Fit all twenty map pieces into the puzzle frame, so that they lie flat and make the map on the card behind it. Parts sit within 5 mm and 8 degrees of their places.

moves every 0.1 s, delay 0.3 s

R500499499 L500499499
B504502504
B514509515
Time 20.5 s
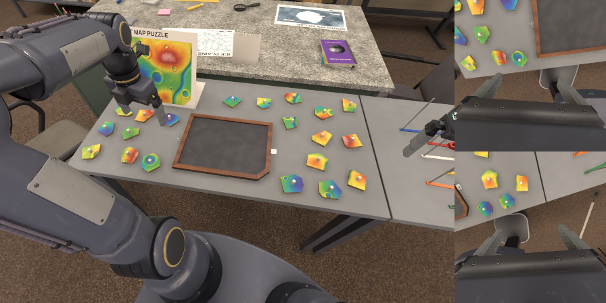C556 R612599310500600500592500461110e584535237 L441612356500600500592500461110e434534280 E522555

B527518529
B539526541
B546530548
B546531549
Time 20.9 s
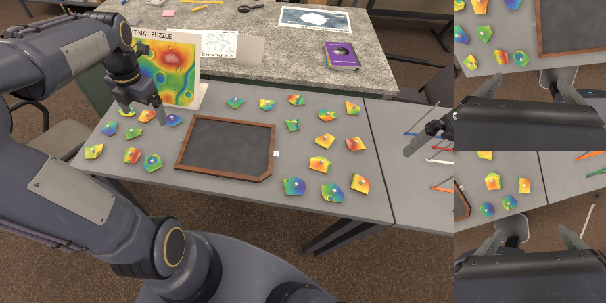C555 R612599310500600500592500461110e583535239 L441612356500600500592500461110e433534282 E522555

B544529547
B535523538
B524516526
B510507511
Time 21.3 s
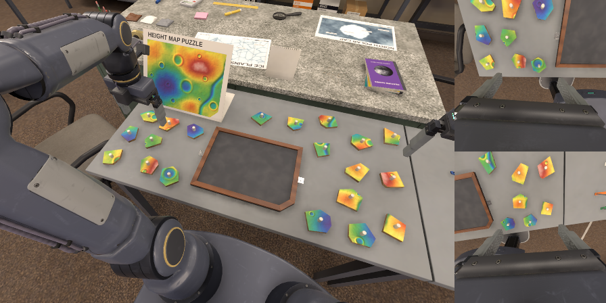C556 R612599310500600500592500462110e584535236 L442612356500600499592500461110e434534280 E522555

R501499495
hold
hold
hold
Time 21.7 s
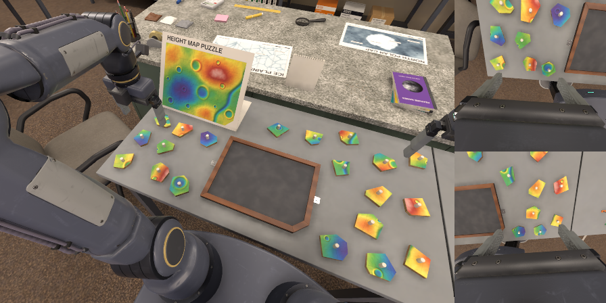C556 R612599309500600500592500462110e584535236 L441612355500600500592500461110e434534279 E522555

hold
hold
hold
E490500
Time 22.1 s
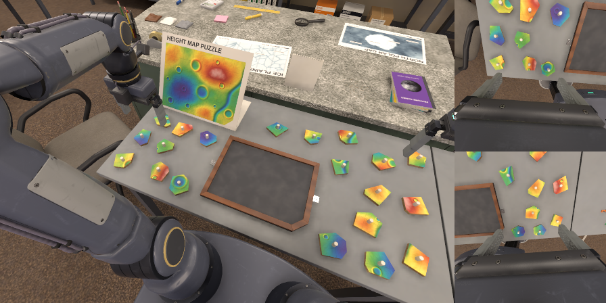C556 R612599310500600500592500462110e584535237 L442612356500600500592500461110e434534280 E522555

E466500
E437500
E418500
E421500
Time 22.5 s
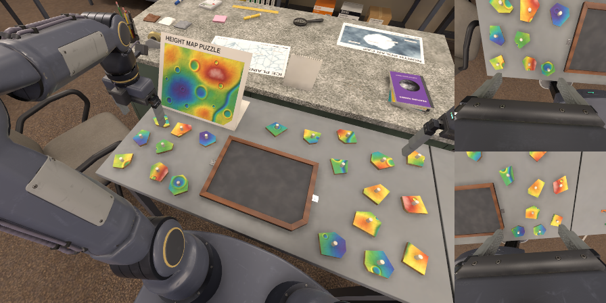C556 R609599314500600500594500465110e584535240 L437612353500600500594500465110e432534278 E520555

E446500
hold
hold
hold
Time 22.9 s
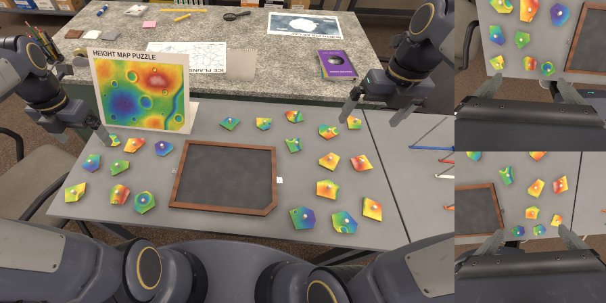C556 R578599344500600500600500496110e577535266 L402612329500600500600500495110e421534255 E502555

hold
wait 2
R504504505499495500460 L497503498500500500460
R509509513497488500460 L493508496500499500460
R517519527494478499460 L486516495500499500460
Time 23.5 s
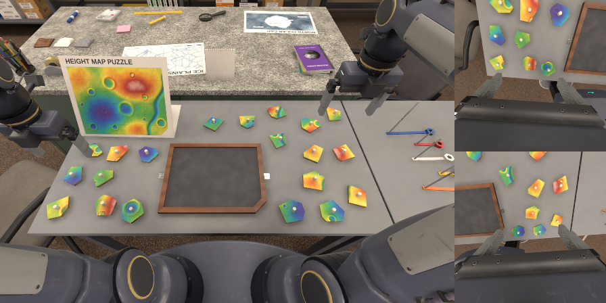C556 R574599347500600500600500499110e576535269 L399612325500600500600500499110e420534252 E500555

R525527538491468498460 L480522493500498500500
R529534544490463496460 L477527491
R531536546491461495460 L475530490500498500500
R530537545492461494462 L475531490501498501500
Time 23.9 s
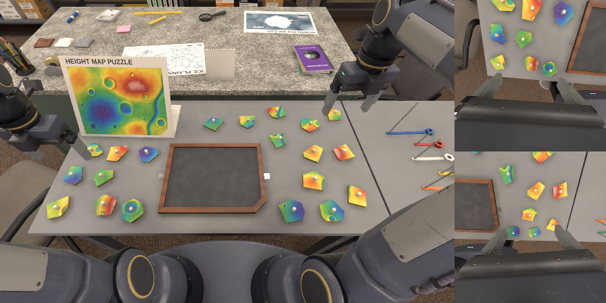C556 R580606357502600492596500528074e575539284 L393618323500600500600500501110e420534254 E500555

R530539546493460492500 L476531490501497501500
R529540547494460491500 L476531490500497500460
R530542548495459490500 L474533489500498500460
R530542548497460489500 L474534489500498500460
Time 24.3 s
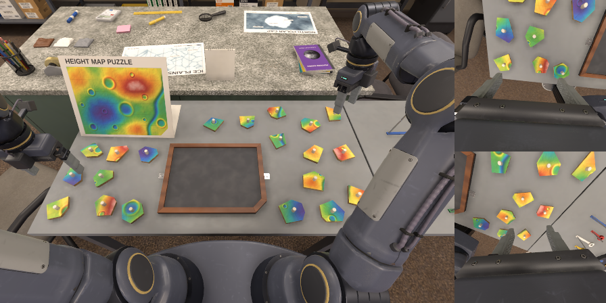C556 R591620374515598484571501570048e574554308 L384630320500600500600500503096e417535259 E500555

R530543548499460488500 L475534489500498501472
R530542548501460488500 L476535491500498501500
R528542546502461489500 L477535491501498501500
R525539541503465490500 L479531492501498500500
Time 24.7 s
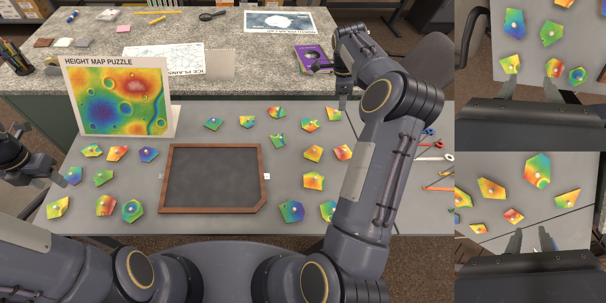C556 R604638394535593492521501598032e573572323 L374644316501600499600499507038e412539268 E500555

R520533534503471492500 L482525494500498500500
R514523524503479494500 L488518496
R508514515503487496500 L493512497
R504505507503493499500 L497505498
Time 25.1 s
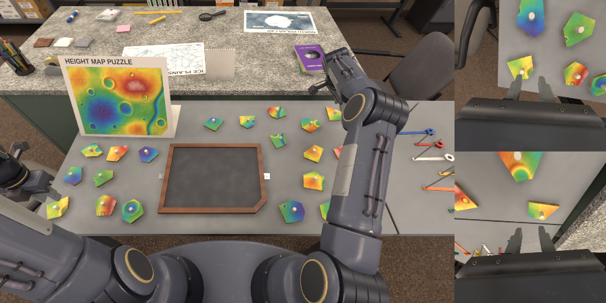C556 R616657413547587517466501594032e576586328 L364659312500600500599500510032e405545276 E500555

L499501499
hold
hold
hold
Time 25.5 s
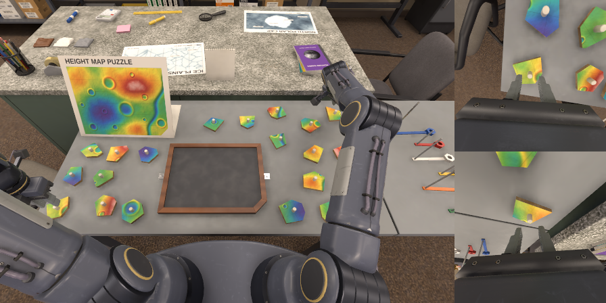C556 R618661417547585525454500589032e577588329 L362663312500600499599500510032e403547278 E500555

hold
L501499498
R500498498 L501498498
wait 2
R500500499
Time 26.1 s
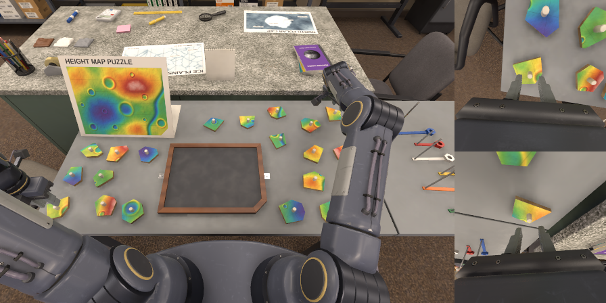C556 R618661417547585525454499589032e577588329 L362662312500600500599500510032e403547278 E500555

hold
R501504499
R502511499499500499500
R502517500
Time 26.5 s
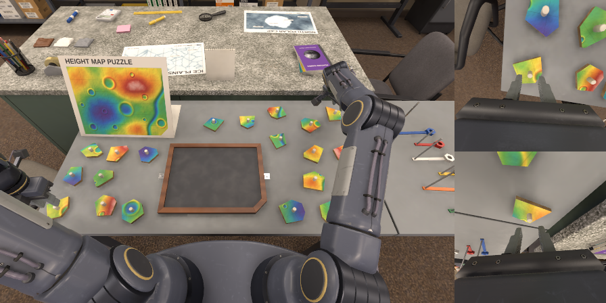C556 R618661417547585525454499589032e577587329 L362662312500600499599500510032e403546278 E500555

R501518500
R500514500
R500510499
R500505499
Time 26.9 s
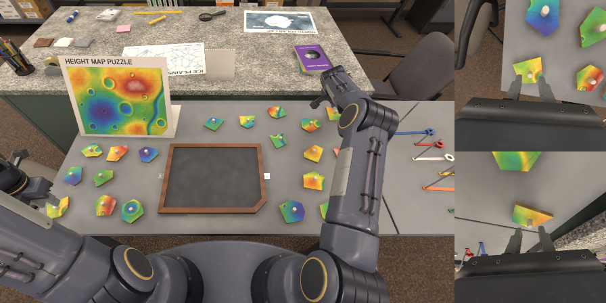C556 R618667418548584524454501589032e577592330 L362662312500600499599500510032e403546278 E500555

hold
hold
R500500499500500500468
hold
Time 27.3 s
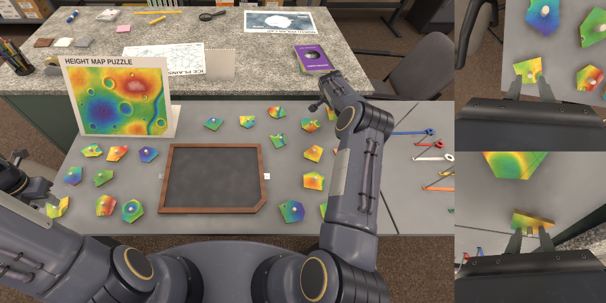C556 R618669418548584524454501589032e577593331 L362662312500600499599500510032e403546278 E500555

hold
hold
hold
hold
hold
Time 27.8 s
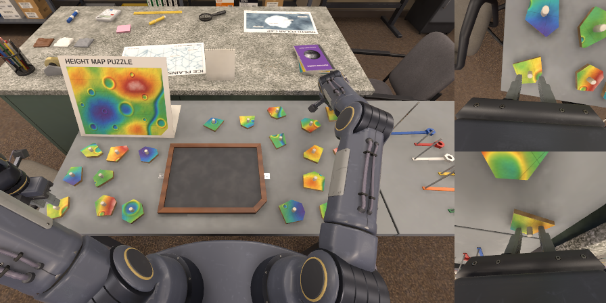C556 R618670418548584524454501589019e577594331 L362662312500600499599500510032e403546278 E500555

hold
R500494498
R500485498
R500477499
R500476500
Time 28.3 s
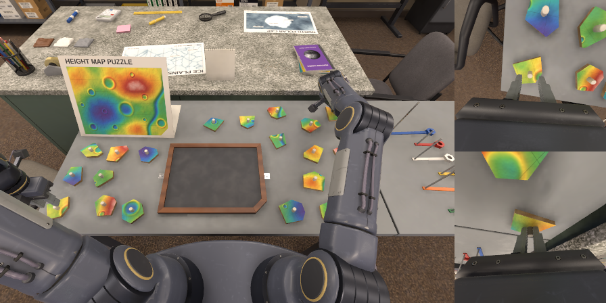C556 R618668418548584524454501589010e577593330 L362662312500600499599500510032e403546278 E500555

R500481500
R500490499
R500497499
hold
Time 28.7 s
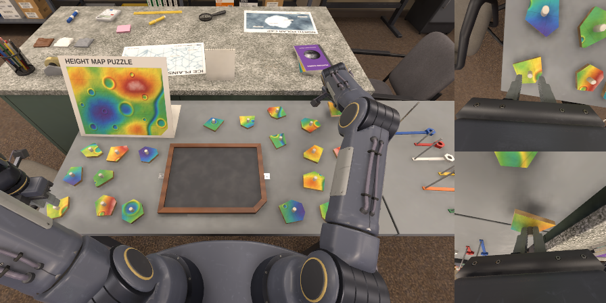C556 R618660418548584524454501589010e577589329 L362662312500600499599500510032e403546278 E500555

hold
hold
hold
R501500498
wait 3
R492498496
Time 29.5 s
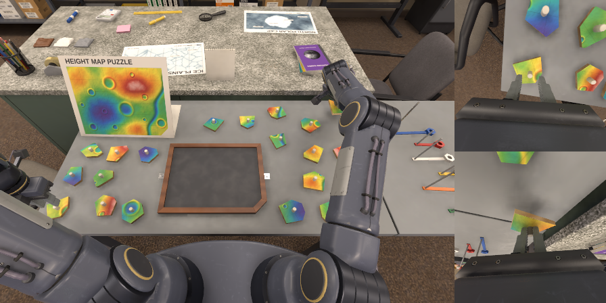C556 R618660418548584524454501589010e577589329 L362662312500600499599500510032e403546278 E500555

R480497491
R462494484
R448493478
R441494474
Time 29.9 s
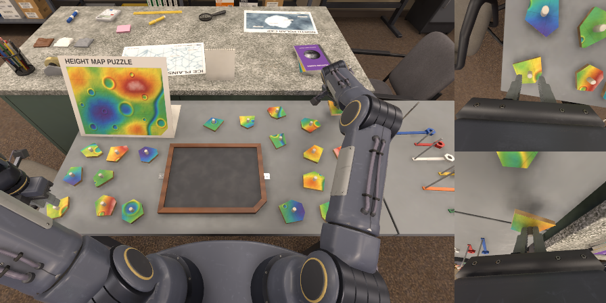C556 R615660416548584524454501589010e575585328 L362662312500600499599500510032e403546278 E500555

R438496472500499501500
R436497471
R436497472
R437498474499500500500
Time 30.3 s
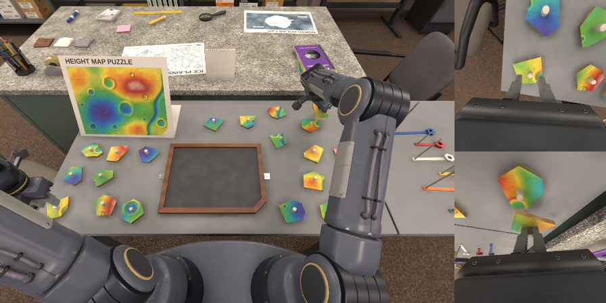C556 R591658407548584525453500588010e565570324 L362662312500600499599500510032e403546278 E500555

R436498475
R438497475500499500500
R436496474
R438496474
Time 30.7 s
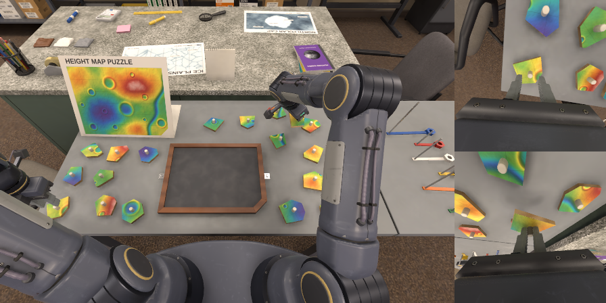C556 R561657395547584525453500588010e552561320 L362662312500600499599500510032e403546278 E500555

R438498474
R439499474499499500500
R437499473
R437499474500499500500
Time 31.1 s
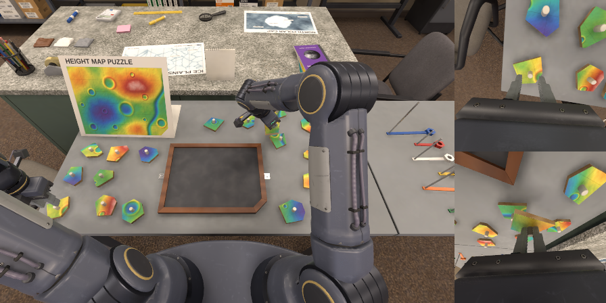C556 R538656386547584526452500588010e539558316 L362662312500600499599500510032e403546278 E500555

R438500474
R439499474
R439498473500499501500
R438498473
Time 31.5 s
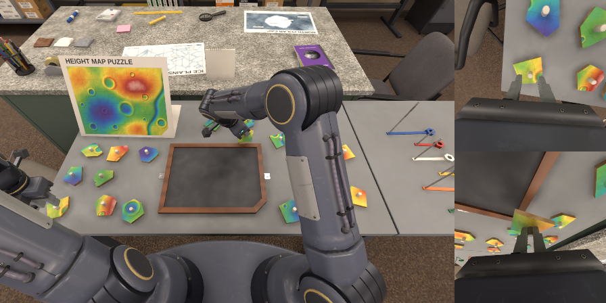C556 R508656374547584526451500587010e525559313 L362662312500600499599500510032e404546278 E500555

R436499472
R437501473500499500500
R439501473
R448501477
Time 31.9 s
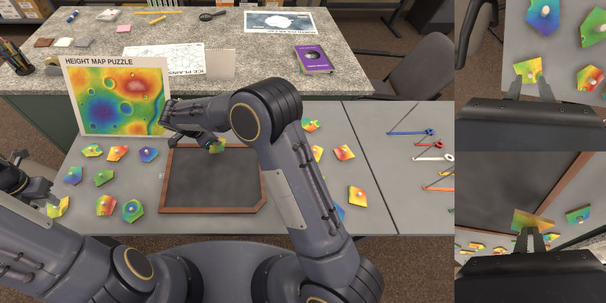C556 R485655365547584527450500587010e510563309 L362662312500600500599500510032e404546278 E500555

R455504481
R469514487
R481522492
R491518496500499501500
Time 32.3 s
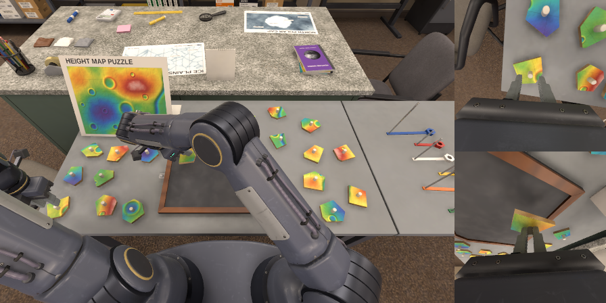C556 R462656355547584527449500586010e496573304 L362662312500600500599500510032e404546278 E500555

hold
hold
hold
hold
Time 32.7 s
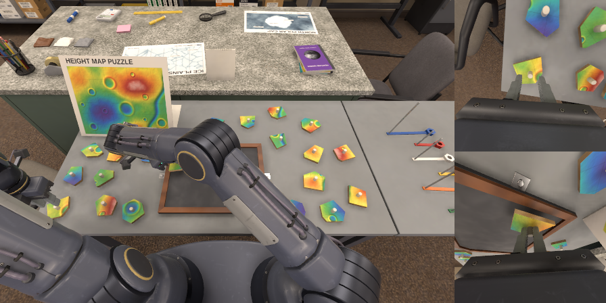C556 R457663353546584527449500586010e492579303 L362662312500600499599500510032e404546278 E500555

hold
R502499500
hold
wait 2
R502502499
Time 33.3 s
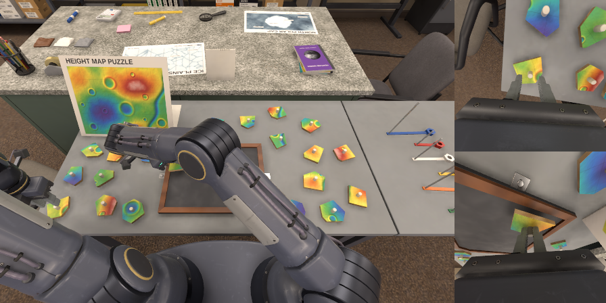C556 R457663354546585527449500586010e492578304 L362662312500600499599500510032e404546278 E500555

R502506498
R502509498
R502509499
R501507500
R499505500
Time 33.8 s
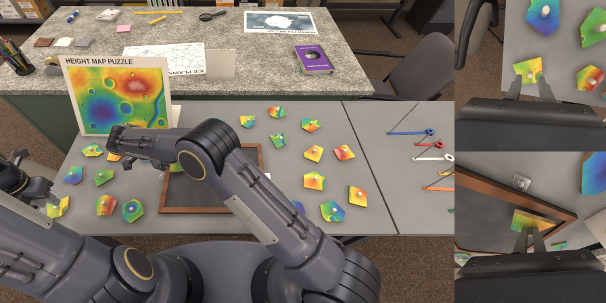C556 R457666353546585527449500586010e491579304 L362662312500600499599500510032e404546278 E500555

R499502500
R500501499500500500522
hold
hold
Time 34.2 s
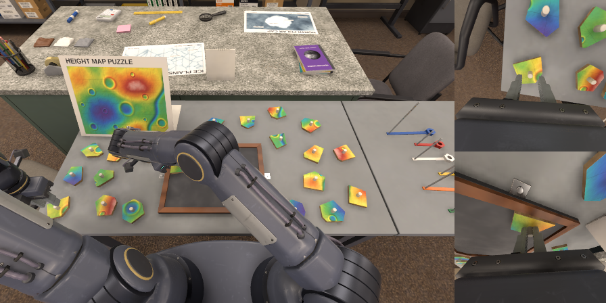C556 R457668354546584527449500586010e491581304 L362662312500600499599500510032e404546278 E500555

hold
hold
hold
R501498499
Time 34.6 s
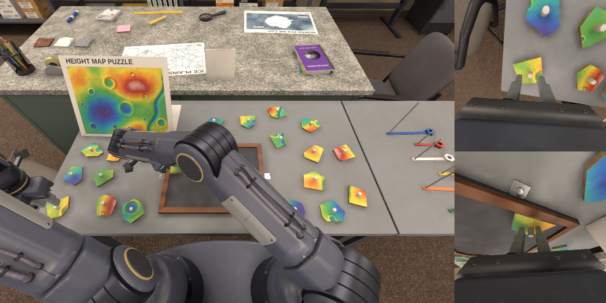C556 R457668354546584527449500586032e491581304 L362662312500600500599500510032e404546278 E500555

R501492499
R502484499
R501482499
R501485498
R501491498
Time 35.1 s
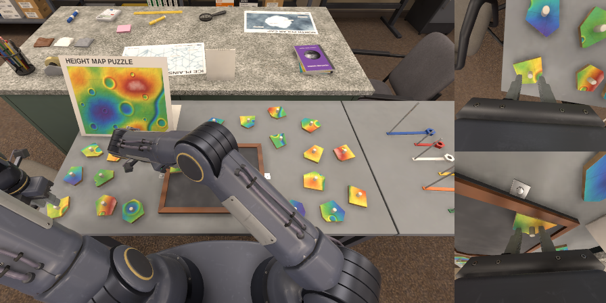C556 R457666354546584527449500586032e491580304 L362662312500600499599500510032e404546278 E500555

hold
hold
hold
R500505501500500499500
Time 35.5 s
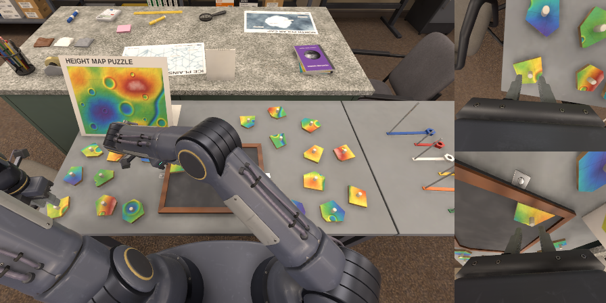C556 R457661354546585527449500586032e492577303 L362662312500600499599500510032e404546278 E500555

R499509503499500499500
R499512503
R500511501
R501508499
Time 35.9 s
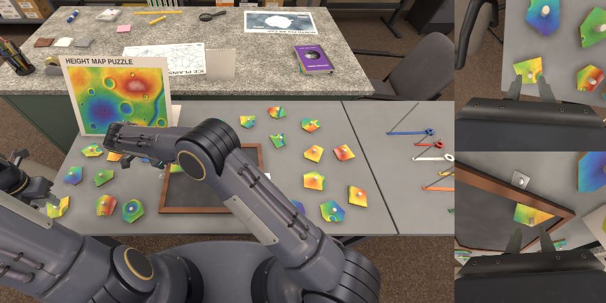C556 R456663354547584527449501586032e491580304 L362662312500600500599500510032e404546278 E500555

R501505499
hold
hold
R501499499500500500468
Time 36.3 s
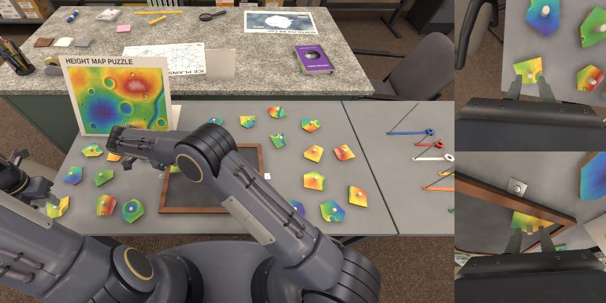C556 R456667355547584526449502586032e490583304 L362662312500600500599500510032e404546278 E500555

hold
hold
hold
hold
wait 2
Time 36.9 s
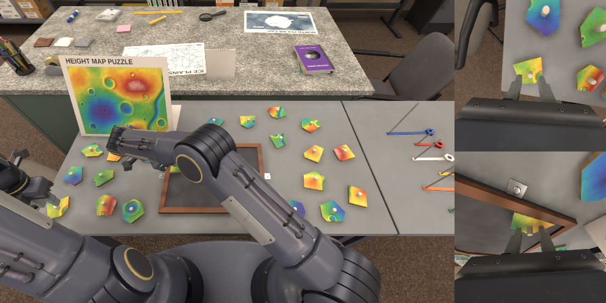C556 R456667355547584526449502586020e490583305 L362662312500600499599500510032e404546278 E500555

hold
R501497499
R501489499
R502480499
R502476499
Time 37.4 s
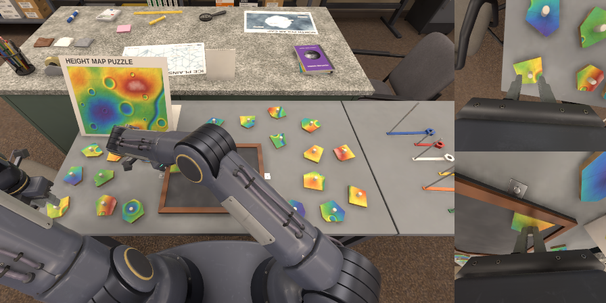C556 R456667355547584526449502586010e490583304 L362662312500600499599500510032e404546278 E500555

R501478499
R501485499
hold
hold
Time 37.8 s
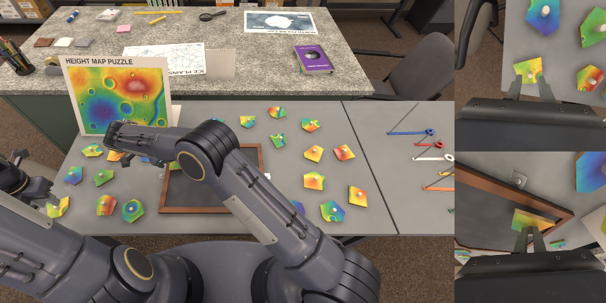C556 R456659355547584526449502586010e492578304 L362662312500600499599500510032e404546278 E500555

hold
R502510496501500500500
R503519494501500501500
R502516496
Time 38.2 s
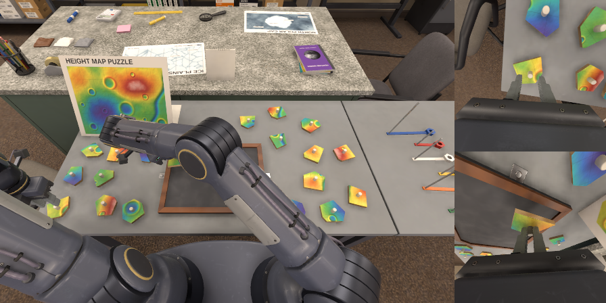C556 R456657355547584526449502586010e492577303 L362662312500600499599500510032e404546278 E500555

R501506498501500501500
hold
hold
R501501499
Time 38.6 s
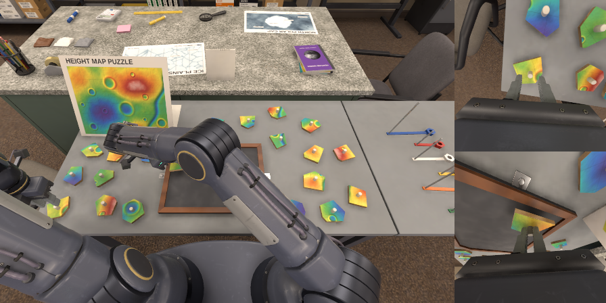C556 R457663354546584527449501586010e492579303 L362662312500600499599500510032e404546278 E500555

R501504498
R501508498
R500509499
R499507500
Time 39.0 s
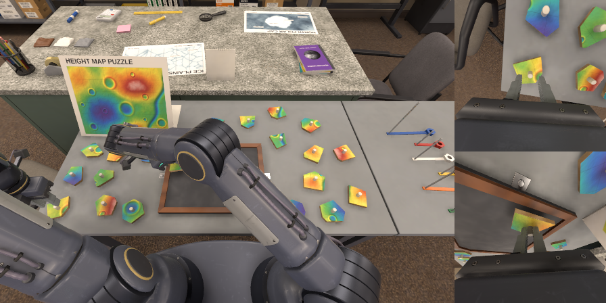C556 R457663353546584528449500586010e491579303 L362662312500600499599500510032e404546278 E500555

R498503500
R499501500
R500501499500499500522
hold
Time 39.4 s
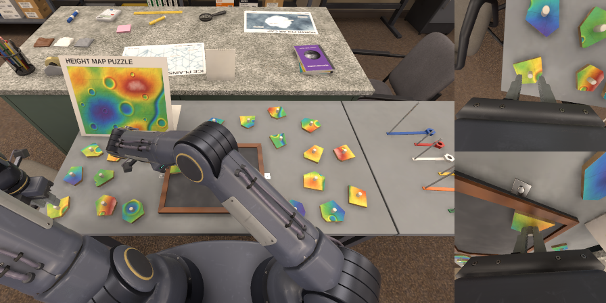C556 R456667353546584528449500586010e490581304 L362662312500600499599500510032e404546278 E500555

hold
hold
hold
hold
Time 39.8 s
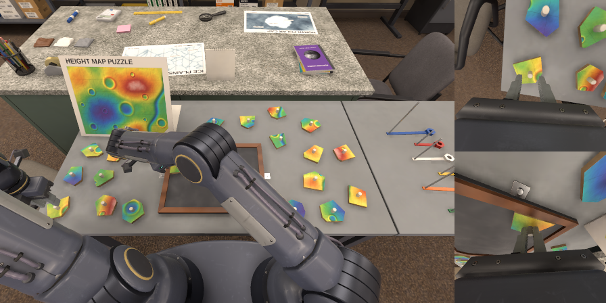C556 R456667354546584528448500585010e490582304 L362662312500600499599500510032e404546278 E500555

R501498499
R502491499
R502483499
R501481498e506492501
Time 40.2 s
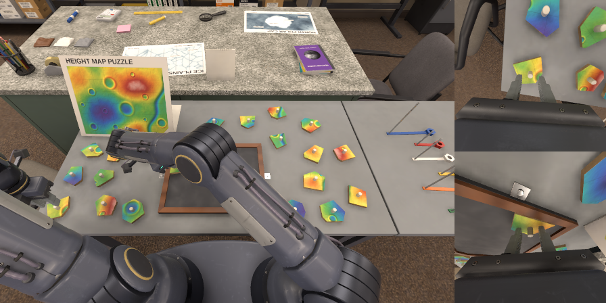C556 R456667353546584528448500585032e490581304 L362662312500600499599500510032e404546278 E500555

R501485498
R502492500
hold
R501499499
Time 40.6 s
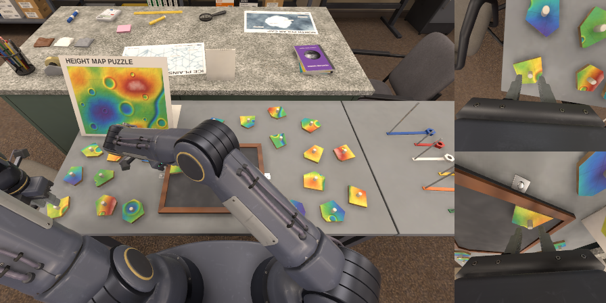C556 R456661353546584528448500585032e492578304 L362662312500600500599500510032e404546278 E500555

hold
R503499499500501501500
R510498500499505501500
R521496501499510502500
R538496503498517504500
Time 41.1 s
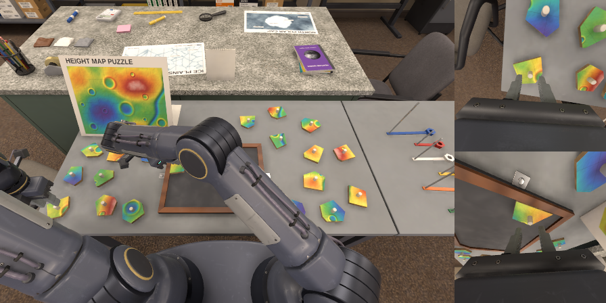C556 R456660353546584528448500586032e493577304 L362662312500600500599500510032e404546278 E500555

R553495505498524507500
R564496506498529508500
R567497505498530508500
R568497505499531508500
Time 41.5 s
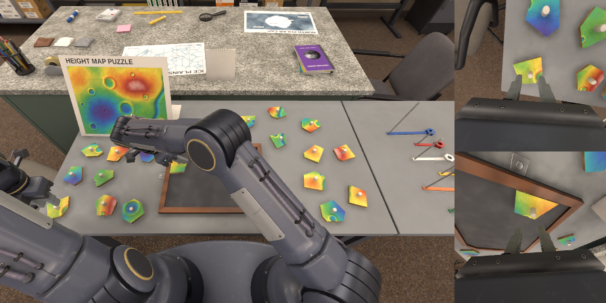C556 R467659354546587518465500594032e503571309 L362662312500600500599500510032e404546278 E500555

R567496506500531509500
R566497506501531509500
R564499505502530508500
R565501505503531507500
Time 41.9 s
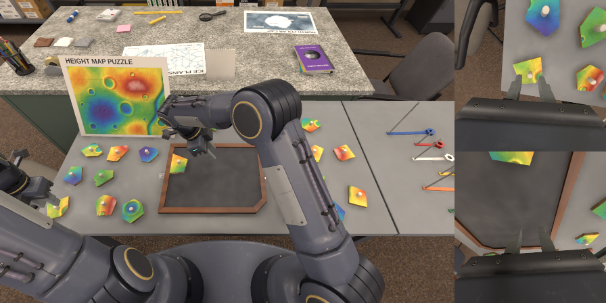C556 R495658357538592497508500600032e524561314 L362662312500600499599500510032e404546278 E500555

R566502506504531507500
R568502506505531507500
R569502506506531507500
R568502506506530506500
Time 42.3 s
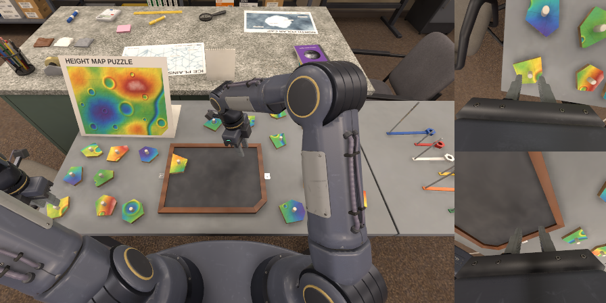C556 R521658359523596487550500586032e544554314 L362662312500600499599500510032e404546278 E500555

R568503507507530505500
R568504508507531504500
R566504508508530503500
R557503507507526502500
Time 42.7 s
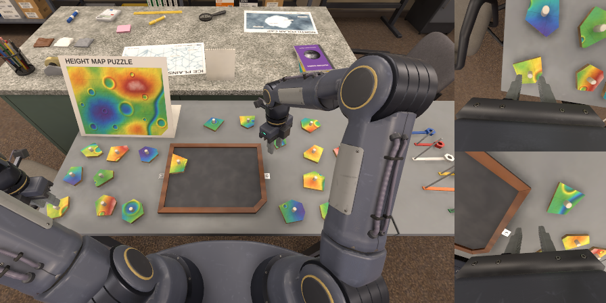C556 R550659362508599488583500556032e562552310 L362662312500600499599500510032e403546278 E500555

R548503505506522501500
R534503504504515501500
R520502502503509500500
R509501501502504500500
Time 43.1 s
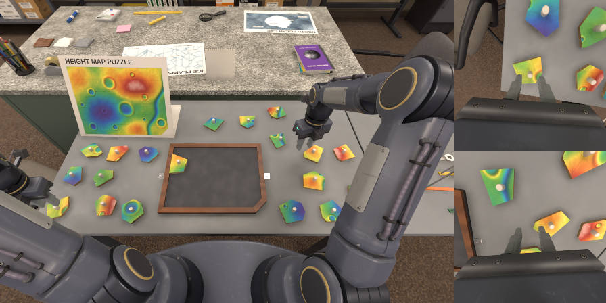C556 R577662365500600497599500515032e572552307 L362662312500600499599500510032e403546278 E500555

hold
hold
hold
hold
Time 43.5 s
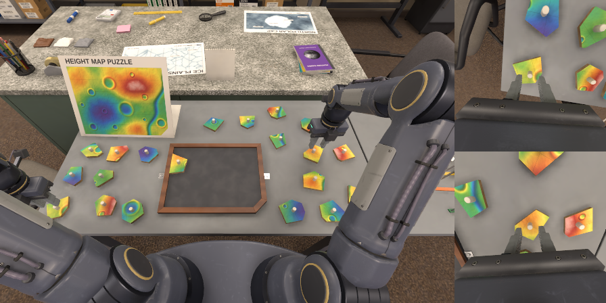C556 R583662366500600500600500506032e575553307 L362662312500600499599500510032e403546278 E500555

hold
hold
R500500499
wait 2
R500499499
R500500499
R499506498
R499512498500501500500
R499516498
R500515499
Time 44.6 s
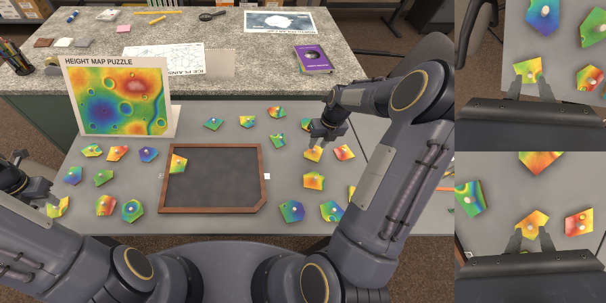C556 R582663366500600500600500507032e574553307 L362662312500600499599500510032e403546278 E500555

R500511499
R500507499
R500503499
hold
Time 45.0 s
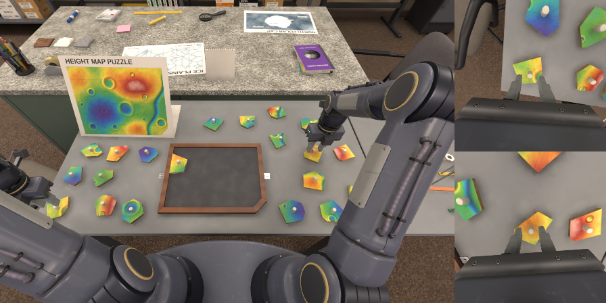C556 R582669366500600500600500506032e574556310 L362662312500600499599500510032e403546278 E500555

hold
R501499499500500500468
hold
hold
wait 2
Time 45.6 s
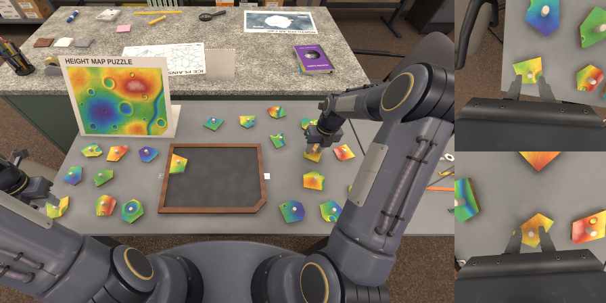C556 R582670366500600500600500506032e574557311 L362662312500600499599500510032e403546278 E500555

hold
hold
hold
R500495500
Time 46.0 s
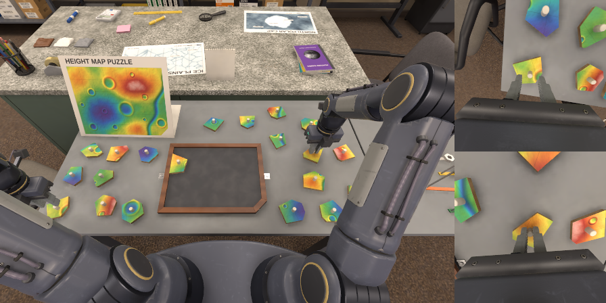C556 R582670366500600500600500506010e575557311 L362662312500600499599500510032e403546278 E500555

R500486500
R500479499
R501477499
R501483499
R500491499
R500497499
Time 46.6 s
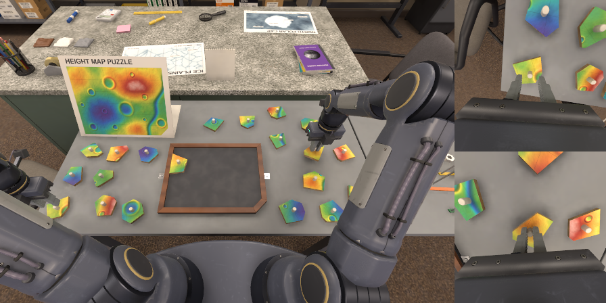C556 R582664366500600500600500506010e574553307 L362662312500600499599500510032e403546278 E500555

hold
hold
R492498499500496500500
R481496499500490500500
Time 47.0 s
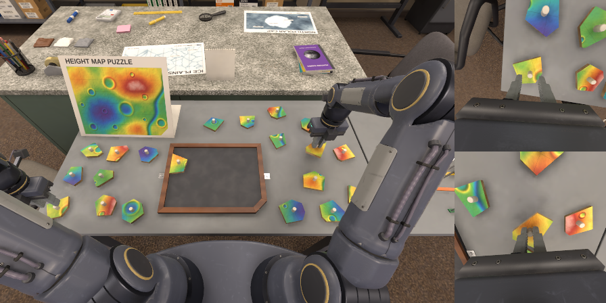C556 R582661366500600500600500506010e574552306 L362662312500600499599500510032e403546278 E500555

R463494499500482500500
R448494498500475500500
R439495497500471500500
R436495497500469500500
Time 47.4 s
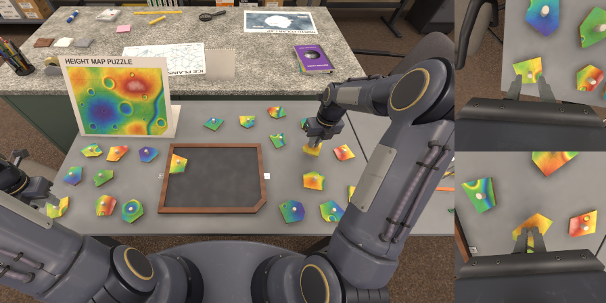C556 R571659366500600500597500524010e572551306 L362662312500600499599500510032e403546278 E500555

R437495498500469500500
R436496498500469501500
R436496499500469501500
R435496500500469501500
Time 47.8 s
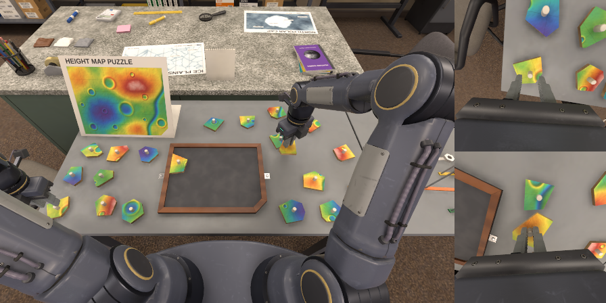C556 R548658366501600500580500559010e563550307 L362662312500600499599500510032e403546278 E500555

R433497500500468501500
R434499500501469500500
R437500499501469500500
R437501498500469501500
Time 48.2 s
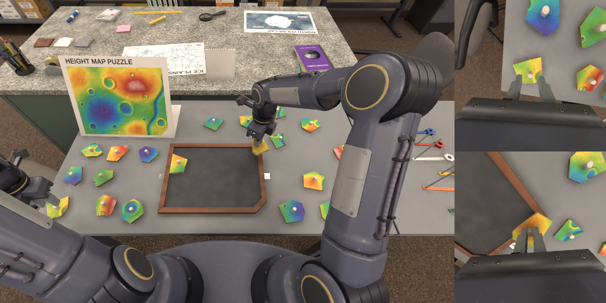C556 R517657366500600500541500591010e553552312 L362662312500600499599500510032e403546278 E500555

R437501497500470501500
R437501497500469501500
R436501498500469500500
R438501500501470500500
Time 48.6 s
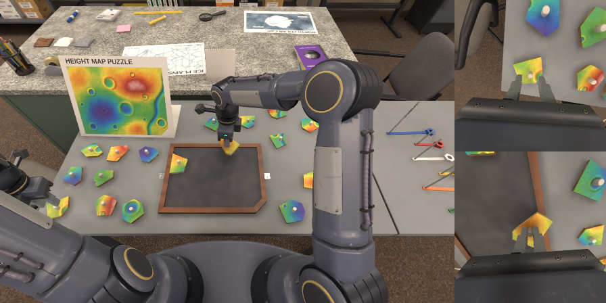C556 R490657366500600500497500600010e540559317 L362662312500600499599500510032e404546278 E500555

R443502500501473501500
R455504500501478501500
R470512500500485501500
R482519500500491500500
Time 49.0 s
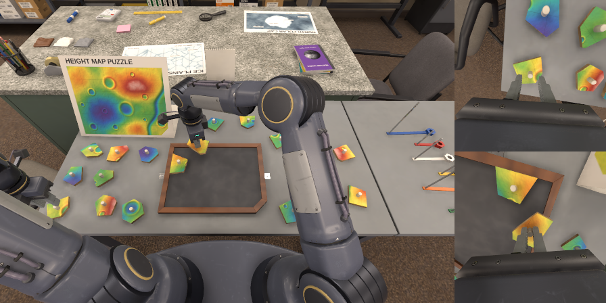C556 R467658366500600500460500592010e524570321 L362662312500600500599500510032e404546278 E500555

R493515500500496500500
R498506499
hold
hold
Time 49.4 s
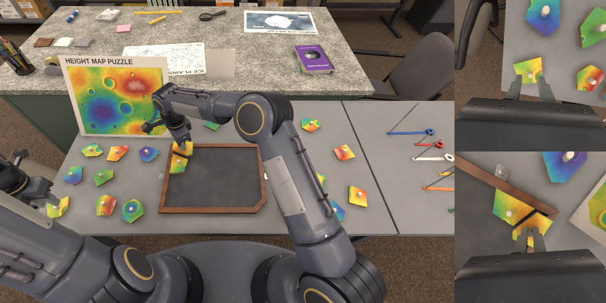C556 R458664366500600499446501584010e517578322 L362662312500600499599500510032e404546278 E500555

hold
hold
R502498499
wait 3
R502502498501499500500 L501503499
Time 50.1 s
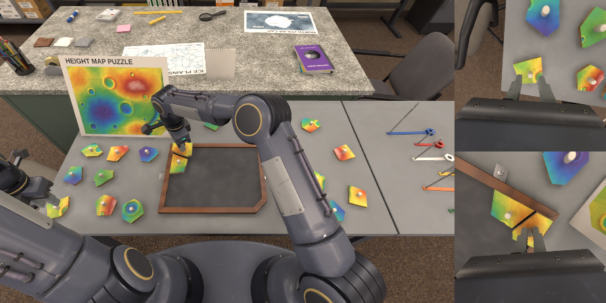C556 R458664366500600500446500584010e517578322 L362662312500600499599500510032e404546278 E500555

R503504497 L501506498501499500500
R502504498 L502508498
R502503498 L501508499
R503502496 L501509499
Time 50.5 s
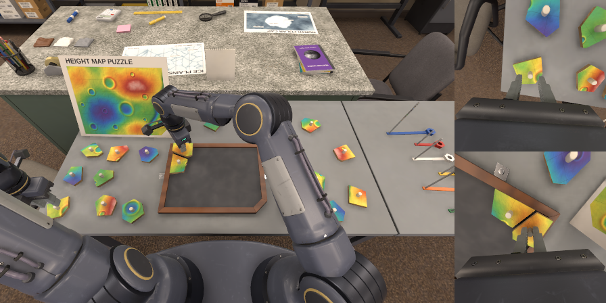C556 R458665366500600500445500584010e517577322 L362664312500600500599500511032e403547278 E500555

R505502493 L501508499
R504502494500500501500 L501506498
R502503497 L500505498
R499503500 L500505498
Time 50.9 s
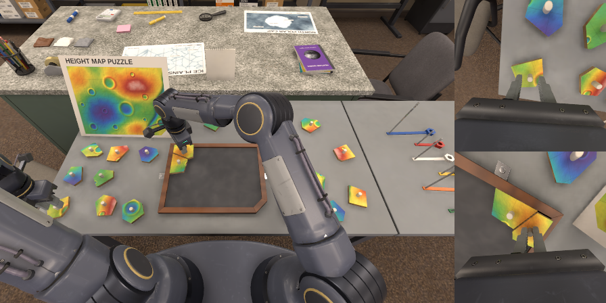C556 R459667364500600500446500584010e518577322 L362668312500600500599500511032e402549280 E500555

R496503501 L500504499
R497502501 L501502499
hold
hold
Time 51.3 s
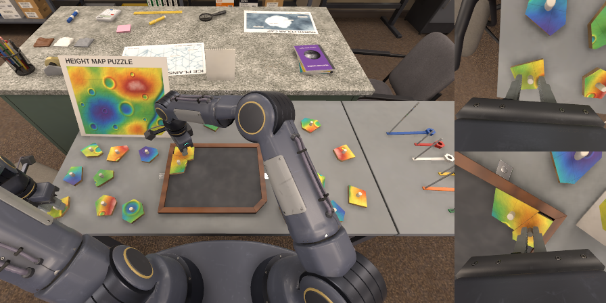C556 R458668365500600500446500584010e518578323 L362670311500600500599500511032e401550281 E500555

R501501499500500500522 L501499500500500501468
hold
hold
hold
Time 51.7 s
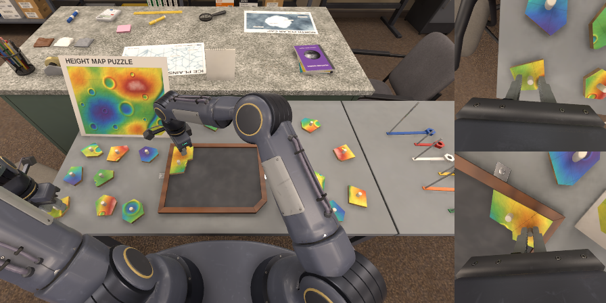C556 R458668365500600500446500584010e517578323 L362670311500600500599500511032e400550281 E500555

hold
hold
hold
hold
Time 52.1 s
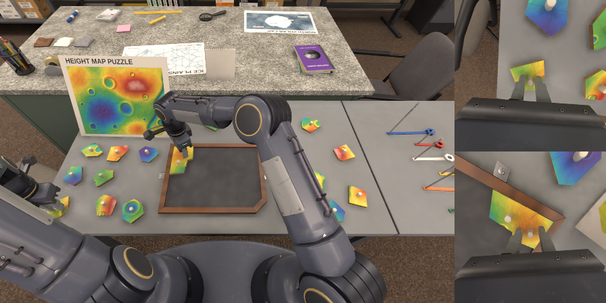C556 R458669365500600500446500584032e517578323 L362670311500600500599500511011e401550281 E500555

R501497499 L501497499
R501490499 L501490498
R501483499 L502481498
R501481499 L502476499
R500484499 L502477500
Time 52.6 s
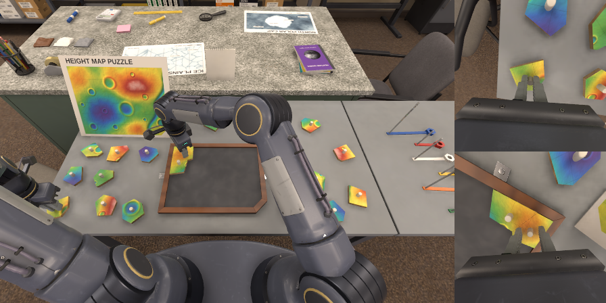C556 R458666365500600500446500584032e517578322 L362668311500600500599500511010e401549280 E500555

R500491499 L501485500
hold
hold
hold
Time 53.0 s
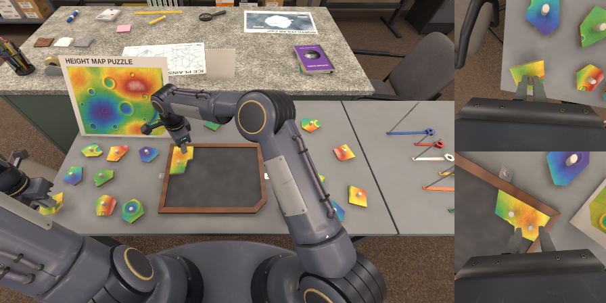C556 R458661365500600500446500584032e518575321 L362661311500600500599500511010e405545277 E500555

R509499495 L507498502500501500500
R520498490 L517497506500502500500
R536496484 L532495513500504500500
R549495478500501500500 L544493519500505500500
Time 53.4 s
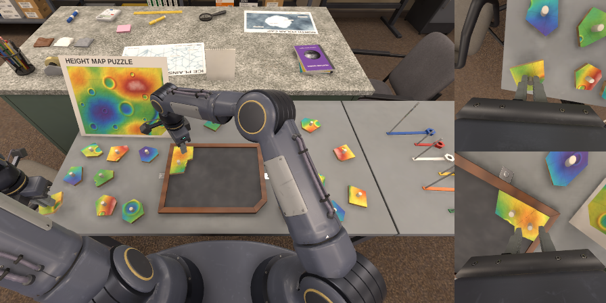C556 R459661364500600500446500584032e519574321 L363661312500600500599500511010e405545276 E500555

R558495475500502500500 L551493523500506500500
R561495473500502500500 L553494524500506500500
R560497473 L555496524500506499500
R558498473499501500500 L555496524501506499500
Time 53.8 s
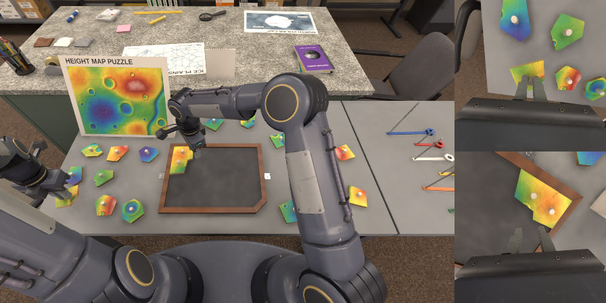C556 R477660356500600500447500585032e533562318 L379658319499600500600501504010e410542276 E500555

R560498473499502500500 L556497525500507500500
R560498474 L554497524500506500500
R560499474500501499500 L553498523500506500500
R562500473500501499500 L554498523501506499500
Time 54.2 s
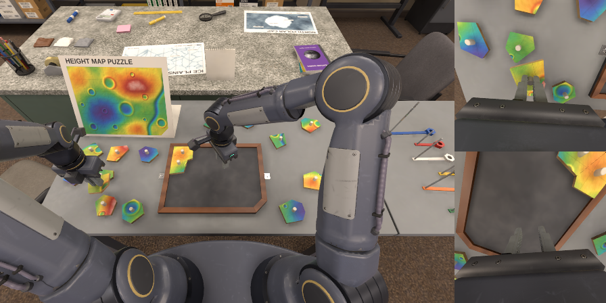C556 R504659344499600500449499586032e551551310 L404657331499600500600500494010e415540279 E500555

R562501473500502500500 L556497523500507499500
R563502473 L556497523500507500500
R560502474499501499500 L553498524500506500500
R561502472499501499500 L554500525501506499500
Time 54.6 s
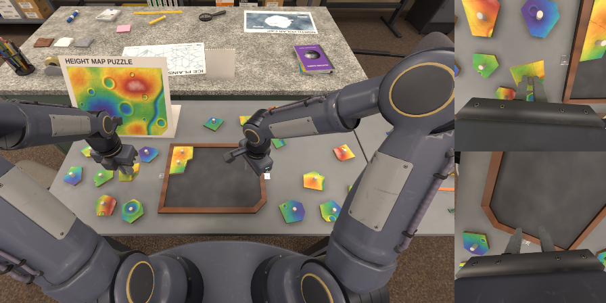C556 R527659334499600501450499587032e567544298 L424657340500600500599500486010e421541286 E500555

R559502473500502500500 L552501525501506499500
R560502472 L553501524500506500500
R560503473500501499500 L552501523500506500500
R560504473500501499500 L552501523500507500500
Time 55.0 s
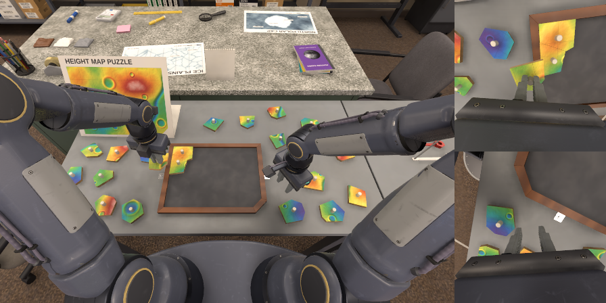C556 R552660323499600500452499588032e579540283 L446657350500600500597500477010e429543297 E500555

R552503476500502499500 L546502520501506499500
R544501480 L540504516501505499500
R530500486 L527512511
R519501491 L516520506500502500500
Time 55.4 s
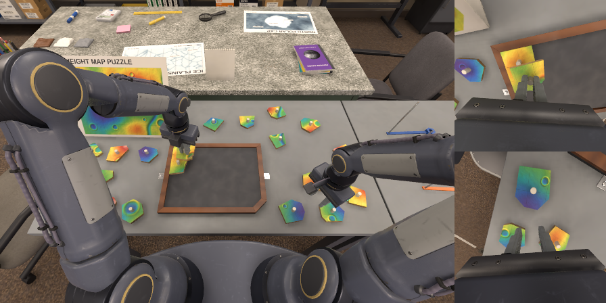C556 R575662312500600501454499589032e583538269 L467657359500600499595500468010e440548307 E500555

R508500496499500500500 L506516502
hold
R499499499
hold
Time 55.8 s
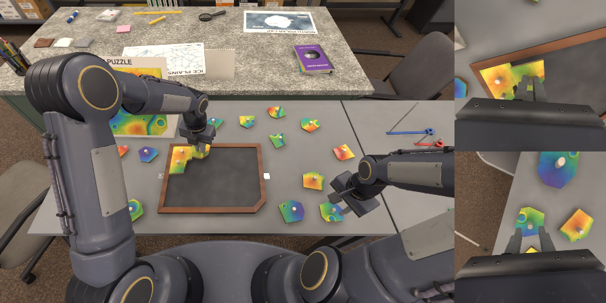C556 R585663308500600500454500589032e584538266 L476664363500600499594500465010e446553313 E500555

hold
hold
R499499500
R498500500 L498500500
hold
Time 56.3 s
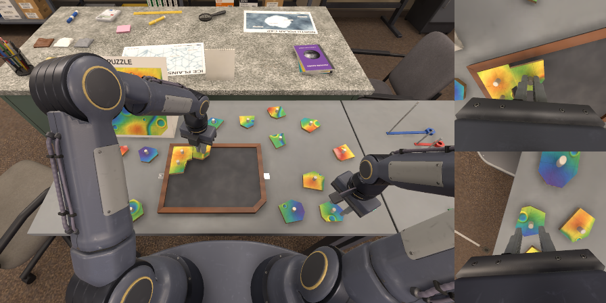C556 R585663308500600500454500589032e584538266 L476664363500600500594500465010e446553313 E500555

hold
hold
R499503499 L499502499
R498508498 L498505500
R498512498 L497508501
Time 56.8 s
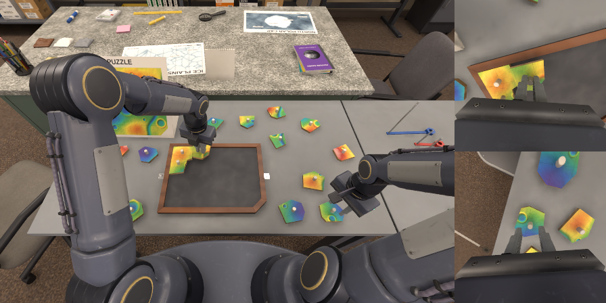C556 R584663308500600500454500589032e584538267 L475664363500600500594500465010e445553313 E500555

R498513499 L498508501
R498511499501501500500 L497507501
R499508499 L496504502
R500505499 L497502502
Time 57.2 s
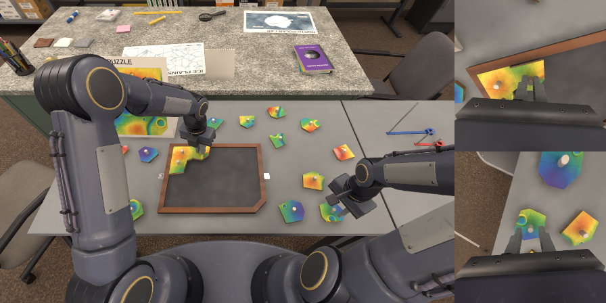C556 R584667308500600500454500589032e586540271 L475667364500600500594500465010e446555314 E500555

R499503499
hold
hold
hold
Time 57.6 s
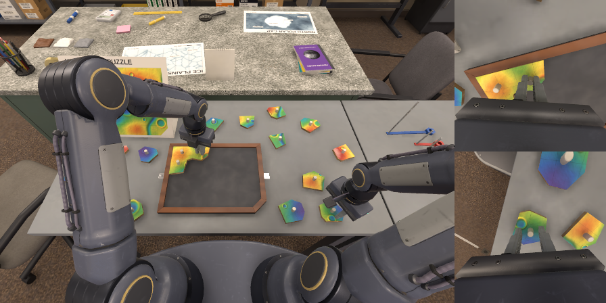C556 R583670308499600500455499589032e587541274 L474668364500600499594499465010e445556316 E500555

R500499499500500499468 L497500501501500501522
hold
hold
hold
L498500501501500500500
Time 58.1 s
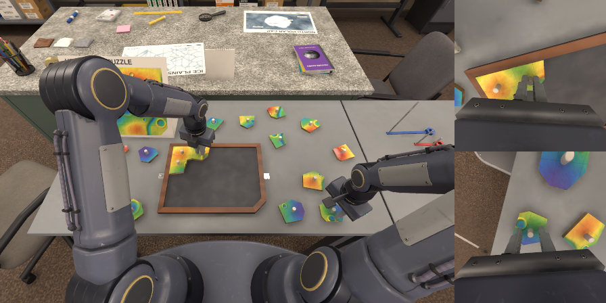C556 R584670308500600500455500589032e586541274 L474668364500600499594500465010e446556316 E500555

L500499499
hold
hold
R499495499 L500495499
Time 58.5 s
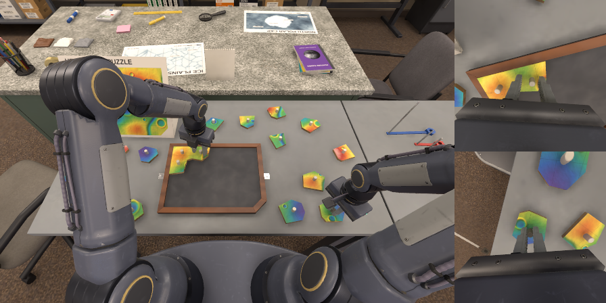C556 R584670308500600500455500589010e587541274 L474668364500600500594500465032e446556315 E500555

R499486499 L499487499
R499479499 L499482499
R499476499 L499483499
R499481499 L499488500
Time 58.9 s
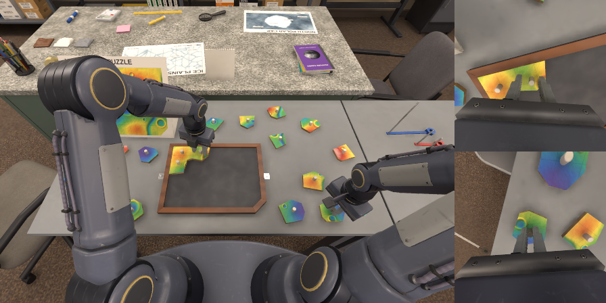C556 R584668308500600500455500589010e586540271 L474666364500600500594500465032e445554314 E500555

R499490499
hold
L500500499
hold
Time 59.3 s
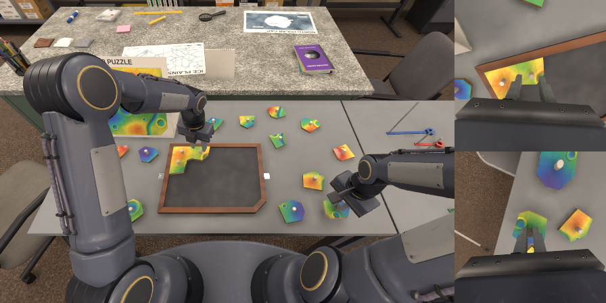C556 R583661308500600500455500589010e583537264 L474661365500600500594500465032e444552312 E500555

R499499499
R498499500 L498499499
R492498502500503500500 L493498499500499500500
R482496505500508500500 L487497499500498500500
R466494511500515500500 L476496499500496500500
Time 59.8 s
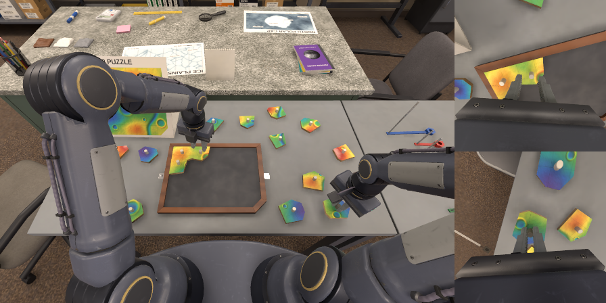C556 R583661308500600500455500589010e583537264 L474661364500600500594500465032e444552312 E500555

R453493516500521500500 L466495500500494500500
R444494519500524500500 L460496500500493500500
R440495520500526501500 L458496499500494500500
R439496520500527501500 L457498499500494500500
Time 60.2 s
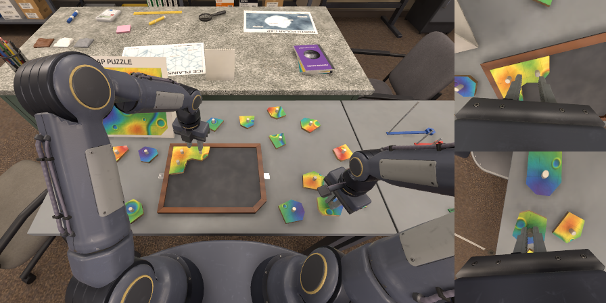C556 R574659312500600500469500595010e582537268 L467660365500600500595500469032e440551310 E500555

R440496519500527501500 L458498500500493500500
R440496519500527500500 L458498500500493500500
R439495520501527500500 L458498500500493500500
R439496520501527501500e461504530 L458500500500493500500
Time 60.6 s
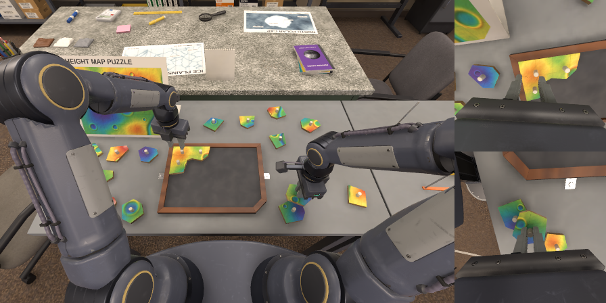C556 R549657320500600500506500600010e576538281 L449659365500600500598500478032e432550307 E500555

R440498520500528501500e458506527 L458500499500493500500
R441499520500527501500e457508525 L460501499500493500500
R441500520500527500500 L460501500500493500500
R441500520501527500500 L459501501500493500500
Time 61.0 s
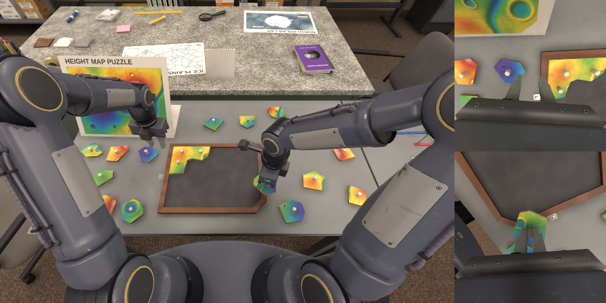C556 R524656329500600500543500590010e560540294 L432659365500600500599500488032e425551305 E500555

R441502519501527501500 L458503499500493500500
R442502518501526501500 L459503499500493501500
R442503518500526501500 L460503499500493501500
R447503517500523501500 L465504499500494500500
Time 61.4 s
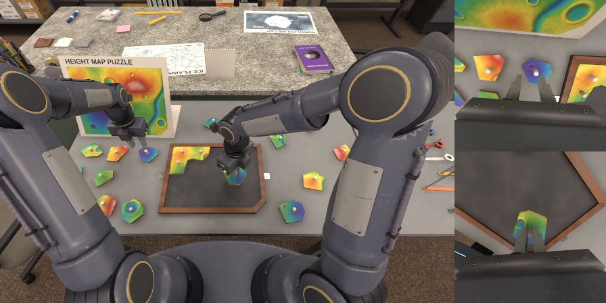C556 R500656337501600500574499567010e541545302 L415660366501600500600499498032e419553304 E500555

R457505514501519500500 L472504498501495500500
R470513510501514500500 L480502499
R483520505501508501500 L488501499500498501500
R493516502500504501500
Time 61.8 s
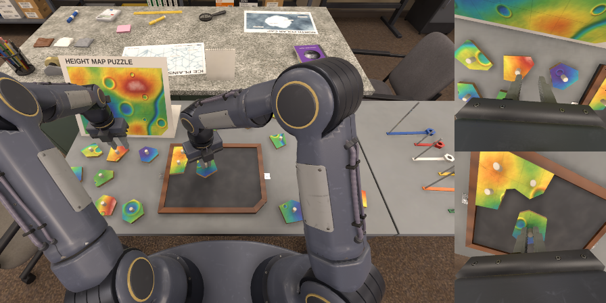C556 R477658345500600499593500538010e524553306 L399662365501600500600499508032e414556305 E500555

hold
L501499499
hold
hold
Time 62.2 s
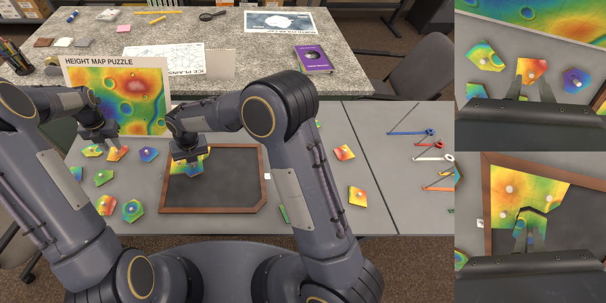C556 R470664347500600500596500527010e518558308 L395663365500600500599500510032e413557305 E500555

hold
R502499499 L502498500
hold
R502499499 L502499499
hold
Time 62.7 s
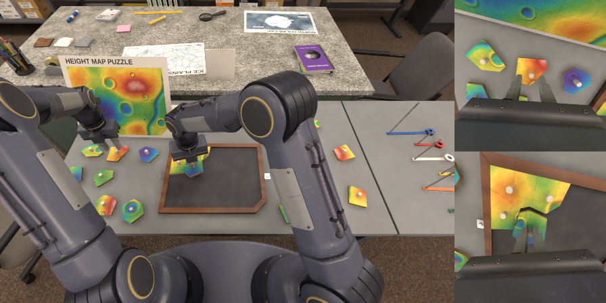C556 R470664347500600500596500527010e518558308 L395663365500600500599500510032e413557305 E500555

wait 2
R501502499 L501503499
R501504500 L502507499501500499500
R502507500501500500500 L501511499
R501508500 L501511500
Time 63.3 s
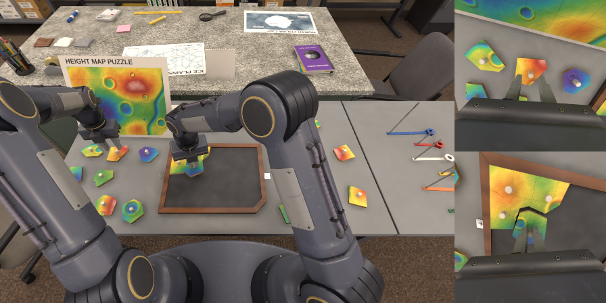C556 R470664347500600500596500527010e518558308 L395663365500600500599500510032e413557305 E500555

R499507501 L501509500
R498504504 L501507499
R499502503 L501505499
R500501500
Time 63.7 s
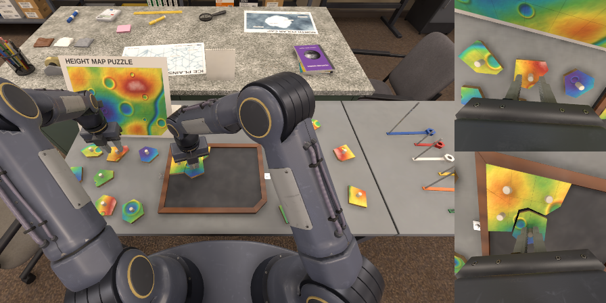C556 R470667348500600501596499527010e517559309 L395668366501600501599499510032e412559307 E500555

hold
R500500500500499500522 L501499499500501500468
hold
hold
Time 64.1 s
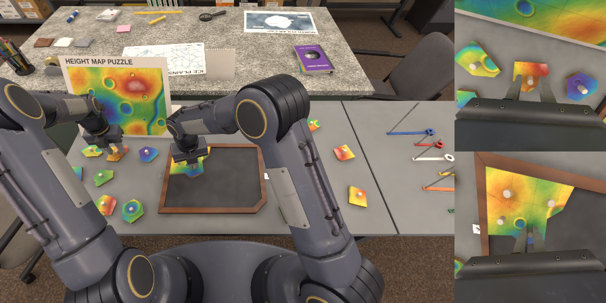C556 R470668349500600500596500527010e517560310 L395670366501600501599499510032e412560308 E500555

R500500500501500501500
R501500499
hold
R501498499 L501497499
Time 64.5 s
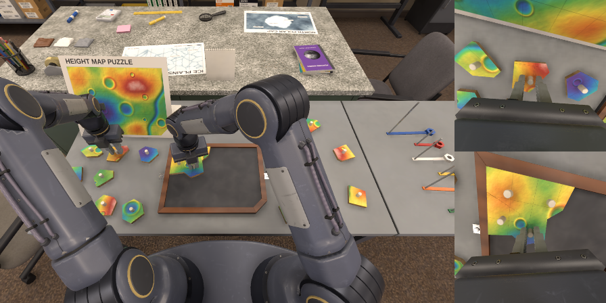C556 R470669349500600500596500528027e517561310 L395670366501600500600499509011e412560308 E500555

R500491499 L501489499
R500483499 L502480499
R500481499 L502475498
R501485499 L501477498
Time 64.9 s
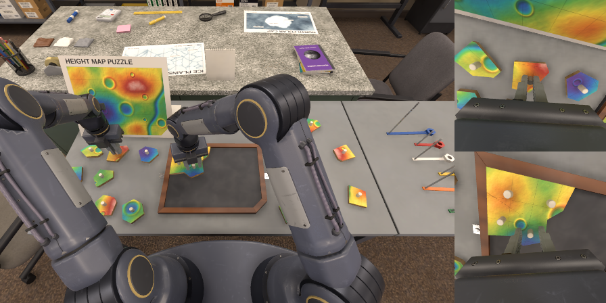C556 R470668349500600500596500528032e517560310 L395669366501600500600499509010e412560307 E500555

R501492500 L501486499
hold
L501498499
hold
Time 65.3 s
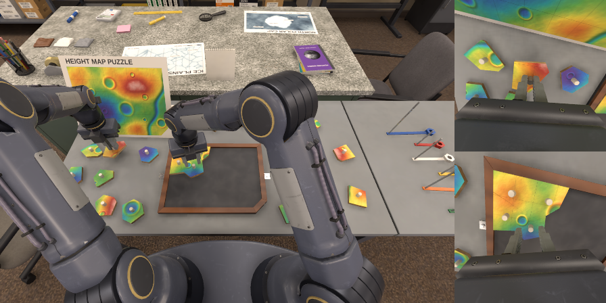C556 R469662349500600501596500528032e519557308 L395660365501600501600499509010e413556304 E500555

R502499498 L502498499
R509498496500498500500 L509498499500504501500
R518496492500496500500 L520497499500509501500
R532495484500493500500 L538494498500517500500
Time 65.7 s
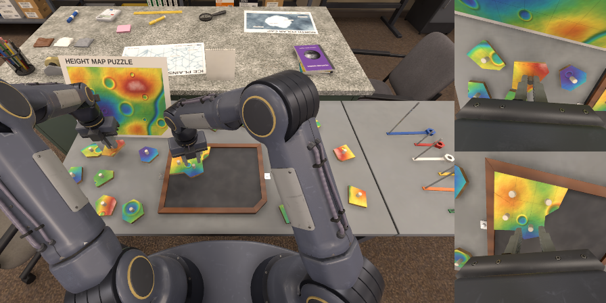C556 R470662349500600500596500528032e519557308 L396660365501600500600499509010e413556303 E500555

R544495477500490500500 L553492497500524500500
R553495473500487500500 L563492497500529500500
R555496473500487500500 L565493498500530500500
R556497473500486500500 L566495497500531500500
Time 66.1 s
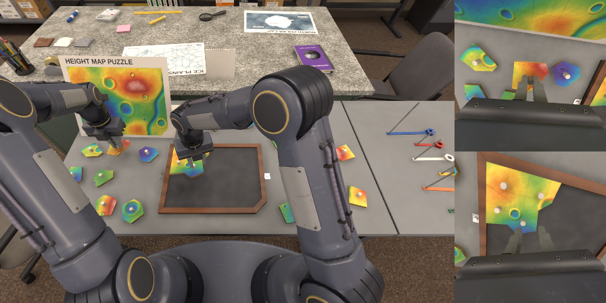C556 R479661344500600500594500535032e528551305 L407659365501600500600499492010e417552302 E500555

R556497474500487500500 L564496496500530500500
R557499473500487499500 L564498496500530500500
R559500471500487499500 L566498497500531500500
R558502471499486499500 L566499497500531500500
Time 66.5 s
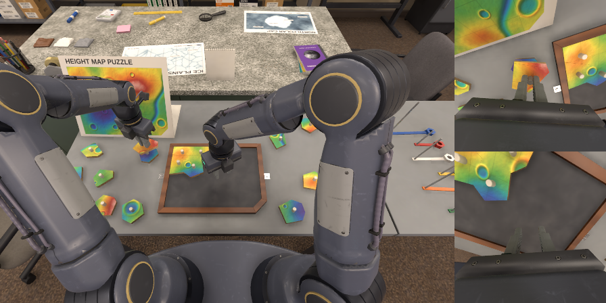C556 R501659334499600501585500552032e544542298 L433656364500600500587500450010e424549303 E500555

R557503472499487500500 L565500497500531499500
R558504472500487500500 L565501497500531499500
R556505472500487499500 L562501497500529500500e522511517
R549505476500488499500 L555502498500526500500
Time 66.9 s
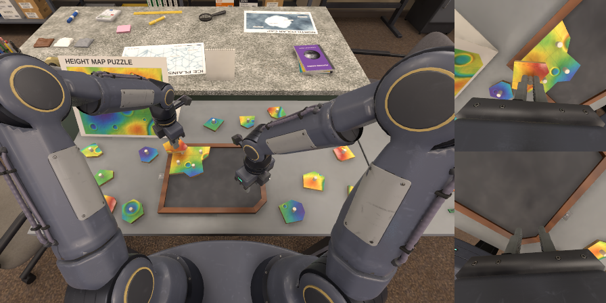C556 R525660322500600500573500568032e561538289 L460656363500600500557500418010e433551308 E500555

R541505481500490499500 L547506499500522500500
R528503488500494499500 L532513499501515499500
R517501492500496499500 L520519499501510499500
R507500495 L508514499
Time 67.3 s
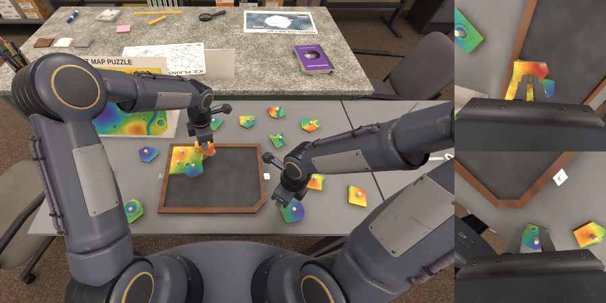C556 R548662311499600501559500581032e572536279 L486658363500600499516499401010e442555315 E500555

L502505499
R500499499
hold
hold
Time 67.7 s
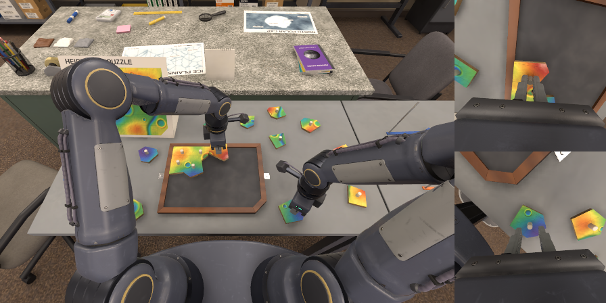C556 R553663309500600500556500583032e574536276 L492663363500600500507500400010e446559318 E500555

hold
R499500500 L499500499
R498500500 L498500499
hold
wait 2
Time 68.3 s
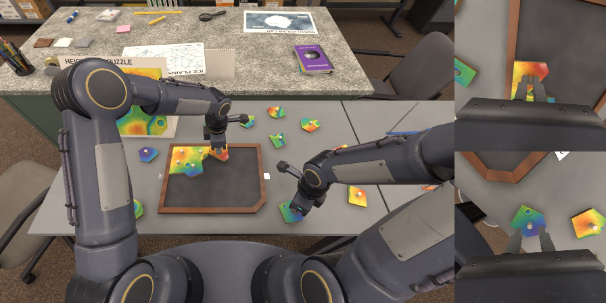C556 R553663309500600500556500583032e574536276 L491663362500600500508500400010e445559318 E500555

R500504499 L500502499500501501500
R499509499500500501500 L499506499
R499512498 L499508500
R500512498 L499508500
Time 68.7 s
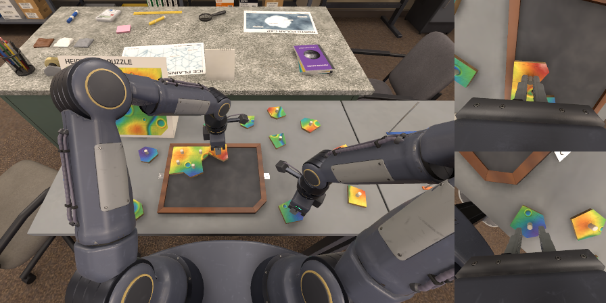C556 R553664309500600501556499583032e574536277 L491664362500600500507500400010e446559318 E500555

R500511498 L498506501
R500509499 L496504502
R500506499 L497502502
L498501501
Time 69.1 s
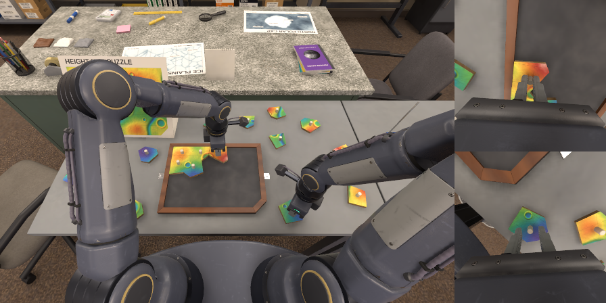C556 R553668309499600500556500583032e572538284 L491667363499600500507500400010e446560320 E500555

R499501499
hold
R500500499500500500468 L498501501500500500522
R500499500
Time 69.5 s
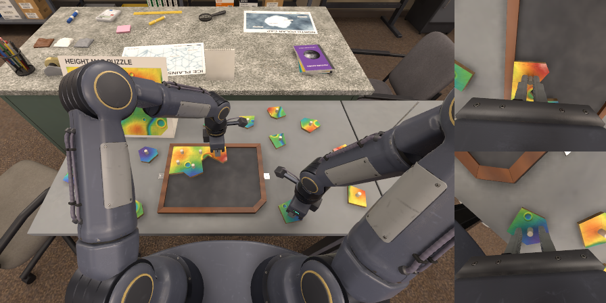C556 R553670309499600500556500583032e571539287 L490668363500600499507499400010e446561320 E500555

hold
hold
hold
hold
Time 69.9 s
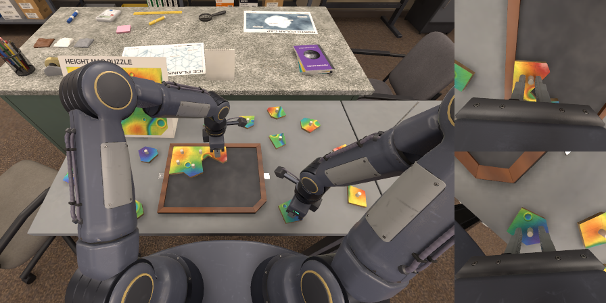C556 R553670309499600500556500583031e571539286 L490668364500600499507499400032e446561320 E500555

hold
L500499499
R500495499 L500494499
R500486499 L500487498
R499479499 L500482498
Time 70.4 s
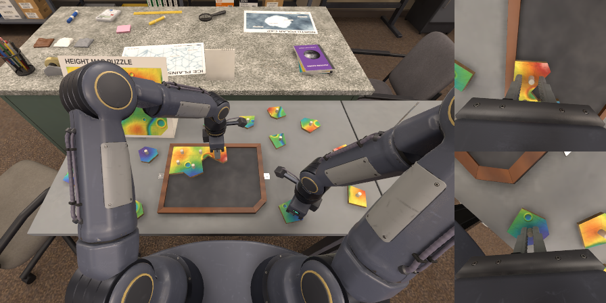C556 R553670309499600500556500583010e571539286 L490668364500600499507499400032e446561320 E500555

R499476499 L500483499
R499481500 L500488500
R499491500 L500495499
hold
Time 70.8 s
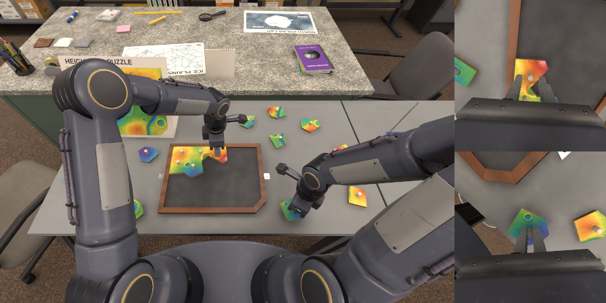C556 R553663309499600500556500583010e574536277 L490662363500600499507500400032e445559318 E500555

hold
L499499499
R495498499 L495498499500499500500
R487497501500501500500 L488497499500497500500
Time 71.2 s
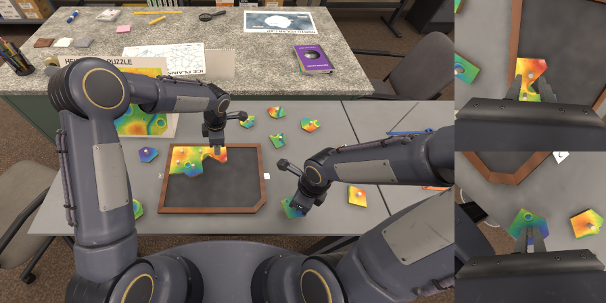C556 R553661309499600500556500583010e575536274 L490661363500600499507499400032e445558318 E500555

R473495506500503500500 L477495499501493499500
R456494511500504500500 L464493498501488499500
R444493513500505500500 L454493497500484499500
R438493514500505500500 L448495498500482499500
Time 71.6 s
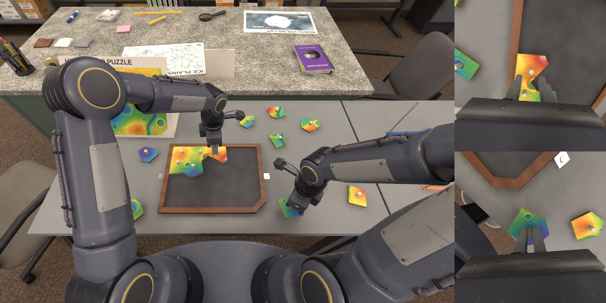C556 R547660311499600500558500582010e573536276 L485660363500600500512500401032e442557316 E500555

R437494515500505500500 L446496499500482499500
R436495515500505501500 L446497499500482499500
R437496515500506501500 L448497498500483500500
R437498517500506501500 L448497497501483500500
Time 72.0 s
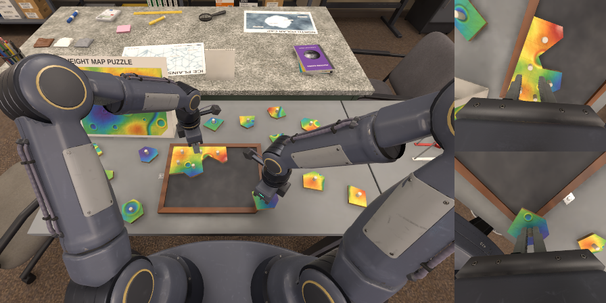C556 R523657317500600500563500577010e560537287 L465658363502600500535500406032e431552309 E500555

R436499517501505500500 L449498497501483500500
R434499517501505500500 L448500498501482499500
R434500516501505500500 L448501499500482499500
R437503515500506501500 L448502498500482500500
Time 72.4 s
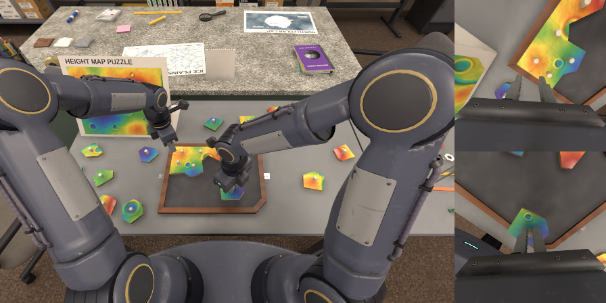C556 R497656324500600500569500572010e543541296 L444657362502600502557500418032e422550303 E500555

R442505514500505501500 L453502498501484500500
R449505513501504501500 L459503499501486500500
R462509510501503501500 L470503500501489500500
R476518506 L481502499500493500500
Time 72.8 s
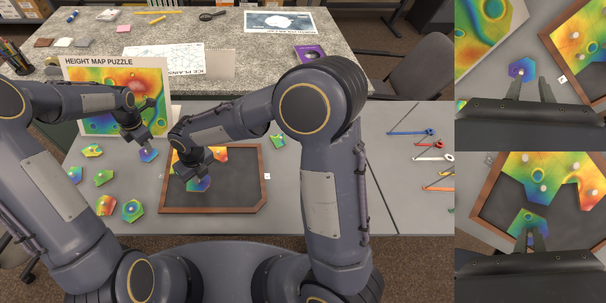C556 R470658331501600500575500566010e524550302 L422658362503600503576500435032e416550299 E500555

R489519502500501501500 L490500498500496501500
R496510501
R500501500
hold
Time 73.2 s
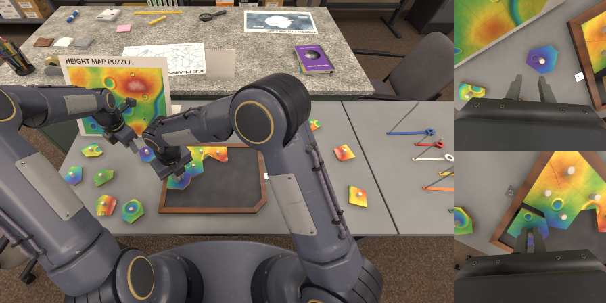C556 R458664334500600500577500564010e514558305 L413659362502600504583500445032e413552299 E500555

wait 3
R502499498 L502499499
L503499499
R502499499
hold
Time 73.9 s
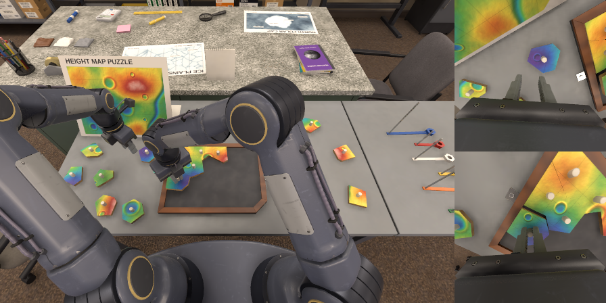C556 R458664334500600500577500564010e514558305 L413659362502600504583500445032e413551299 E500555

hold
R501501499501501499500
R502504499
R501506499
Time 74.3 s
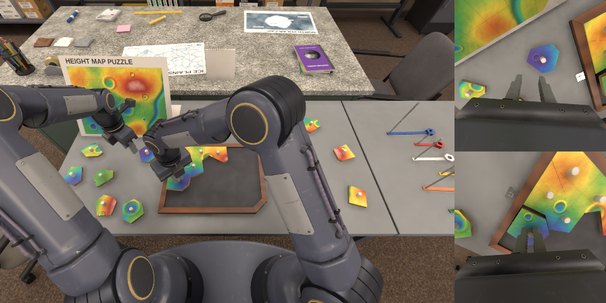C556 R458664334500600500577500564010e514558305 L413659362502600504583500445032e414551299 E500555

R501508500
R499506502
R498504504
hold
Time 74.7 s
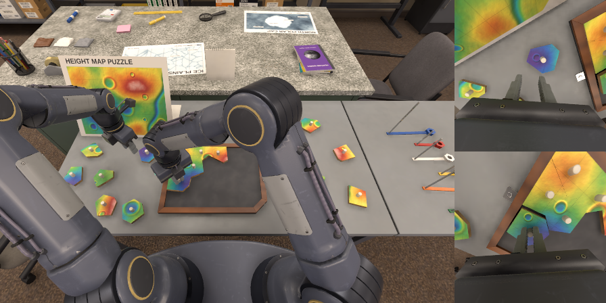C556 R459667334501600501577499563010e512559306 L413659362502600504583500445032e414551299 E500555

R500500501500500500522
R500500500
hold
hold
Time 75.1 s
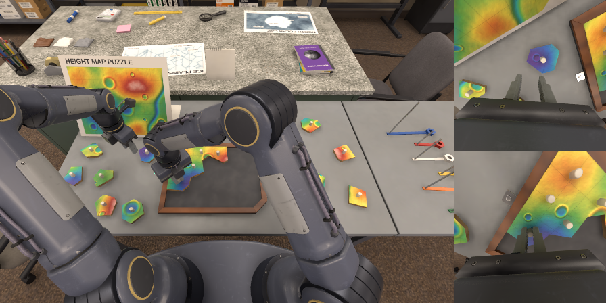C556 R458668335501600501577499563010e511560307 L413659362502600504583500445032e413551299 E500555

hold
hold
R501497499 L501499499
R501490499
R500483499
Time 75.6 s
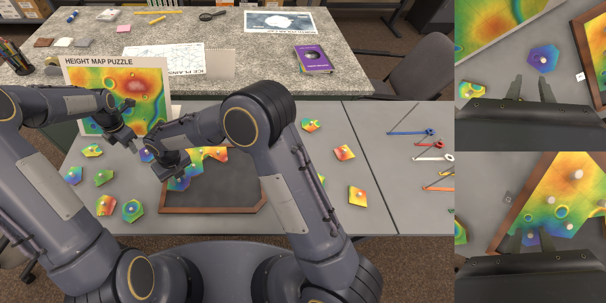C556 R458668335501600501577499563032e511560307 L413659362502600504583500445032e414551299 E500555

R501482499
R501485499
R502492498
hold
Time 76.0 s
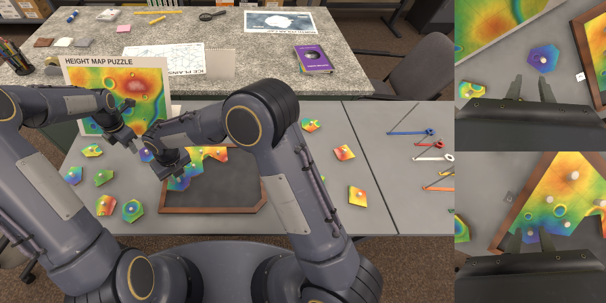C556 R458663335501600501578499563032e513558305 L413659362502600504583500445032e414551299 E500555

hold
hold
R509498504500501501500 L506498501
R520497509500503501500 L513497503500499500500
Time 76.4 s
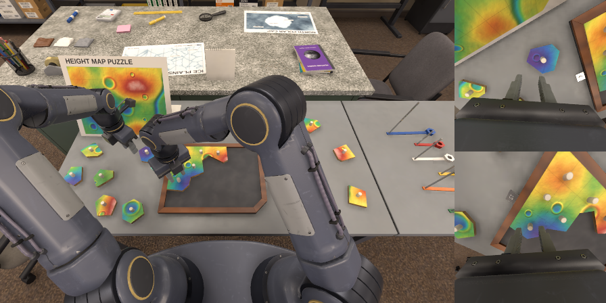C556 R458661335501600501577499563032e514557305 L413660362502600504583500445032e413551299 E500555

R537497518500506500500 L524496506500497500500
R550498525500508500500 L531496509500496500500
R559496530500510500500 L537497511500496500500
R561495530500510500500 L538497513500495500500
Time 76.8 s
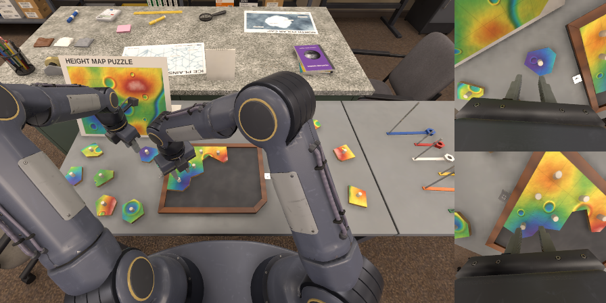C556 R468661341500600501581499559032e519555306 L420659364502600504585500447032e416551300 E500555

R562495529500511500500 L538497514501495500500
R562497529500510500500 L536497515501495500500
R563498530500510500500 L536498517500496500500
R563500530500510500500 L536498518500496500500
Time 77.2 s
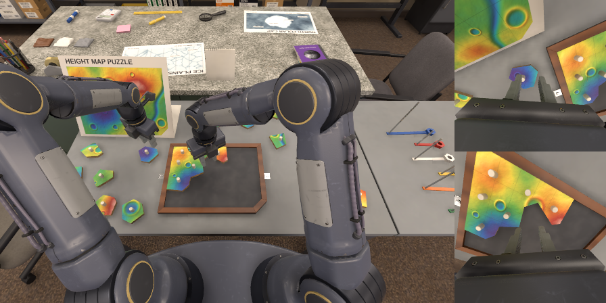C556 R490659351500600501588500548032e534552309 L433658369502600504588500452032e422552305 E500555

R561501529500511500500 L536499518500495499500
R561500530500511499500 L535500518500495499500
R561499531500511499500 L534501520500495500500
R561499531500510500500 L533501522501496500500
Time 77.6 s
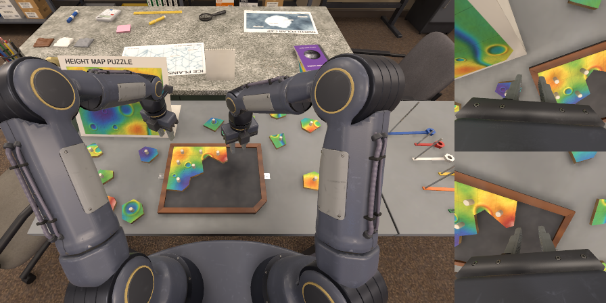C556 R519659366500600500595500532032e548552311 L449658377502600504591500459032e431554311 E500555

R562500530500510500500 L533501522501496500500
R561501529501510500500 L533502522500495500500
R561501530501511500500 L533503523500495500500
R559501532500510500500 L531503524501496500500
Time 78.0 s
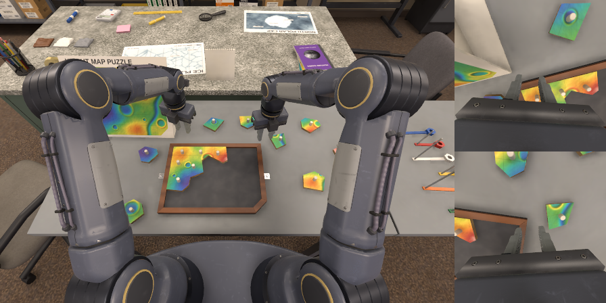C556 R545659379500600500598500517032e559556315 L463658387501600504594500465032e440560318 E500555

R561502533500510499500 L531504525501496500500
R560504530500510499500 L529505525500495500500
R554505525500509500500 L526506522500496499500
R543504520501508500500 L521505518501497499500
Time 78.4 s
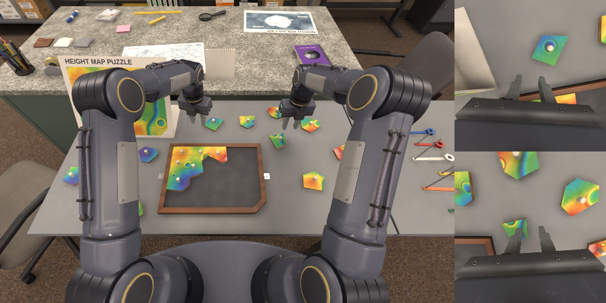C556 R566660390500600500600500505032e568566320 L475660396501600504596500470032e450569325 E500555

R530502514501505500500 L515503512501498500500
R518500508501503499500 L509502507500498500500
R507500503 L503501503
hold
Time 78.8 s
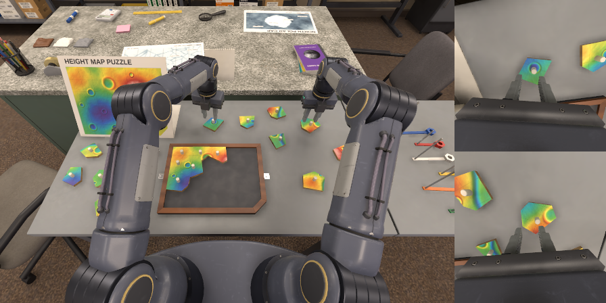C556 R586662400499600500600501493032e574578325 L485662404501600504597500476032e458580330 E500555

R499499499500500500500
hold
hold
hold
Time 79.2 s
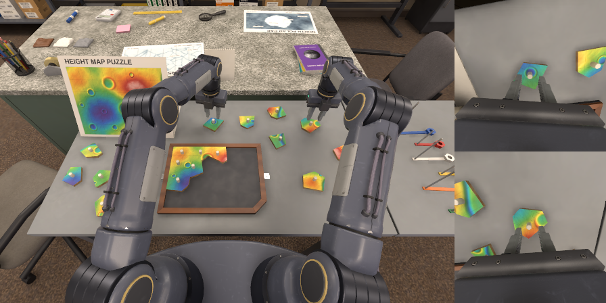C556 R588662400500600500600500492032e574580326 L485663405501600504597500476032e459582331 E500555

hold
R498499499 L498499499
R497499499 L497499499
hold
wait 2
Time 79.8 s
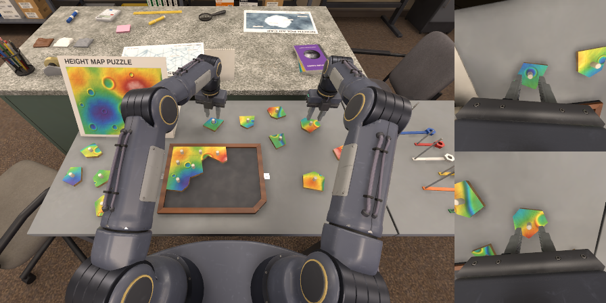C556 R587662400500600500600500492032e574580326 L485662405501600504597500476032e459582331 E500555

L501505498501500500500
L501512497
L501515497
L499513499
L499510499500501500500
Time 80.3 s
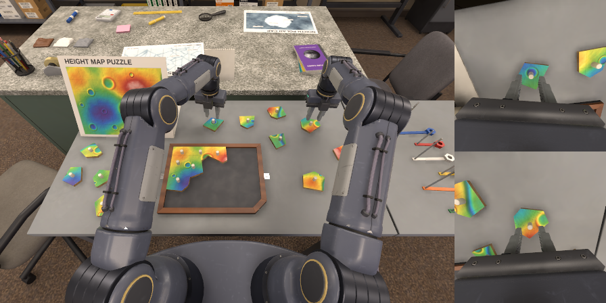C556 R587662400500600500600500492032e574580326 L485665404501600505597500476032e459582331 E500555

L500506499
L500503499
hold
hold
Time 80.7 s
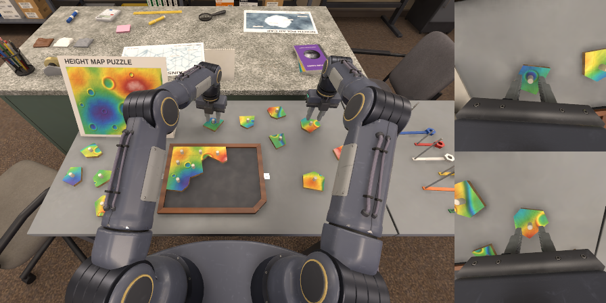C556 R587662400500600500600500492032e574580326 L485669404501600504597500476032e459584332 E500555

L500499499501500500468
hold
L499498499500500500500
L499499499
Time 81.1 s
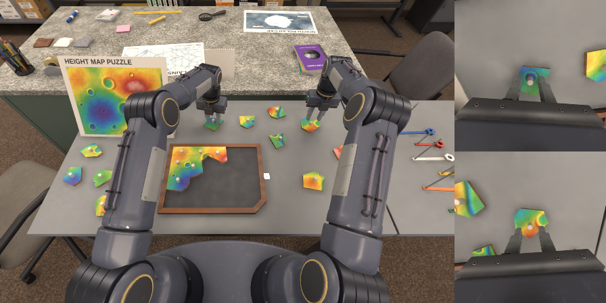C556 R587662400500600500600500492032e574580326 L485670404501600505597500475032e459584332 E500555

hold
hold
hold
hold
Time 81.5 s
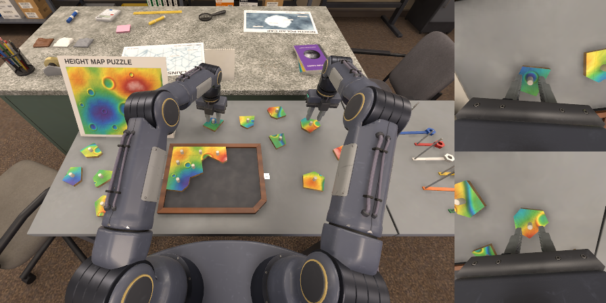C556 R587662400500600500600500492032e574580326 L485670405501600505597500475032e459585332 E500555

hold
hold
L499497499
L499487499
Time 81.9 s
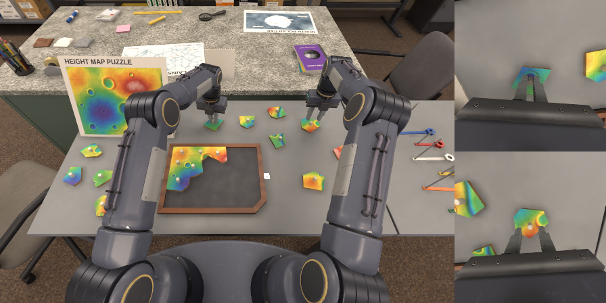C556 R587662400500600500600500492032e574580326 L485670405501600505597500475010e459585332 E500555

L499477500
L499471499
L499473499
L499483499
hold
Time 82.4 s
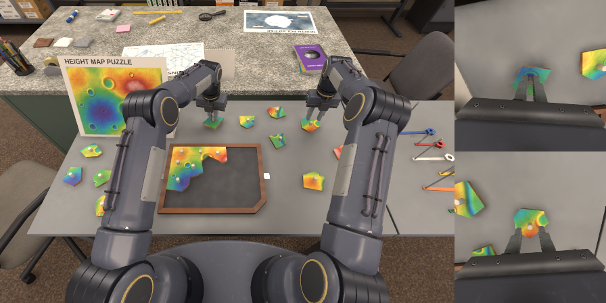C556 R587662400500600500600500492032e574580326 L485664405501600505597500475010e459581331 E500555

hold
hold
L496497489500503500500
L493495478500507500500
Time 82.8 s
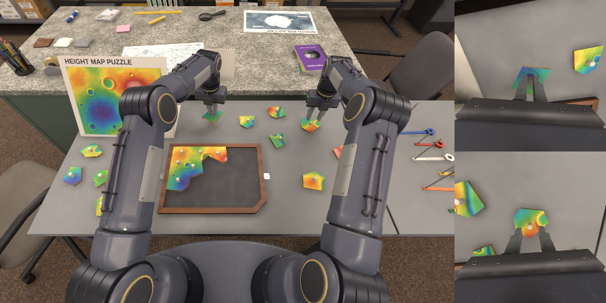C556 R587662400500600500600500492032e574580326 L485658405501600505597500475010e459580330 E500555

L489493463500512500500
L485494450500516500500
L482494441500519500500
L480496436499521500500e467462468
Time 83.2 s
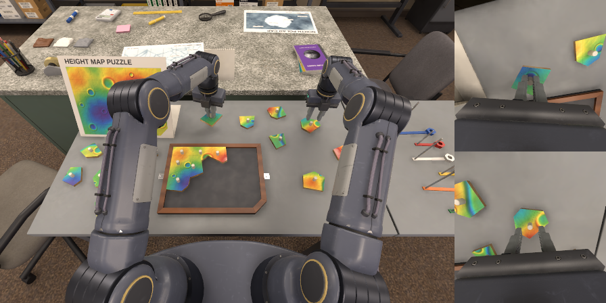C556 R587662400500600500600500492032e574580326 L482657394501600505593501463010e454570326 E500555

L478498432499523500500e466467466
L476499430499523500500e468471465
L477500431499523500500
L476501431499523501500
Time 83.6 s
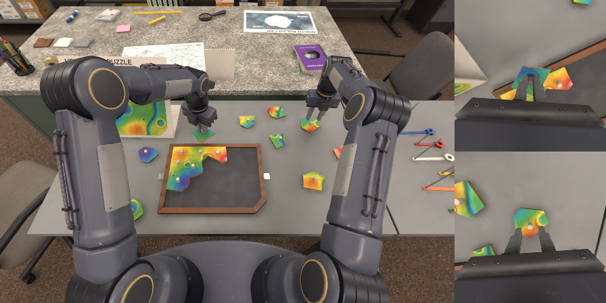C556 R587662400500600500600500492032e574580326 L474655372503600505580501440010e441553312 E500555

L476503432499523501500
L477503432499523500500
L479504439499520500500
L483505449499517500500
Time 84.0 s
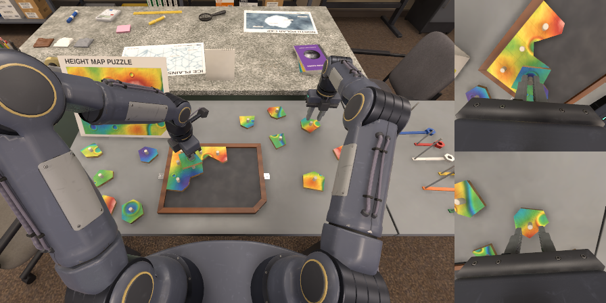C556 R587662401500600500600500492032e574580327 L465656344504600504556501417010e430543296 E500555

L487513461499513501500
L491520475499508501500
L496517487
L499507495500501500500
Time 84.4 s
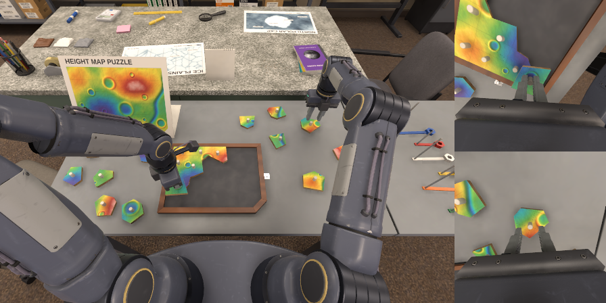C556 R587662401500600500600500492032e574580327 L458659323504600502533501406010e424539285 E500555

L500501499
hold
hold
hold
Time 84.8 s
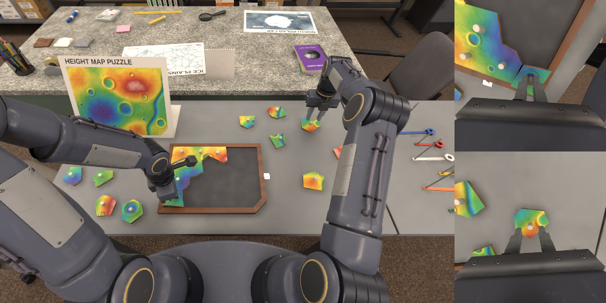C556 R587662401500600500600500492032e574580327 L457664320504600502530500405010e425540287 E500555

hold
L500500500
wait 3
R499502499 L499501498500495500500
R499506499 L499503498500491500500
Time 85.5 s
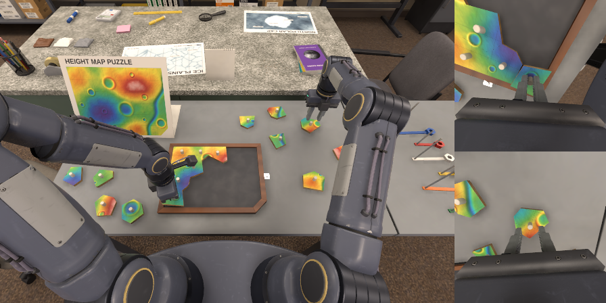C556 R587662401500600500600500492032e574580327 L457664320504600502530500405010e425540288 E500555

R499509499 L499504498500493500500
R499509499 L499504499
R499509499 L500503500
R500508499 L501502501
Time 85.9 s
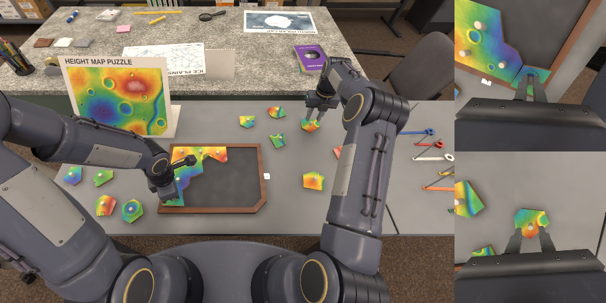C556 R587664401500600500600500492032e574581327 L456665320504600502538500407010e426540288 E500555

R500507499 L501503501
R500506499 L500504500
R500504499 L498504500
R500502499 L497503500
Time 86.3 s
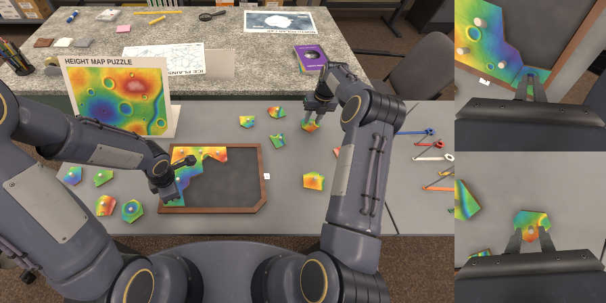C556 R587668401500600500600500492032e574583328 L457666320504600502538500408010e426541290 E500555

R500501498 L498503500
R500501498 L498502500
hold
hold
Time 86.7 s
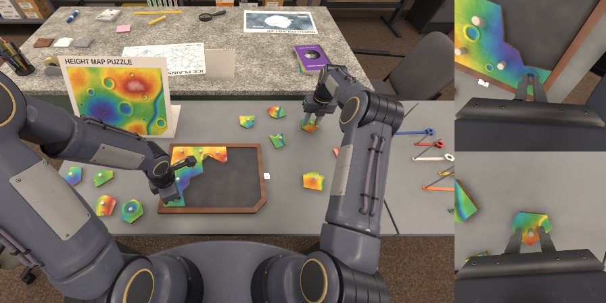C556 R587670401500600500600500492032e574584328 L456668320504600502538500408010e427541292 E500555

hold
R499499499500500500468 L498501500500500500522
hold
hold
hold
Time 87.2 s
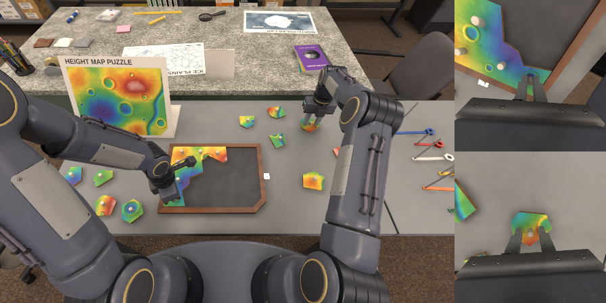C556 R587670401500600500600500492032e574584328 L456668320504600501538500408010e426541292 E500555

hold
hold
hold
hold
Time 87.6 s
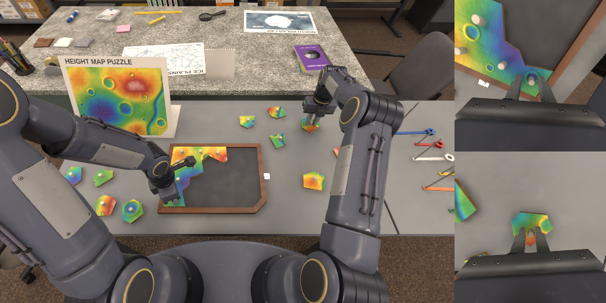C556 R587670401500600500600500492011e575584328 L456668320504600501538500408032e427541292 E500555

R499494499 L500495499
R499485499 L500488499
R500478498 L499483498
R500476498 L499484498
R500481499 L500488498
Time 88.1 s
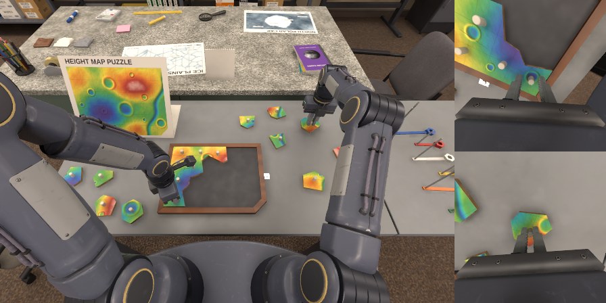C556 R587667401500600500600500492010e574583328 L456665320504600501538500408032e426540290 E500555

R500490499
hold
R500499499
hold
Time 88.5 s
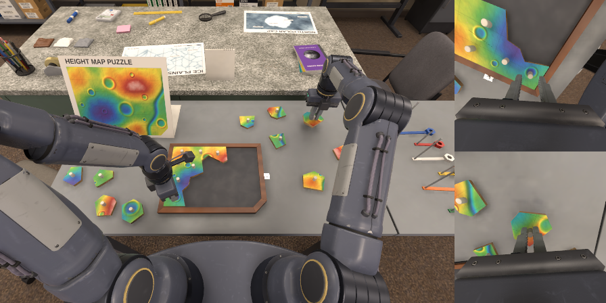C556 R587661400500600500600500492010e574580326 L456661320504600501538500408032e424539285 E500555

hold
hold
R500499499
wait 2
R492498495500496500500 L497498503
R482496490500490500500 L494496508
R466493483500481500500 L489495514
R452493477500473500500 L484496520
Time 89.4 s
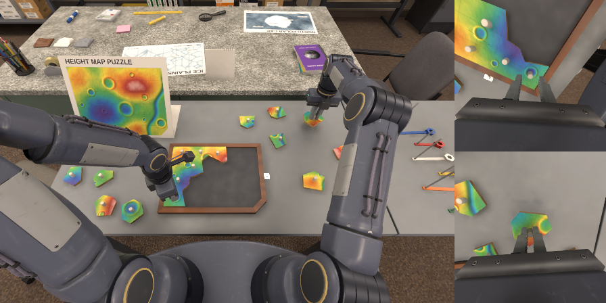C556 R587661400500600500600500493010e574579326 L456661320504600501538500408032e424539285 E500555

R444493472500468500500 L481497524
R441493469500466500500 L480497526500500501500
R441494468500466500500 L479497526
R442495470500466500500e490483489 L480497526500500501500
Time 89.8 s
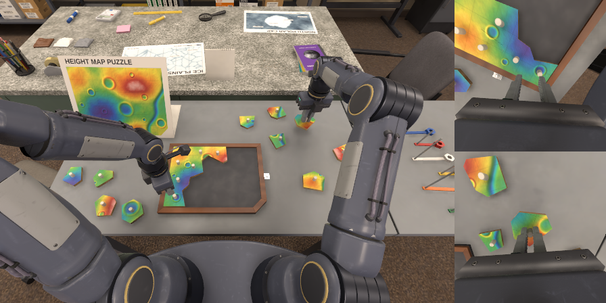C556 R569659392500600500596500529010e570567321 L450660329504600501538500408032e422540286 E500555

R442496470500466500500 L480499526
R441496469500466500500 L481500526500500501500
R441498468499466500500 L480501525
R441500469499467500500 L481501526500499501500
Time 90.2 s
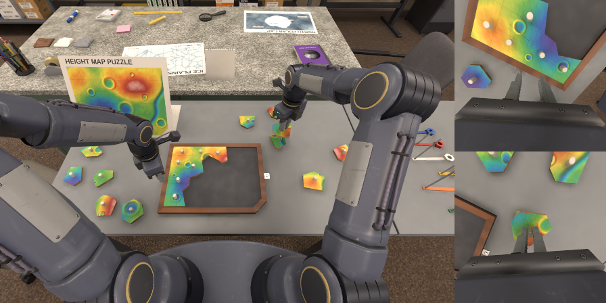C556 R544657380500600501570499571010e565558315 L442659340503600501538500408032e419543290 E500555

R440500468499466500500 L481501527
R440498469500466501500 L481502526500500501500
R442498469500467501500 L481502525
R443500469500467500500 L481503525500500501500
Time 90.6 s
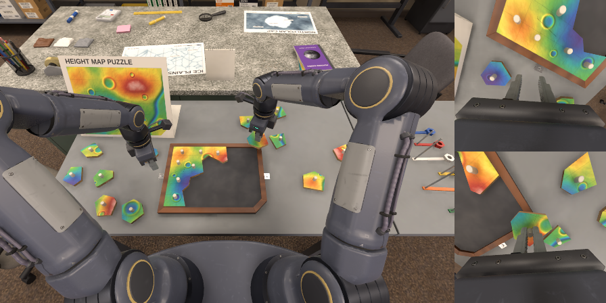C556 R519657367501600500528500596010e557555314 L433660351502600500539499408032e417547296 E500555

R450502473500471500500 L483504523
R458503477500475501500 L486504519500500501500
R472505484500483501500 L491503512
R483508489500490500500 L495501508501500501500
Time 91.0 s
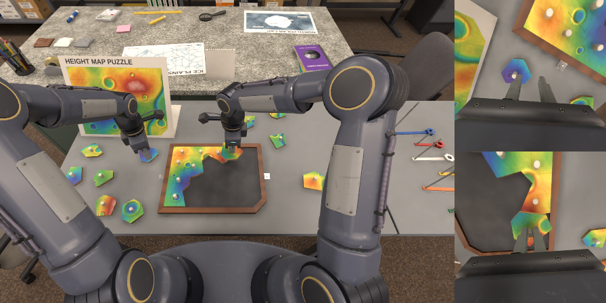C556 R498657356500600500486500599010e547555314 L427661361501600500539499408032e415553302 E500555

R492513495500495500500
R498516498
R501511500 L501499499
hold
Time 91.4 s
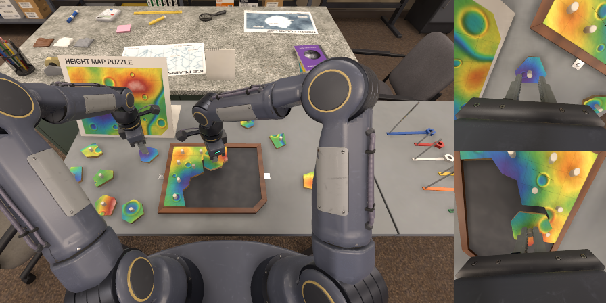C556 R487661350500600500464500593010e542558316 L423662366500600500539500408032e415555305 E500555

hold
hold
hold
hold
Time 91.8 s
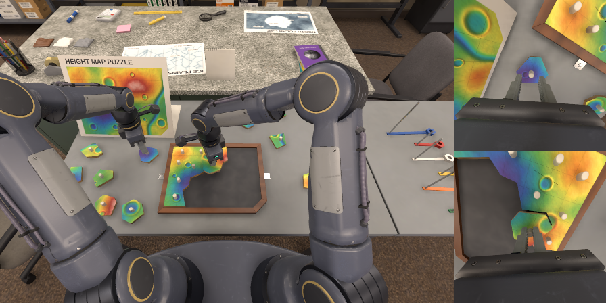C556 R487664351500600500464500593010e541559317 L423662366500600500539500408032e415555304 E500555

R502499499 L502499499
hold
R502499499
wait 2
R501503499 L501504498
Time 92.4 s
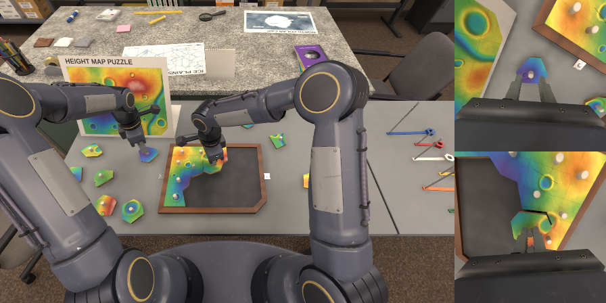C556 R487664351500600500464500593010e541559317 L423662366500600500539500408032e415555304 E500555

R501507498 L501509497
R501510498 L501512497
R501509499 L501512498499500501500
R499507502 L500511499
R497505503 L500509499
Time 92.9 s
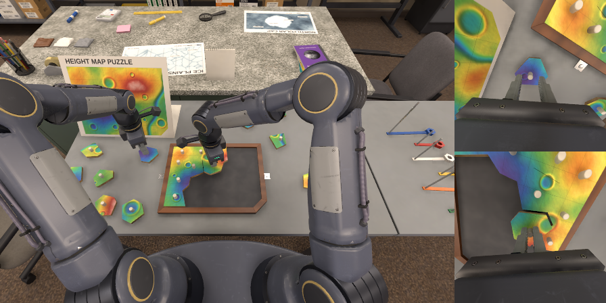C556 R487666350500600500464500593010e541560318 L423666365500600500539500408032e415556306 E500555

R498502502 L500506499
R499500500 L501503499
R500500500 L501501499
hold
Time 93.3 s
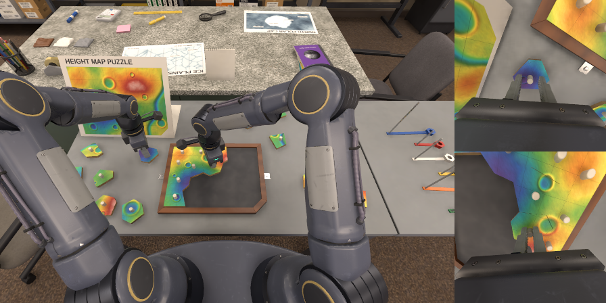C556 R486669351500600500464500593010e539562319 L423670365500600499539499408032e415558308 E500555

hold
R500501500500500501522 L501499500501500500468
hold
L500499499500500500500
L500499499
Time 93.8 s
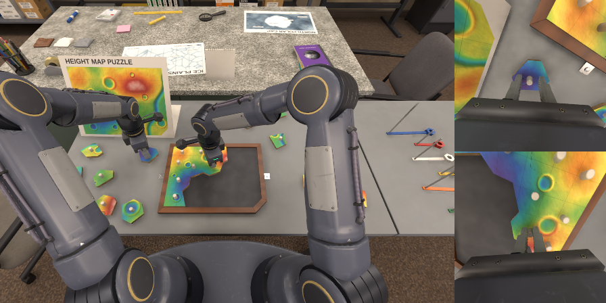C556 R486669352500600500464500593010e539562320 L423670365500600499539500408032e415558308 E500555

hold
hold
R501497498 L501497499
R501490499 L501490499
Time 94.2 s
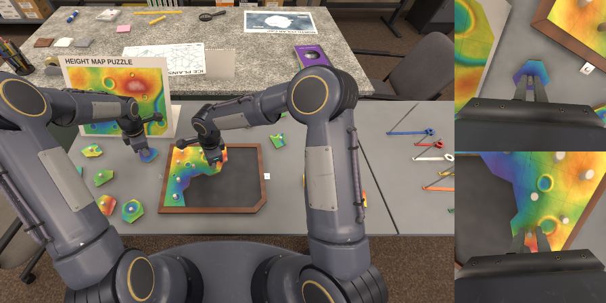C556 R486669352499600500464500593032e540562320 L423670365500600500539500408011e415558308 E500555

R502484500 L502481499
R502482500 L502477499
R501485499 L501478499
R501491499 L501486499
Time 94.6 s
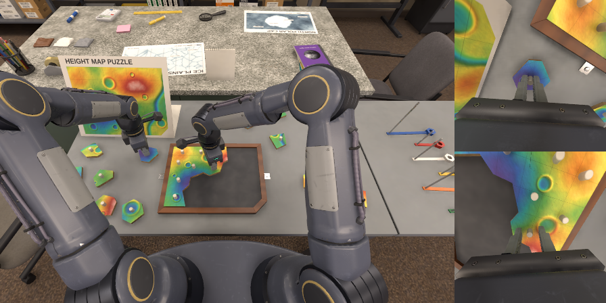C556 R486667352499600500464500593032e541561318 L423668365500600500539500408011e415557306 E500555

L501494499
L501499499
hold
R502499499500501500500 L501499499
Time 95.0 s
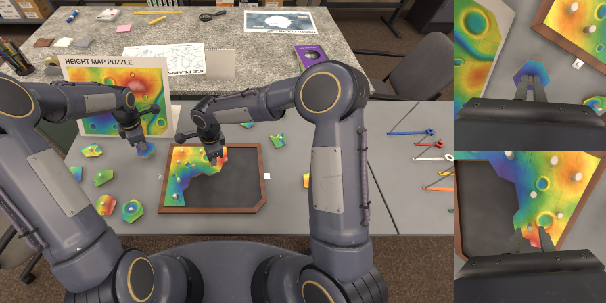C556 R486662352499600500464500593032e542559317 L423661365500600500539500408011e415554304 E500555

R509498500500504500500 L504498497500499500500
R520497501500508500500 L509496494500497500500
R538495502500514500500 L517494490500494500500
R554493504501521500500 L523493486500491500500
R564495506500525500500 L527493483500490500500
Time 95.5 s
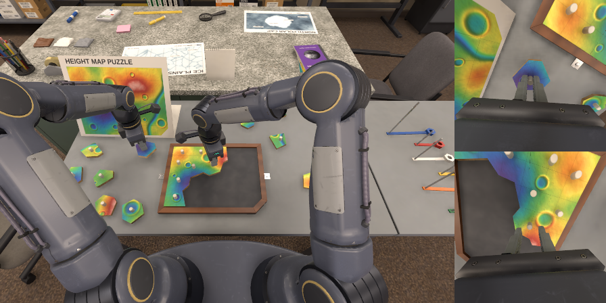C556 R489662352499600500468500595032e544558316 L424661365500600500540500408011e416553303 E500555

R565497507500526500500 L528494482500490500500
R565498507500526500500 L527495483500490500500
R565497508500526500500 L527496483500490500500
R565497507500526499500 L527496483500490500500
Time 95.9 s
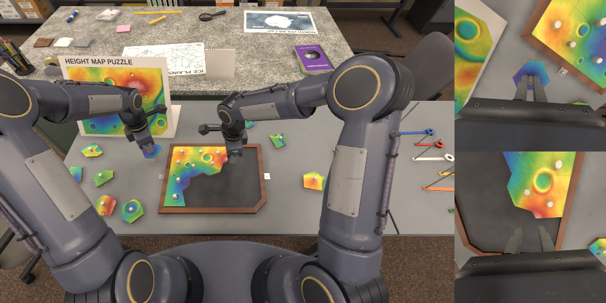C556 R511660354499600500498500600032e557552311 L433658359500600500551500414011e420549300 E500555

R566499506500526499500 L528497483500490500500
R566500506500526500500 L528497483500489500500
R566501507500526500500 L528497483500489499500
R567501507500526500500 L528498482500490499500
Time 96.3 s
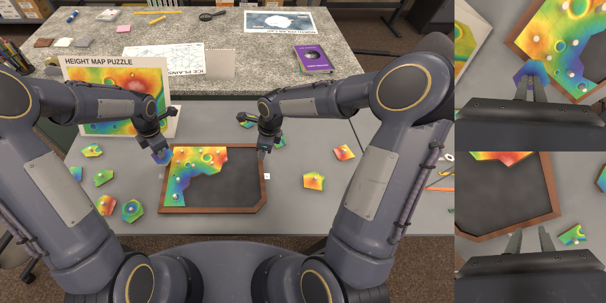C556 R537659357500600500535500594032e569549305 L444657352500600500563500422011e425545298 E500555

R567500507500526500500 L528499482500490500500
R566500507500526500500 L528500482500490500500
R567501508500527499500 L528501482500490500500
R566503508500526499500 L527502482500490500500
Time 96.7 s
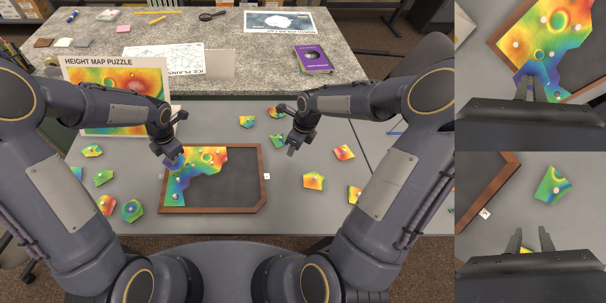C556 R565660360499600500567500575032e578550301 L456656346500600500574500433011e431542296 E500555

R563503508500525500500 L527501483500490500500
R556503506500522500500 L524501485500491499500
R549503505500519499500 L521504487500492499500
R533503503500514499500 L514513491499495499500
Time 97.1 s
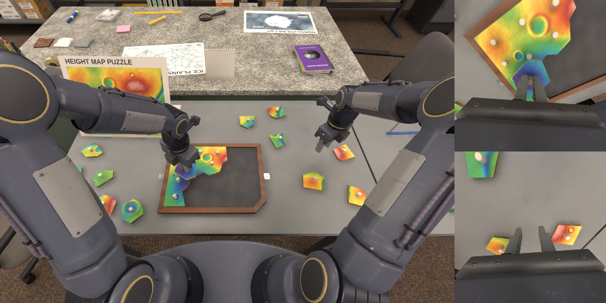C556 R592661364500600500589500545032e585555302 L467657338499600500583500444011e437541295 E500555

R520502502500508499500 L508520494500497500500
R509501501501504500500 L503516497
R502499500501501500500
R499499498
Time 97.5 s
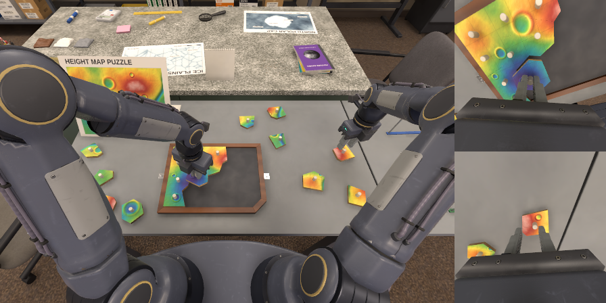C556 R610662365500600500598500521032e589560304 L475661334500600500588500453011e443542298 E500555

hold
hold
hold
R498499499 L498500500
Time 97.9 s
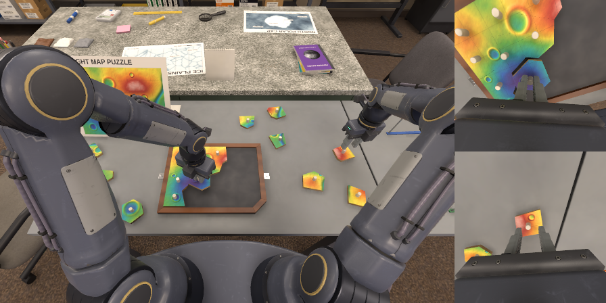C556 R612662366500600500598500519032e590560304 L476664334500600500588500453011e444542299 E500555

R497499499
hold
hold
hold
R498503499 L498503498
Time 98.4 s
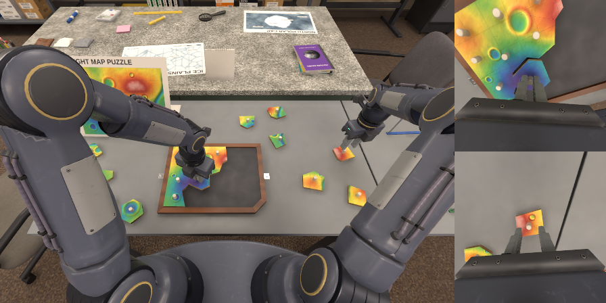C556 R611662366500600500598500520032e590560304 L475664334500600500588500453011e443542299 E500555

R497509499 L498506497499499500500
R497513498 L498508497
R498514498 L499508499
R498511499 L498507502
R499509499 L497505504
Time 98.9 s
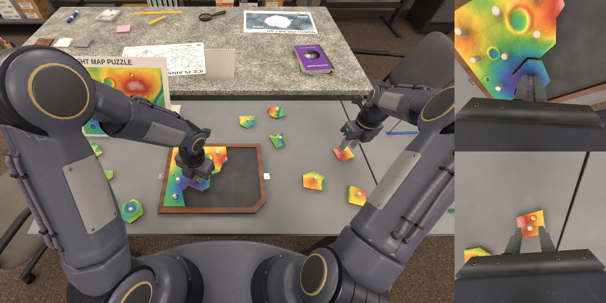C556 R610665366500600500598500520032e590561305 L475665333500600499589500454011e444543301 E500555

R499505499 L497502503
R499502498 L498501500
R499500499
hold
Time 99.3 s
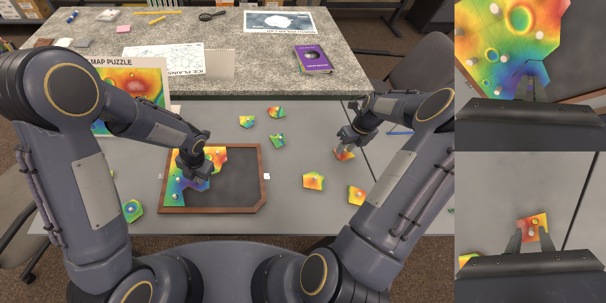C556 R610670365500600500598500520032e590563307 L474668334500600499589499454011e444545303 E500555

R499499500500500499468 L498500500501500500521
hold
hold
hold
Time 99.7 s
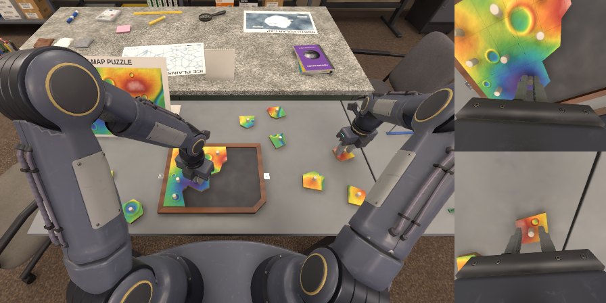C556 R610671365500600500598500520032e590563307 L474668334500600499589499454011e445545303 E500555

hold
hold
R499497499 L499498498
R500490499 L500491498
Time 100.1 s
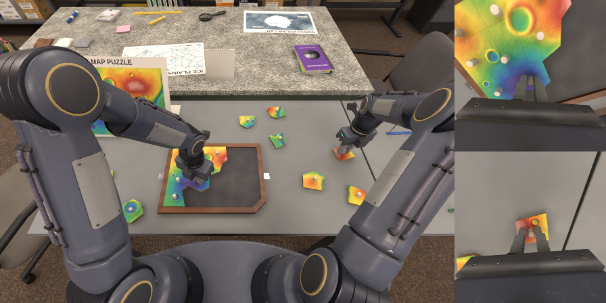C556 R610671365501600500598499520011e590563307 L474668335500600500589500454028e445545303 E500555

R500481499 L500484498
R500476499 L499482499
R499477499 L498486499
R499485499 L499492499
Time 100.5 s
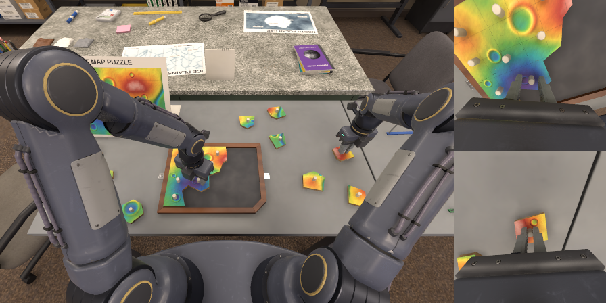C556 R610668365501600500598499520010e589561305 L474666334500600500589500454032e443543300 E500555

hold
hold
hold
R491497499500497500500 L490498500500497500500
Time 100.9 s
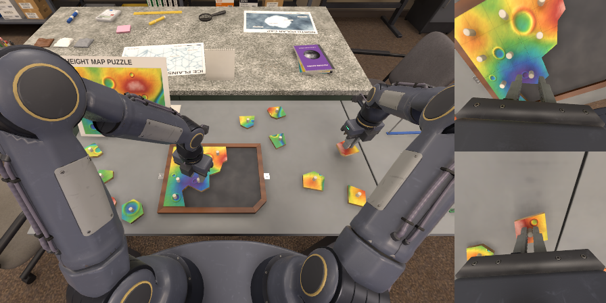C556 R610661365501600500598499520010e589558304 L474662334500600500589500454032e442542298 E500555

R480495499500494500500 L479496501500494500500
R463493498500488500500 L462495501500490500500
R450493497500483500500 L447495501500486500500
R442493497500480500500 L438495503500483500500
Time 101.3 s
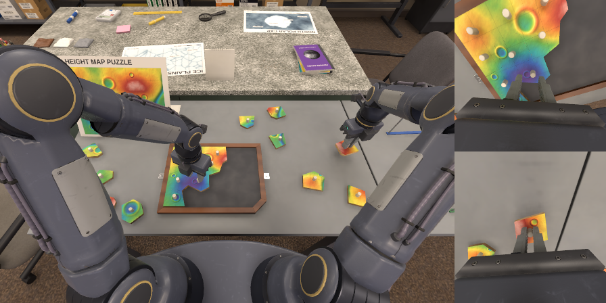C556 R605660365501600500597499525010e587557303 L469661335500600500591500459032e440541296 E500555

R440494498500479500500 L435496504500482500500
R440496498499479500500 L434498504500482500500
R440496497500478500500 L432499503500482500500
R439496496500478501500 L431499502500482501500
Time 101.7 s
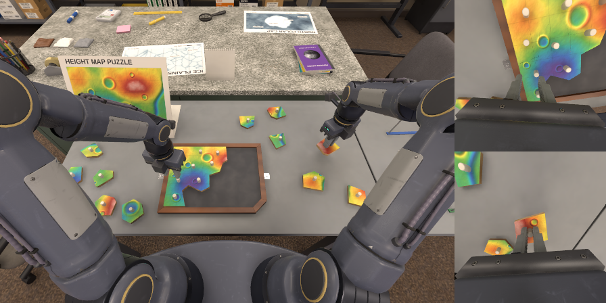C556 R585658365501600500587499549010e581552302 L447659336500600500598500479032e429540290 E500555

R439496496500478501500 L430499502500481501500
R440498497500479500500 L434499503500482501500
R438499498500479500500 L434500505500481500500
R439499497500479501500 L436501505500482500500
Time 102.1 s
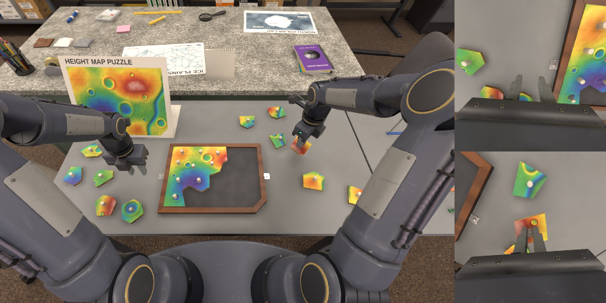C556 R560657364500600500568500573010e574550304 L419659338501600500600500505032e420541287 E500555

R438500497500479501500 L434502505500482501500
R438501496500479500500 L434503504501482501500
R441502496500479500500 L437504503501482501500
R447502495500481501500 L443504502500484501500
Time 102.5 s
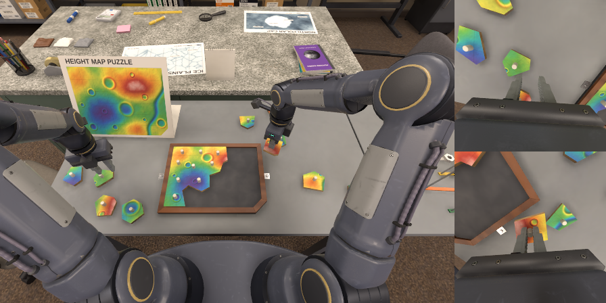C556 R534657363500600500542500591010e564551308 L391659340501600499595500532032e413546290 E500555

R458504497500485501500 L454504502500487500500
R471513499500489501500 L468503501501491500500
R482520500500493500500 L481502500501494501500
R493515500 L493500500
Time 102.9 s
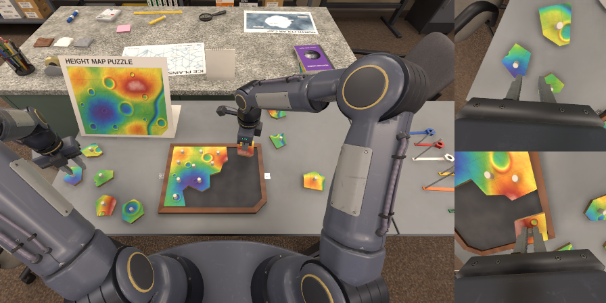C556 R512658362500600500517500599010e554554313 L367661342501600500585500552032e406553294 E500555

R498506500
hold
hold
hold
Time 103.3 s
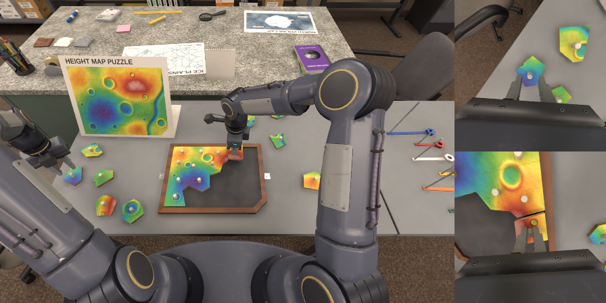C556 R507664363500600500510500599010e550558317 L362662342500600500582500557032e404556295 E500555

hold
R503499499 L502498499
L503498498
hold
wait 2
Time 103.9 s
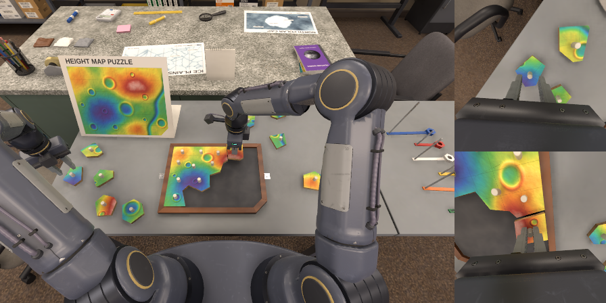C556 R507664363500600500511500599010e550558317 L363662342500600500582500557032e404555295 E500555

R501502499501500500500 L500505499
R501506500 L500510498
R501508500 L500513498
R501508499500500501500 L500513498499500500500
R500507500 L500511498
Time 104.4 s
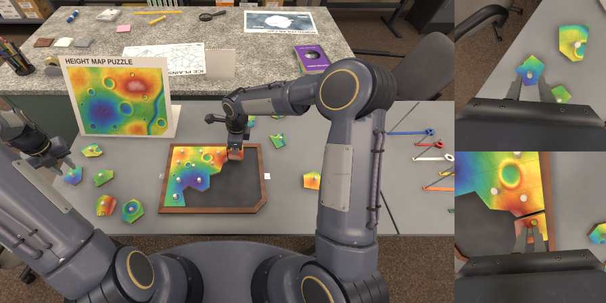C556 R507665363500600500511500599010e550559317 L362664342500600500582500557032e403556296 E500555

R498505502 L500509499500500500500
R498502502 L500506499
R499501500 L501503499
L501501499
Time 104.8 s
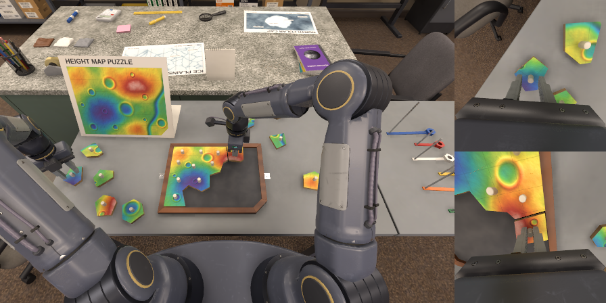C556 R507668363499600500511500599010e549560319 L362669341500600499582500557032e402559298 E500555

hold
hold
R500500500500500500522 L501498500500500500468
hold
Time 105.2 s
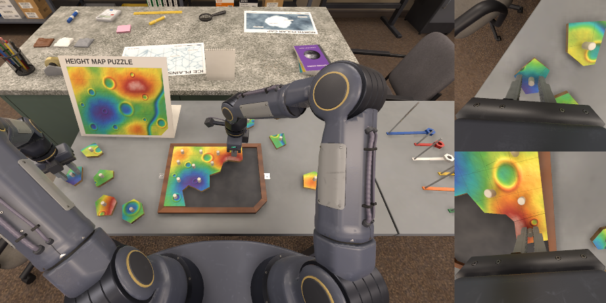C556 R507669364500600500511500599010e549561319 L362671341500600500582500557032e401560299 E500555

hold
L501499499
hold
hold
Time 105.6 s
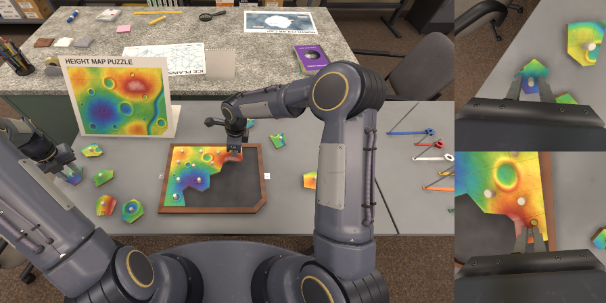C556 R506669364500600500511500599019e549561319 L362671342500600499582500557032e402560299 E500555

hold
hold
R501498499 L501497499
R501491499 L501490499
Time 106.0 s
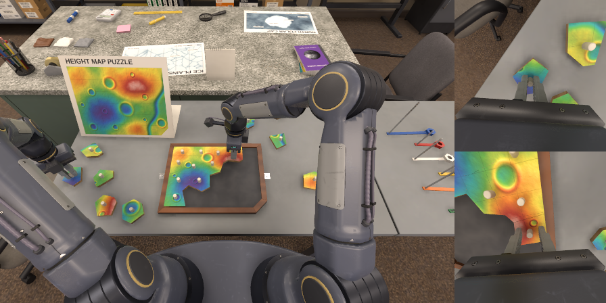C556 R506669364500600500511500599032e549561319 L362671341500600499582500557010e402560298 E500555

R501484499 L502482498
R501482499 L502477498
R501485499 L501477499
R501491500 L501485500
hold
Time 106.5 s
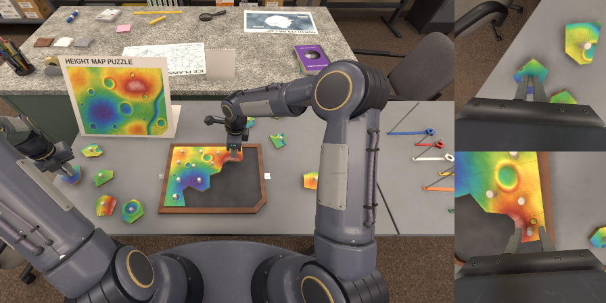C556 R507665364500600500511500599032e550558317 L362666341500600500582500557010e403556296 E500555

hold
hold
hold
R507498496501504500500 L507498497500505500500
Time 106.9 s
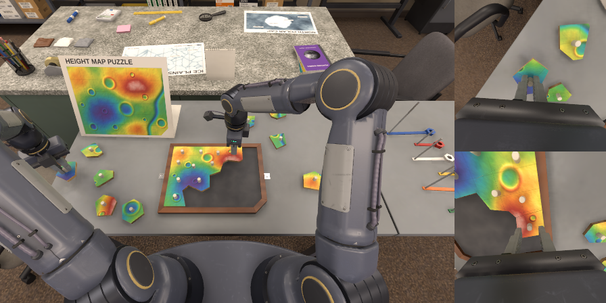C556 R506662364500600500511500599032e550558317 L362661341500600499582500557010e404555295 E500555

R515497493501508500500 L515496496500512500500
R527496489500515501500 L529493494501522500500
R536496485500521501500 L540492493501531500500
R542497482500525500500 L546493492500537500500
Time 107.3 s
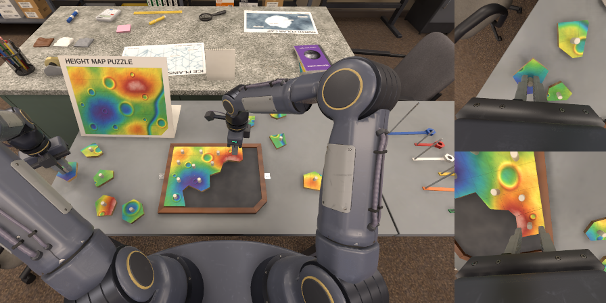C556 R509661363500600501516499599032e552556315 L365661341500600499587500550010e405554294 E500555

R545497482500527500500 L548495491500539500500
R545497482500527500500 L547497491500539500500
R546497481499527500500 L547497490500539500500
R546499481499527500500 L546496490500539500500
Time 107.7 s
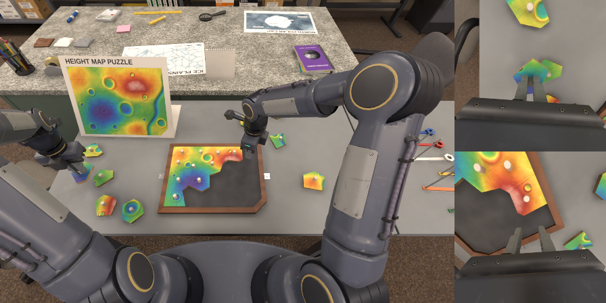C556 R527660355500600501552499585032e559549308 L385659337500600500600500496010e409547287 E500555

R546501481500527500500 L547495490500539500500
R546501481500527500500 L546496491500539500500
R547500482500527500500 L546498491499539500500
R545499483500527500500 L546499491499539500500
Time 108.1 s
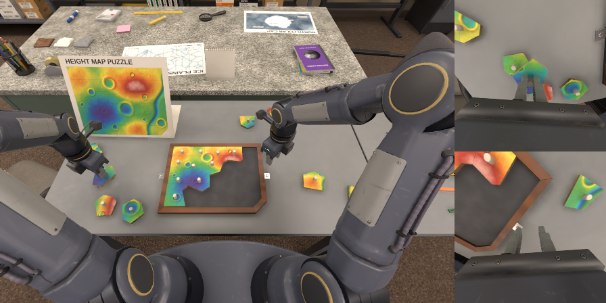C556 R546660348500600501581500559032e567544299 L404657334499600500582501442010e413542281 E500555

R544499482499527499500 L546498491500539499500
R543499481499527500500 L546498490500539499500
R544499480500527500500 L546498490500540500500
R544500481500526500500 L546499490500539500500
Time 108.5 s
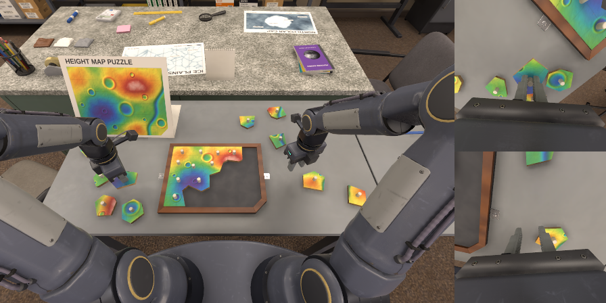C556 R562660341500600500596500528032e572542291 L420657331500600500544500410010e415540279 E500555

R545501482500527499500 L548499489500539499500
R545502482500527499500 L548500489500539499500
R545502482500527500500 L547500489500539500500
R545502482500527500500 L548501490500538500500
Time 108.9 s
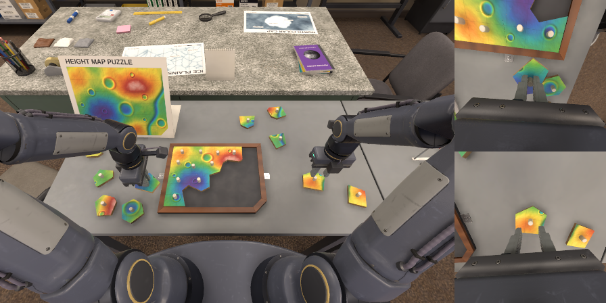C556 R581660334500600500599500489032e577540285 L440656327500600500488500401010e418539280 E500555

R543503482500526500500 L546501491500537500500
R537503484500522500500 L540501492500533499500
R530503486500519500500 L532503493500528499500
R521502489500514499500 L522513495500520499500
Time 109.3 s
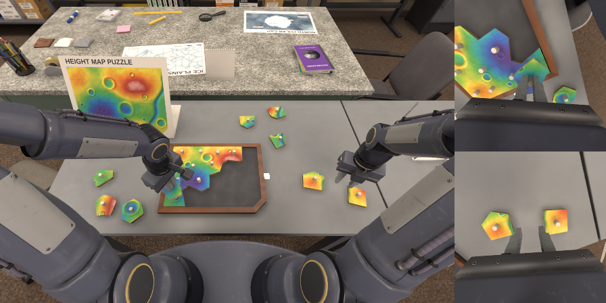C556 R599661326500600500587500452032e581541282 L460657323499600500437499423010e422540287 E500555

R513502493500508499500 L513522497500512500500
R506501497500503500500 L505517498500505500500
hold
hold
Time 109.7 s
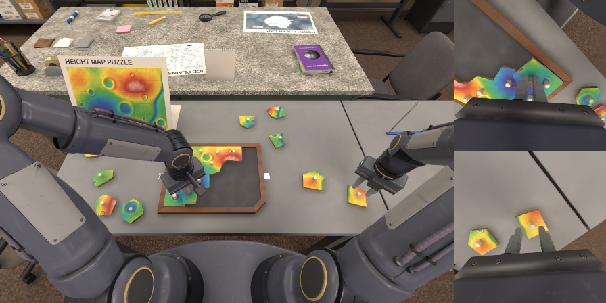C556 R609663322500600500575500434032e583542282 L470662321499600500416500446010e426543296 E500555

hold
R499499499
hold
R498499499 L499500500
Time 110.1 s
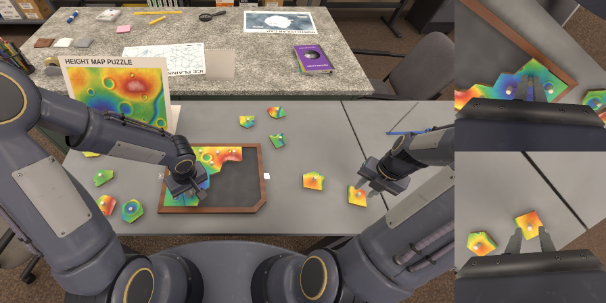C556 R609663322500600500575500434032e584542282 L470664321500600500415500447010e427544297 E500555

R497499499 L498500500
hold
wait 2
R500502499 L500503498500501500500
R500505499 L500506498
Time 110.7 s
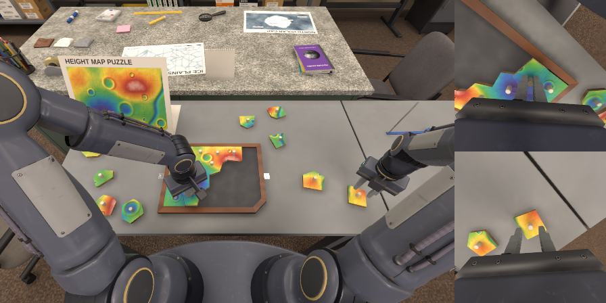C556 R609663322500600500575500434032e584542282 L470664321500600500415500447010e427544297 E500555

R500508499 L499506498
R500508499499501499500 L499504499
R500508499 L497503501
R500507499 L496502503
R500507499 L496503502
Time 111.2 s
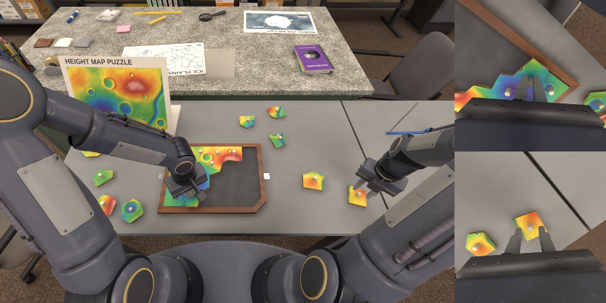C556 R609666321500600500575500434032e584543284 L470666321499600500415500448010e428545299 E500555

R499505499 L498504500
R499504500 L498504499
R499503499 L498503499
R499502499 L498502499
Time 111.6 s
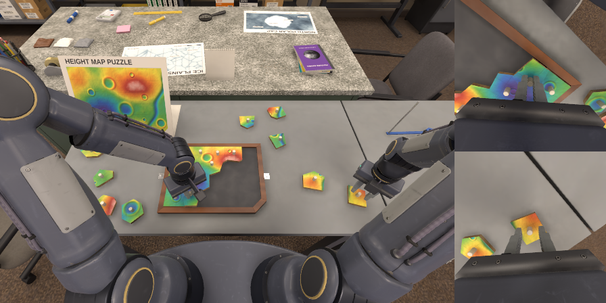C556 R609669321501600499574499433032e585545287 L469667322500600500415500448010e428546300 E500555

L498502499
hold
hold
hold
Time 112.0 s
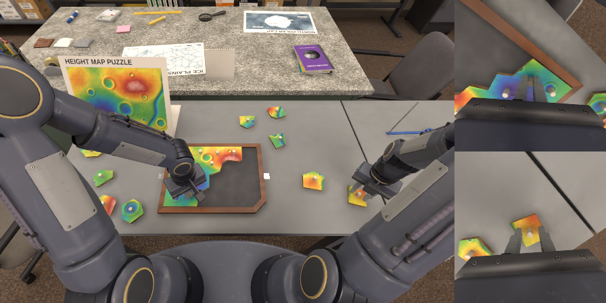C556 R609670322501600499574499433032e585545288 L469669322500600500415500447010e428546301 E500555

R499499500501500500467 L498500499500500500522
hold
R499499499500500500500
hold
R500499499 L498500500
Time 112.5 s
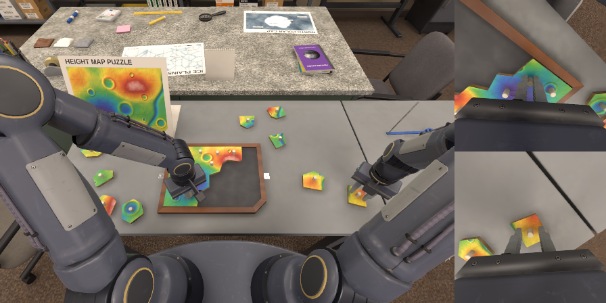C556 R609670322501600500574500433020e585545287 L469669322500600500415500448011e428546301 E500555

hold
R500494499 L500495499
R499486499 L500487499
R499480499 L499483499
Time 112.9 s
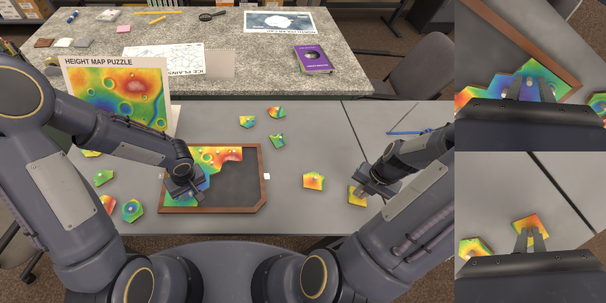C556 R609670322501600500574499433010e585545287 L469669322500600500415500448032e428547301 E500555

R498477499 L500484499
R499482500 L500489499
R500490500
hold
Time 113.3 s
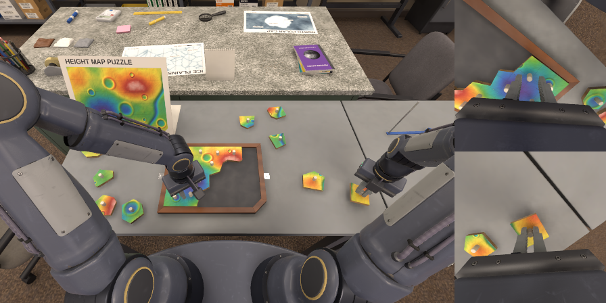C556 R609663322501600500574499433010e583542282 L469663322500600500415500447032e426544297 E500555

hold
R499500499
R497499500500497500500 L497499499500499500500
R493498502500492500500 L493498499500498500500
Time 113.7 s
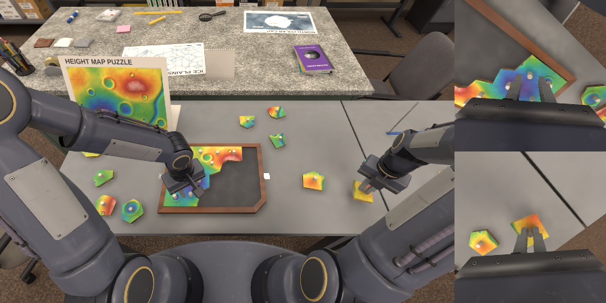C556 R609661322501600500574499433010e583541281 L469662322500600500415500448032e425544296 E500555

R485496506500483500500 L484496498500495500500
R475495510500474500500 L475495497500491500500
R468494513500466500500 L467495496500489500500
R465494514500462500500 L463496495500488500500
R464495514500461500500 L462496494500487500500
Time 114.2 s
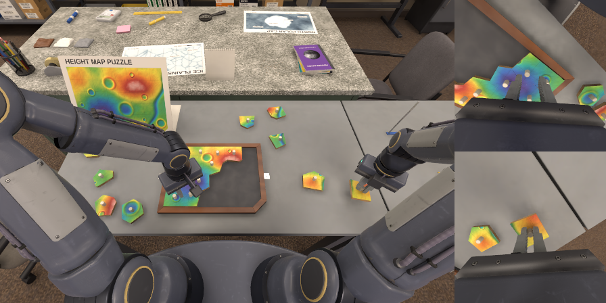C556 R605660324501600500585499447010e582540280 L464661322500600500418500443032e422542291 E500555

R465496514500462501500 L462497495500487500500
R465496515500462501500 L462497495500488500500
R464496516501461501500 L462499494500488500500
R464496516501462500500 L463499495500488500500
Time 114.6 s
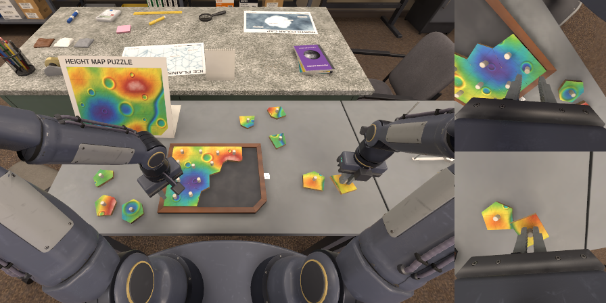C556 R591658330501600500600499498010e580540281 L450659320500600500429500429032e417540281 E500555

R465497515500462500500 L463500495500487500500
R465498515500461500500 L462500496500487501500
R466498514500462500500 L463501497500487501500
R466498514501462500500 L463501497500487501500
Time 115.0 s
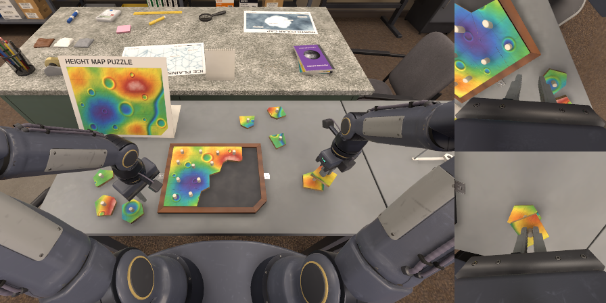C556 R576657337500600500585500552010e578541285 L434659319501600500443500418032e414539273 E500555

R467498515501462501500 L464502496500488500500
R467499515500461501500 L464502495500488500500
R466499515500461500500 L464503495500487500500
R465500516500461500500 L466504496500488501500
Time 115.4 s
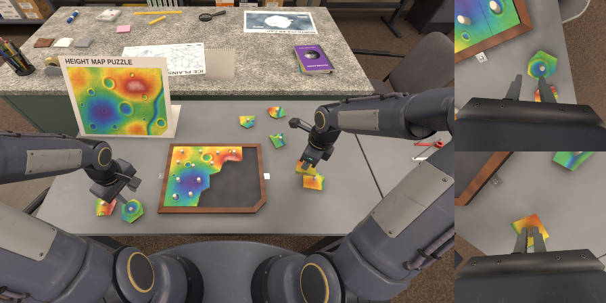C556 R562656344500600500545499589010e577543291 L418660317500600500459500409032e413539270 E500555

R466501516501462500500 L471504496500490501500
R467501516501462500500 L478503496500493500500
R464500516500461500500 L484502497500495500500
R464501516500462500500 L492501498500497500500
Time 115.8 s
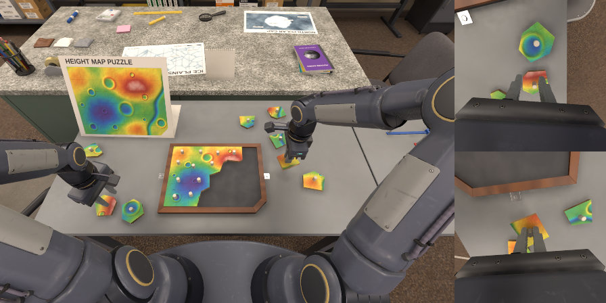C556 R546657351500600500483500599010e575547299 L403662316500600500477500403032e411540270 E500555

R465502516500462501500 L497500499
R468502514500465501500
R471501512501468500500
R478507509501476500500
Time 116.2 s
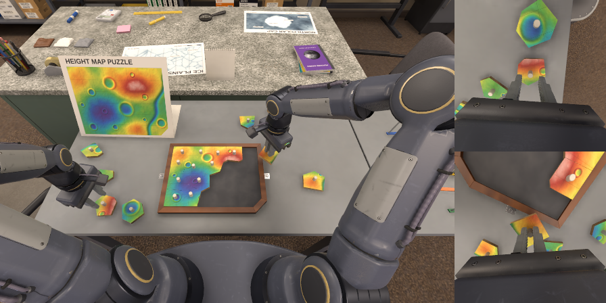C556 R533657358500600500439500579010e571553308 L398662315500600500482500402032e410540270 E500555

R487517505500484500500
R494519502500492500500
R499510500
R500502500501499501500
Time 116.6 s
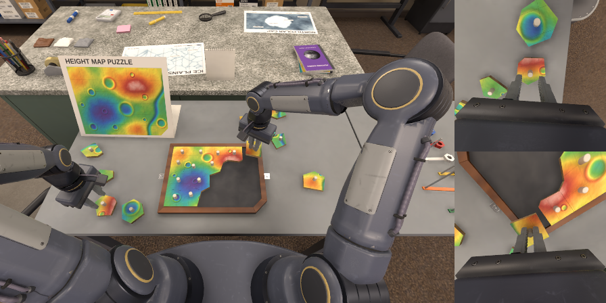C556 R522660363500600500412500548010e567559316 L398663315500600500482500402032e410540270 E500555

R501499499
R501499499500500500500
hold
hold
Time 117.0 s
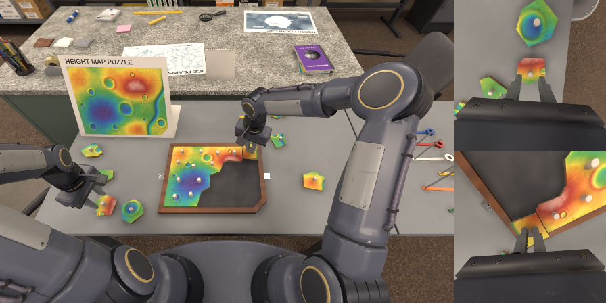C556 R521664363500600500410499543010e566561317 L398662315500600500482500402032e410540270 E500555

L502499499
hold
hold
hold
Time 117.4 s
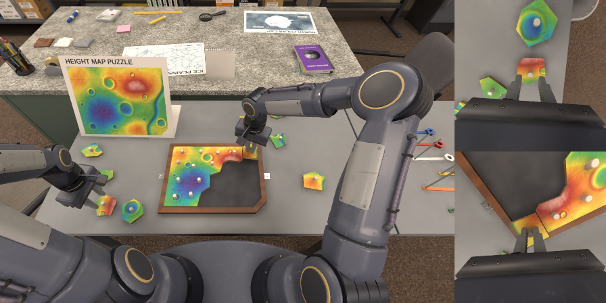C556 R521664363500600500410500543010e566561317 L398663315500600500482500402032e410540270 E500555

R501504499 L501504499
R501508499 L501508499
R500507498 L501510499
R499503498 L501510499501500501500
R499502497 L501510498
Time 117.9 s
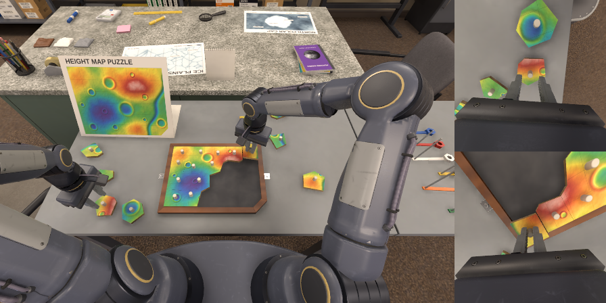C556 R521665363500600500410500543010e566561318 L399664315500600500482500402032e409541272 E500555

R500504498 L501509499
R500504500 L500507500
R500503502 L500504500
R500502502 L500502499
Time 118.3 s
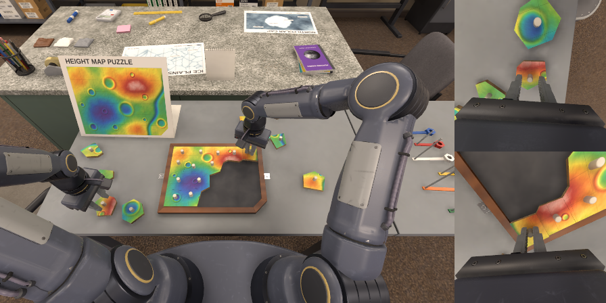C556 R521667363500600500410500543010e566562318 L399668315500600500482500402032e407543275 E500555

L500501499
hold
hold
R500501500500500500522 L501500499500500500468
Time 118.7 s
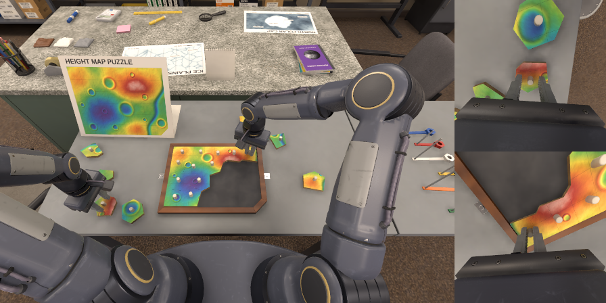C556 R520668363500600500410500543010e565563319 L398670315500600500482500402032e406544276 E500555

hold
hold
L500499500
hold
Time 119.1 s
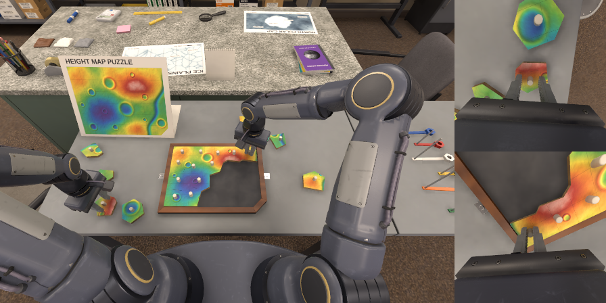C556 R520668364500600500410500543019e565563319 L398671315500600500482500402028e406544276 E500555

hold
R501497499 L501498499
R501491499 L501490499
R501484499 L501482499
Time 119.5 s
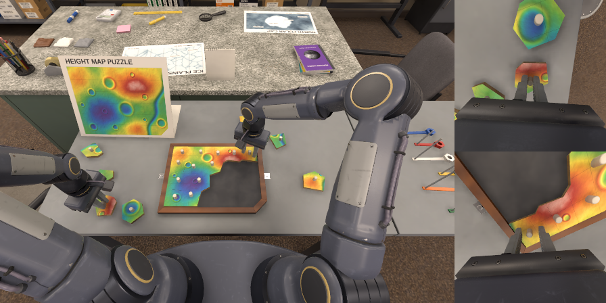C556 R520669364500600500410500543032e565563319 L398670315500600500482500402011e406544276 E500555

R501482499 L501477499
R501486499 L500478499
R501492499 L500485499
hold
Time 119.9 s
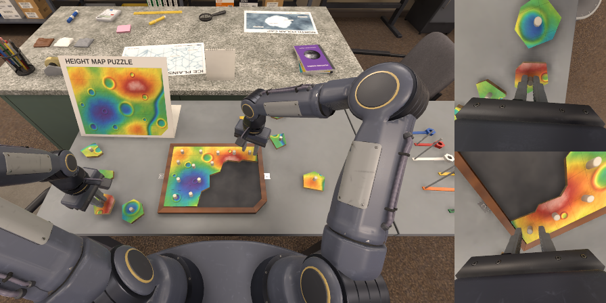C556 R520664364500600500410500543032e566561317 L399665315500600500482500402010e409541272 E500555

hold
hold
hold
hold
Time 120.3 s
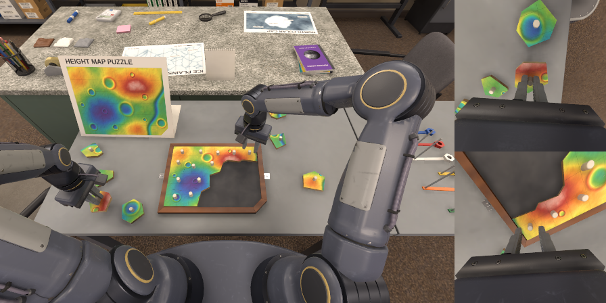C556 R521662363500600500410500543032e566560316 L398661315500600500482500402010e410540269 E500555

R502500499
hold
hold
R501499499
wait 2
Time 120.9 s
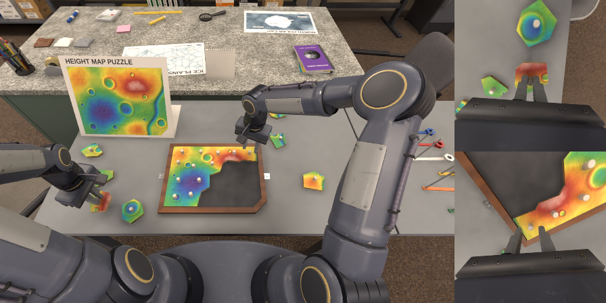C556 R521662363500600500410500543032e566560316 L398661315500600500482500402010e410540269 E500555

R503498504501501500500 L509498502500496500500
R506497510502502499500 L519496505500492500500
R512496518503504499500 L535494511500486500500
R515496525504506498500 L549493515500480500500
R519495531505508497500 L558494518500476500500
R519495533505508497500 L561494518500474499500
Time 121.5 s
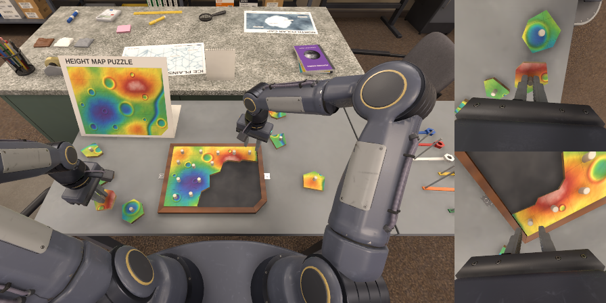C556 R523661368501600502411500546032e567560317 L406660318500600500493500400010e412539270 E500555

R521496533505508497500 L562494518500474499500
R521497532505507497500 L560495517500474499500
R521497532506507496500 L561496517500474500500
R521498532506507496500 L561498517500474500500
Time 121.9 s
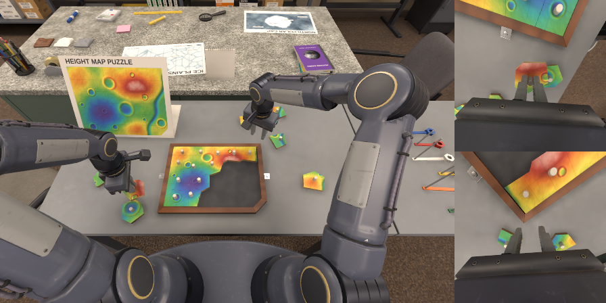C556 R532659383506599509418500557032e566563319 L433657326499600500532500405010e417539277 E500555

R521499532505508496500 L561499517500474499500
R521500532505508496500 L562500519501474499500
R520501532505508496500 L561500519501474499500
R520501532505508496500 L561501518500474499500
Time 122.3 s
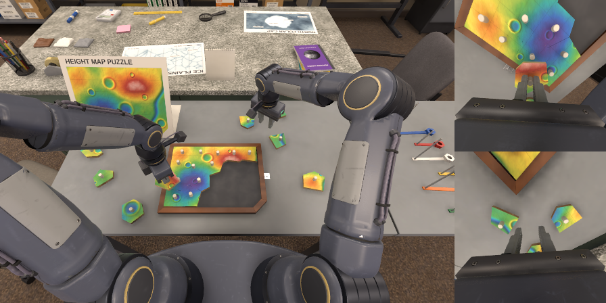C556 R540659395512598514424500565032e564568323 L456657332499600499561500421010e427540289 E500555

R521501532505508496500 L562501518500474499500
R520502531504507496500 L559501517500475500500e541512523
R517503528504506496500 L551501514501478500500
R514504523503505496500 L542504512501481499500
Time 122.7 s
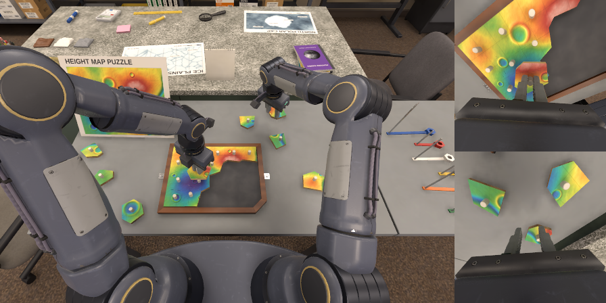C556 R549660409520596519432500573032e560576328 L482657340500600500586500449010e443543300 E500555

R510503516503504497500 L530513509501487499500
R506502510 L518520507500492500500
R502501504501501499500 L507516503500496500500
R500500500 L502506501
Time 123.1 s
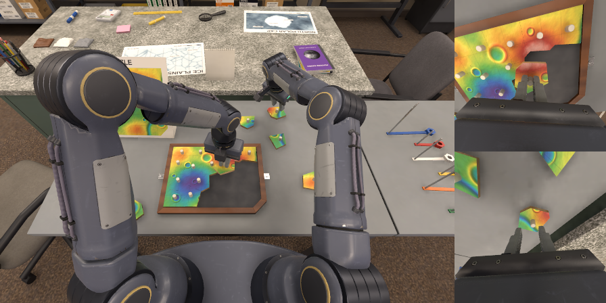C556 R555661419526594521437500578032e556585332 L500660345500600500596500474010e457548306 E500555

hold
hold
hold
hold
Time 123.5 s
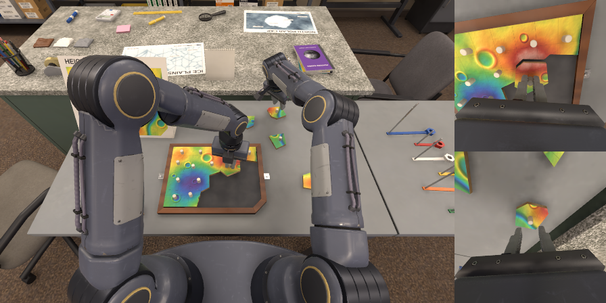C556 R555662420527594521438500579032e556587333 L502664347500600500597500477010e460551309 E500555

R499499499 L499499499
L498499499
hold
R499499499
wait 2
R499503498 L501502498
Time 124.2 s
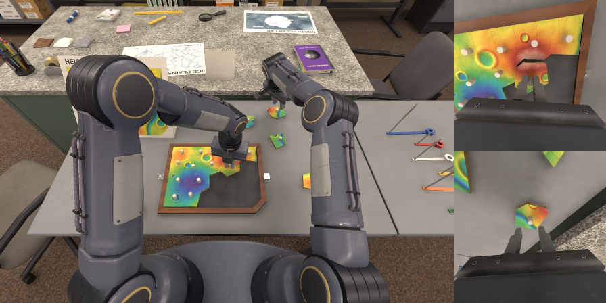C556 R555662420527594521438500579032e555587333 L501664347500600500597500477010e460551309 E500555

R499508498 L502506498
R499512498 L501508498
R498513499 L500508499
R498511498 L498506501
R499509498 L497504503
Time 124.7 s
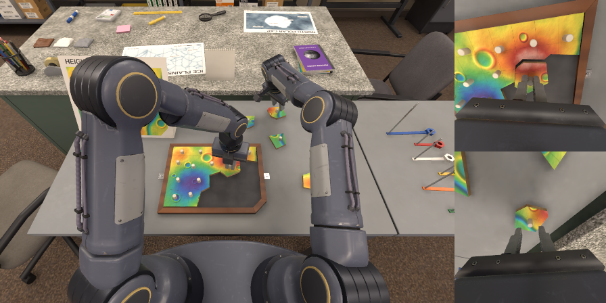C556 R555665420527594521438500579032e555589333 L502666346500600500597500477010e461552310 E500555

R500505499 L497502502
R500503499 L499501500
hold
hold
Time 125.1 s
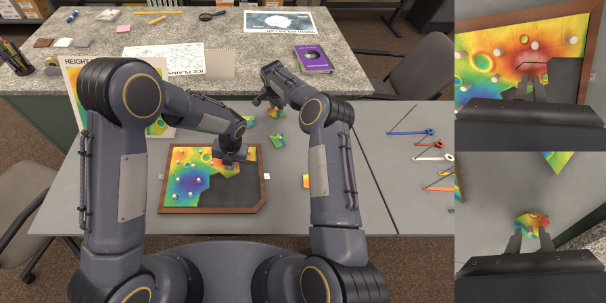C556 R554669420527594521438500579032e555591334 L501669347500600500597500477010e461553311 E500555

hold
R499499499500500500467 L499500499500500500522
hold
hold
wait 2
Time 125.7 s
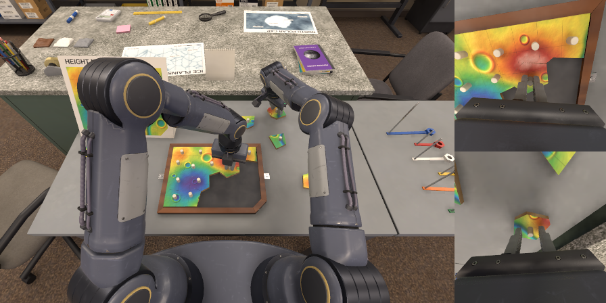C556 R554670420527594521438500579032e555591334 L501669347500600500597500477010e461553311 E500555

hold
hold
hold
R500494499 L500495499
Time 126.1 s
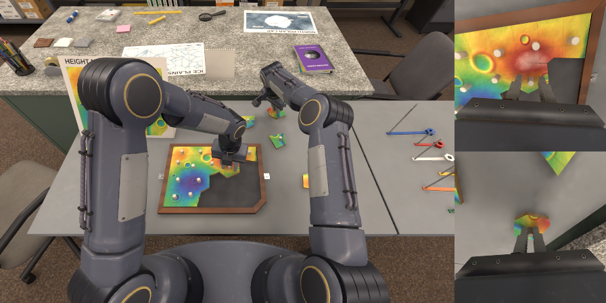C556 R554670420527594521438500579010e555591334 L501669347500600500597500477032e462553311 E500555

R500485499 L500487500
R500477499 L501483500
R500475499 L501483499
R500482498 L500489499
R500490499 L500494499
R499497498
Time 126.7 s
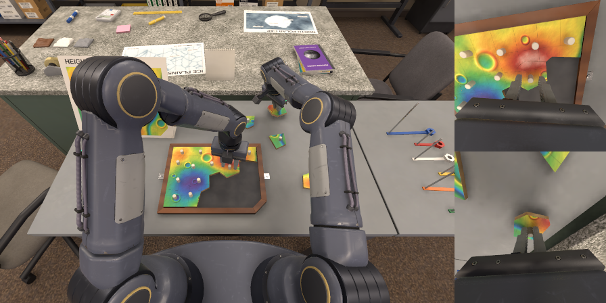C556 R554663420527594521438500579010e555587333 L501664347500600500597500477032e460551309 E500555

hold
hold
R496497491500501500500 L491497496
R492495482500502500500 L480495491
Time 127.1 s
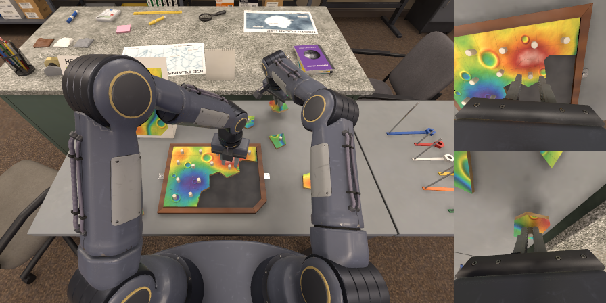C556 R554660420527594521438500579010e555586333 L501662347500600500597500477032e459550308 E500555

R484492467501504500500 L464495481
R477491454500505500500e504462481 L451495474
R474491446500506500500 L442495470500501500500
R473492444499506500500 L438496470
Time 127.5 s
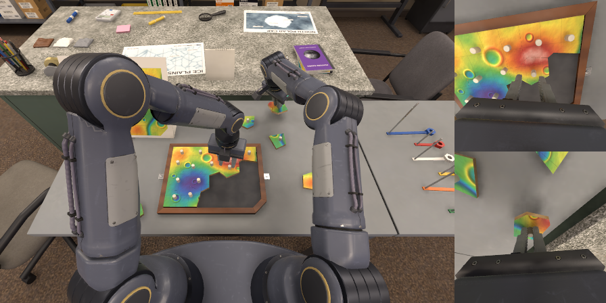C556 R552659415527594521440500580010e556578329 L496661345500600500597500477032e454547305 E500555

R473494444499506500500 L439497470500501500500
R472495443499507500500 L437499468
R472497444499507500500 L439500469
R472499444499506500500 L438501470
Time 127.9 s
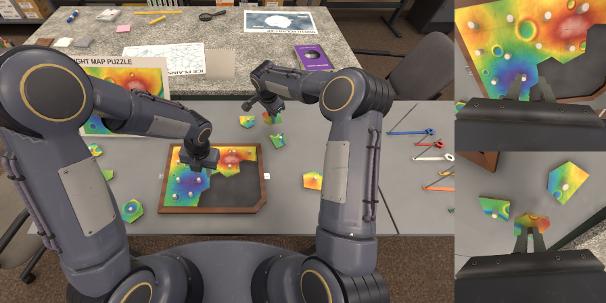C556 R542656394529594519446500584010e555562320 L472659333500600500597500476032e438540293 E500555

R472501443500506500500 L438502470500501501500
R474501443500507500500 L439503469
R477502450499506500500 L447504473500501500500
R480505458499505500500 L455505477
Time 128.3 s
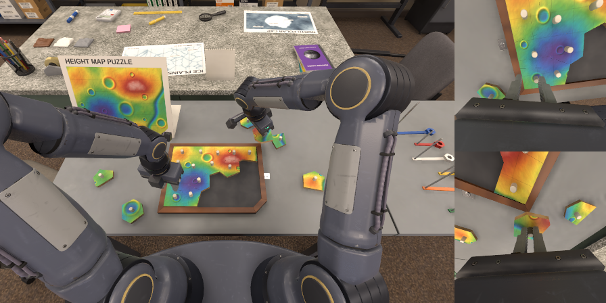C556 R530655371530594516454500589010e550552311 L446659321500600500597500476032e424537279 E500555

R486514471 L469504484
R492522481500502501500 L481503490
R498518490 L491502495
hold
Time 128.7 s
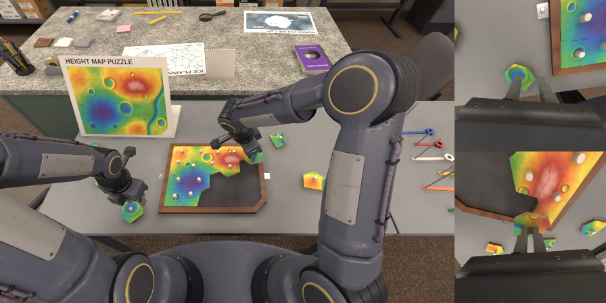C556 R521657352532594514461500592010e545548307 L426662311501600500597499474032e419536270 E500555

L501499499
hold
hold
hold
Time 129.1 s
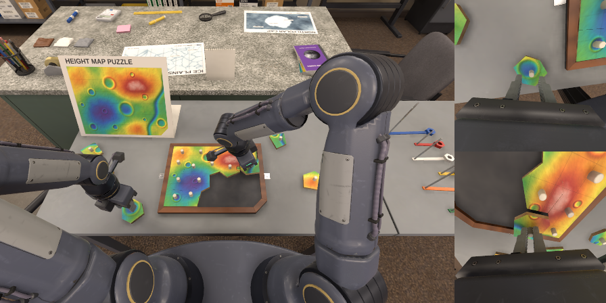C556 R519663348531594513462500593010e543550309 L422662309501600500597499474032e419536270 E500555

R501499500
L502499499
hold
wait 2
R501503498500500499500 L501503500
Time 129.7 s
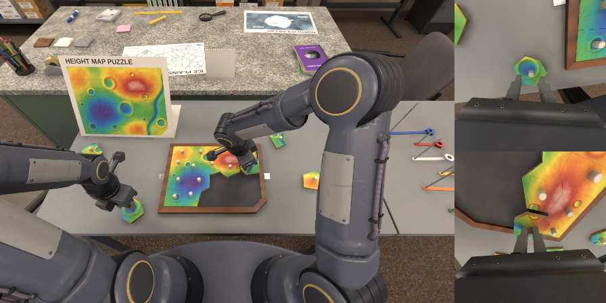C556 R519663348531594513462500593010e543550309 L422662309501600500597500474032e419536270 E500555

R502506497 L501506500500500501500
R502507497 L501509501
R501505498 L502509500
R500503500 L502509500
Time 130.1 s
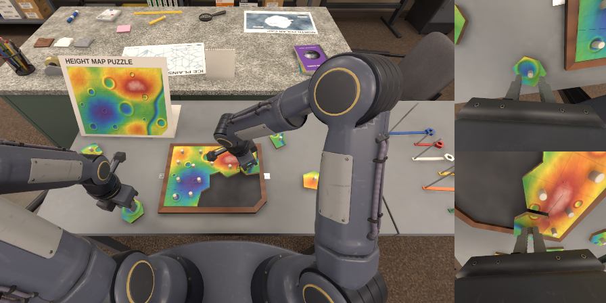C556 R520664348532594513462500593010e543550309 L423664310500600500597500474032e419537272 E500555

R498502501 L502509499
R499502501 L501508499
R500504500 L500506499
R500504500 L500504500
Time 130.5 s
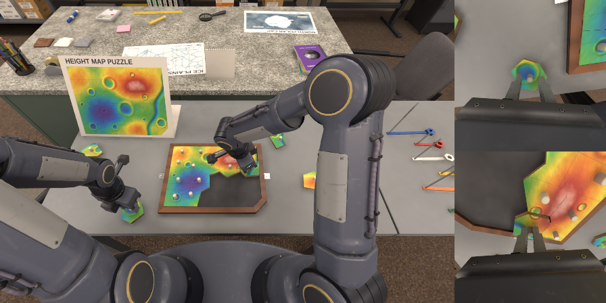C556 R519666348532594513462500593010e542551310 L423668310500600500597500474032e419538277 E500555

R500504500 L500503500
L500502500
hold
L501501499
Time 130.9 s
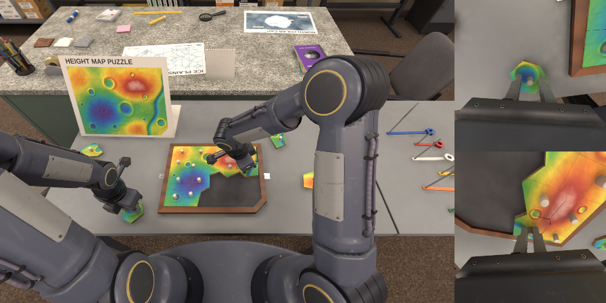C556 R519667348532594513462500593010e541552311 L423670310500600500597500474032e419539281 E500555

R500502500500500501522 L501500499500500500467
hold
hold
hold
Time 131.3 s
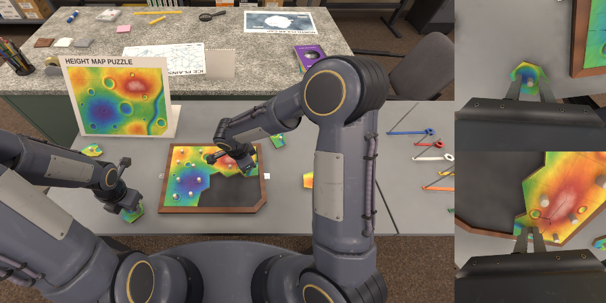C556 R519667348532594513462500593010e541552311 L423671310500600500597500474032e419539282 E500555

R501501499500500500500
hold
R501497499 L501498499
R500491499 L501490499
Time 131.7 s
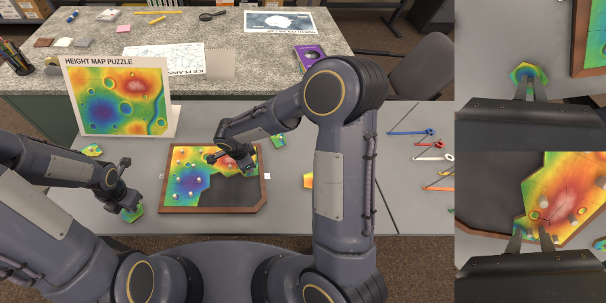C556 R519668348532594513462500593032e541553311 L423671310500600500597500474011e419539281 E500555

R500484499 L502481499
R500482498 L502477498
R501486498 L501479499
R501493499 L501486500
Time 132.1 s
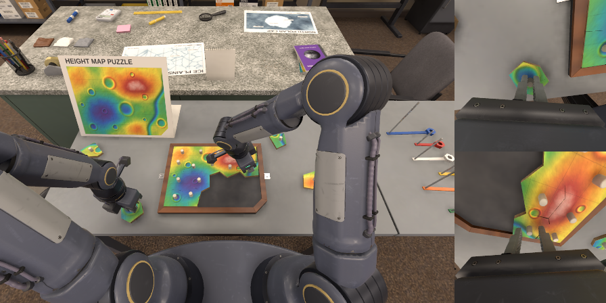C556 R519664348532594513462500593032e542551310 L423666310500600500597500474011e419538276 E500555

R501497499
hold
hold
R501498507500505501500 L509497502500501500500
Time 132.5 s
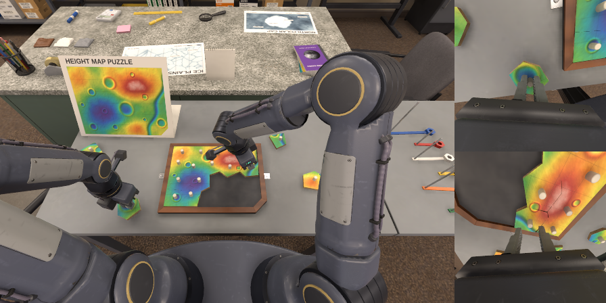C556 R519661348532594513462500593032e543549308 L423661310500600500597500474011e419536269 E500555

R501496516499512503500 L520495506500502500500
R502495531499522505500 L537493512500504500500
R503495542499530507500 L551492516500505500500
R504496549499535509500 L560491520500505500500
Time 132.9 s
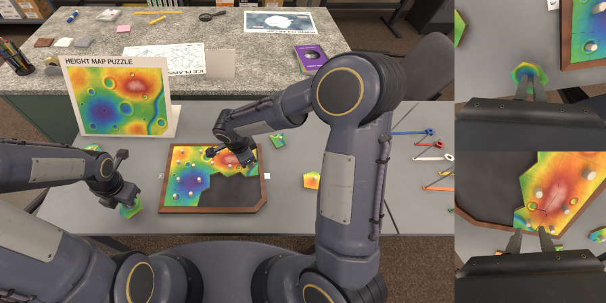C556 R519660353531595508473500596032e544550309 L429660312500600500596500473011e420536270 E500555

R504497552501538510500 L565491522500506500500
R503499551503538509500 L566495521500506499500
R503500551504538509500 L568498520500506499500
R503502550505537509500 L566500520500506499500
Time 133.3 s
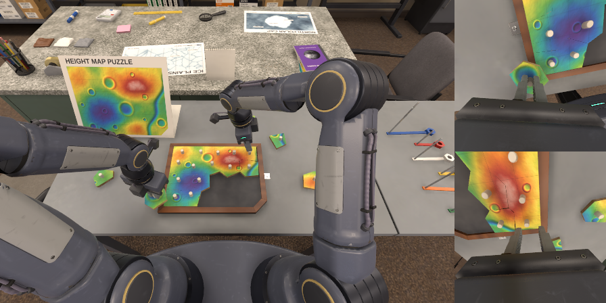C556 R520659371521598496517500599032e546560318 L450657319499600500594501466011e426536279 E500555

R503504551506538508500 L566500519500506499500
R501506547506533506500 L558500517501505499500
R500507540506527505500 L548503514501504499500
R500506527505519503500 L534512511500503499500
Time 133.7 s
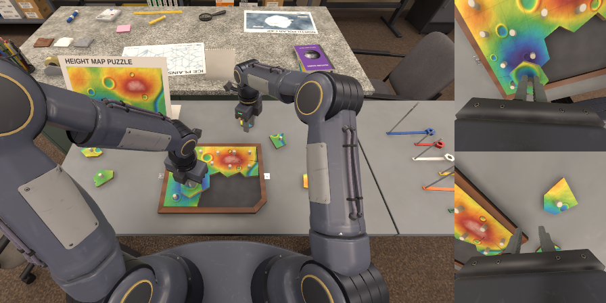C556 R521660394505600495571500571032e545573327 L480657328499600499590500457011e440539293 E500555

R500504516503512502500 L520521507500502500500
R499502507502506501500 L508516503
L502506500
hold
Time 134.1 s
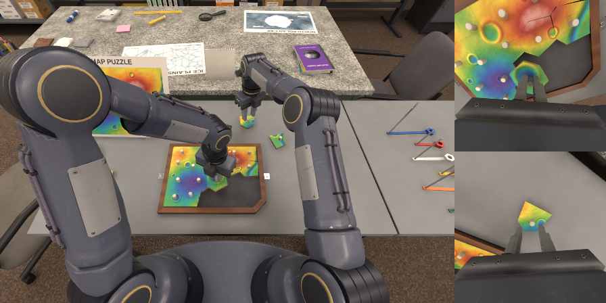C556 R521662404500600499586501552032e543584332 L493662332500600499589500454011e451544302 E500555

hold
hold
hold
hold
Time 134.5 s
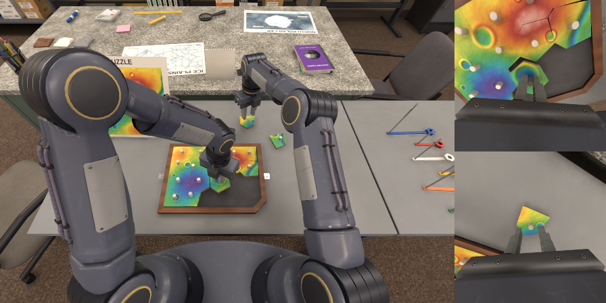C556 R521663405500600500586500550032e543584332 L493663333500600500589500454011e453545303 E500555

L499499499
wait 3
R501504499 L499503500
R502508499500500499500 L499507500
R502512499 L500509500
R501512500 L500509499
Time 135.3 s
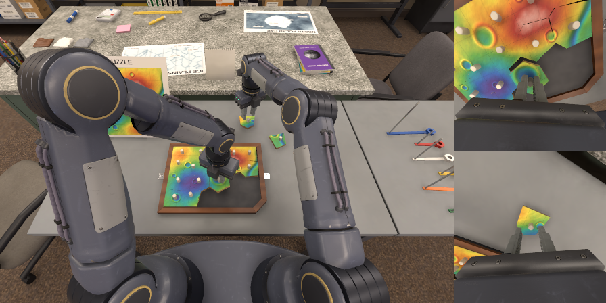C556 R521663405500600500586500550032e543584332 L493663333500600500589500454011e453545303 E500555

R501510499 L498507502
R501508499 L496505505
R501506498
R501503499 L498501501
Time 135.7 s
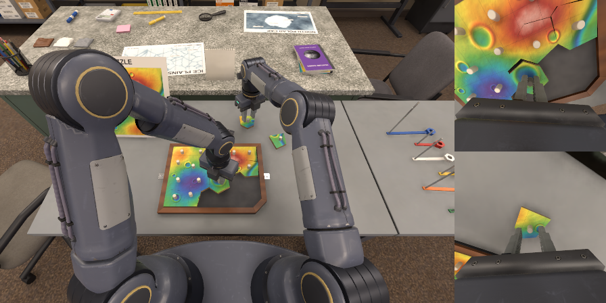C556 R522668405500600500586500550032e543587333 L493667333500600500589500454011e454547305 E500555

R500500499 L498501500
R500499499500500500468 L498501500500500500521
hold
hold
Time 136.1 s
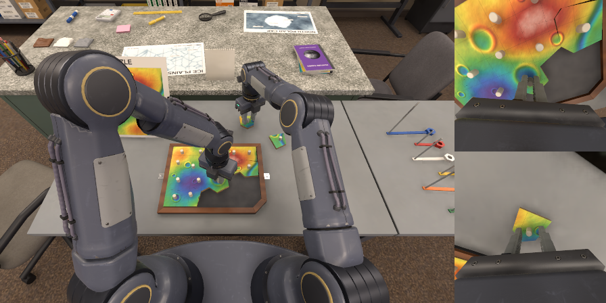C556 R522670405500600500586500550032e543588333 L492668335500600500589500454011e454547306 E500555

hold
R499499499
hold
hold
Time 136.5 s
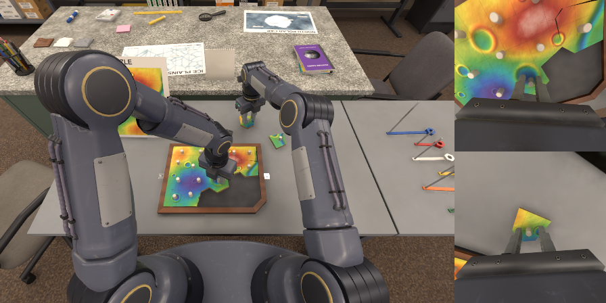C556 R523670405500600500586500550021e543588333 L492668335500600499589500454031e454548306 E500555

hold
R500497499 L500498499
R500488499 L501491499
R500477499 L501484499
R500470499 L500482499
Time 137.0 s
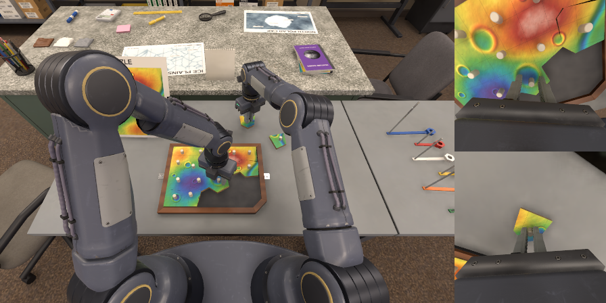C556 R522670405500600500586500550010e543588333 L492668335500600499589500454032e454547306 E500555

R501471499 L499486499
R501482498 L500492499
R500492498
hold
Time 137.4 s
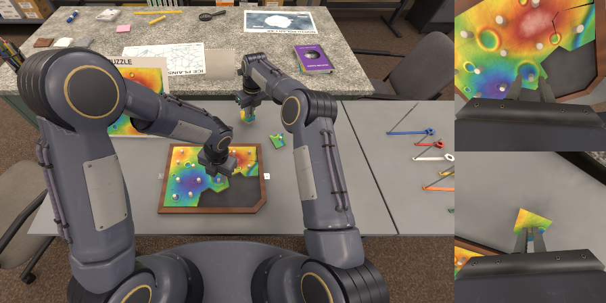C556 R523659405500600500586500550010e543583332 L492662335500600500589500453032e451545303 E500555

hold
R500500499
hold
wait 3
R498498494500495500500 L494498500
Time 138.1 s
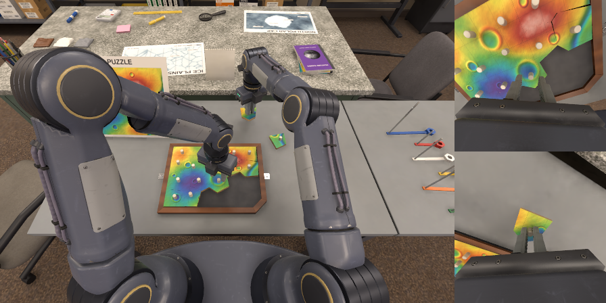C556 R523658405500600500586500550010e543583331 L492662335500600500589500454032e451545303 E500555

R495497487500488500500 L486497500500501500500
R490496477500478500500 L474496501
R487496470500470500500 L465495501500501500500
R484496465500465500500 L458496501500502500500
R483497462500463500500 L455497501
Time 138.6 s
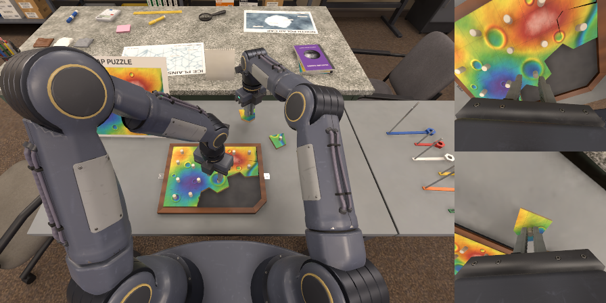C556 R520657399500600500573500568010e544577329 L484661335500600499588500453032e447544301 E500555

R483497462500462500500 L455498502
R483497461500461500500e511483489 L455498502500501500500
R483497462499462500500 L456497502500502501500
R484497462499463500500 L457497502500502501500
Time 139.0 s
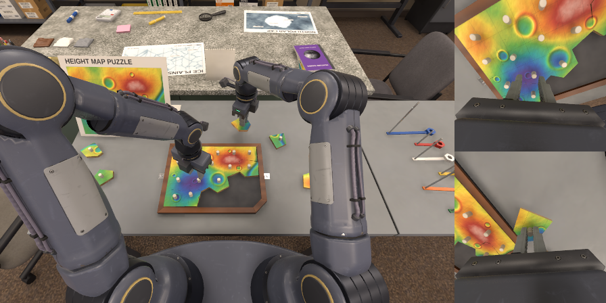C556 R514657386500600501534499594010e548566323 L468660336500600499587499451032e435542297 E500555

R483497462500462500500 L455498501
R484498462500462500500 L456498500501501500500
R484500462499462500500 L456499500501502500500
R485500462499462500500 L456500500
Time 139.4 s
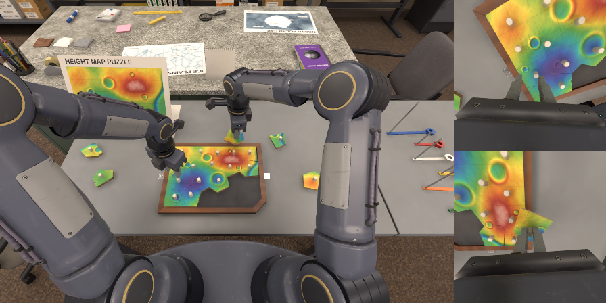C556 R505656369500600501473499596010e551559318 L448659338500600499586500449032e426541292 E500555

R484501463500462501500 L456501500500502501500
R484500463500462501500 L456500501
R483500462500461500500 L455500501500501500500
R484500463500462500500 L456501501500501500500
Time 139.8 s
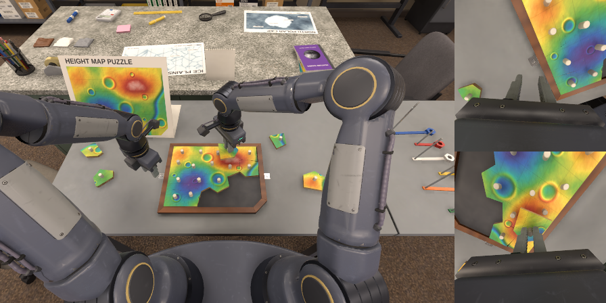C556 R500656356500600501431500573010e553556315 L432659338500600500585500447032e419542287 E500555

R483501461499462500500 L455503501500502500500
R484501461499462500500 L457503502
R484502461500462500500 L456503502500502501500
R485502463500463500500 L457503501
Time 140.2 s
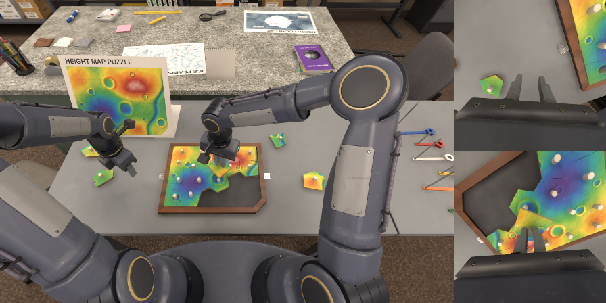C556 R492656340500600500403500525010e553555314 L413660339501600500584499445032e413544286 E500555

R487503467500468500500 L462503501
R490505472500473500500 L468503501501501500500
R494513480500481500500 L479502501
R497520487499488500500 L487501500
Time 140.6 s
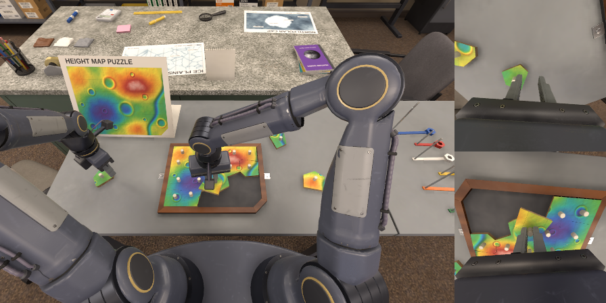C556 R486657325500600500404500472010e550555314 L395662340500600499583500444032e408547287 E500555

R499516493499494501500 L495500500
L499499500
hold
hold
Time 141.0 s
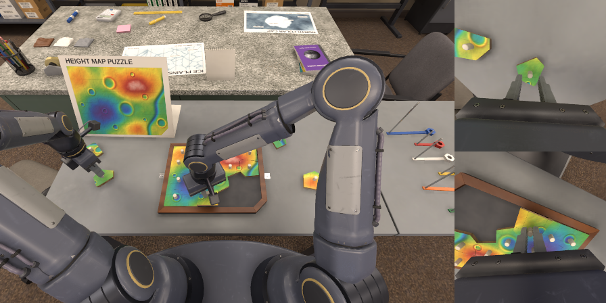C556 R484664319500600499411500454010e546558317 L388663341501600500582500443032e406549287 E500555

hold
hold
R501499500
R502499500 L502499499
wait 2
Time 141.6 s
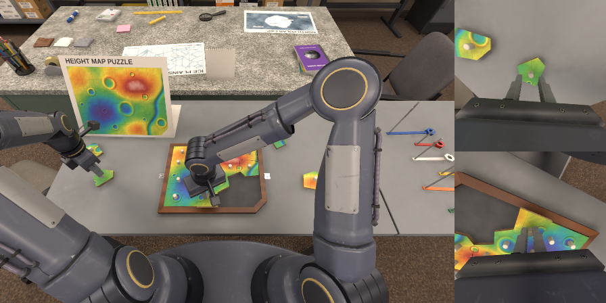C556 R484664319499600500411499454010e547558317 L388662341500600500582500443032e406549287 E500555

hold
R500502500501501499500 L501502499
R500505501 L501505498
R500505501 L501507498499500501500
R501504500 L502508499
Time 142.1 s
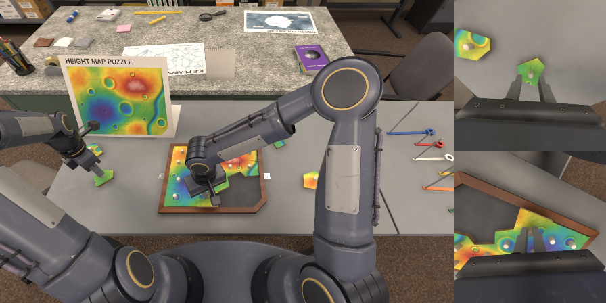C556 R484664320500600500411500454010e546558317 L388663341500600500582500443032e405549287 E500555

R501502502 L502508499
R500501503 L501508499
R500502503 L500507499
R500504501 L500506499
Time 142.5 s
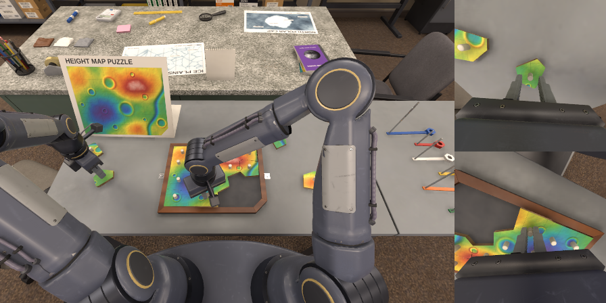C556 R483666320500600500411500454010e545559318 L389666341500600499582500443032e405551289 E500555

R500504501 L501504499
R500503501 L501503499
hold
R499501501
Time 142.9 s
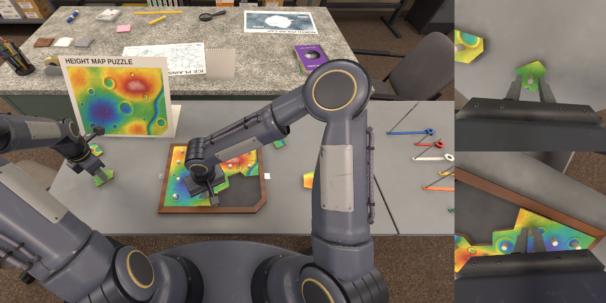C556 R483668321501600500411500454010e544560319 L388669341500600499582500443032e404552291 E500555

L501499499
R499500501501500500522 L501499499500500500468
hold
hold
hold
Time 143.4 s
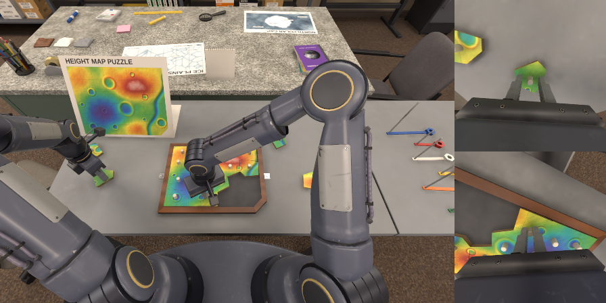C556 R483668321501600500411501454010e544561319 L388670341499600499582500443032e404552291 E500555

hold
R501500499
L501499499
hold
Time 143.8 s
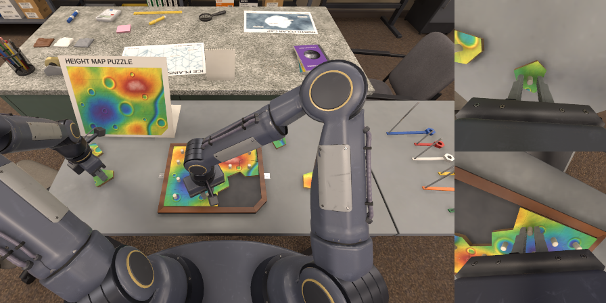C556 R483668322501600500411501454032e544561319 L388670340500600499582500443011e404552291 E500555

R501495499 L501494499
R501487499 L500485499
R502482499 L500478499
R502484499 L500476499
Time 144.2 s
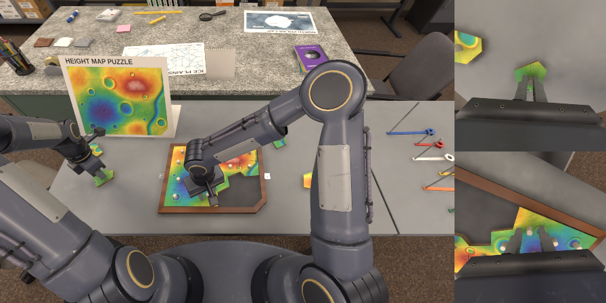C556 R483668322501600500411501454032e544560319 L388670340500600499582500443010e404552291 E500555

R501489499 L501481499
hold
hold
R501500499 L500499500
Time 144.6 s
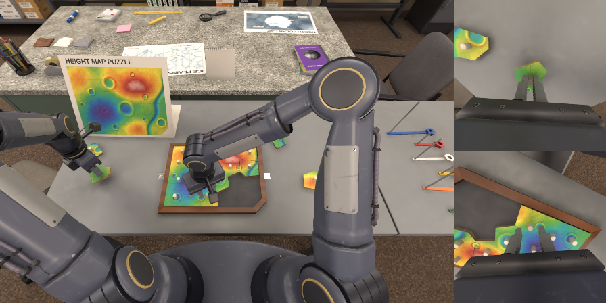C556 R483662322501600501411501454032e546557317 L388662340500600499582500443010e406548286 E500555

hold
L501499499
hold
R502499499 L502499499
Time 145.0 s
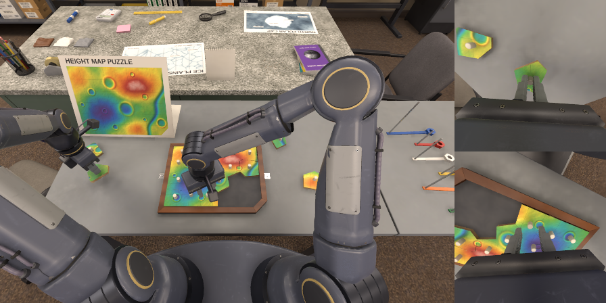C556 R483661322501600501411501454032e547557316 L388660340500600499582500443010e406548286 E500555

R508498500500504501500 L509497499500499500500
R516497502500509501500 L520496498500498500500
R528496504500517500500 L537495498500496500500
R540495506500524500500 L552494497500494500500
R546496507500528500500 L560493496500492500500
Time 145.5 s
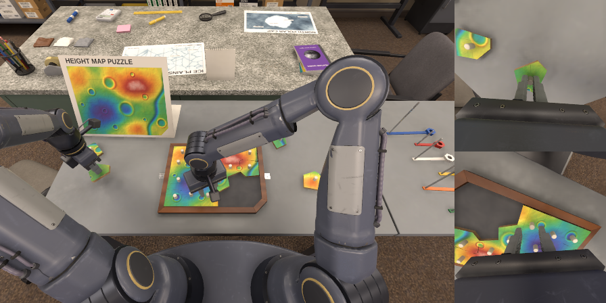C556 R486661322500600500408500460032e549556315 L392660340500600499583500444010e408547286 E500555

R549497507500530500500 L563492495500492500500
R550498507500530500500 L563494495500492499500
R551498508500530500500 L562496496500492499500
R551499508500531500500 L564497496500491499500
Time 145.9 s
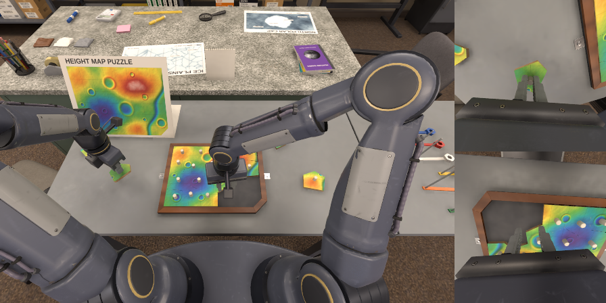C556 R504660325500600500400500497032e561550308 L415657339499600499588500453010e415542285 E500555

R549500507500530500500 L564498496500492500500e518497511
R548500507500530500500 L564498495500492500500
R547499507500530500500 L563498495500491500500
R548499507500530499500 L563499496500491499500
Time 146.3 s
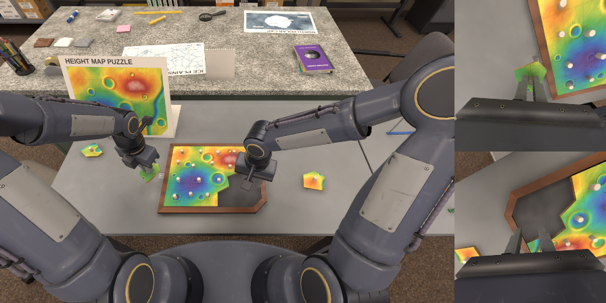C556 R524659328500600500408500540032e572546299 L441656338500600499593500463010e423540288 E500555

R547499507500530499500 L563499496501492499500
R549501508500531500500 L564500495501492499500
R550502508500530500500 L564501494500492500500
R549503508500529500500 L562503495500492500500
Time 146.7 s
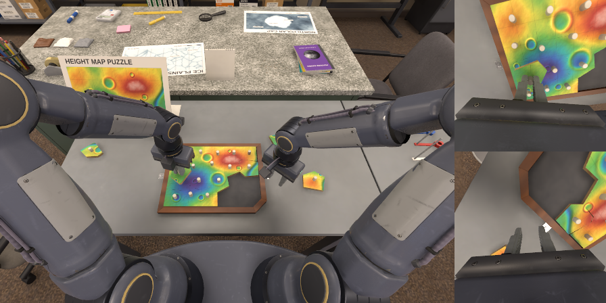C556 R544659332500600500434500575032e579544291 L467656336500600500597500475010e434540294 E500555

R548504508500529499500 L560503495500492499500
R544505507500527499500 L555502495500492499500
R537504505500522500500 L545503496500494499500
R525503503501515500500 L532512497501496499500
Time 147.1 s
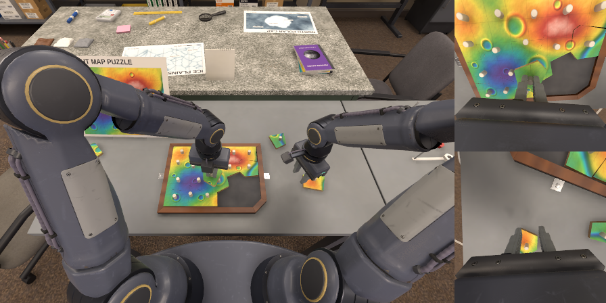C556 R565661335499600500472500596032e584544286 L493657334499600500599501486010e451542300 E500555

R514502502501509499500 L519519497501498499500
R505500501500504499500 L508515498
L502506499500499500500
hold
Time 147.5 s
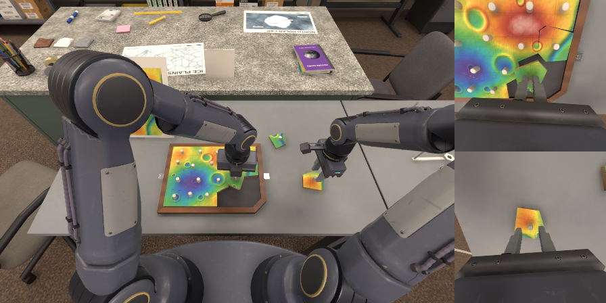C556 R577663337500600500496500600032e586545286 L508663332500600500600500493010e463546303 E500555

L499499499500500500500
L499499499
hold
R498499499 L498499499
L497499499
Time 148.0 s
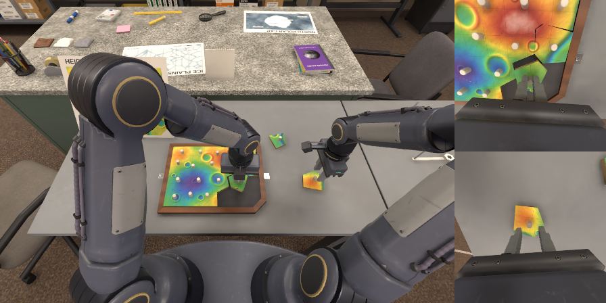C556 R577663337500600500497500600032e586545286 L508664332500600500600500494010e465547303 E500555

R498499499
hold
hold
hold
R498503498 L499503500
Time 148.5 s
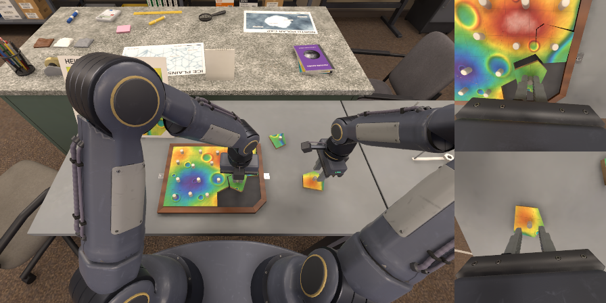C556 R576663337500600500497500600032e586545286 L508664332500600500600500494010e464547303 E500555

R497506498 L499506501
R497508498 L499506501
R497508499500501500500 L499503501
R497508498 L497501503
R498508498 L495501506
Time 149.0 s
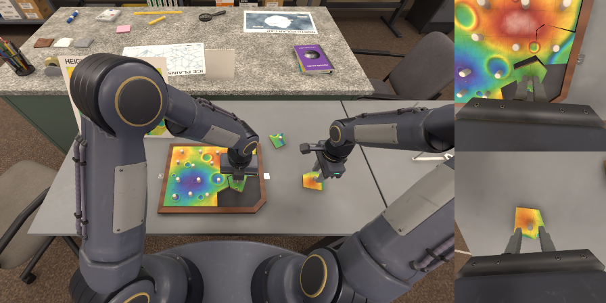C556 R576665337500600500497500600032e586546288 L508666333500600500600500494010e465548304 E500555

R499507499 L495503505
R499505499 L498504502
R499504499 L498504500
R499503499 L498503500
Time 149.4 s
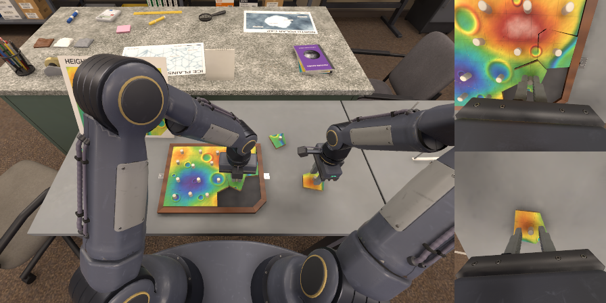C556 R575669337500600500497500600032e586547290 L507667335500600500600500493010e464549306 E500555

L498502501
R499500499
hold
hold
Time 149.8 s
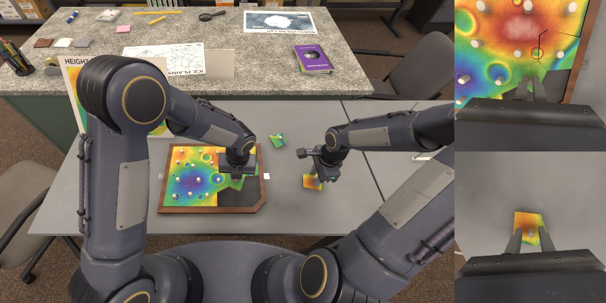C556 R575670337500600500497500600032e586548292 L507668335500600499600500493010e465549307 E500555

R499499499500500500467 L498501500501500500522
hold
hold
hold
hold
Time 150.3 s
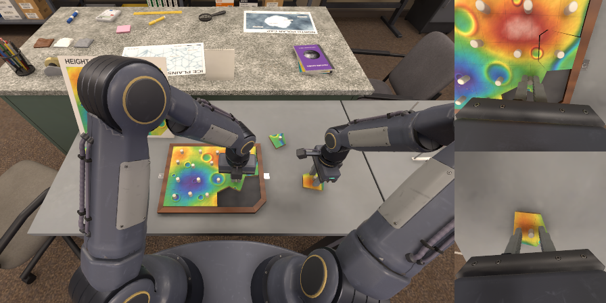C556 R575670336500600500497500600027e586548292 L507668335500600500600500493010e465550307 E500555

L499499499
R499498499 L499497499
R499490499 L499491499
R499481499 L499484499
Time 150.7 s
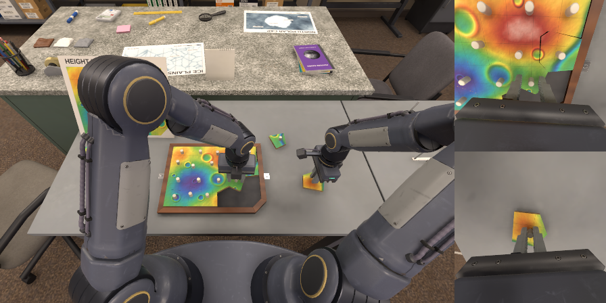C556 R575670336500600500497500600010e586548292 L506668335500600500600500493032e465550306 E500555

R499476499 L499482499
R499477498 L499485499
R499485499 L500492500
hold
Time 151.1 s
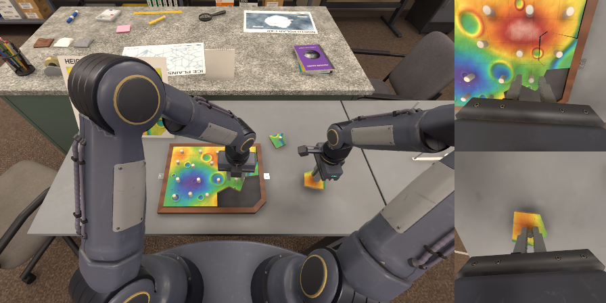C556 R575663336500600500497500600010e586545287 L506663335500600500600500493032e463547304 E500555

hold
L499499499
R498499498 L497499499
R495498498 L490498500500501500500
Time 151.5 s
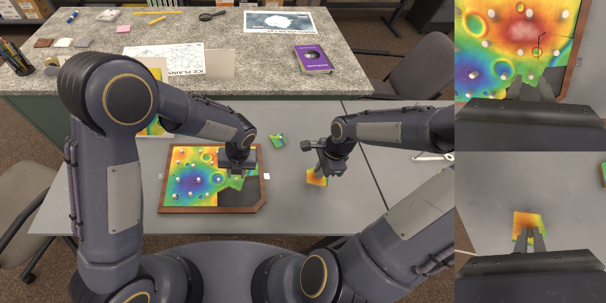C556 R575660336500600500497500600010e585544284 L506661335500600500600500493032e462546303 E500555

R489497497500499500500 L480498503500503500500
R479496495500498500500 L463496509500505500500
R471495493500497500500 L449495513500508500500
R466494493501497500500 L440495516500509500500
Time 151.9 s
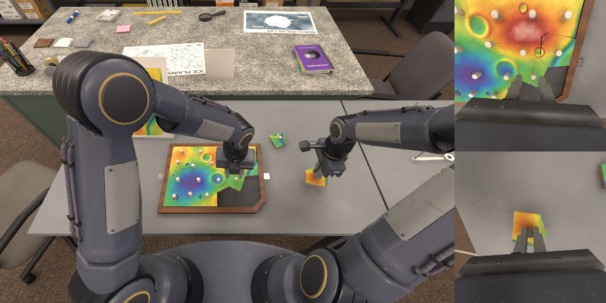C556 R573660336500600500497500600010e585543284 L503661336500600500600500491032e459546303 E500555

R465494492500497500500 L437496516500510500500
R465495492500497500500 L435496515500510500500
R464496492 L434497514500510500500
R464497492500498500500 L435498514500509500500
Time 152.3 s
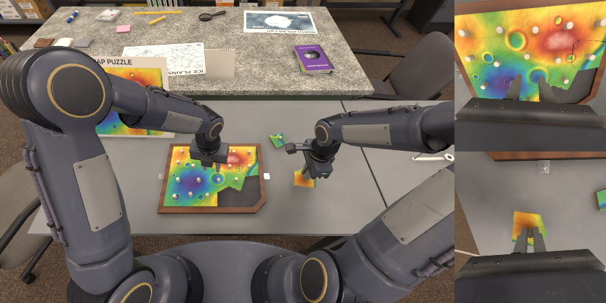C556 R561658333500600500493500600010e581542284 L480659343500600500598500479032e443544302 E500555

R464497491500497500500 L433499514500509501500
R465497491500497501500 L434500513500510501500
R465498491500497501500 L434499514501510501500
R465498491500497500500 L433499515501510500500
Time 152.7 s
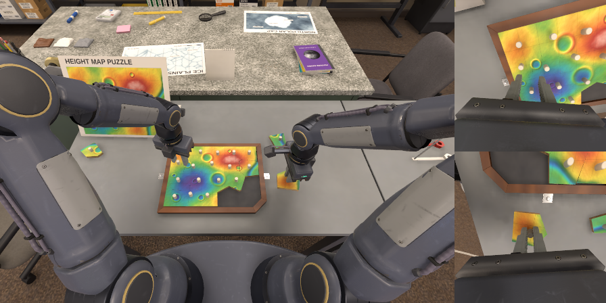C556 R546657330500600500489500599010e577541287 L452658349501600499594499466032e428545299 E500555

R466498491500497500500 L434499516500510500500e471513499
R465499490500497500500 L435501515500510501500
R463500490500497501500 L436503514500510501500
R464500491500497501500 L437504513500510500500
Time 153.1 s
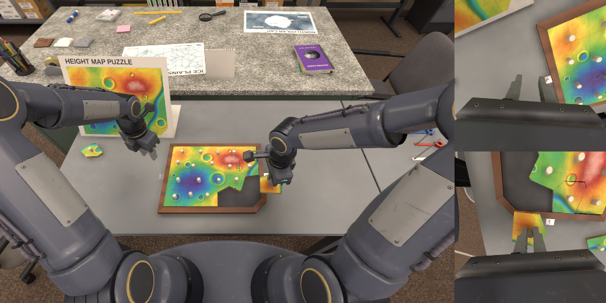C556 R531656327500600500485500599010e571541290 L425658356501600500588499453032e416549297 E500555

R465501491500497501500 L435504514500510500500
R466502491500497500500 L436504514501510501500
R467502491 L437503515501510501500
R471501493500498500500 L446503512501508501500
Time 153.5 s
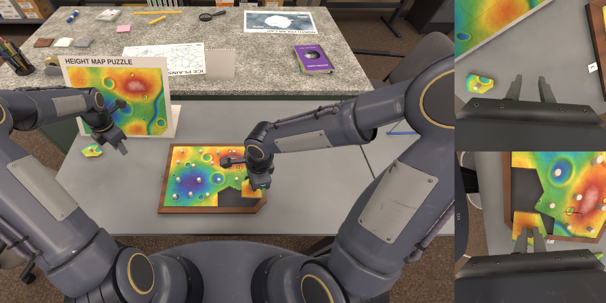C556 R516657323500600500481500598010e563541295 L398660362501600499580499441032e406556299 E500555

R475503494 L455504510500507501500
R483512496500498501500 L470503506500505500500
R491520498 L481502504501503500500
R497516499 L492500502501501501500
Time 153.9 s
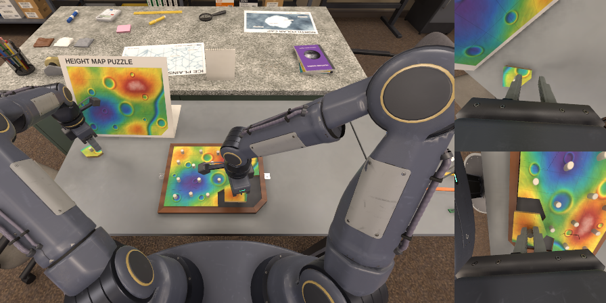C556 R504658321500600500478500598010e554543300 L374662368500600500573500431032e398567302 E500555

hold
L501499499
hold
hold
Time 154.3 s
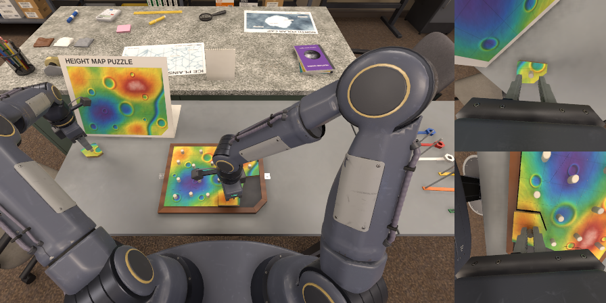C556 R501664320499600500477500597010e550546303 L369663369500600500571500429032e396570303 E500555

hold
R502500499 L502499499
R503500499 L503498499
hold
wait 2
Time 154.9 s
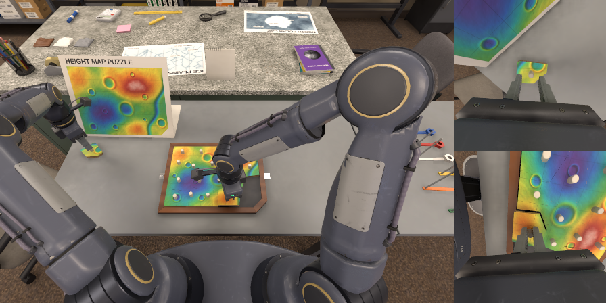C556 R501664320499600500477500597010e550545303 L369663369500600500571500429032e396570303 E500555

R500502499
R500505499500500499500
R500506498
R501504499
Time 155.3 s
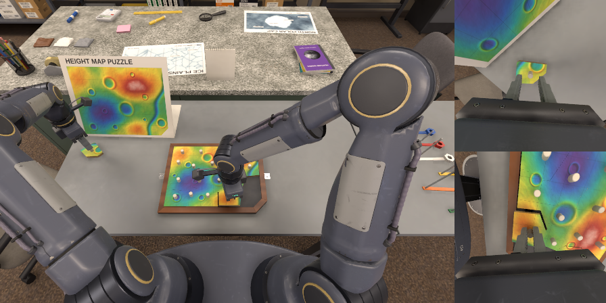C556 R501664320499600500477500597010e550546304 L369663369500600500571500429032e396570303 E500555

R500502501 L501499499
R499502503
R499503502
R500504500
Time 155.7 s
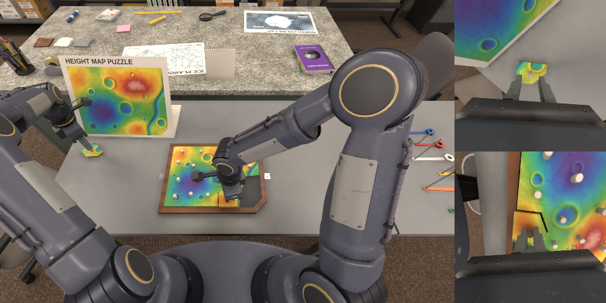C556 R501666321500600500477500597010e548547305 L369663369500600500571500429032e396570303 E500555

R500504500
R500504500
hold
R499501500500500501522
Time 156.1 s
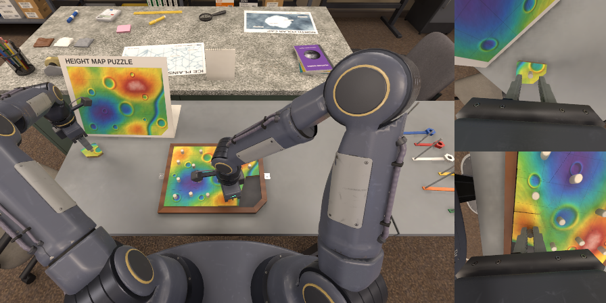C556 R500668321500600500477500597010e546548306 L369663369500600500571500429032e396570303 E500555

hold
hold
hold
hold
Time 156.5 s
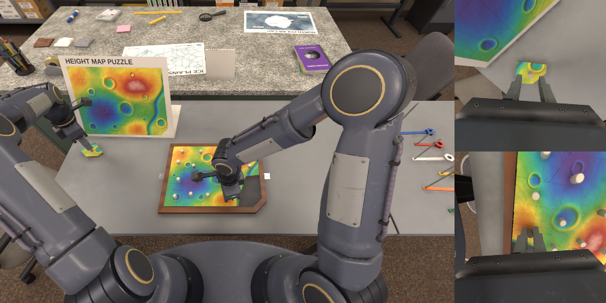C556 R500668321500600500477500597016e546548307 L369663369500600500571500429032e396570303 E500555

hold
R502497499
R502491499
R502485499
R501483498
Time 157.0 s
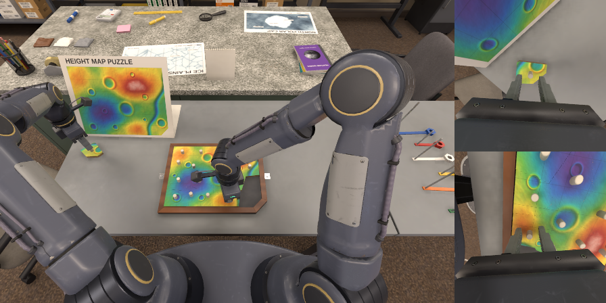C556 R500669321500600500477500597032e546548307 L369663369500600500571500429032e396570303 E500555

R501485499
R500491499
hold
hold
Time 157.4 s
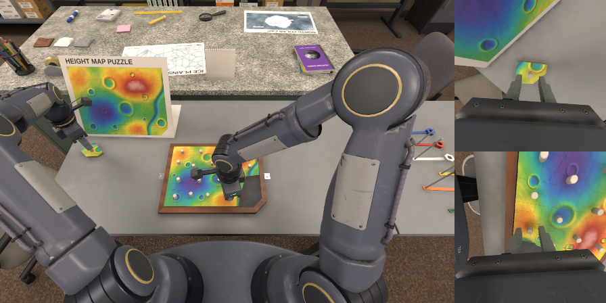C556 R500663321500600500477500597032e550545303 L369663369500600500571500429032e396570303 E500555

hold
hold
R506498505501505500500
R513496513501511500500
R524494526500521500500
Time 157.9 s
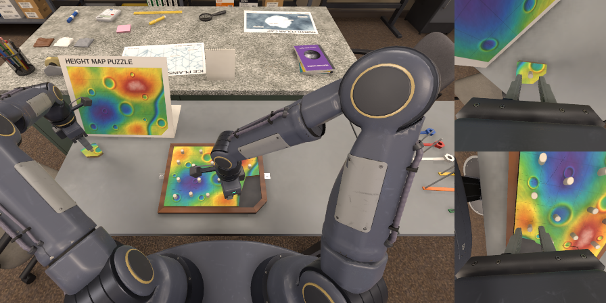C556 R500662321500600500477500597032e550545303 L369663369500600500571500429032e396570303 E500555

R533494537500529500500
R540495544500535500500
R543497546500537500500
R543498546500538500500
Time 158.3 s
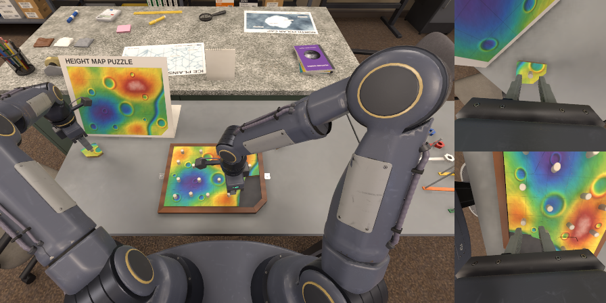C556 R507660329500600500498500600032e555545302 L370663369500600500571500429032e396570303 E500555

R541499545500537500500
R541500545501538500500
R541502544501537500500
R542503546500537500500
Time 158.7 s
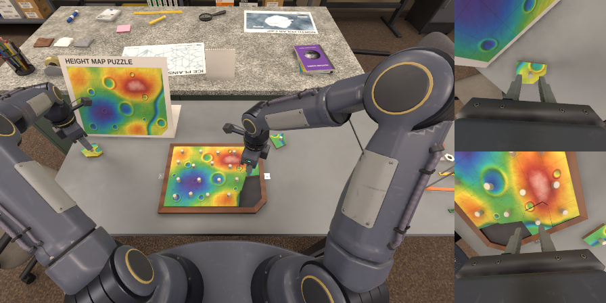C556 R524659348500600500549500587032e561547305 L369663369500600500571500429032e396570303 E500555

R540505545500535500500
R536505541501532499500
R530504533501527499500
R522503523501519500500
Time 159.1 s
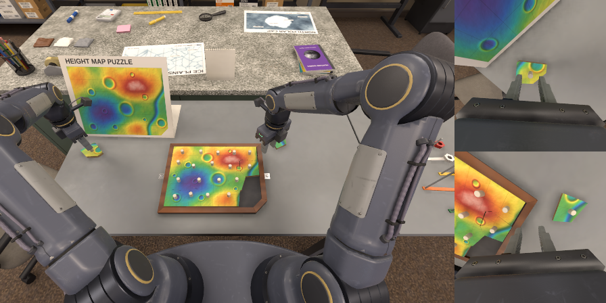C556 R541660367499600500587501550032e563554311 L369663369500600500571500429032e396570303 E500555

R514503514500511500500
R506502506500505500500
hold
hold
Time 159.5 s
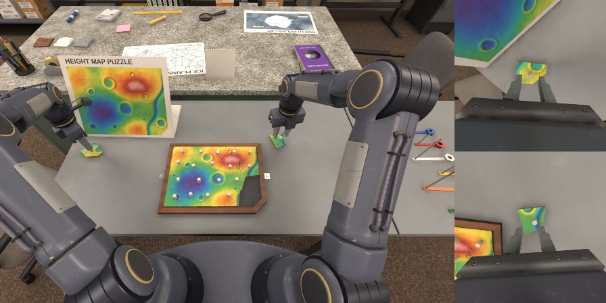C556 R552662380500600500599500517032e564559316 L369663369500600500571500429032e396570303 E500555

hold
R501506499
R501512499501500500500
R500516499
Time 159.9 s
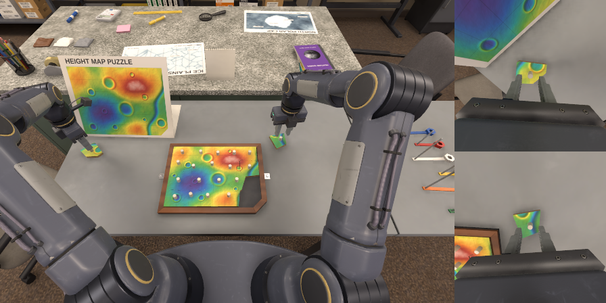C556 R553662381500600500599500514032e564560317 L369663369500600500571500429032e396570303 E500555

R500515499
R500511499
R501507499
hold
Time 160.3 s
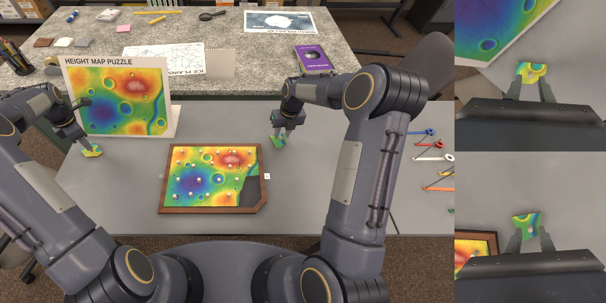C556 R553667381500600501599500515032e563562319 L369663369500600500571500429032e396570303 E500555

hold
R501499499500500500468
hold
hold
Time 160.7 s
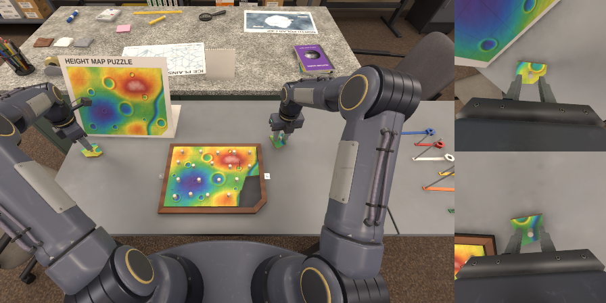C556 R553670381500600501599500514032e563563320 L369663369500600500571500429032e396570303 E500555

hold
hold
hold
hold
hold
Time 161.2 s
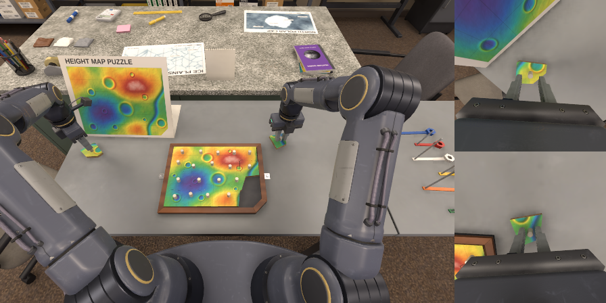C556 R553670381500600500599500514011e563563320 L369663369500600500571500429032e396570303 E500555

R500498499
R501491499
R501482499
R501477499
R500478499
R500486499
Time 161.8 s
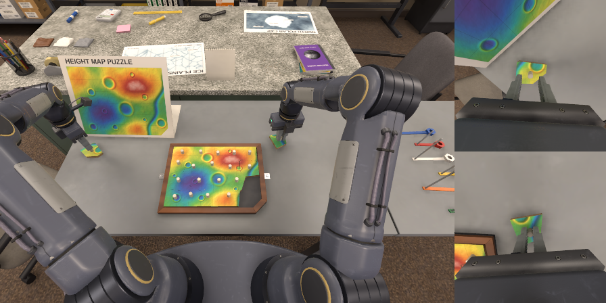C556 R553668381500600500599500514010e563561318 L369663369500600500571500429032e396570303 E500555

hold
R501499499
R501499499
R501499498500499500500
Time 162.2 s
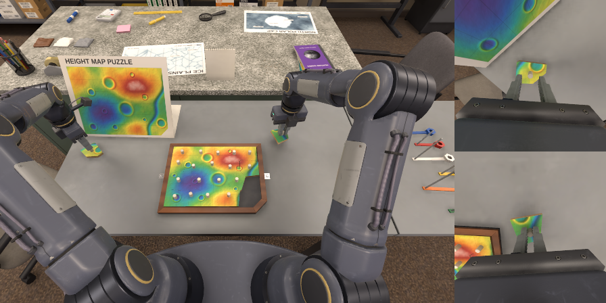C556 R553661381500600500599500515010e563559316 L369663369500600500571500429032e396570303 E500555

R499497496500495500500
R496496493500489500500
R491495486500479500500
R488495480500470500500
R486494477500465500500
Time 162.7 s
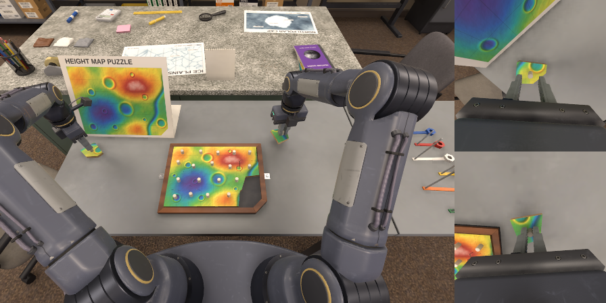C556 R552660380500600500598500519010e564558315 L369663369500600500571500429032e396570303 E500555

R485495476500463500500
R485496475500461500500
R486496475500462500500
R487497476499462501500
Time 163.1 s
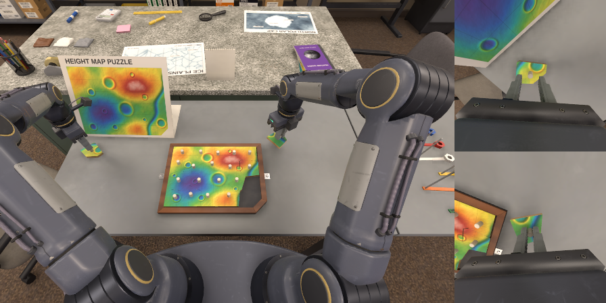C556 R547658372500600501581499559010e566554310 L369663369500600500571500429032e396570303 E500555

R486497477499462501500
R486497477500462500500
R485497478500463500500
R485498476500462500500
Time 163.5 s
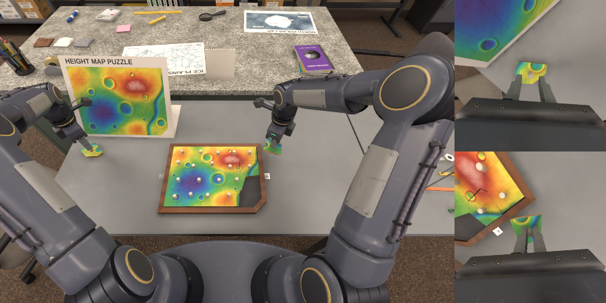C556 R541657363500600500537500593010e569551306 L369663369500600500571500429032e396570303 E500555

R485499476500462500500
R486499476500463500500
R486500475500463500500
R486501475500463500500
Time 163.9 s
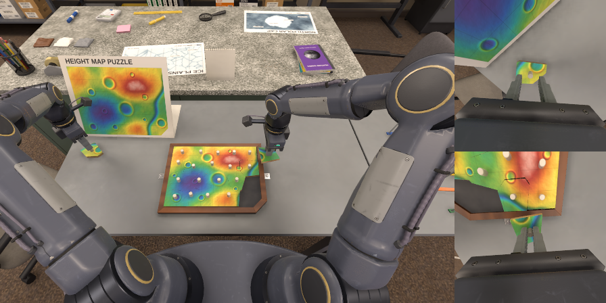C556 R534656354500600500483500599010e571549303 L369663369500600500571500429032e396570303 E500555

R486501476500463500500
R485502476499462500500
R486502476499463500500
R487502478500467501500
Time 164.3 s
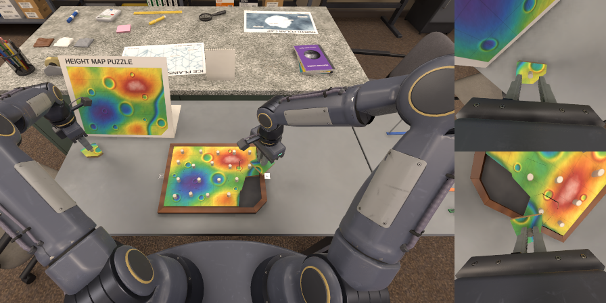C556 R528657344500600500435500576010e572548302 L369663369500600500571500429032e396570303 E500555

R490504481500473501500
R493513487500481500500
R495521491500488500500
R498516496
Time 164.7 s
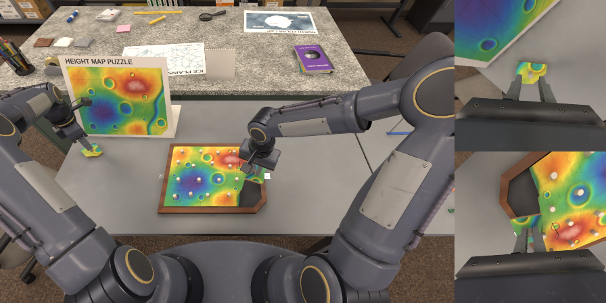C556 R522658335500600500406500535010e572549302 L369663369500600500571500429032e396570303 E500555

hold
hold
R501499499500500500500
hold
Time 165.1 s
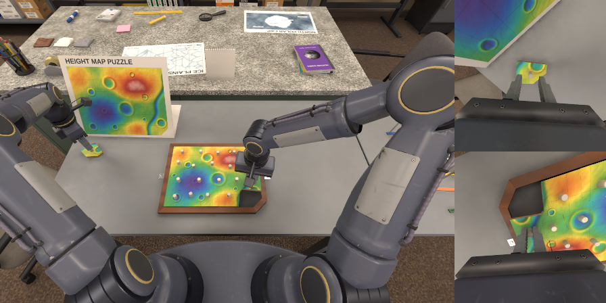C556 R520664332500600500402500520010e571551306 L369663369500600500571500429032e396570303 E500555

R501502499e502504504 L501502499
R501504499 L501505499
R502505499 L500507499
R501504500 L500508499
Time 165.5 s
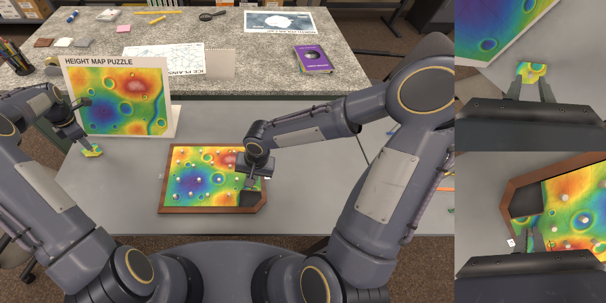C556 R520664332500600500402500520010e571552307 L369663369500600500571500429032e396570303 E500555

R500502501501499500500 L500508499500501500500
R499501503 L501508499
R499502502 L500506499500500500500
R500504500 L500505499
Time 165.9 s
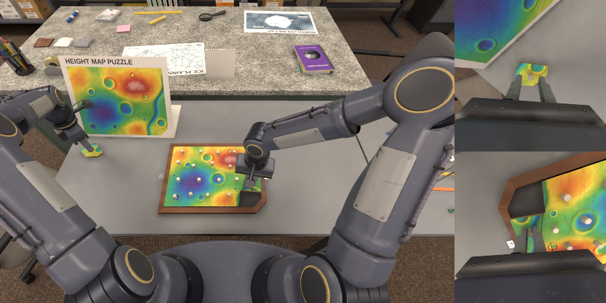C556 R520666332500600499402500520010e571553308 L369666369500600500571500429032e395572304 E500555

R500504500 L500504499
R500503500 L501503499
L501502499
R500501501
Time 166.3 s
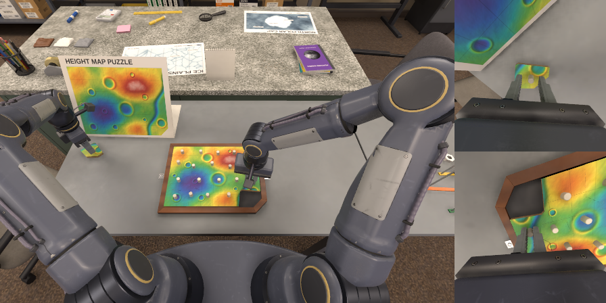C556 R519667333500600500402500520010e570554309 L369669369500600500570500429032e395573305 E500555

hold
hold
hold
R500500500500500501522 L501499500500500500468
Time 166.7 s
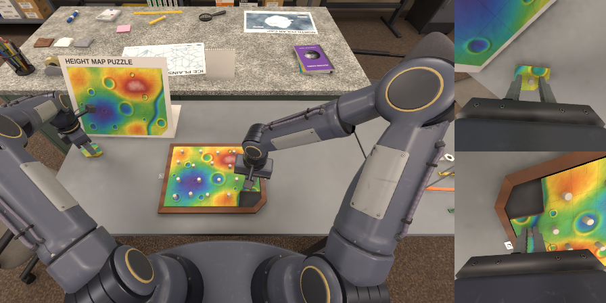C556 R519668333500600500402500520010e569554310 L369670369500600500570500429032e395574305 E500555

hold
hold
R500500500501500500500
hold
hold
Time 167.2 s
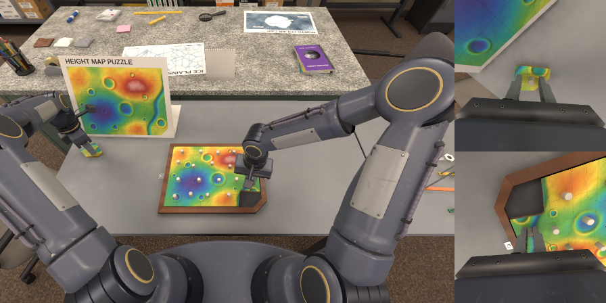C556 R519668333500600499402500520017e570554310 L369670369500600500570500429032e395574305 E500555

hold
hold
R501495499 L501494499
R501487499 L501485499
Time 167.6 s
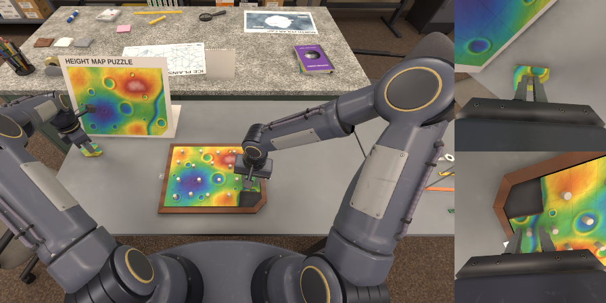C556 R519668333500600500402500520032e570554310 L369670369500600500570500429011e395574305 E500555

R501483499 L502478499
R501484499 L502476499
R501489500 L501480499
R501494500 L500490499
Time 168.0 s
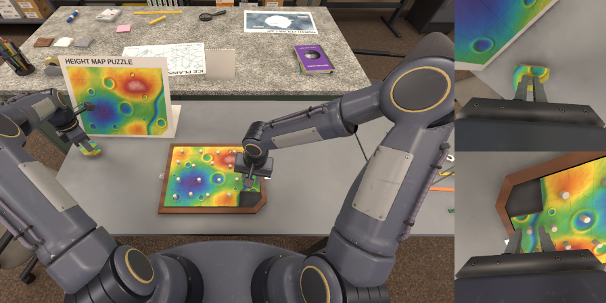C556 R519664333500600500402500520032e571552307 L369664369500600500570500429010e396571304 E500555

hold
hold
hold
R503498499500504500500 L509498496500499500500
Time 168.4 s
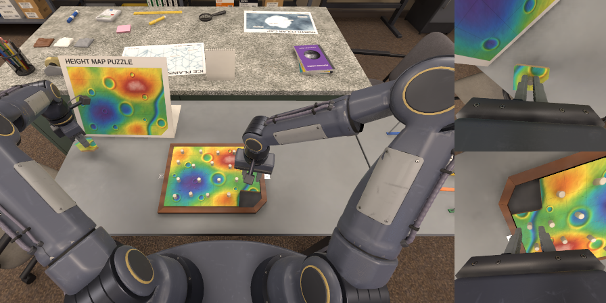C556 R519661333500600500402500520032e572551306 L369661369500600500570500429010e396569303 E500555

R507496500500509500500 L520496492500497500500
R513492501500516500500 L538495486500495500500
R519489501500522500500 L552494482500493500500
R522488500500527500500 L562493479500492500500
R523489499500529500500 L565491478500491500500
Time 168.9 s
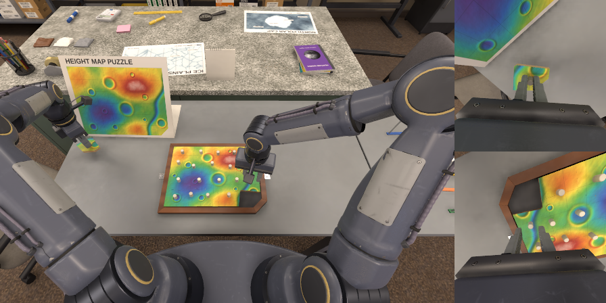C556 R521660333500600500404500528032e573550303 L374660367500600500572500431010e399564301 E500555

R522489499500528500500 L564493478500492500500
R523489500500528500500 L564495478500492500500
R523489501500528500500 L565496477500491499500
R523490502500528500500 L567496476500491499500
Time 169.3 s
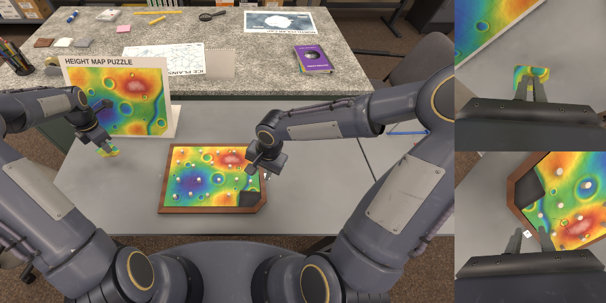C556 R529656334500600500422500562032e576545296 L399658359500600500580500440010e408552295 E500555

R522491501500528500500 L565498477499491500500e518489496
R522492501500528500500 L564500477499491500500
R522491500500528500500 L564499477500491499500
R522491500500527500500 L563496478500491499500
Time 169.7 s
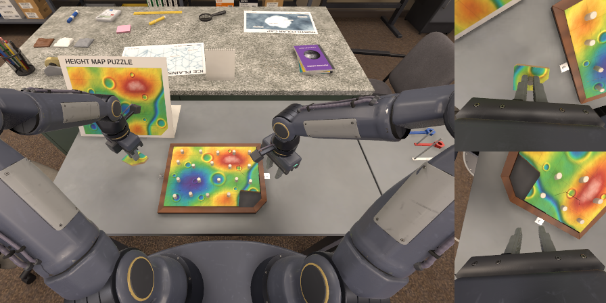C556 R539652335500600500453500588032e578542288 L426657349500600500587500450010e417545292 E500555

R523492500500528499500 L564496478500491499500
R522493501500529499500 L564498478500491500500
R521494501500529500500 L564500479500491500500
R522493501500528500500 L564500479500491499500
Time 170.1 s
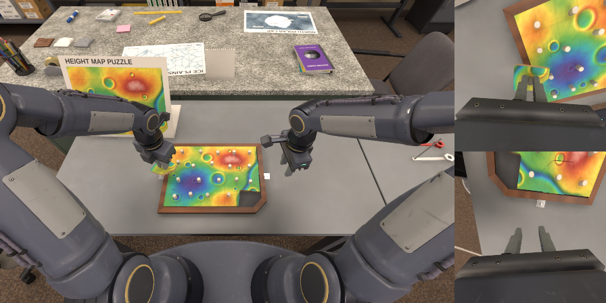C556 R549648335500600500497500600032e579540282 L456656339500600500593500463010e427541292 E500555

R523493501500528500500 L566501477500491499500
R523493501500528500500 L565502477500491499500
R523494500500528500500 L564503478500491500500
R521495500500527499500 L561503480500492500500
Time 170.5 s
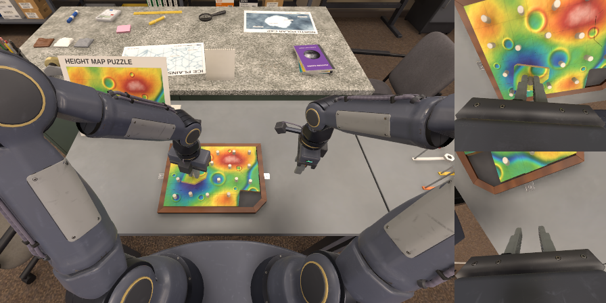C556 R557645336500600500533500595032e579538278 L479656331500600500597500474010e441540296 E500555

R518496500500525499500 L556503480500493499500
R514497500500520500500 L544504484500494499500
R509498500500514500500 L530512488500495499500
R505499500500508500500 L518520493500497499500
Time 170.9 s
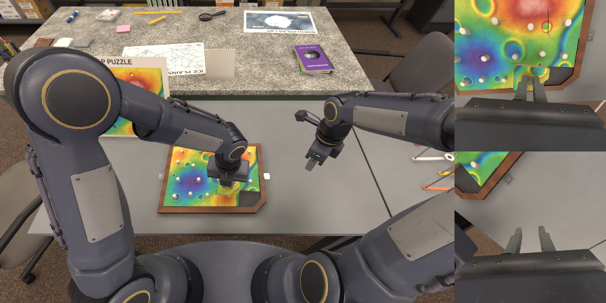C556 R567643336500600500570500571032e580538275 L508658321499600500599501487010e460542298 E500555

R502499499500504500500 L508516496
R500499499
hold
hold
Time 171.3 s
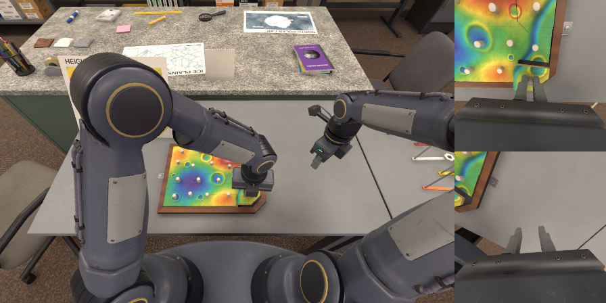C556 R570643337499600500580501561032e580538274 L517663318500600500600500492010e470546299 E500555

hold
hold
R498499499 L498500500
hold
hold
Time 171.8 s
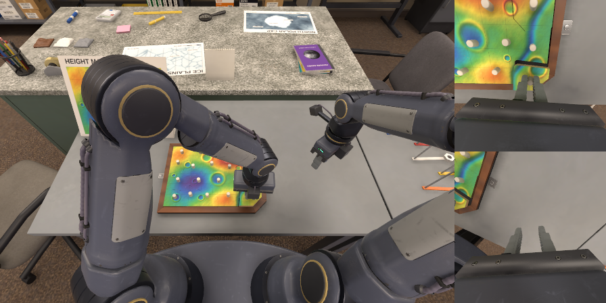C556 R570643336499600500580501560032e580538274 L518664318500600500600500492010e470546299 E500555

hold
L500503499
L500506500
L500506500
L499503500
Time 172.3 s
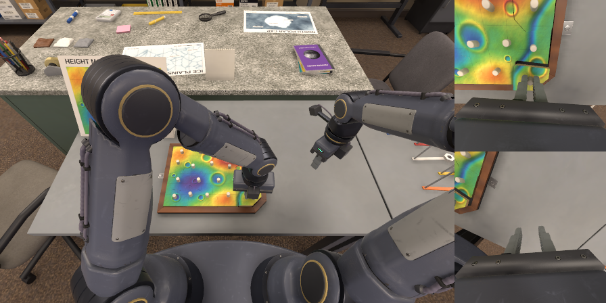C556 R570643336499600500580501560032e580538274 L517664318500600500600500492010e470546300 E500555

L498502502
L497501503
L498502502
L499503500
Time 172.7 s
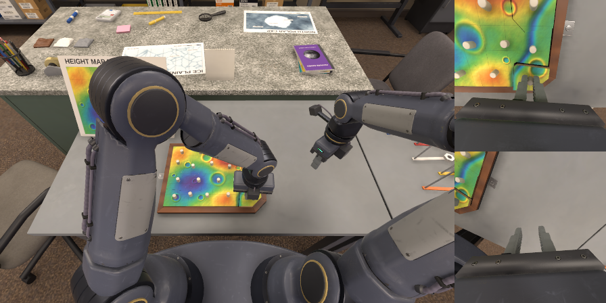C556 R570643336499600500580501560032e580538274 L517666318500600500600500492010e472547301 E500555

L498504501
L498503501
L498502501
R498499499 L498502501501500501522
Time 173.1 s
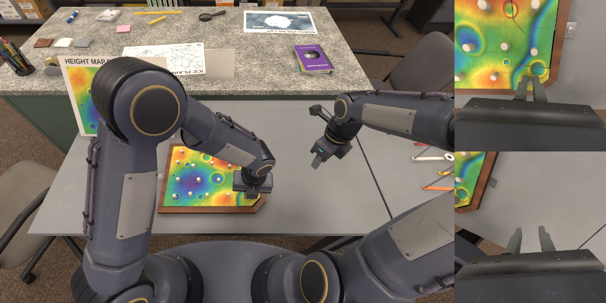C556 R570643336499600500580501560032e580538274 L517668319500600500600500492010e472548302 E500555

hold
hold
hold
hold
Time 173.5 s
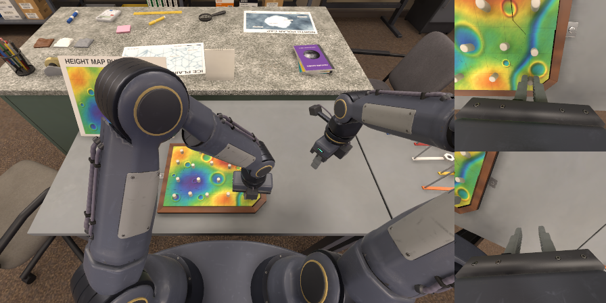C556 R570643337499600500580501560032e580538275 L517668319500600500600500492010e472548302 E500555

hold
L499498499
L499491499
L500484500
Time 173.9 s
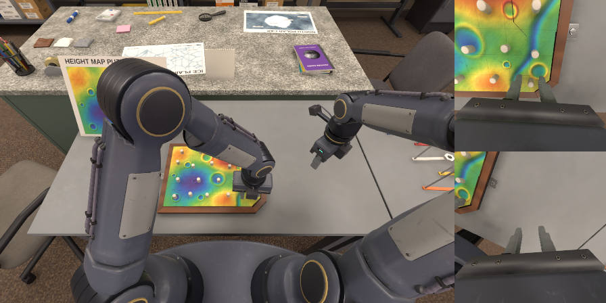C556 R570643336499600500580501560032e580538274 L517669320499600500600501492032e473548302 E500555

L500482500
L499485499
hold
L499497499
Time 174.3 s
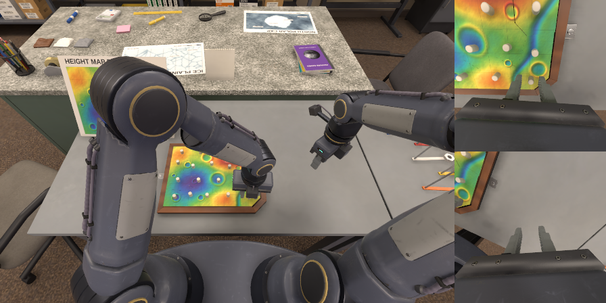C556 R570643336499600500580501560032e580538274 L517664320499600500600501492032e470546300 E500555

hold
hold
L490496500
L479493502
L461489505
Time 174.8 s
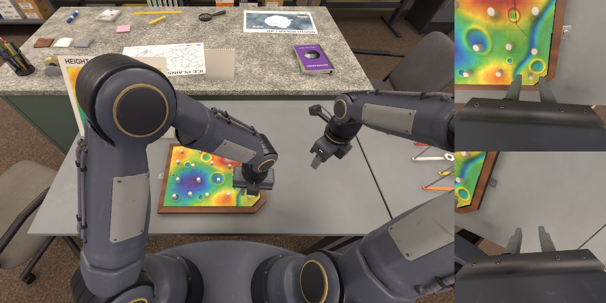C556 R570643336499600500580501560032e580538274 L517662320499600500600501492032e469545299 E500555

L446487507
L436485508
L435485508
L434485508
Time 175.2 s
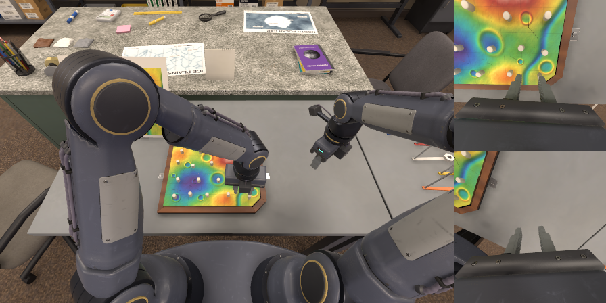C556 R570643336499600500580501560032e580538274 L505659322500600501600500492032e457541296 E500555

L435486508
L433487509
L433488509
L431489509
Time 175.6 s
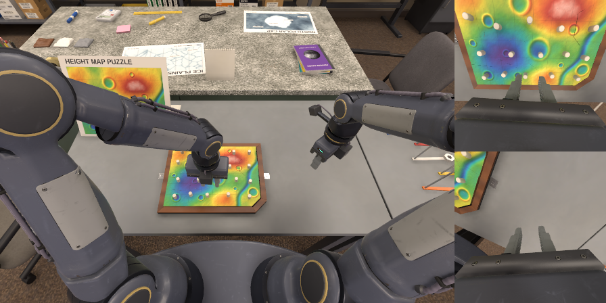C556 R570643336499600500580501560032e580538274 L479653325500600501600500492032e437537288 E500555

L433490509
L434490510
L433490510
L434491510500500500500
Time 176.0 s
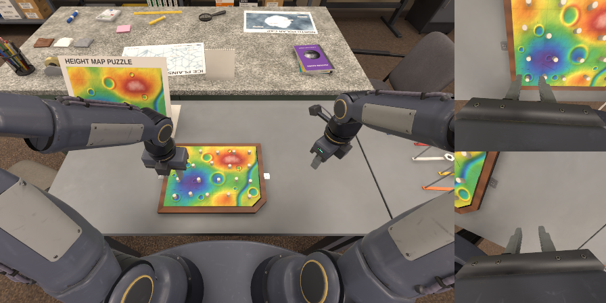C556 R570643336499600500580501560032e580538274 L451648330500600500600500492032e425536277 E500555

L437491511
L443493509
L452495507
L467498504
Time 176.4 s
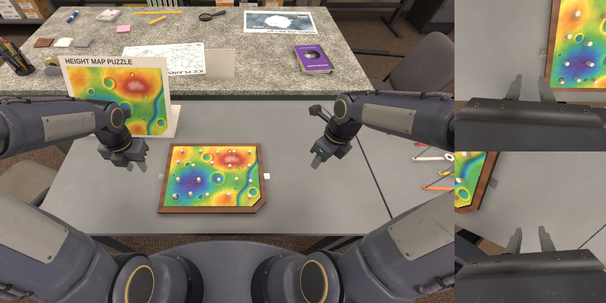C556 R570643336500600500580500560032e580538274 L424644334501600500600499492032e419537273 E500555

L479499503
L491500501
hold
hold
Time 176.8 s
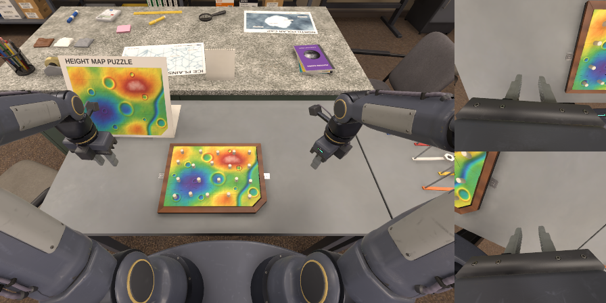C556 R570643336500600500580500560032e580538274 L406643337501600500600499492032e417538275 E500555

hold
hold
L501499499
L502499499
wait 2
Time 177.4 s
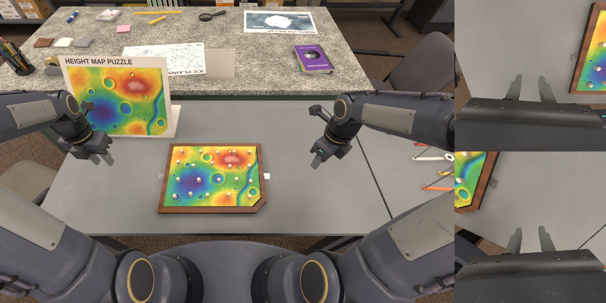C556 R570643336500600500580500560032e580538274 L405643338500600500600500492032e417538275 E500555

hold
hold
hold
hold
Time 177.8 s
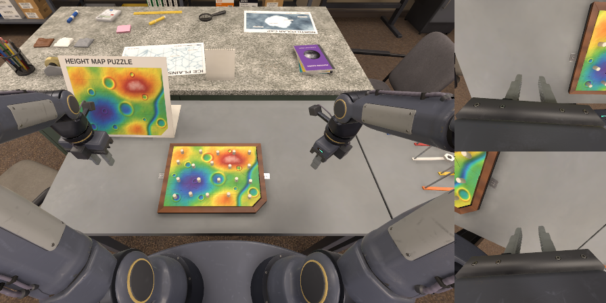C556 R570643336500600500580500560032e580538274 L405643338500600500600500492032e417538275 E500555

hold
hold
hold
hold
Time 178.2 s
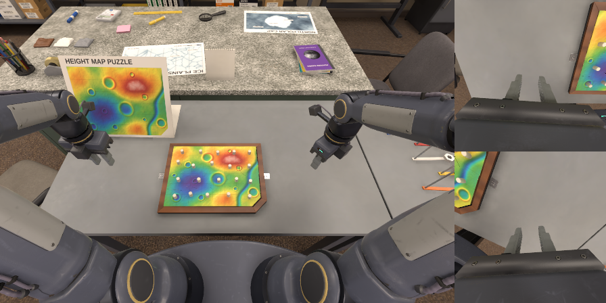C556 R570643336500600500580500560032e580538274 L405643338500600500600500492032e417538275 E500555

hold
hold
hold
hold
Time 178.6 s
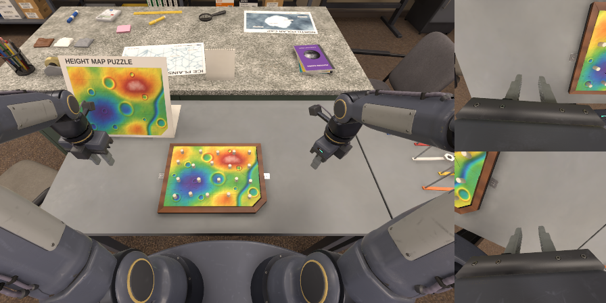C556 R570643336500600500580500560032e580538274 L405643338500600500600500492032e417538275 E500555

done
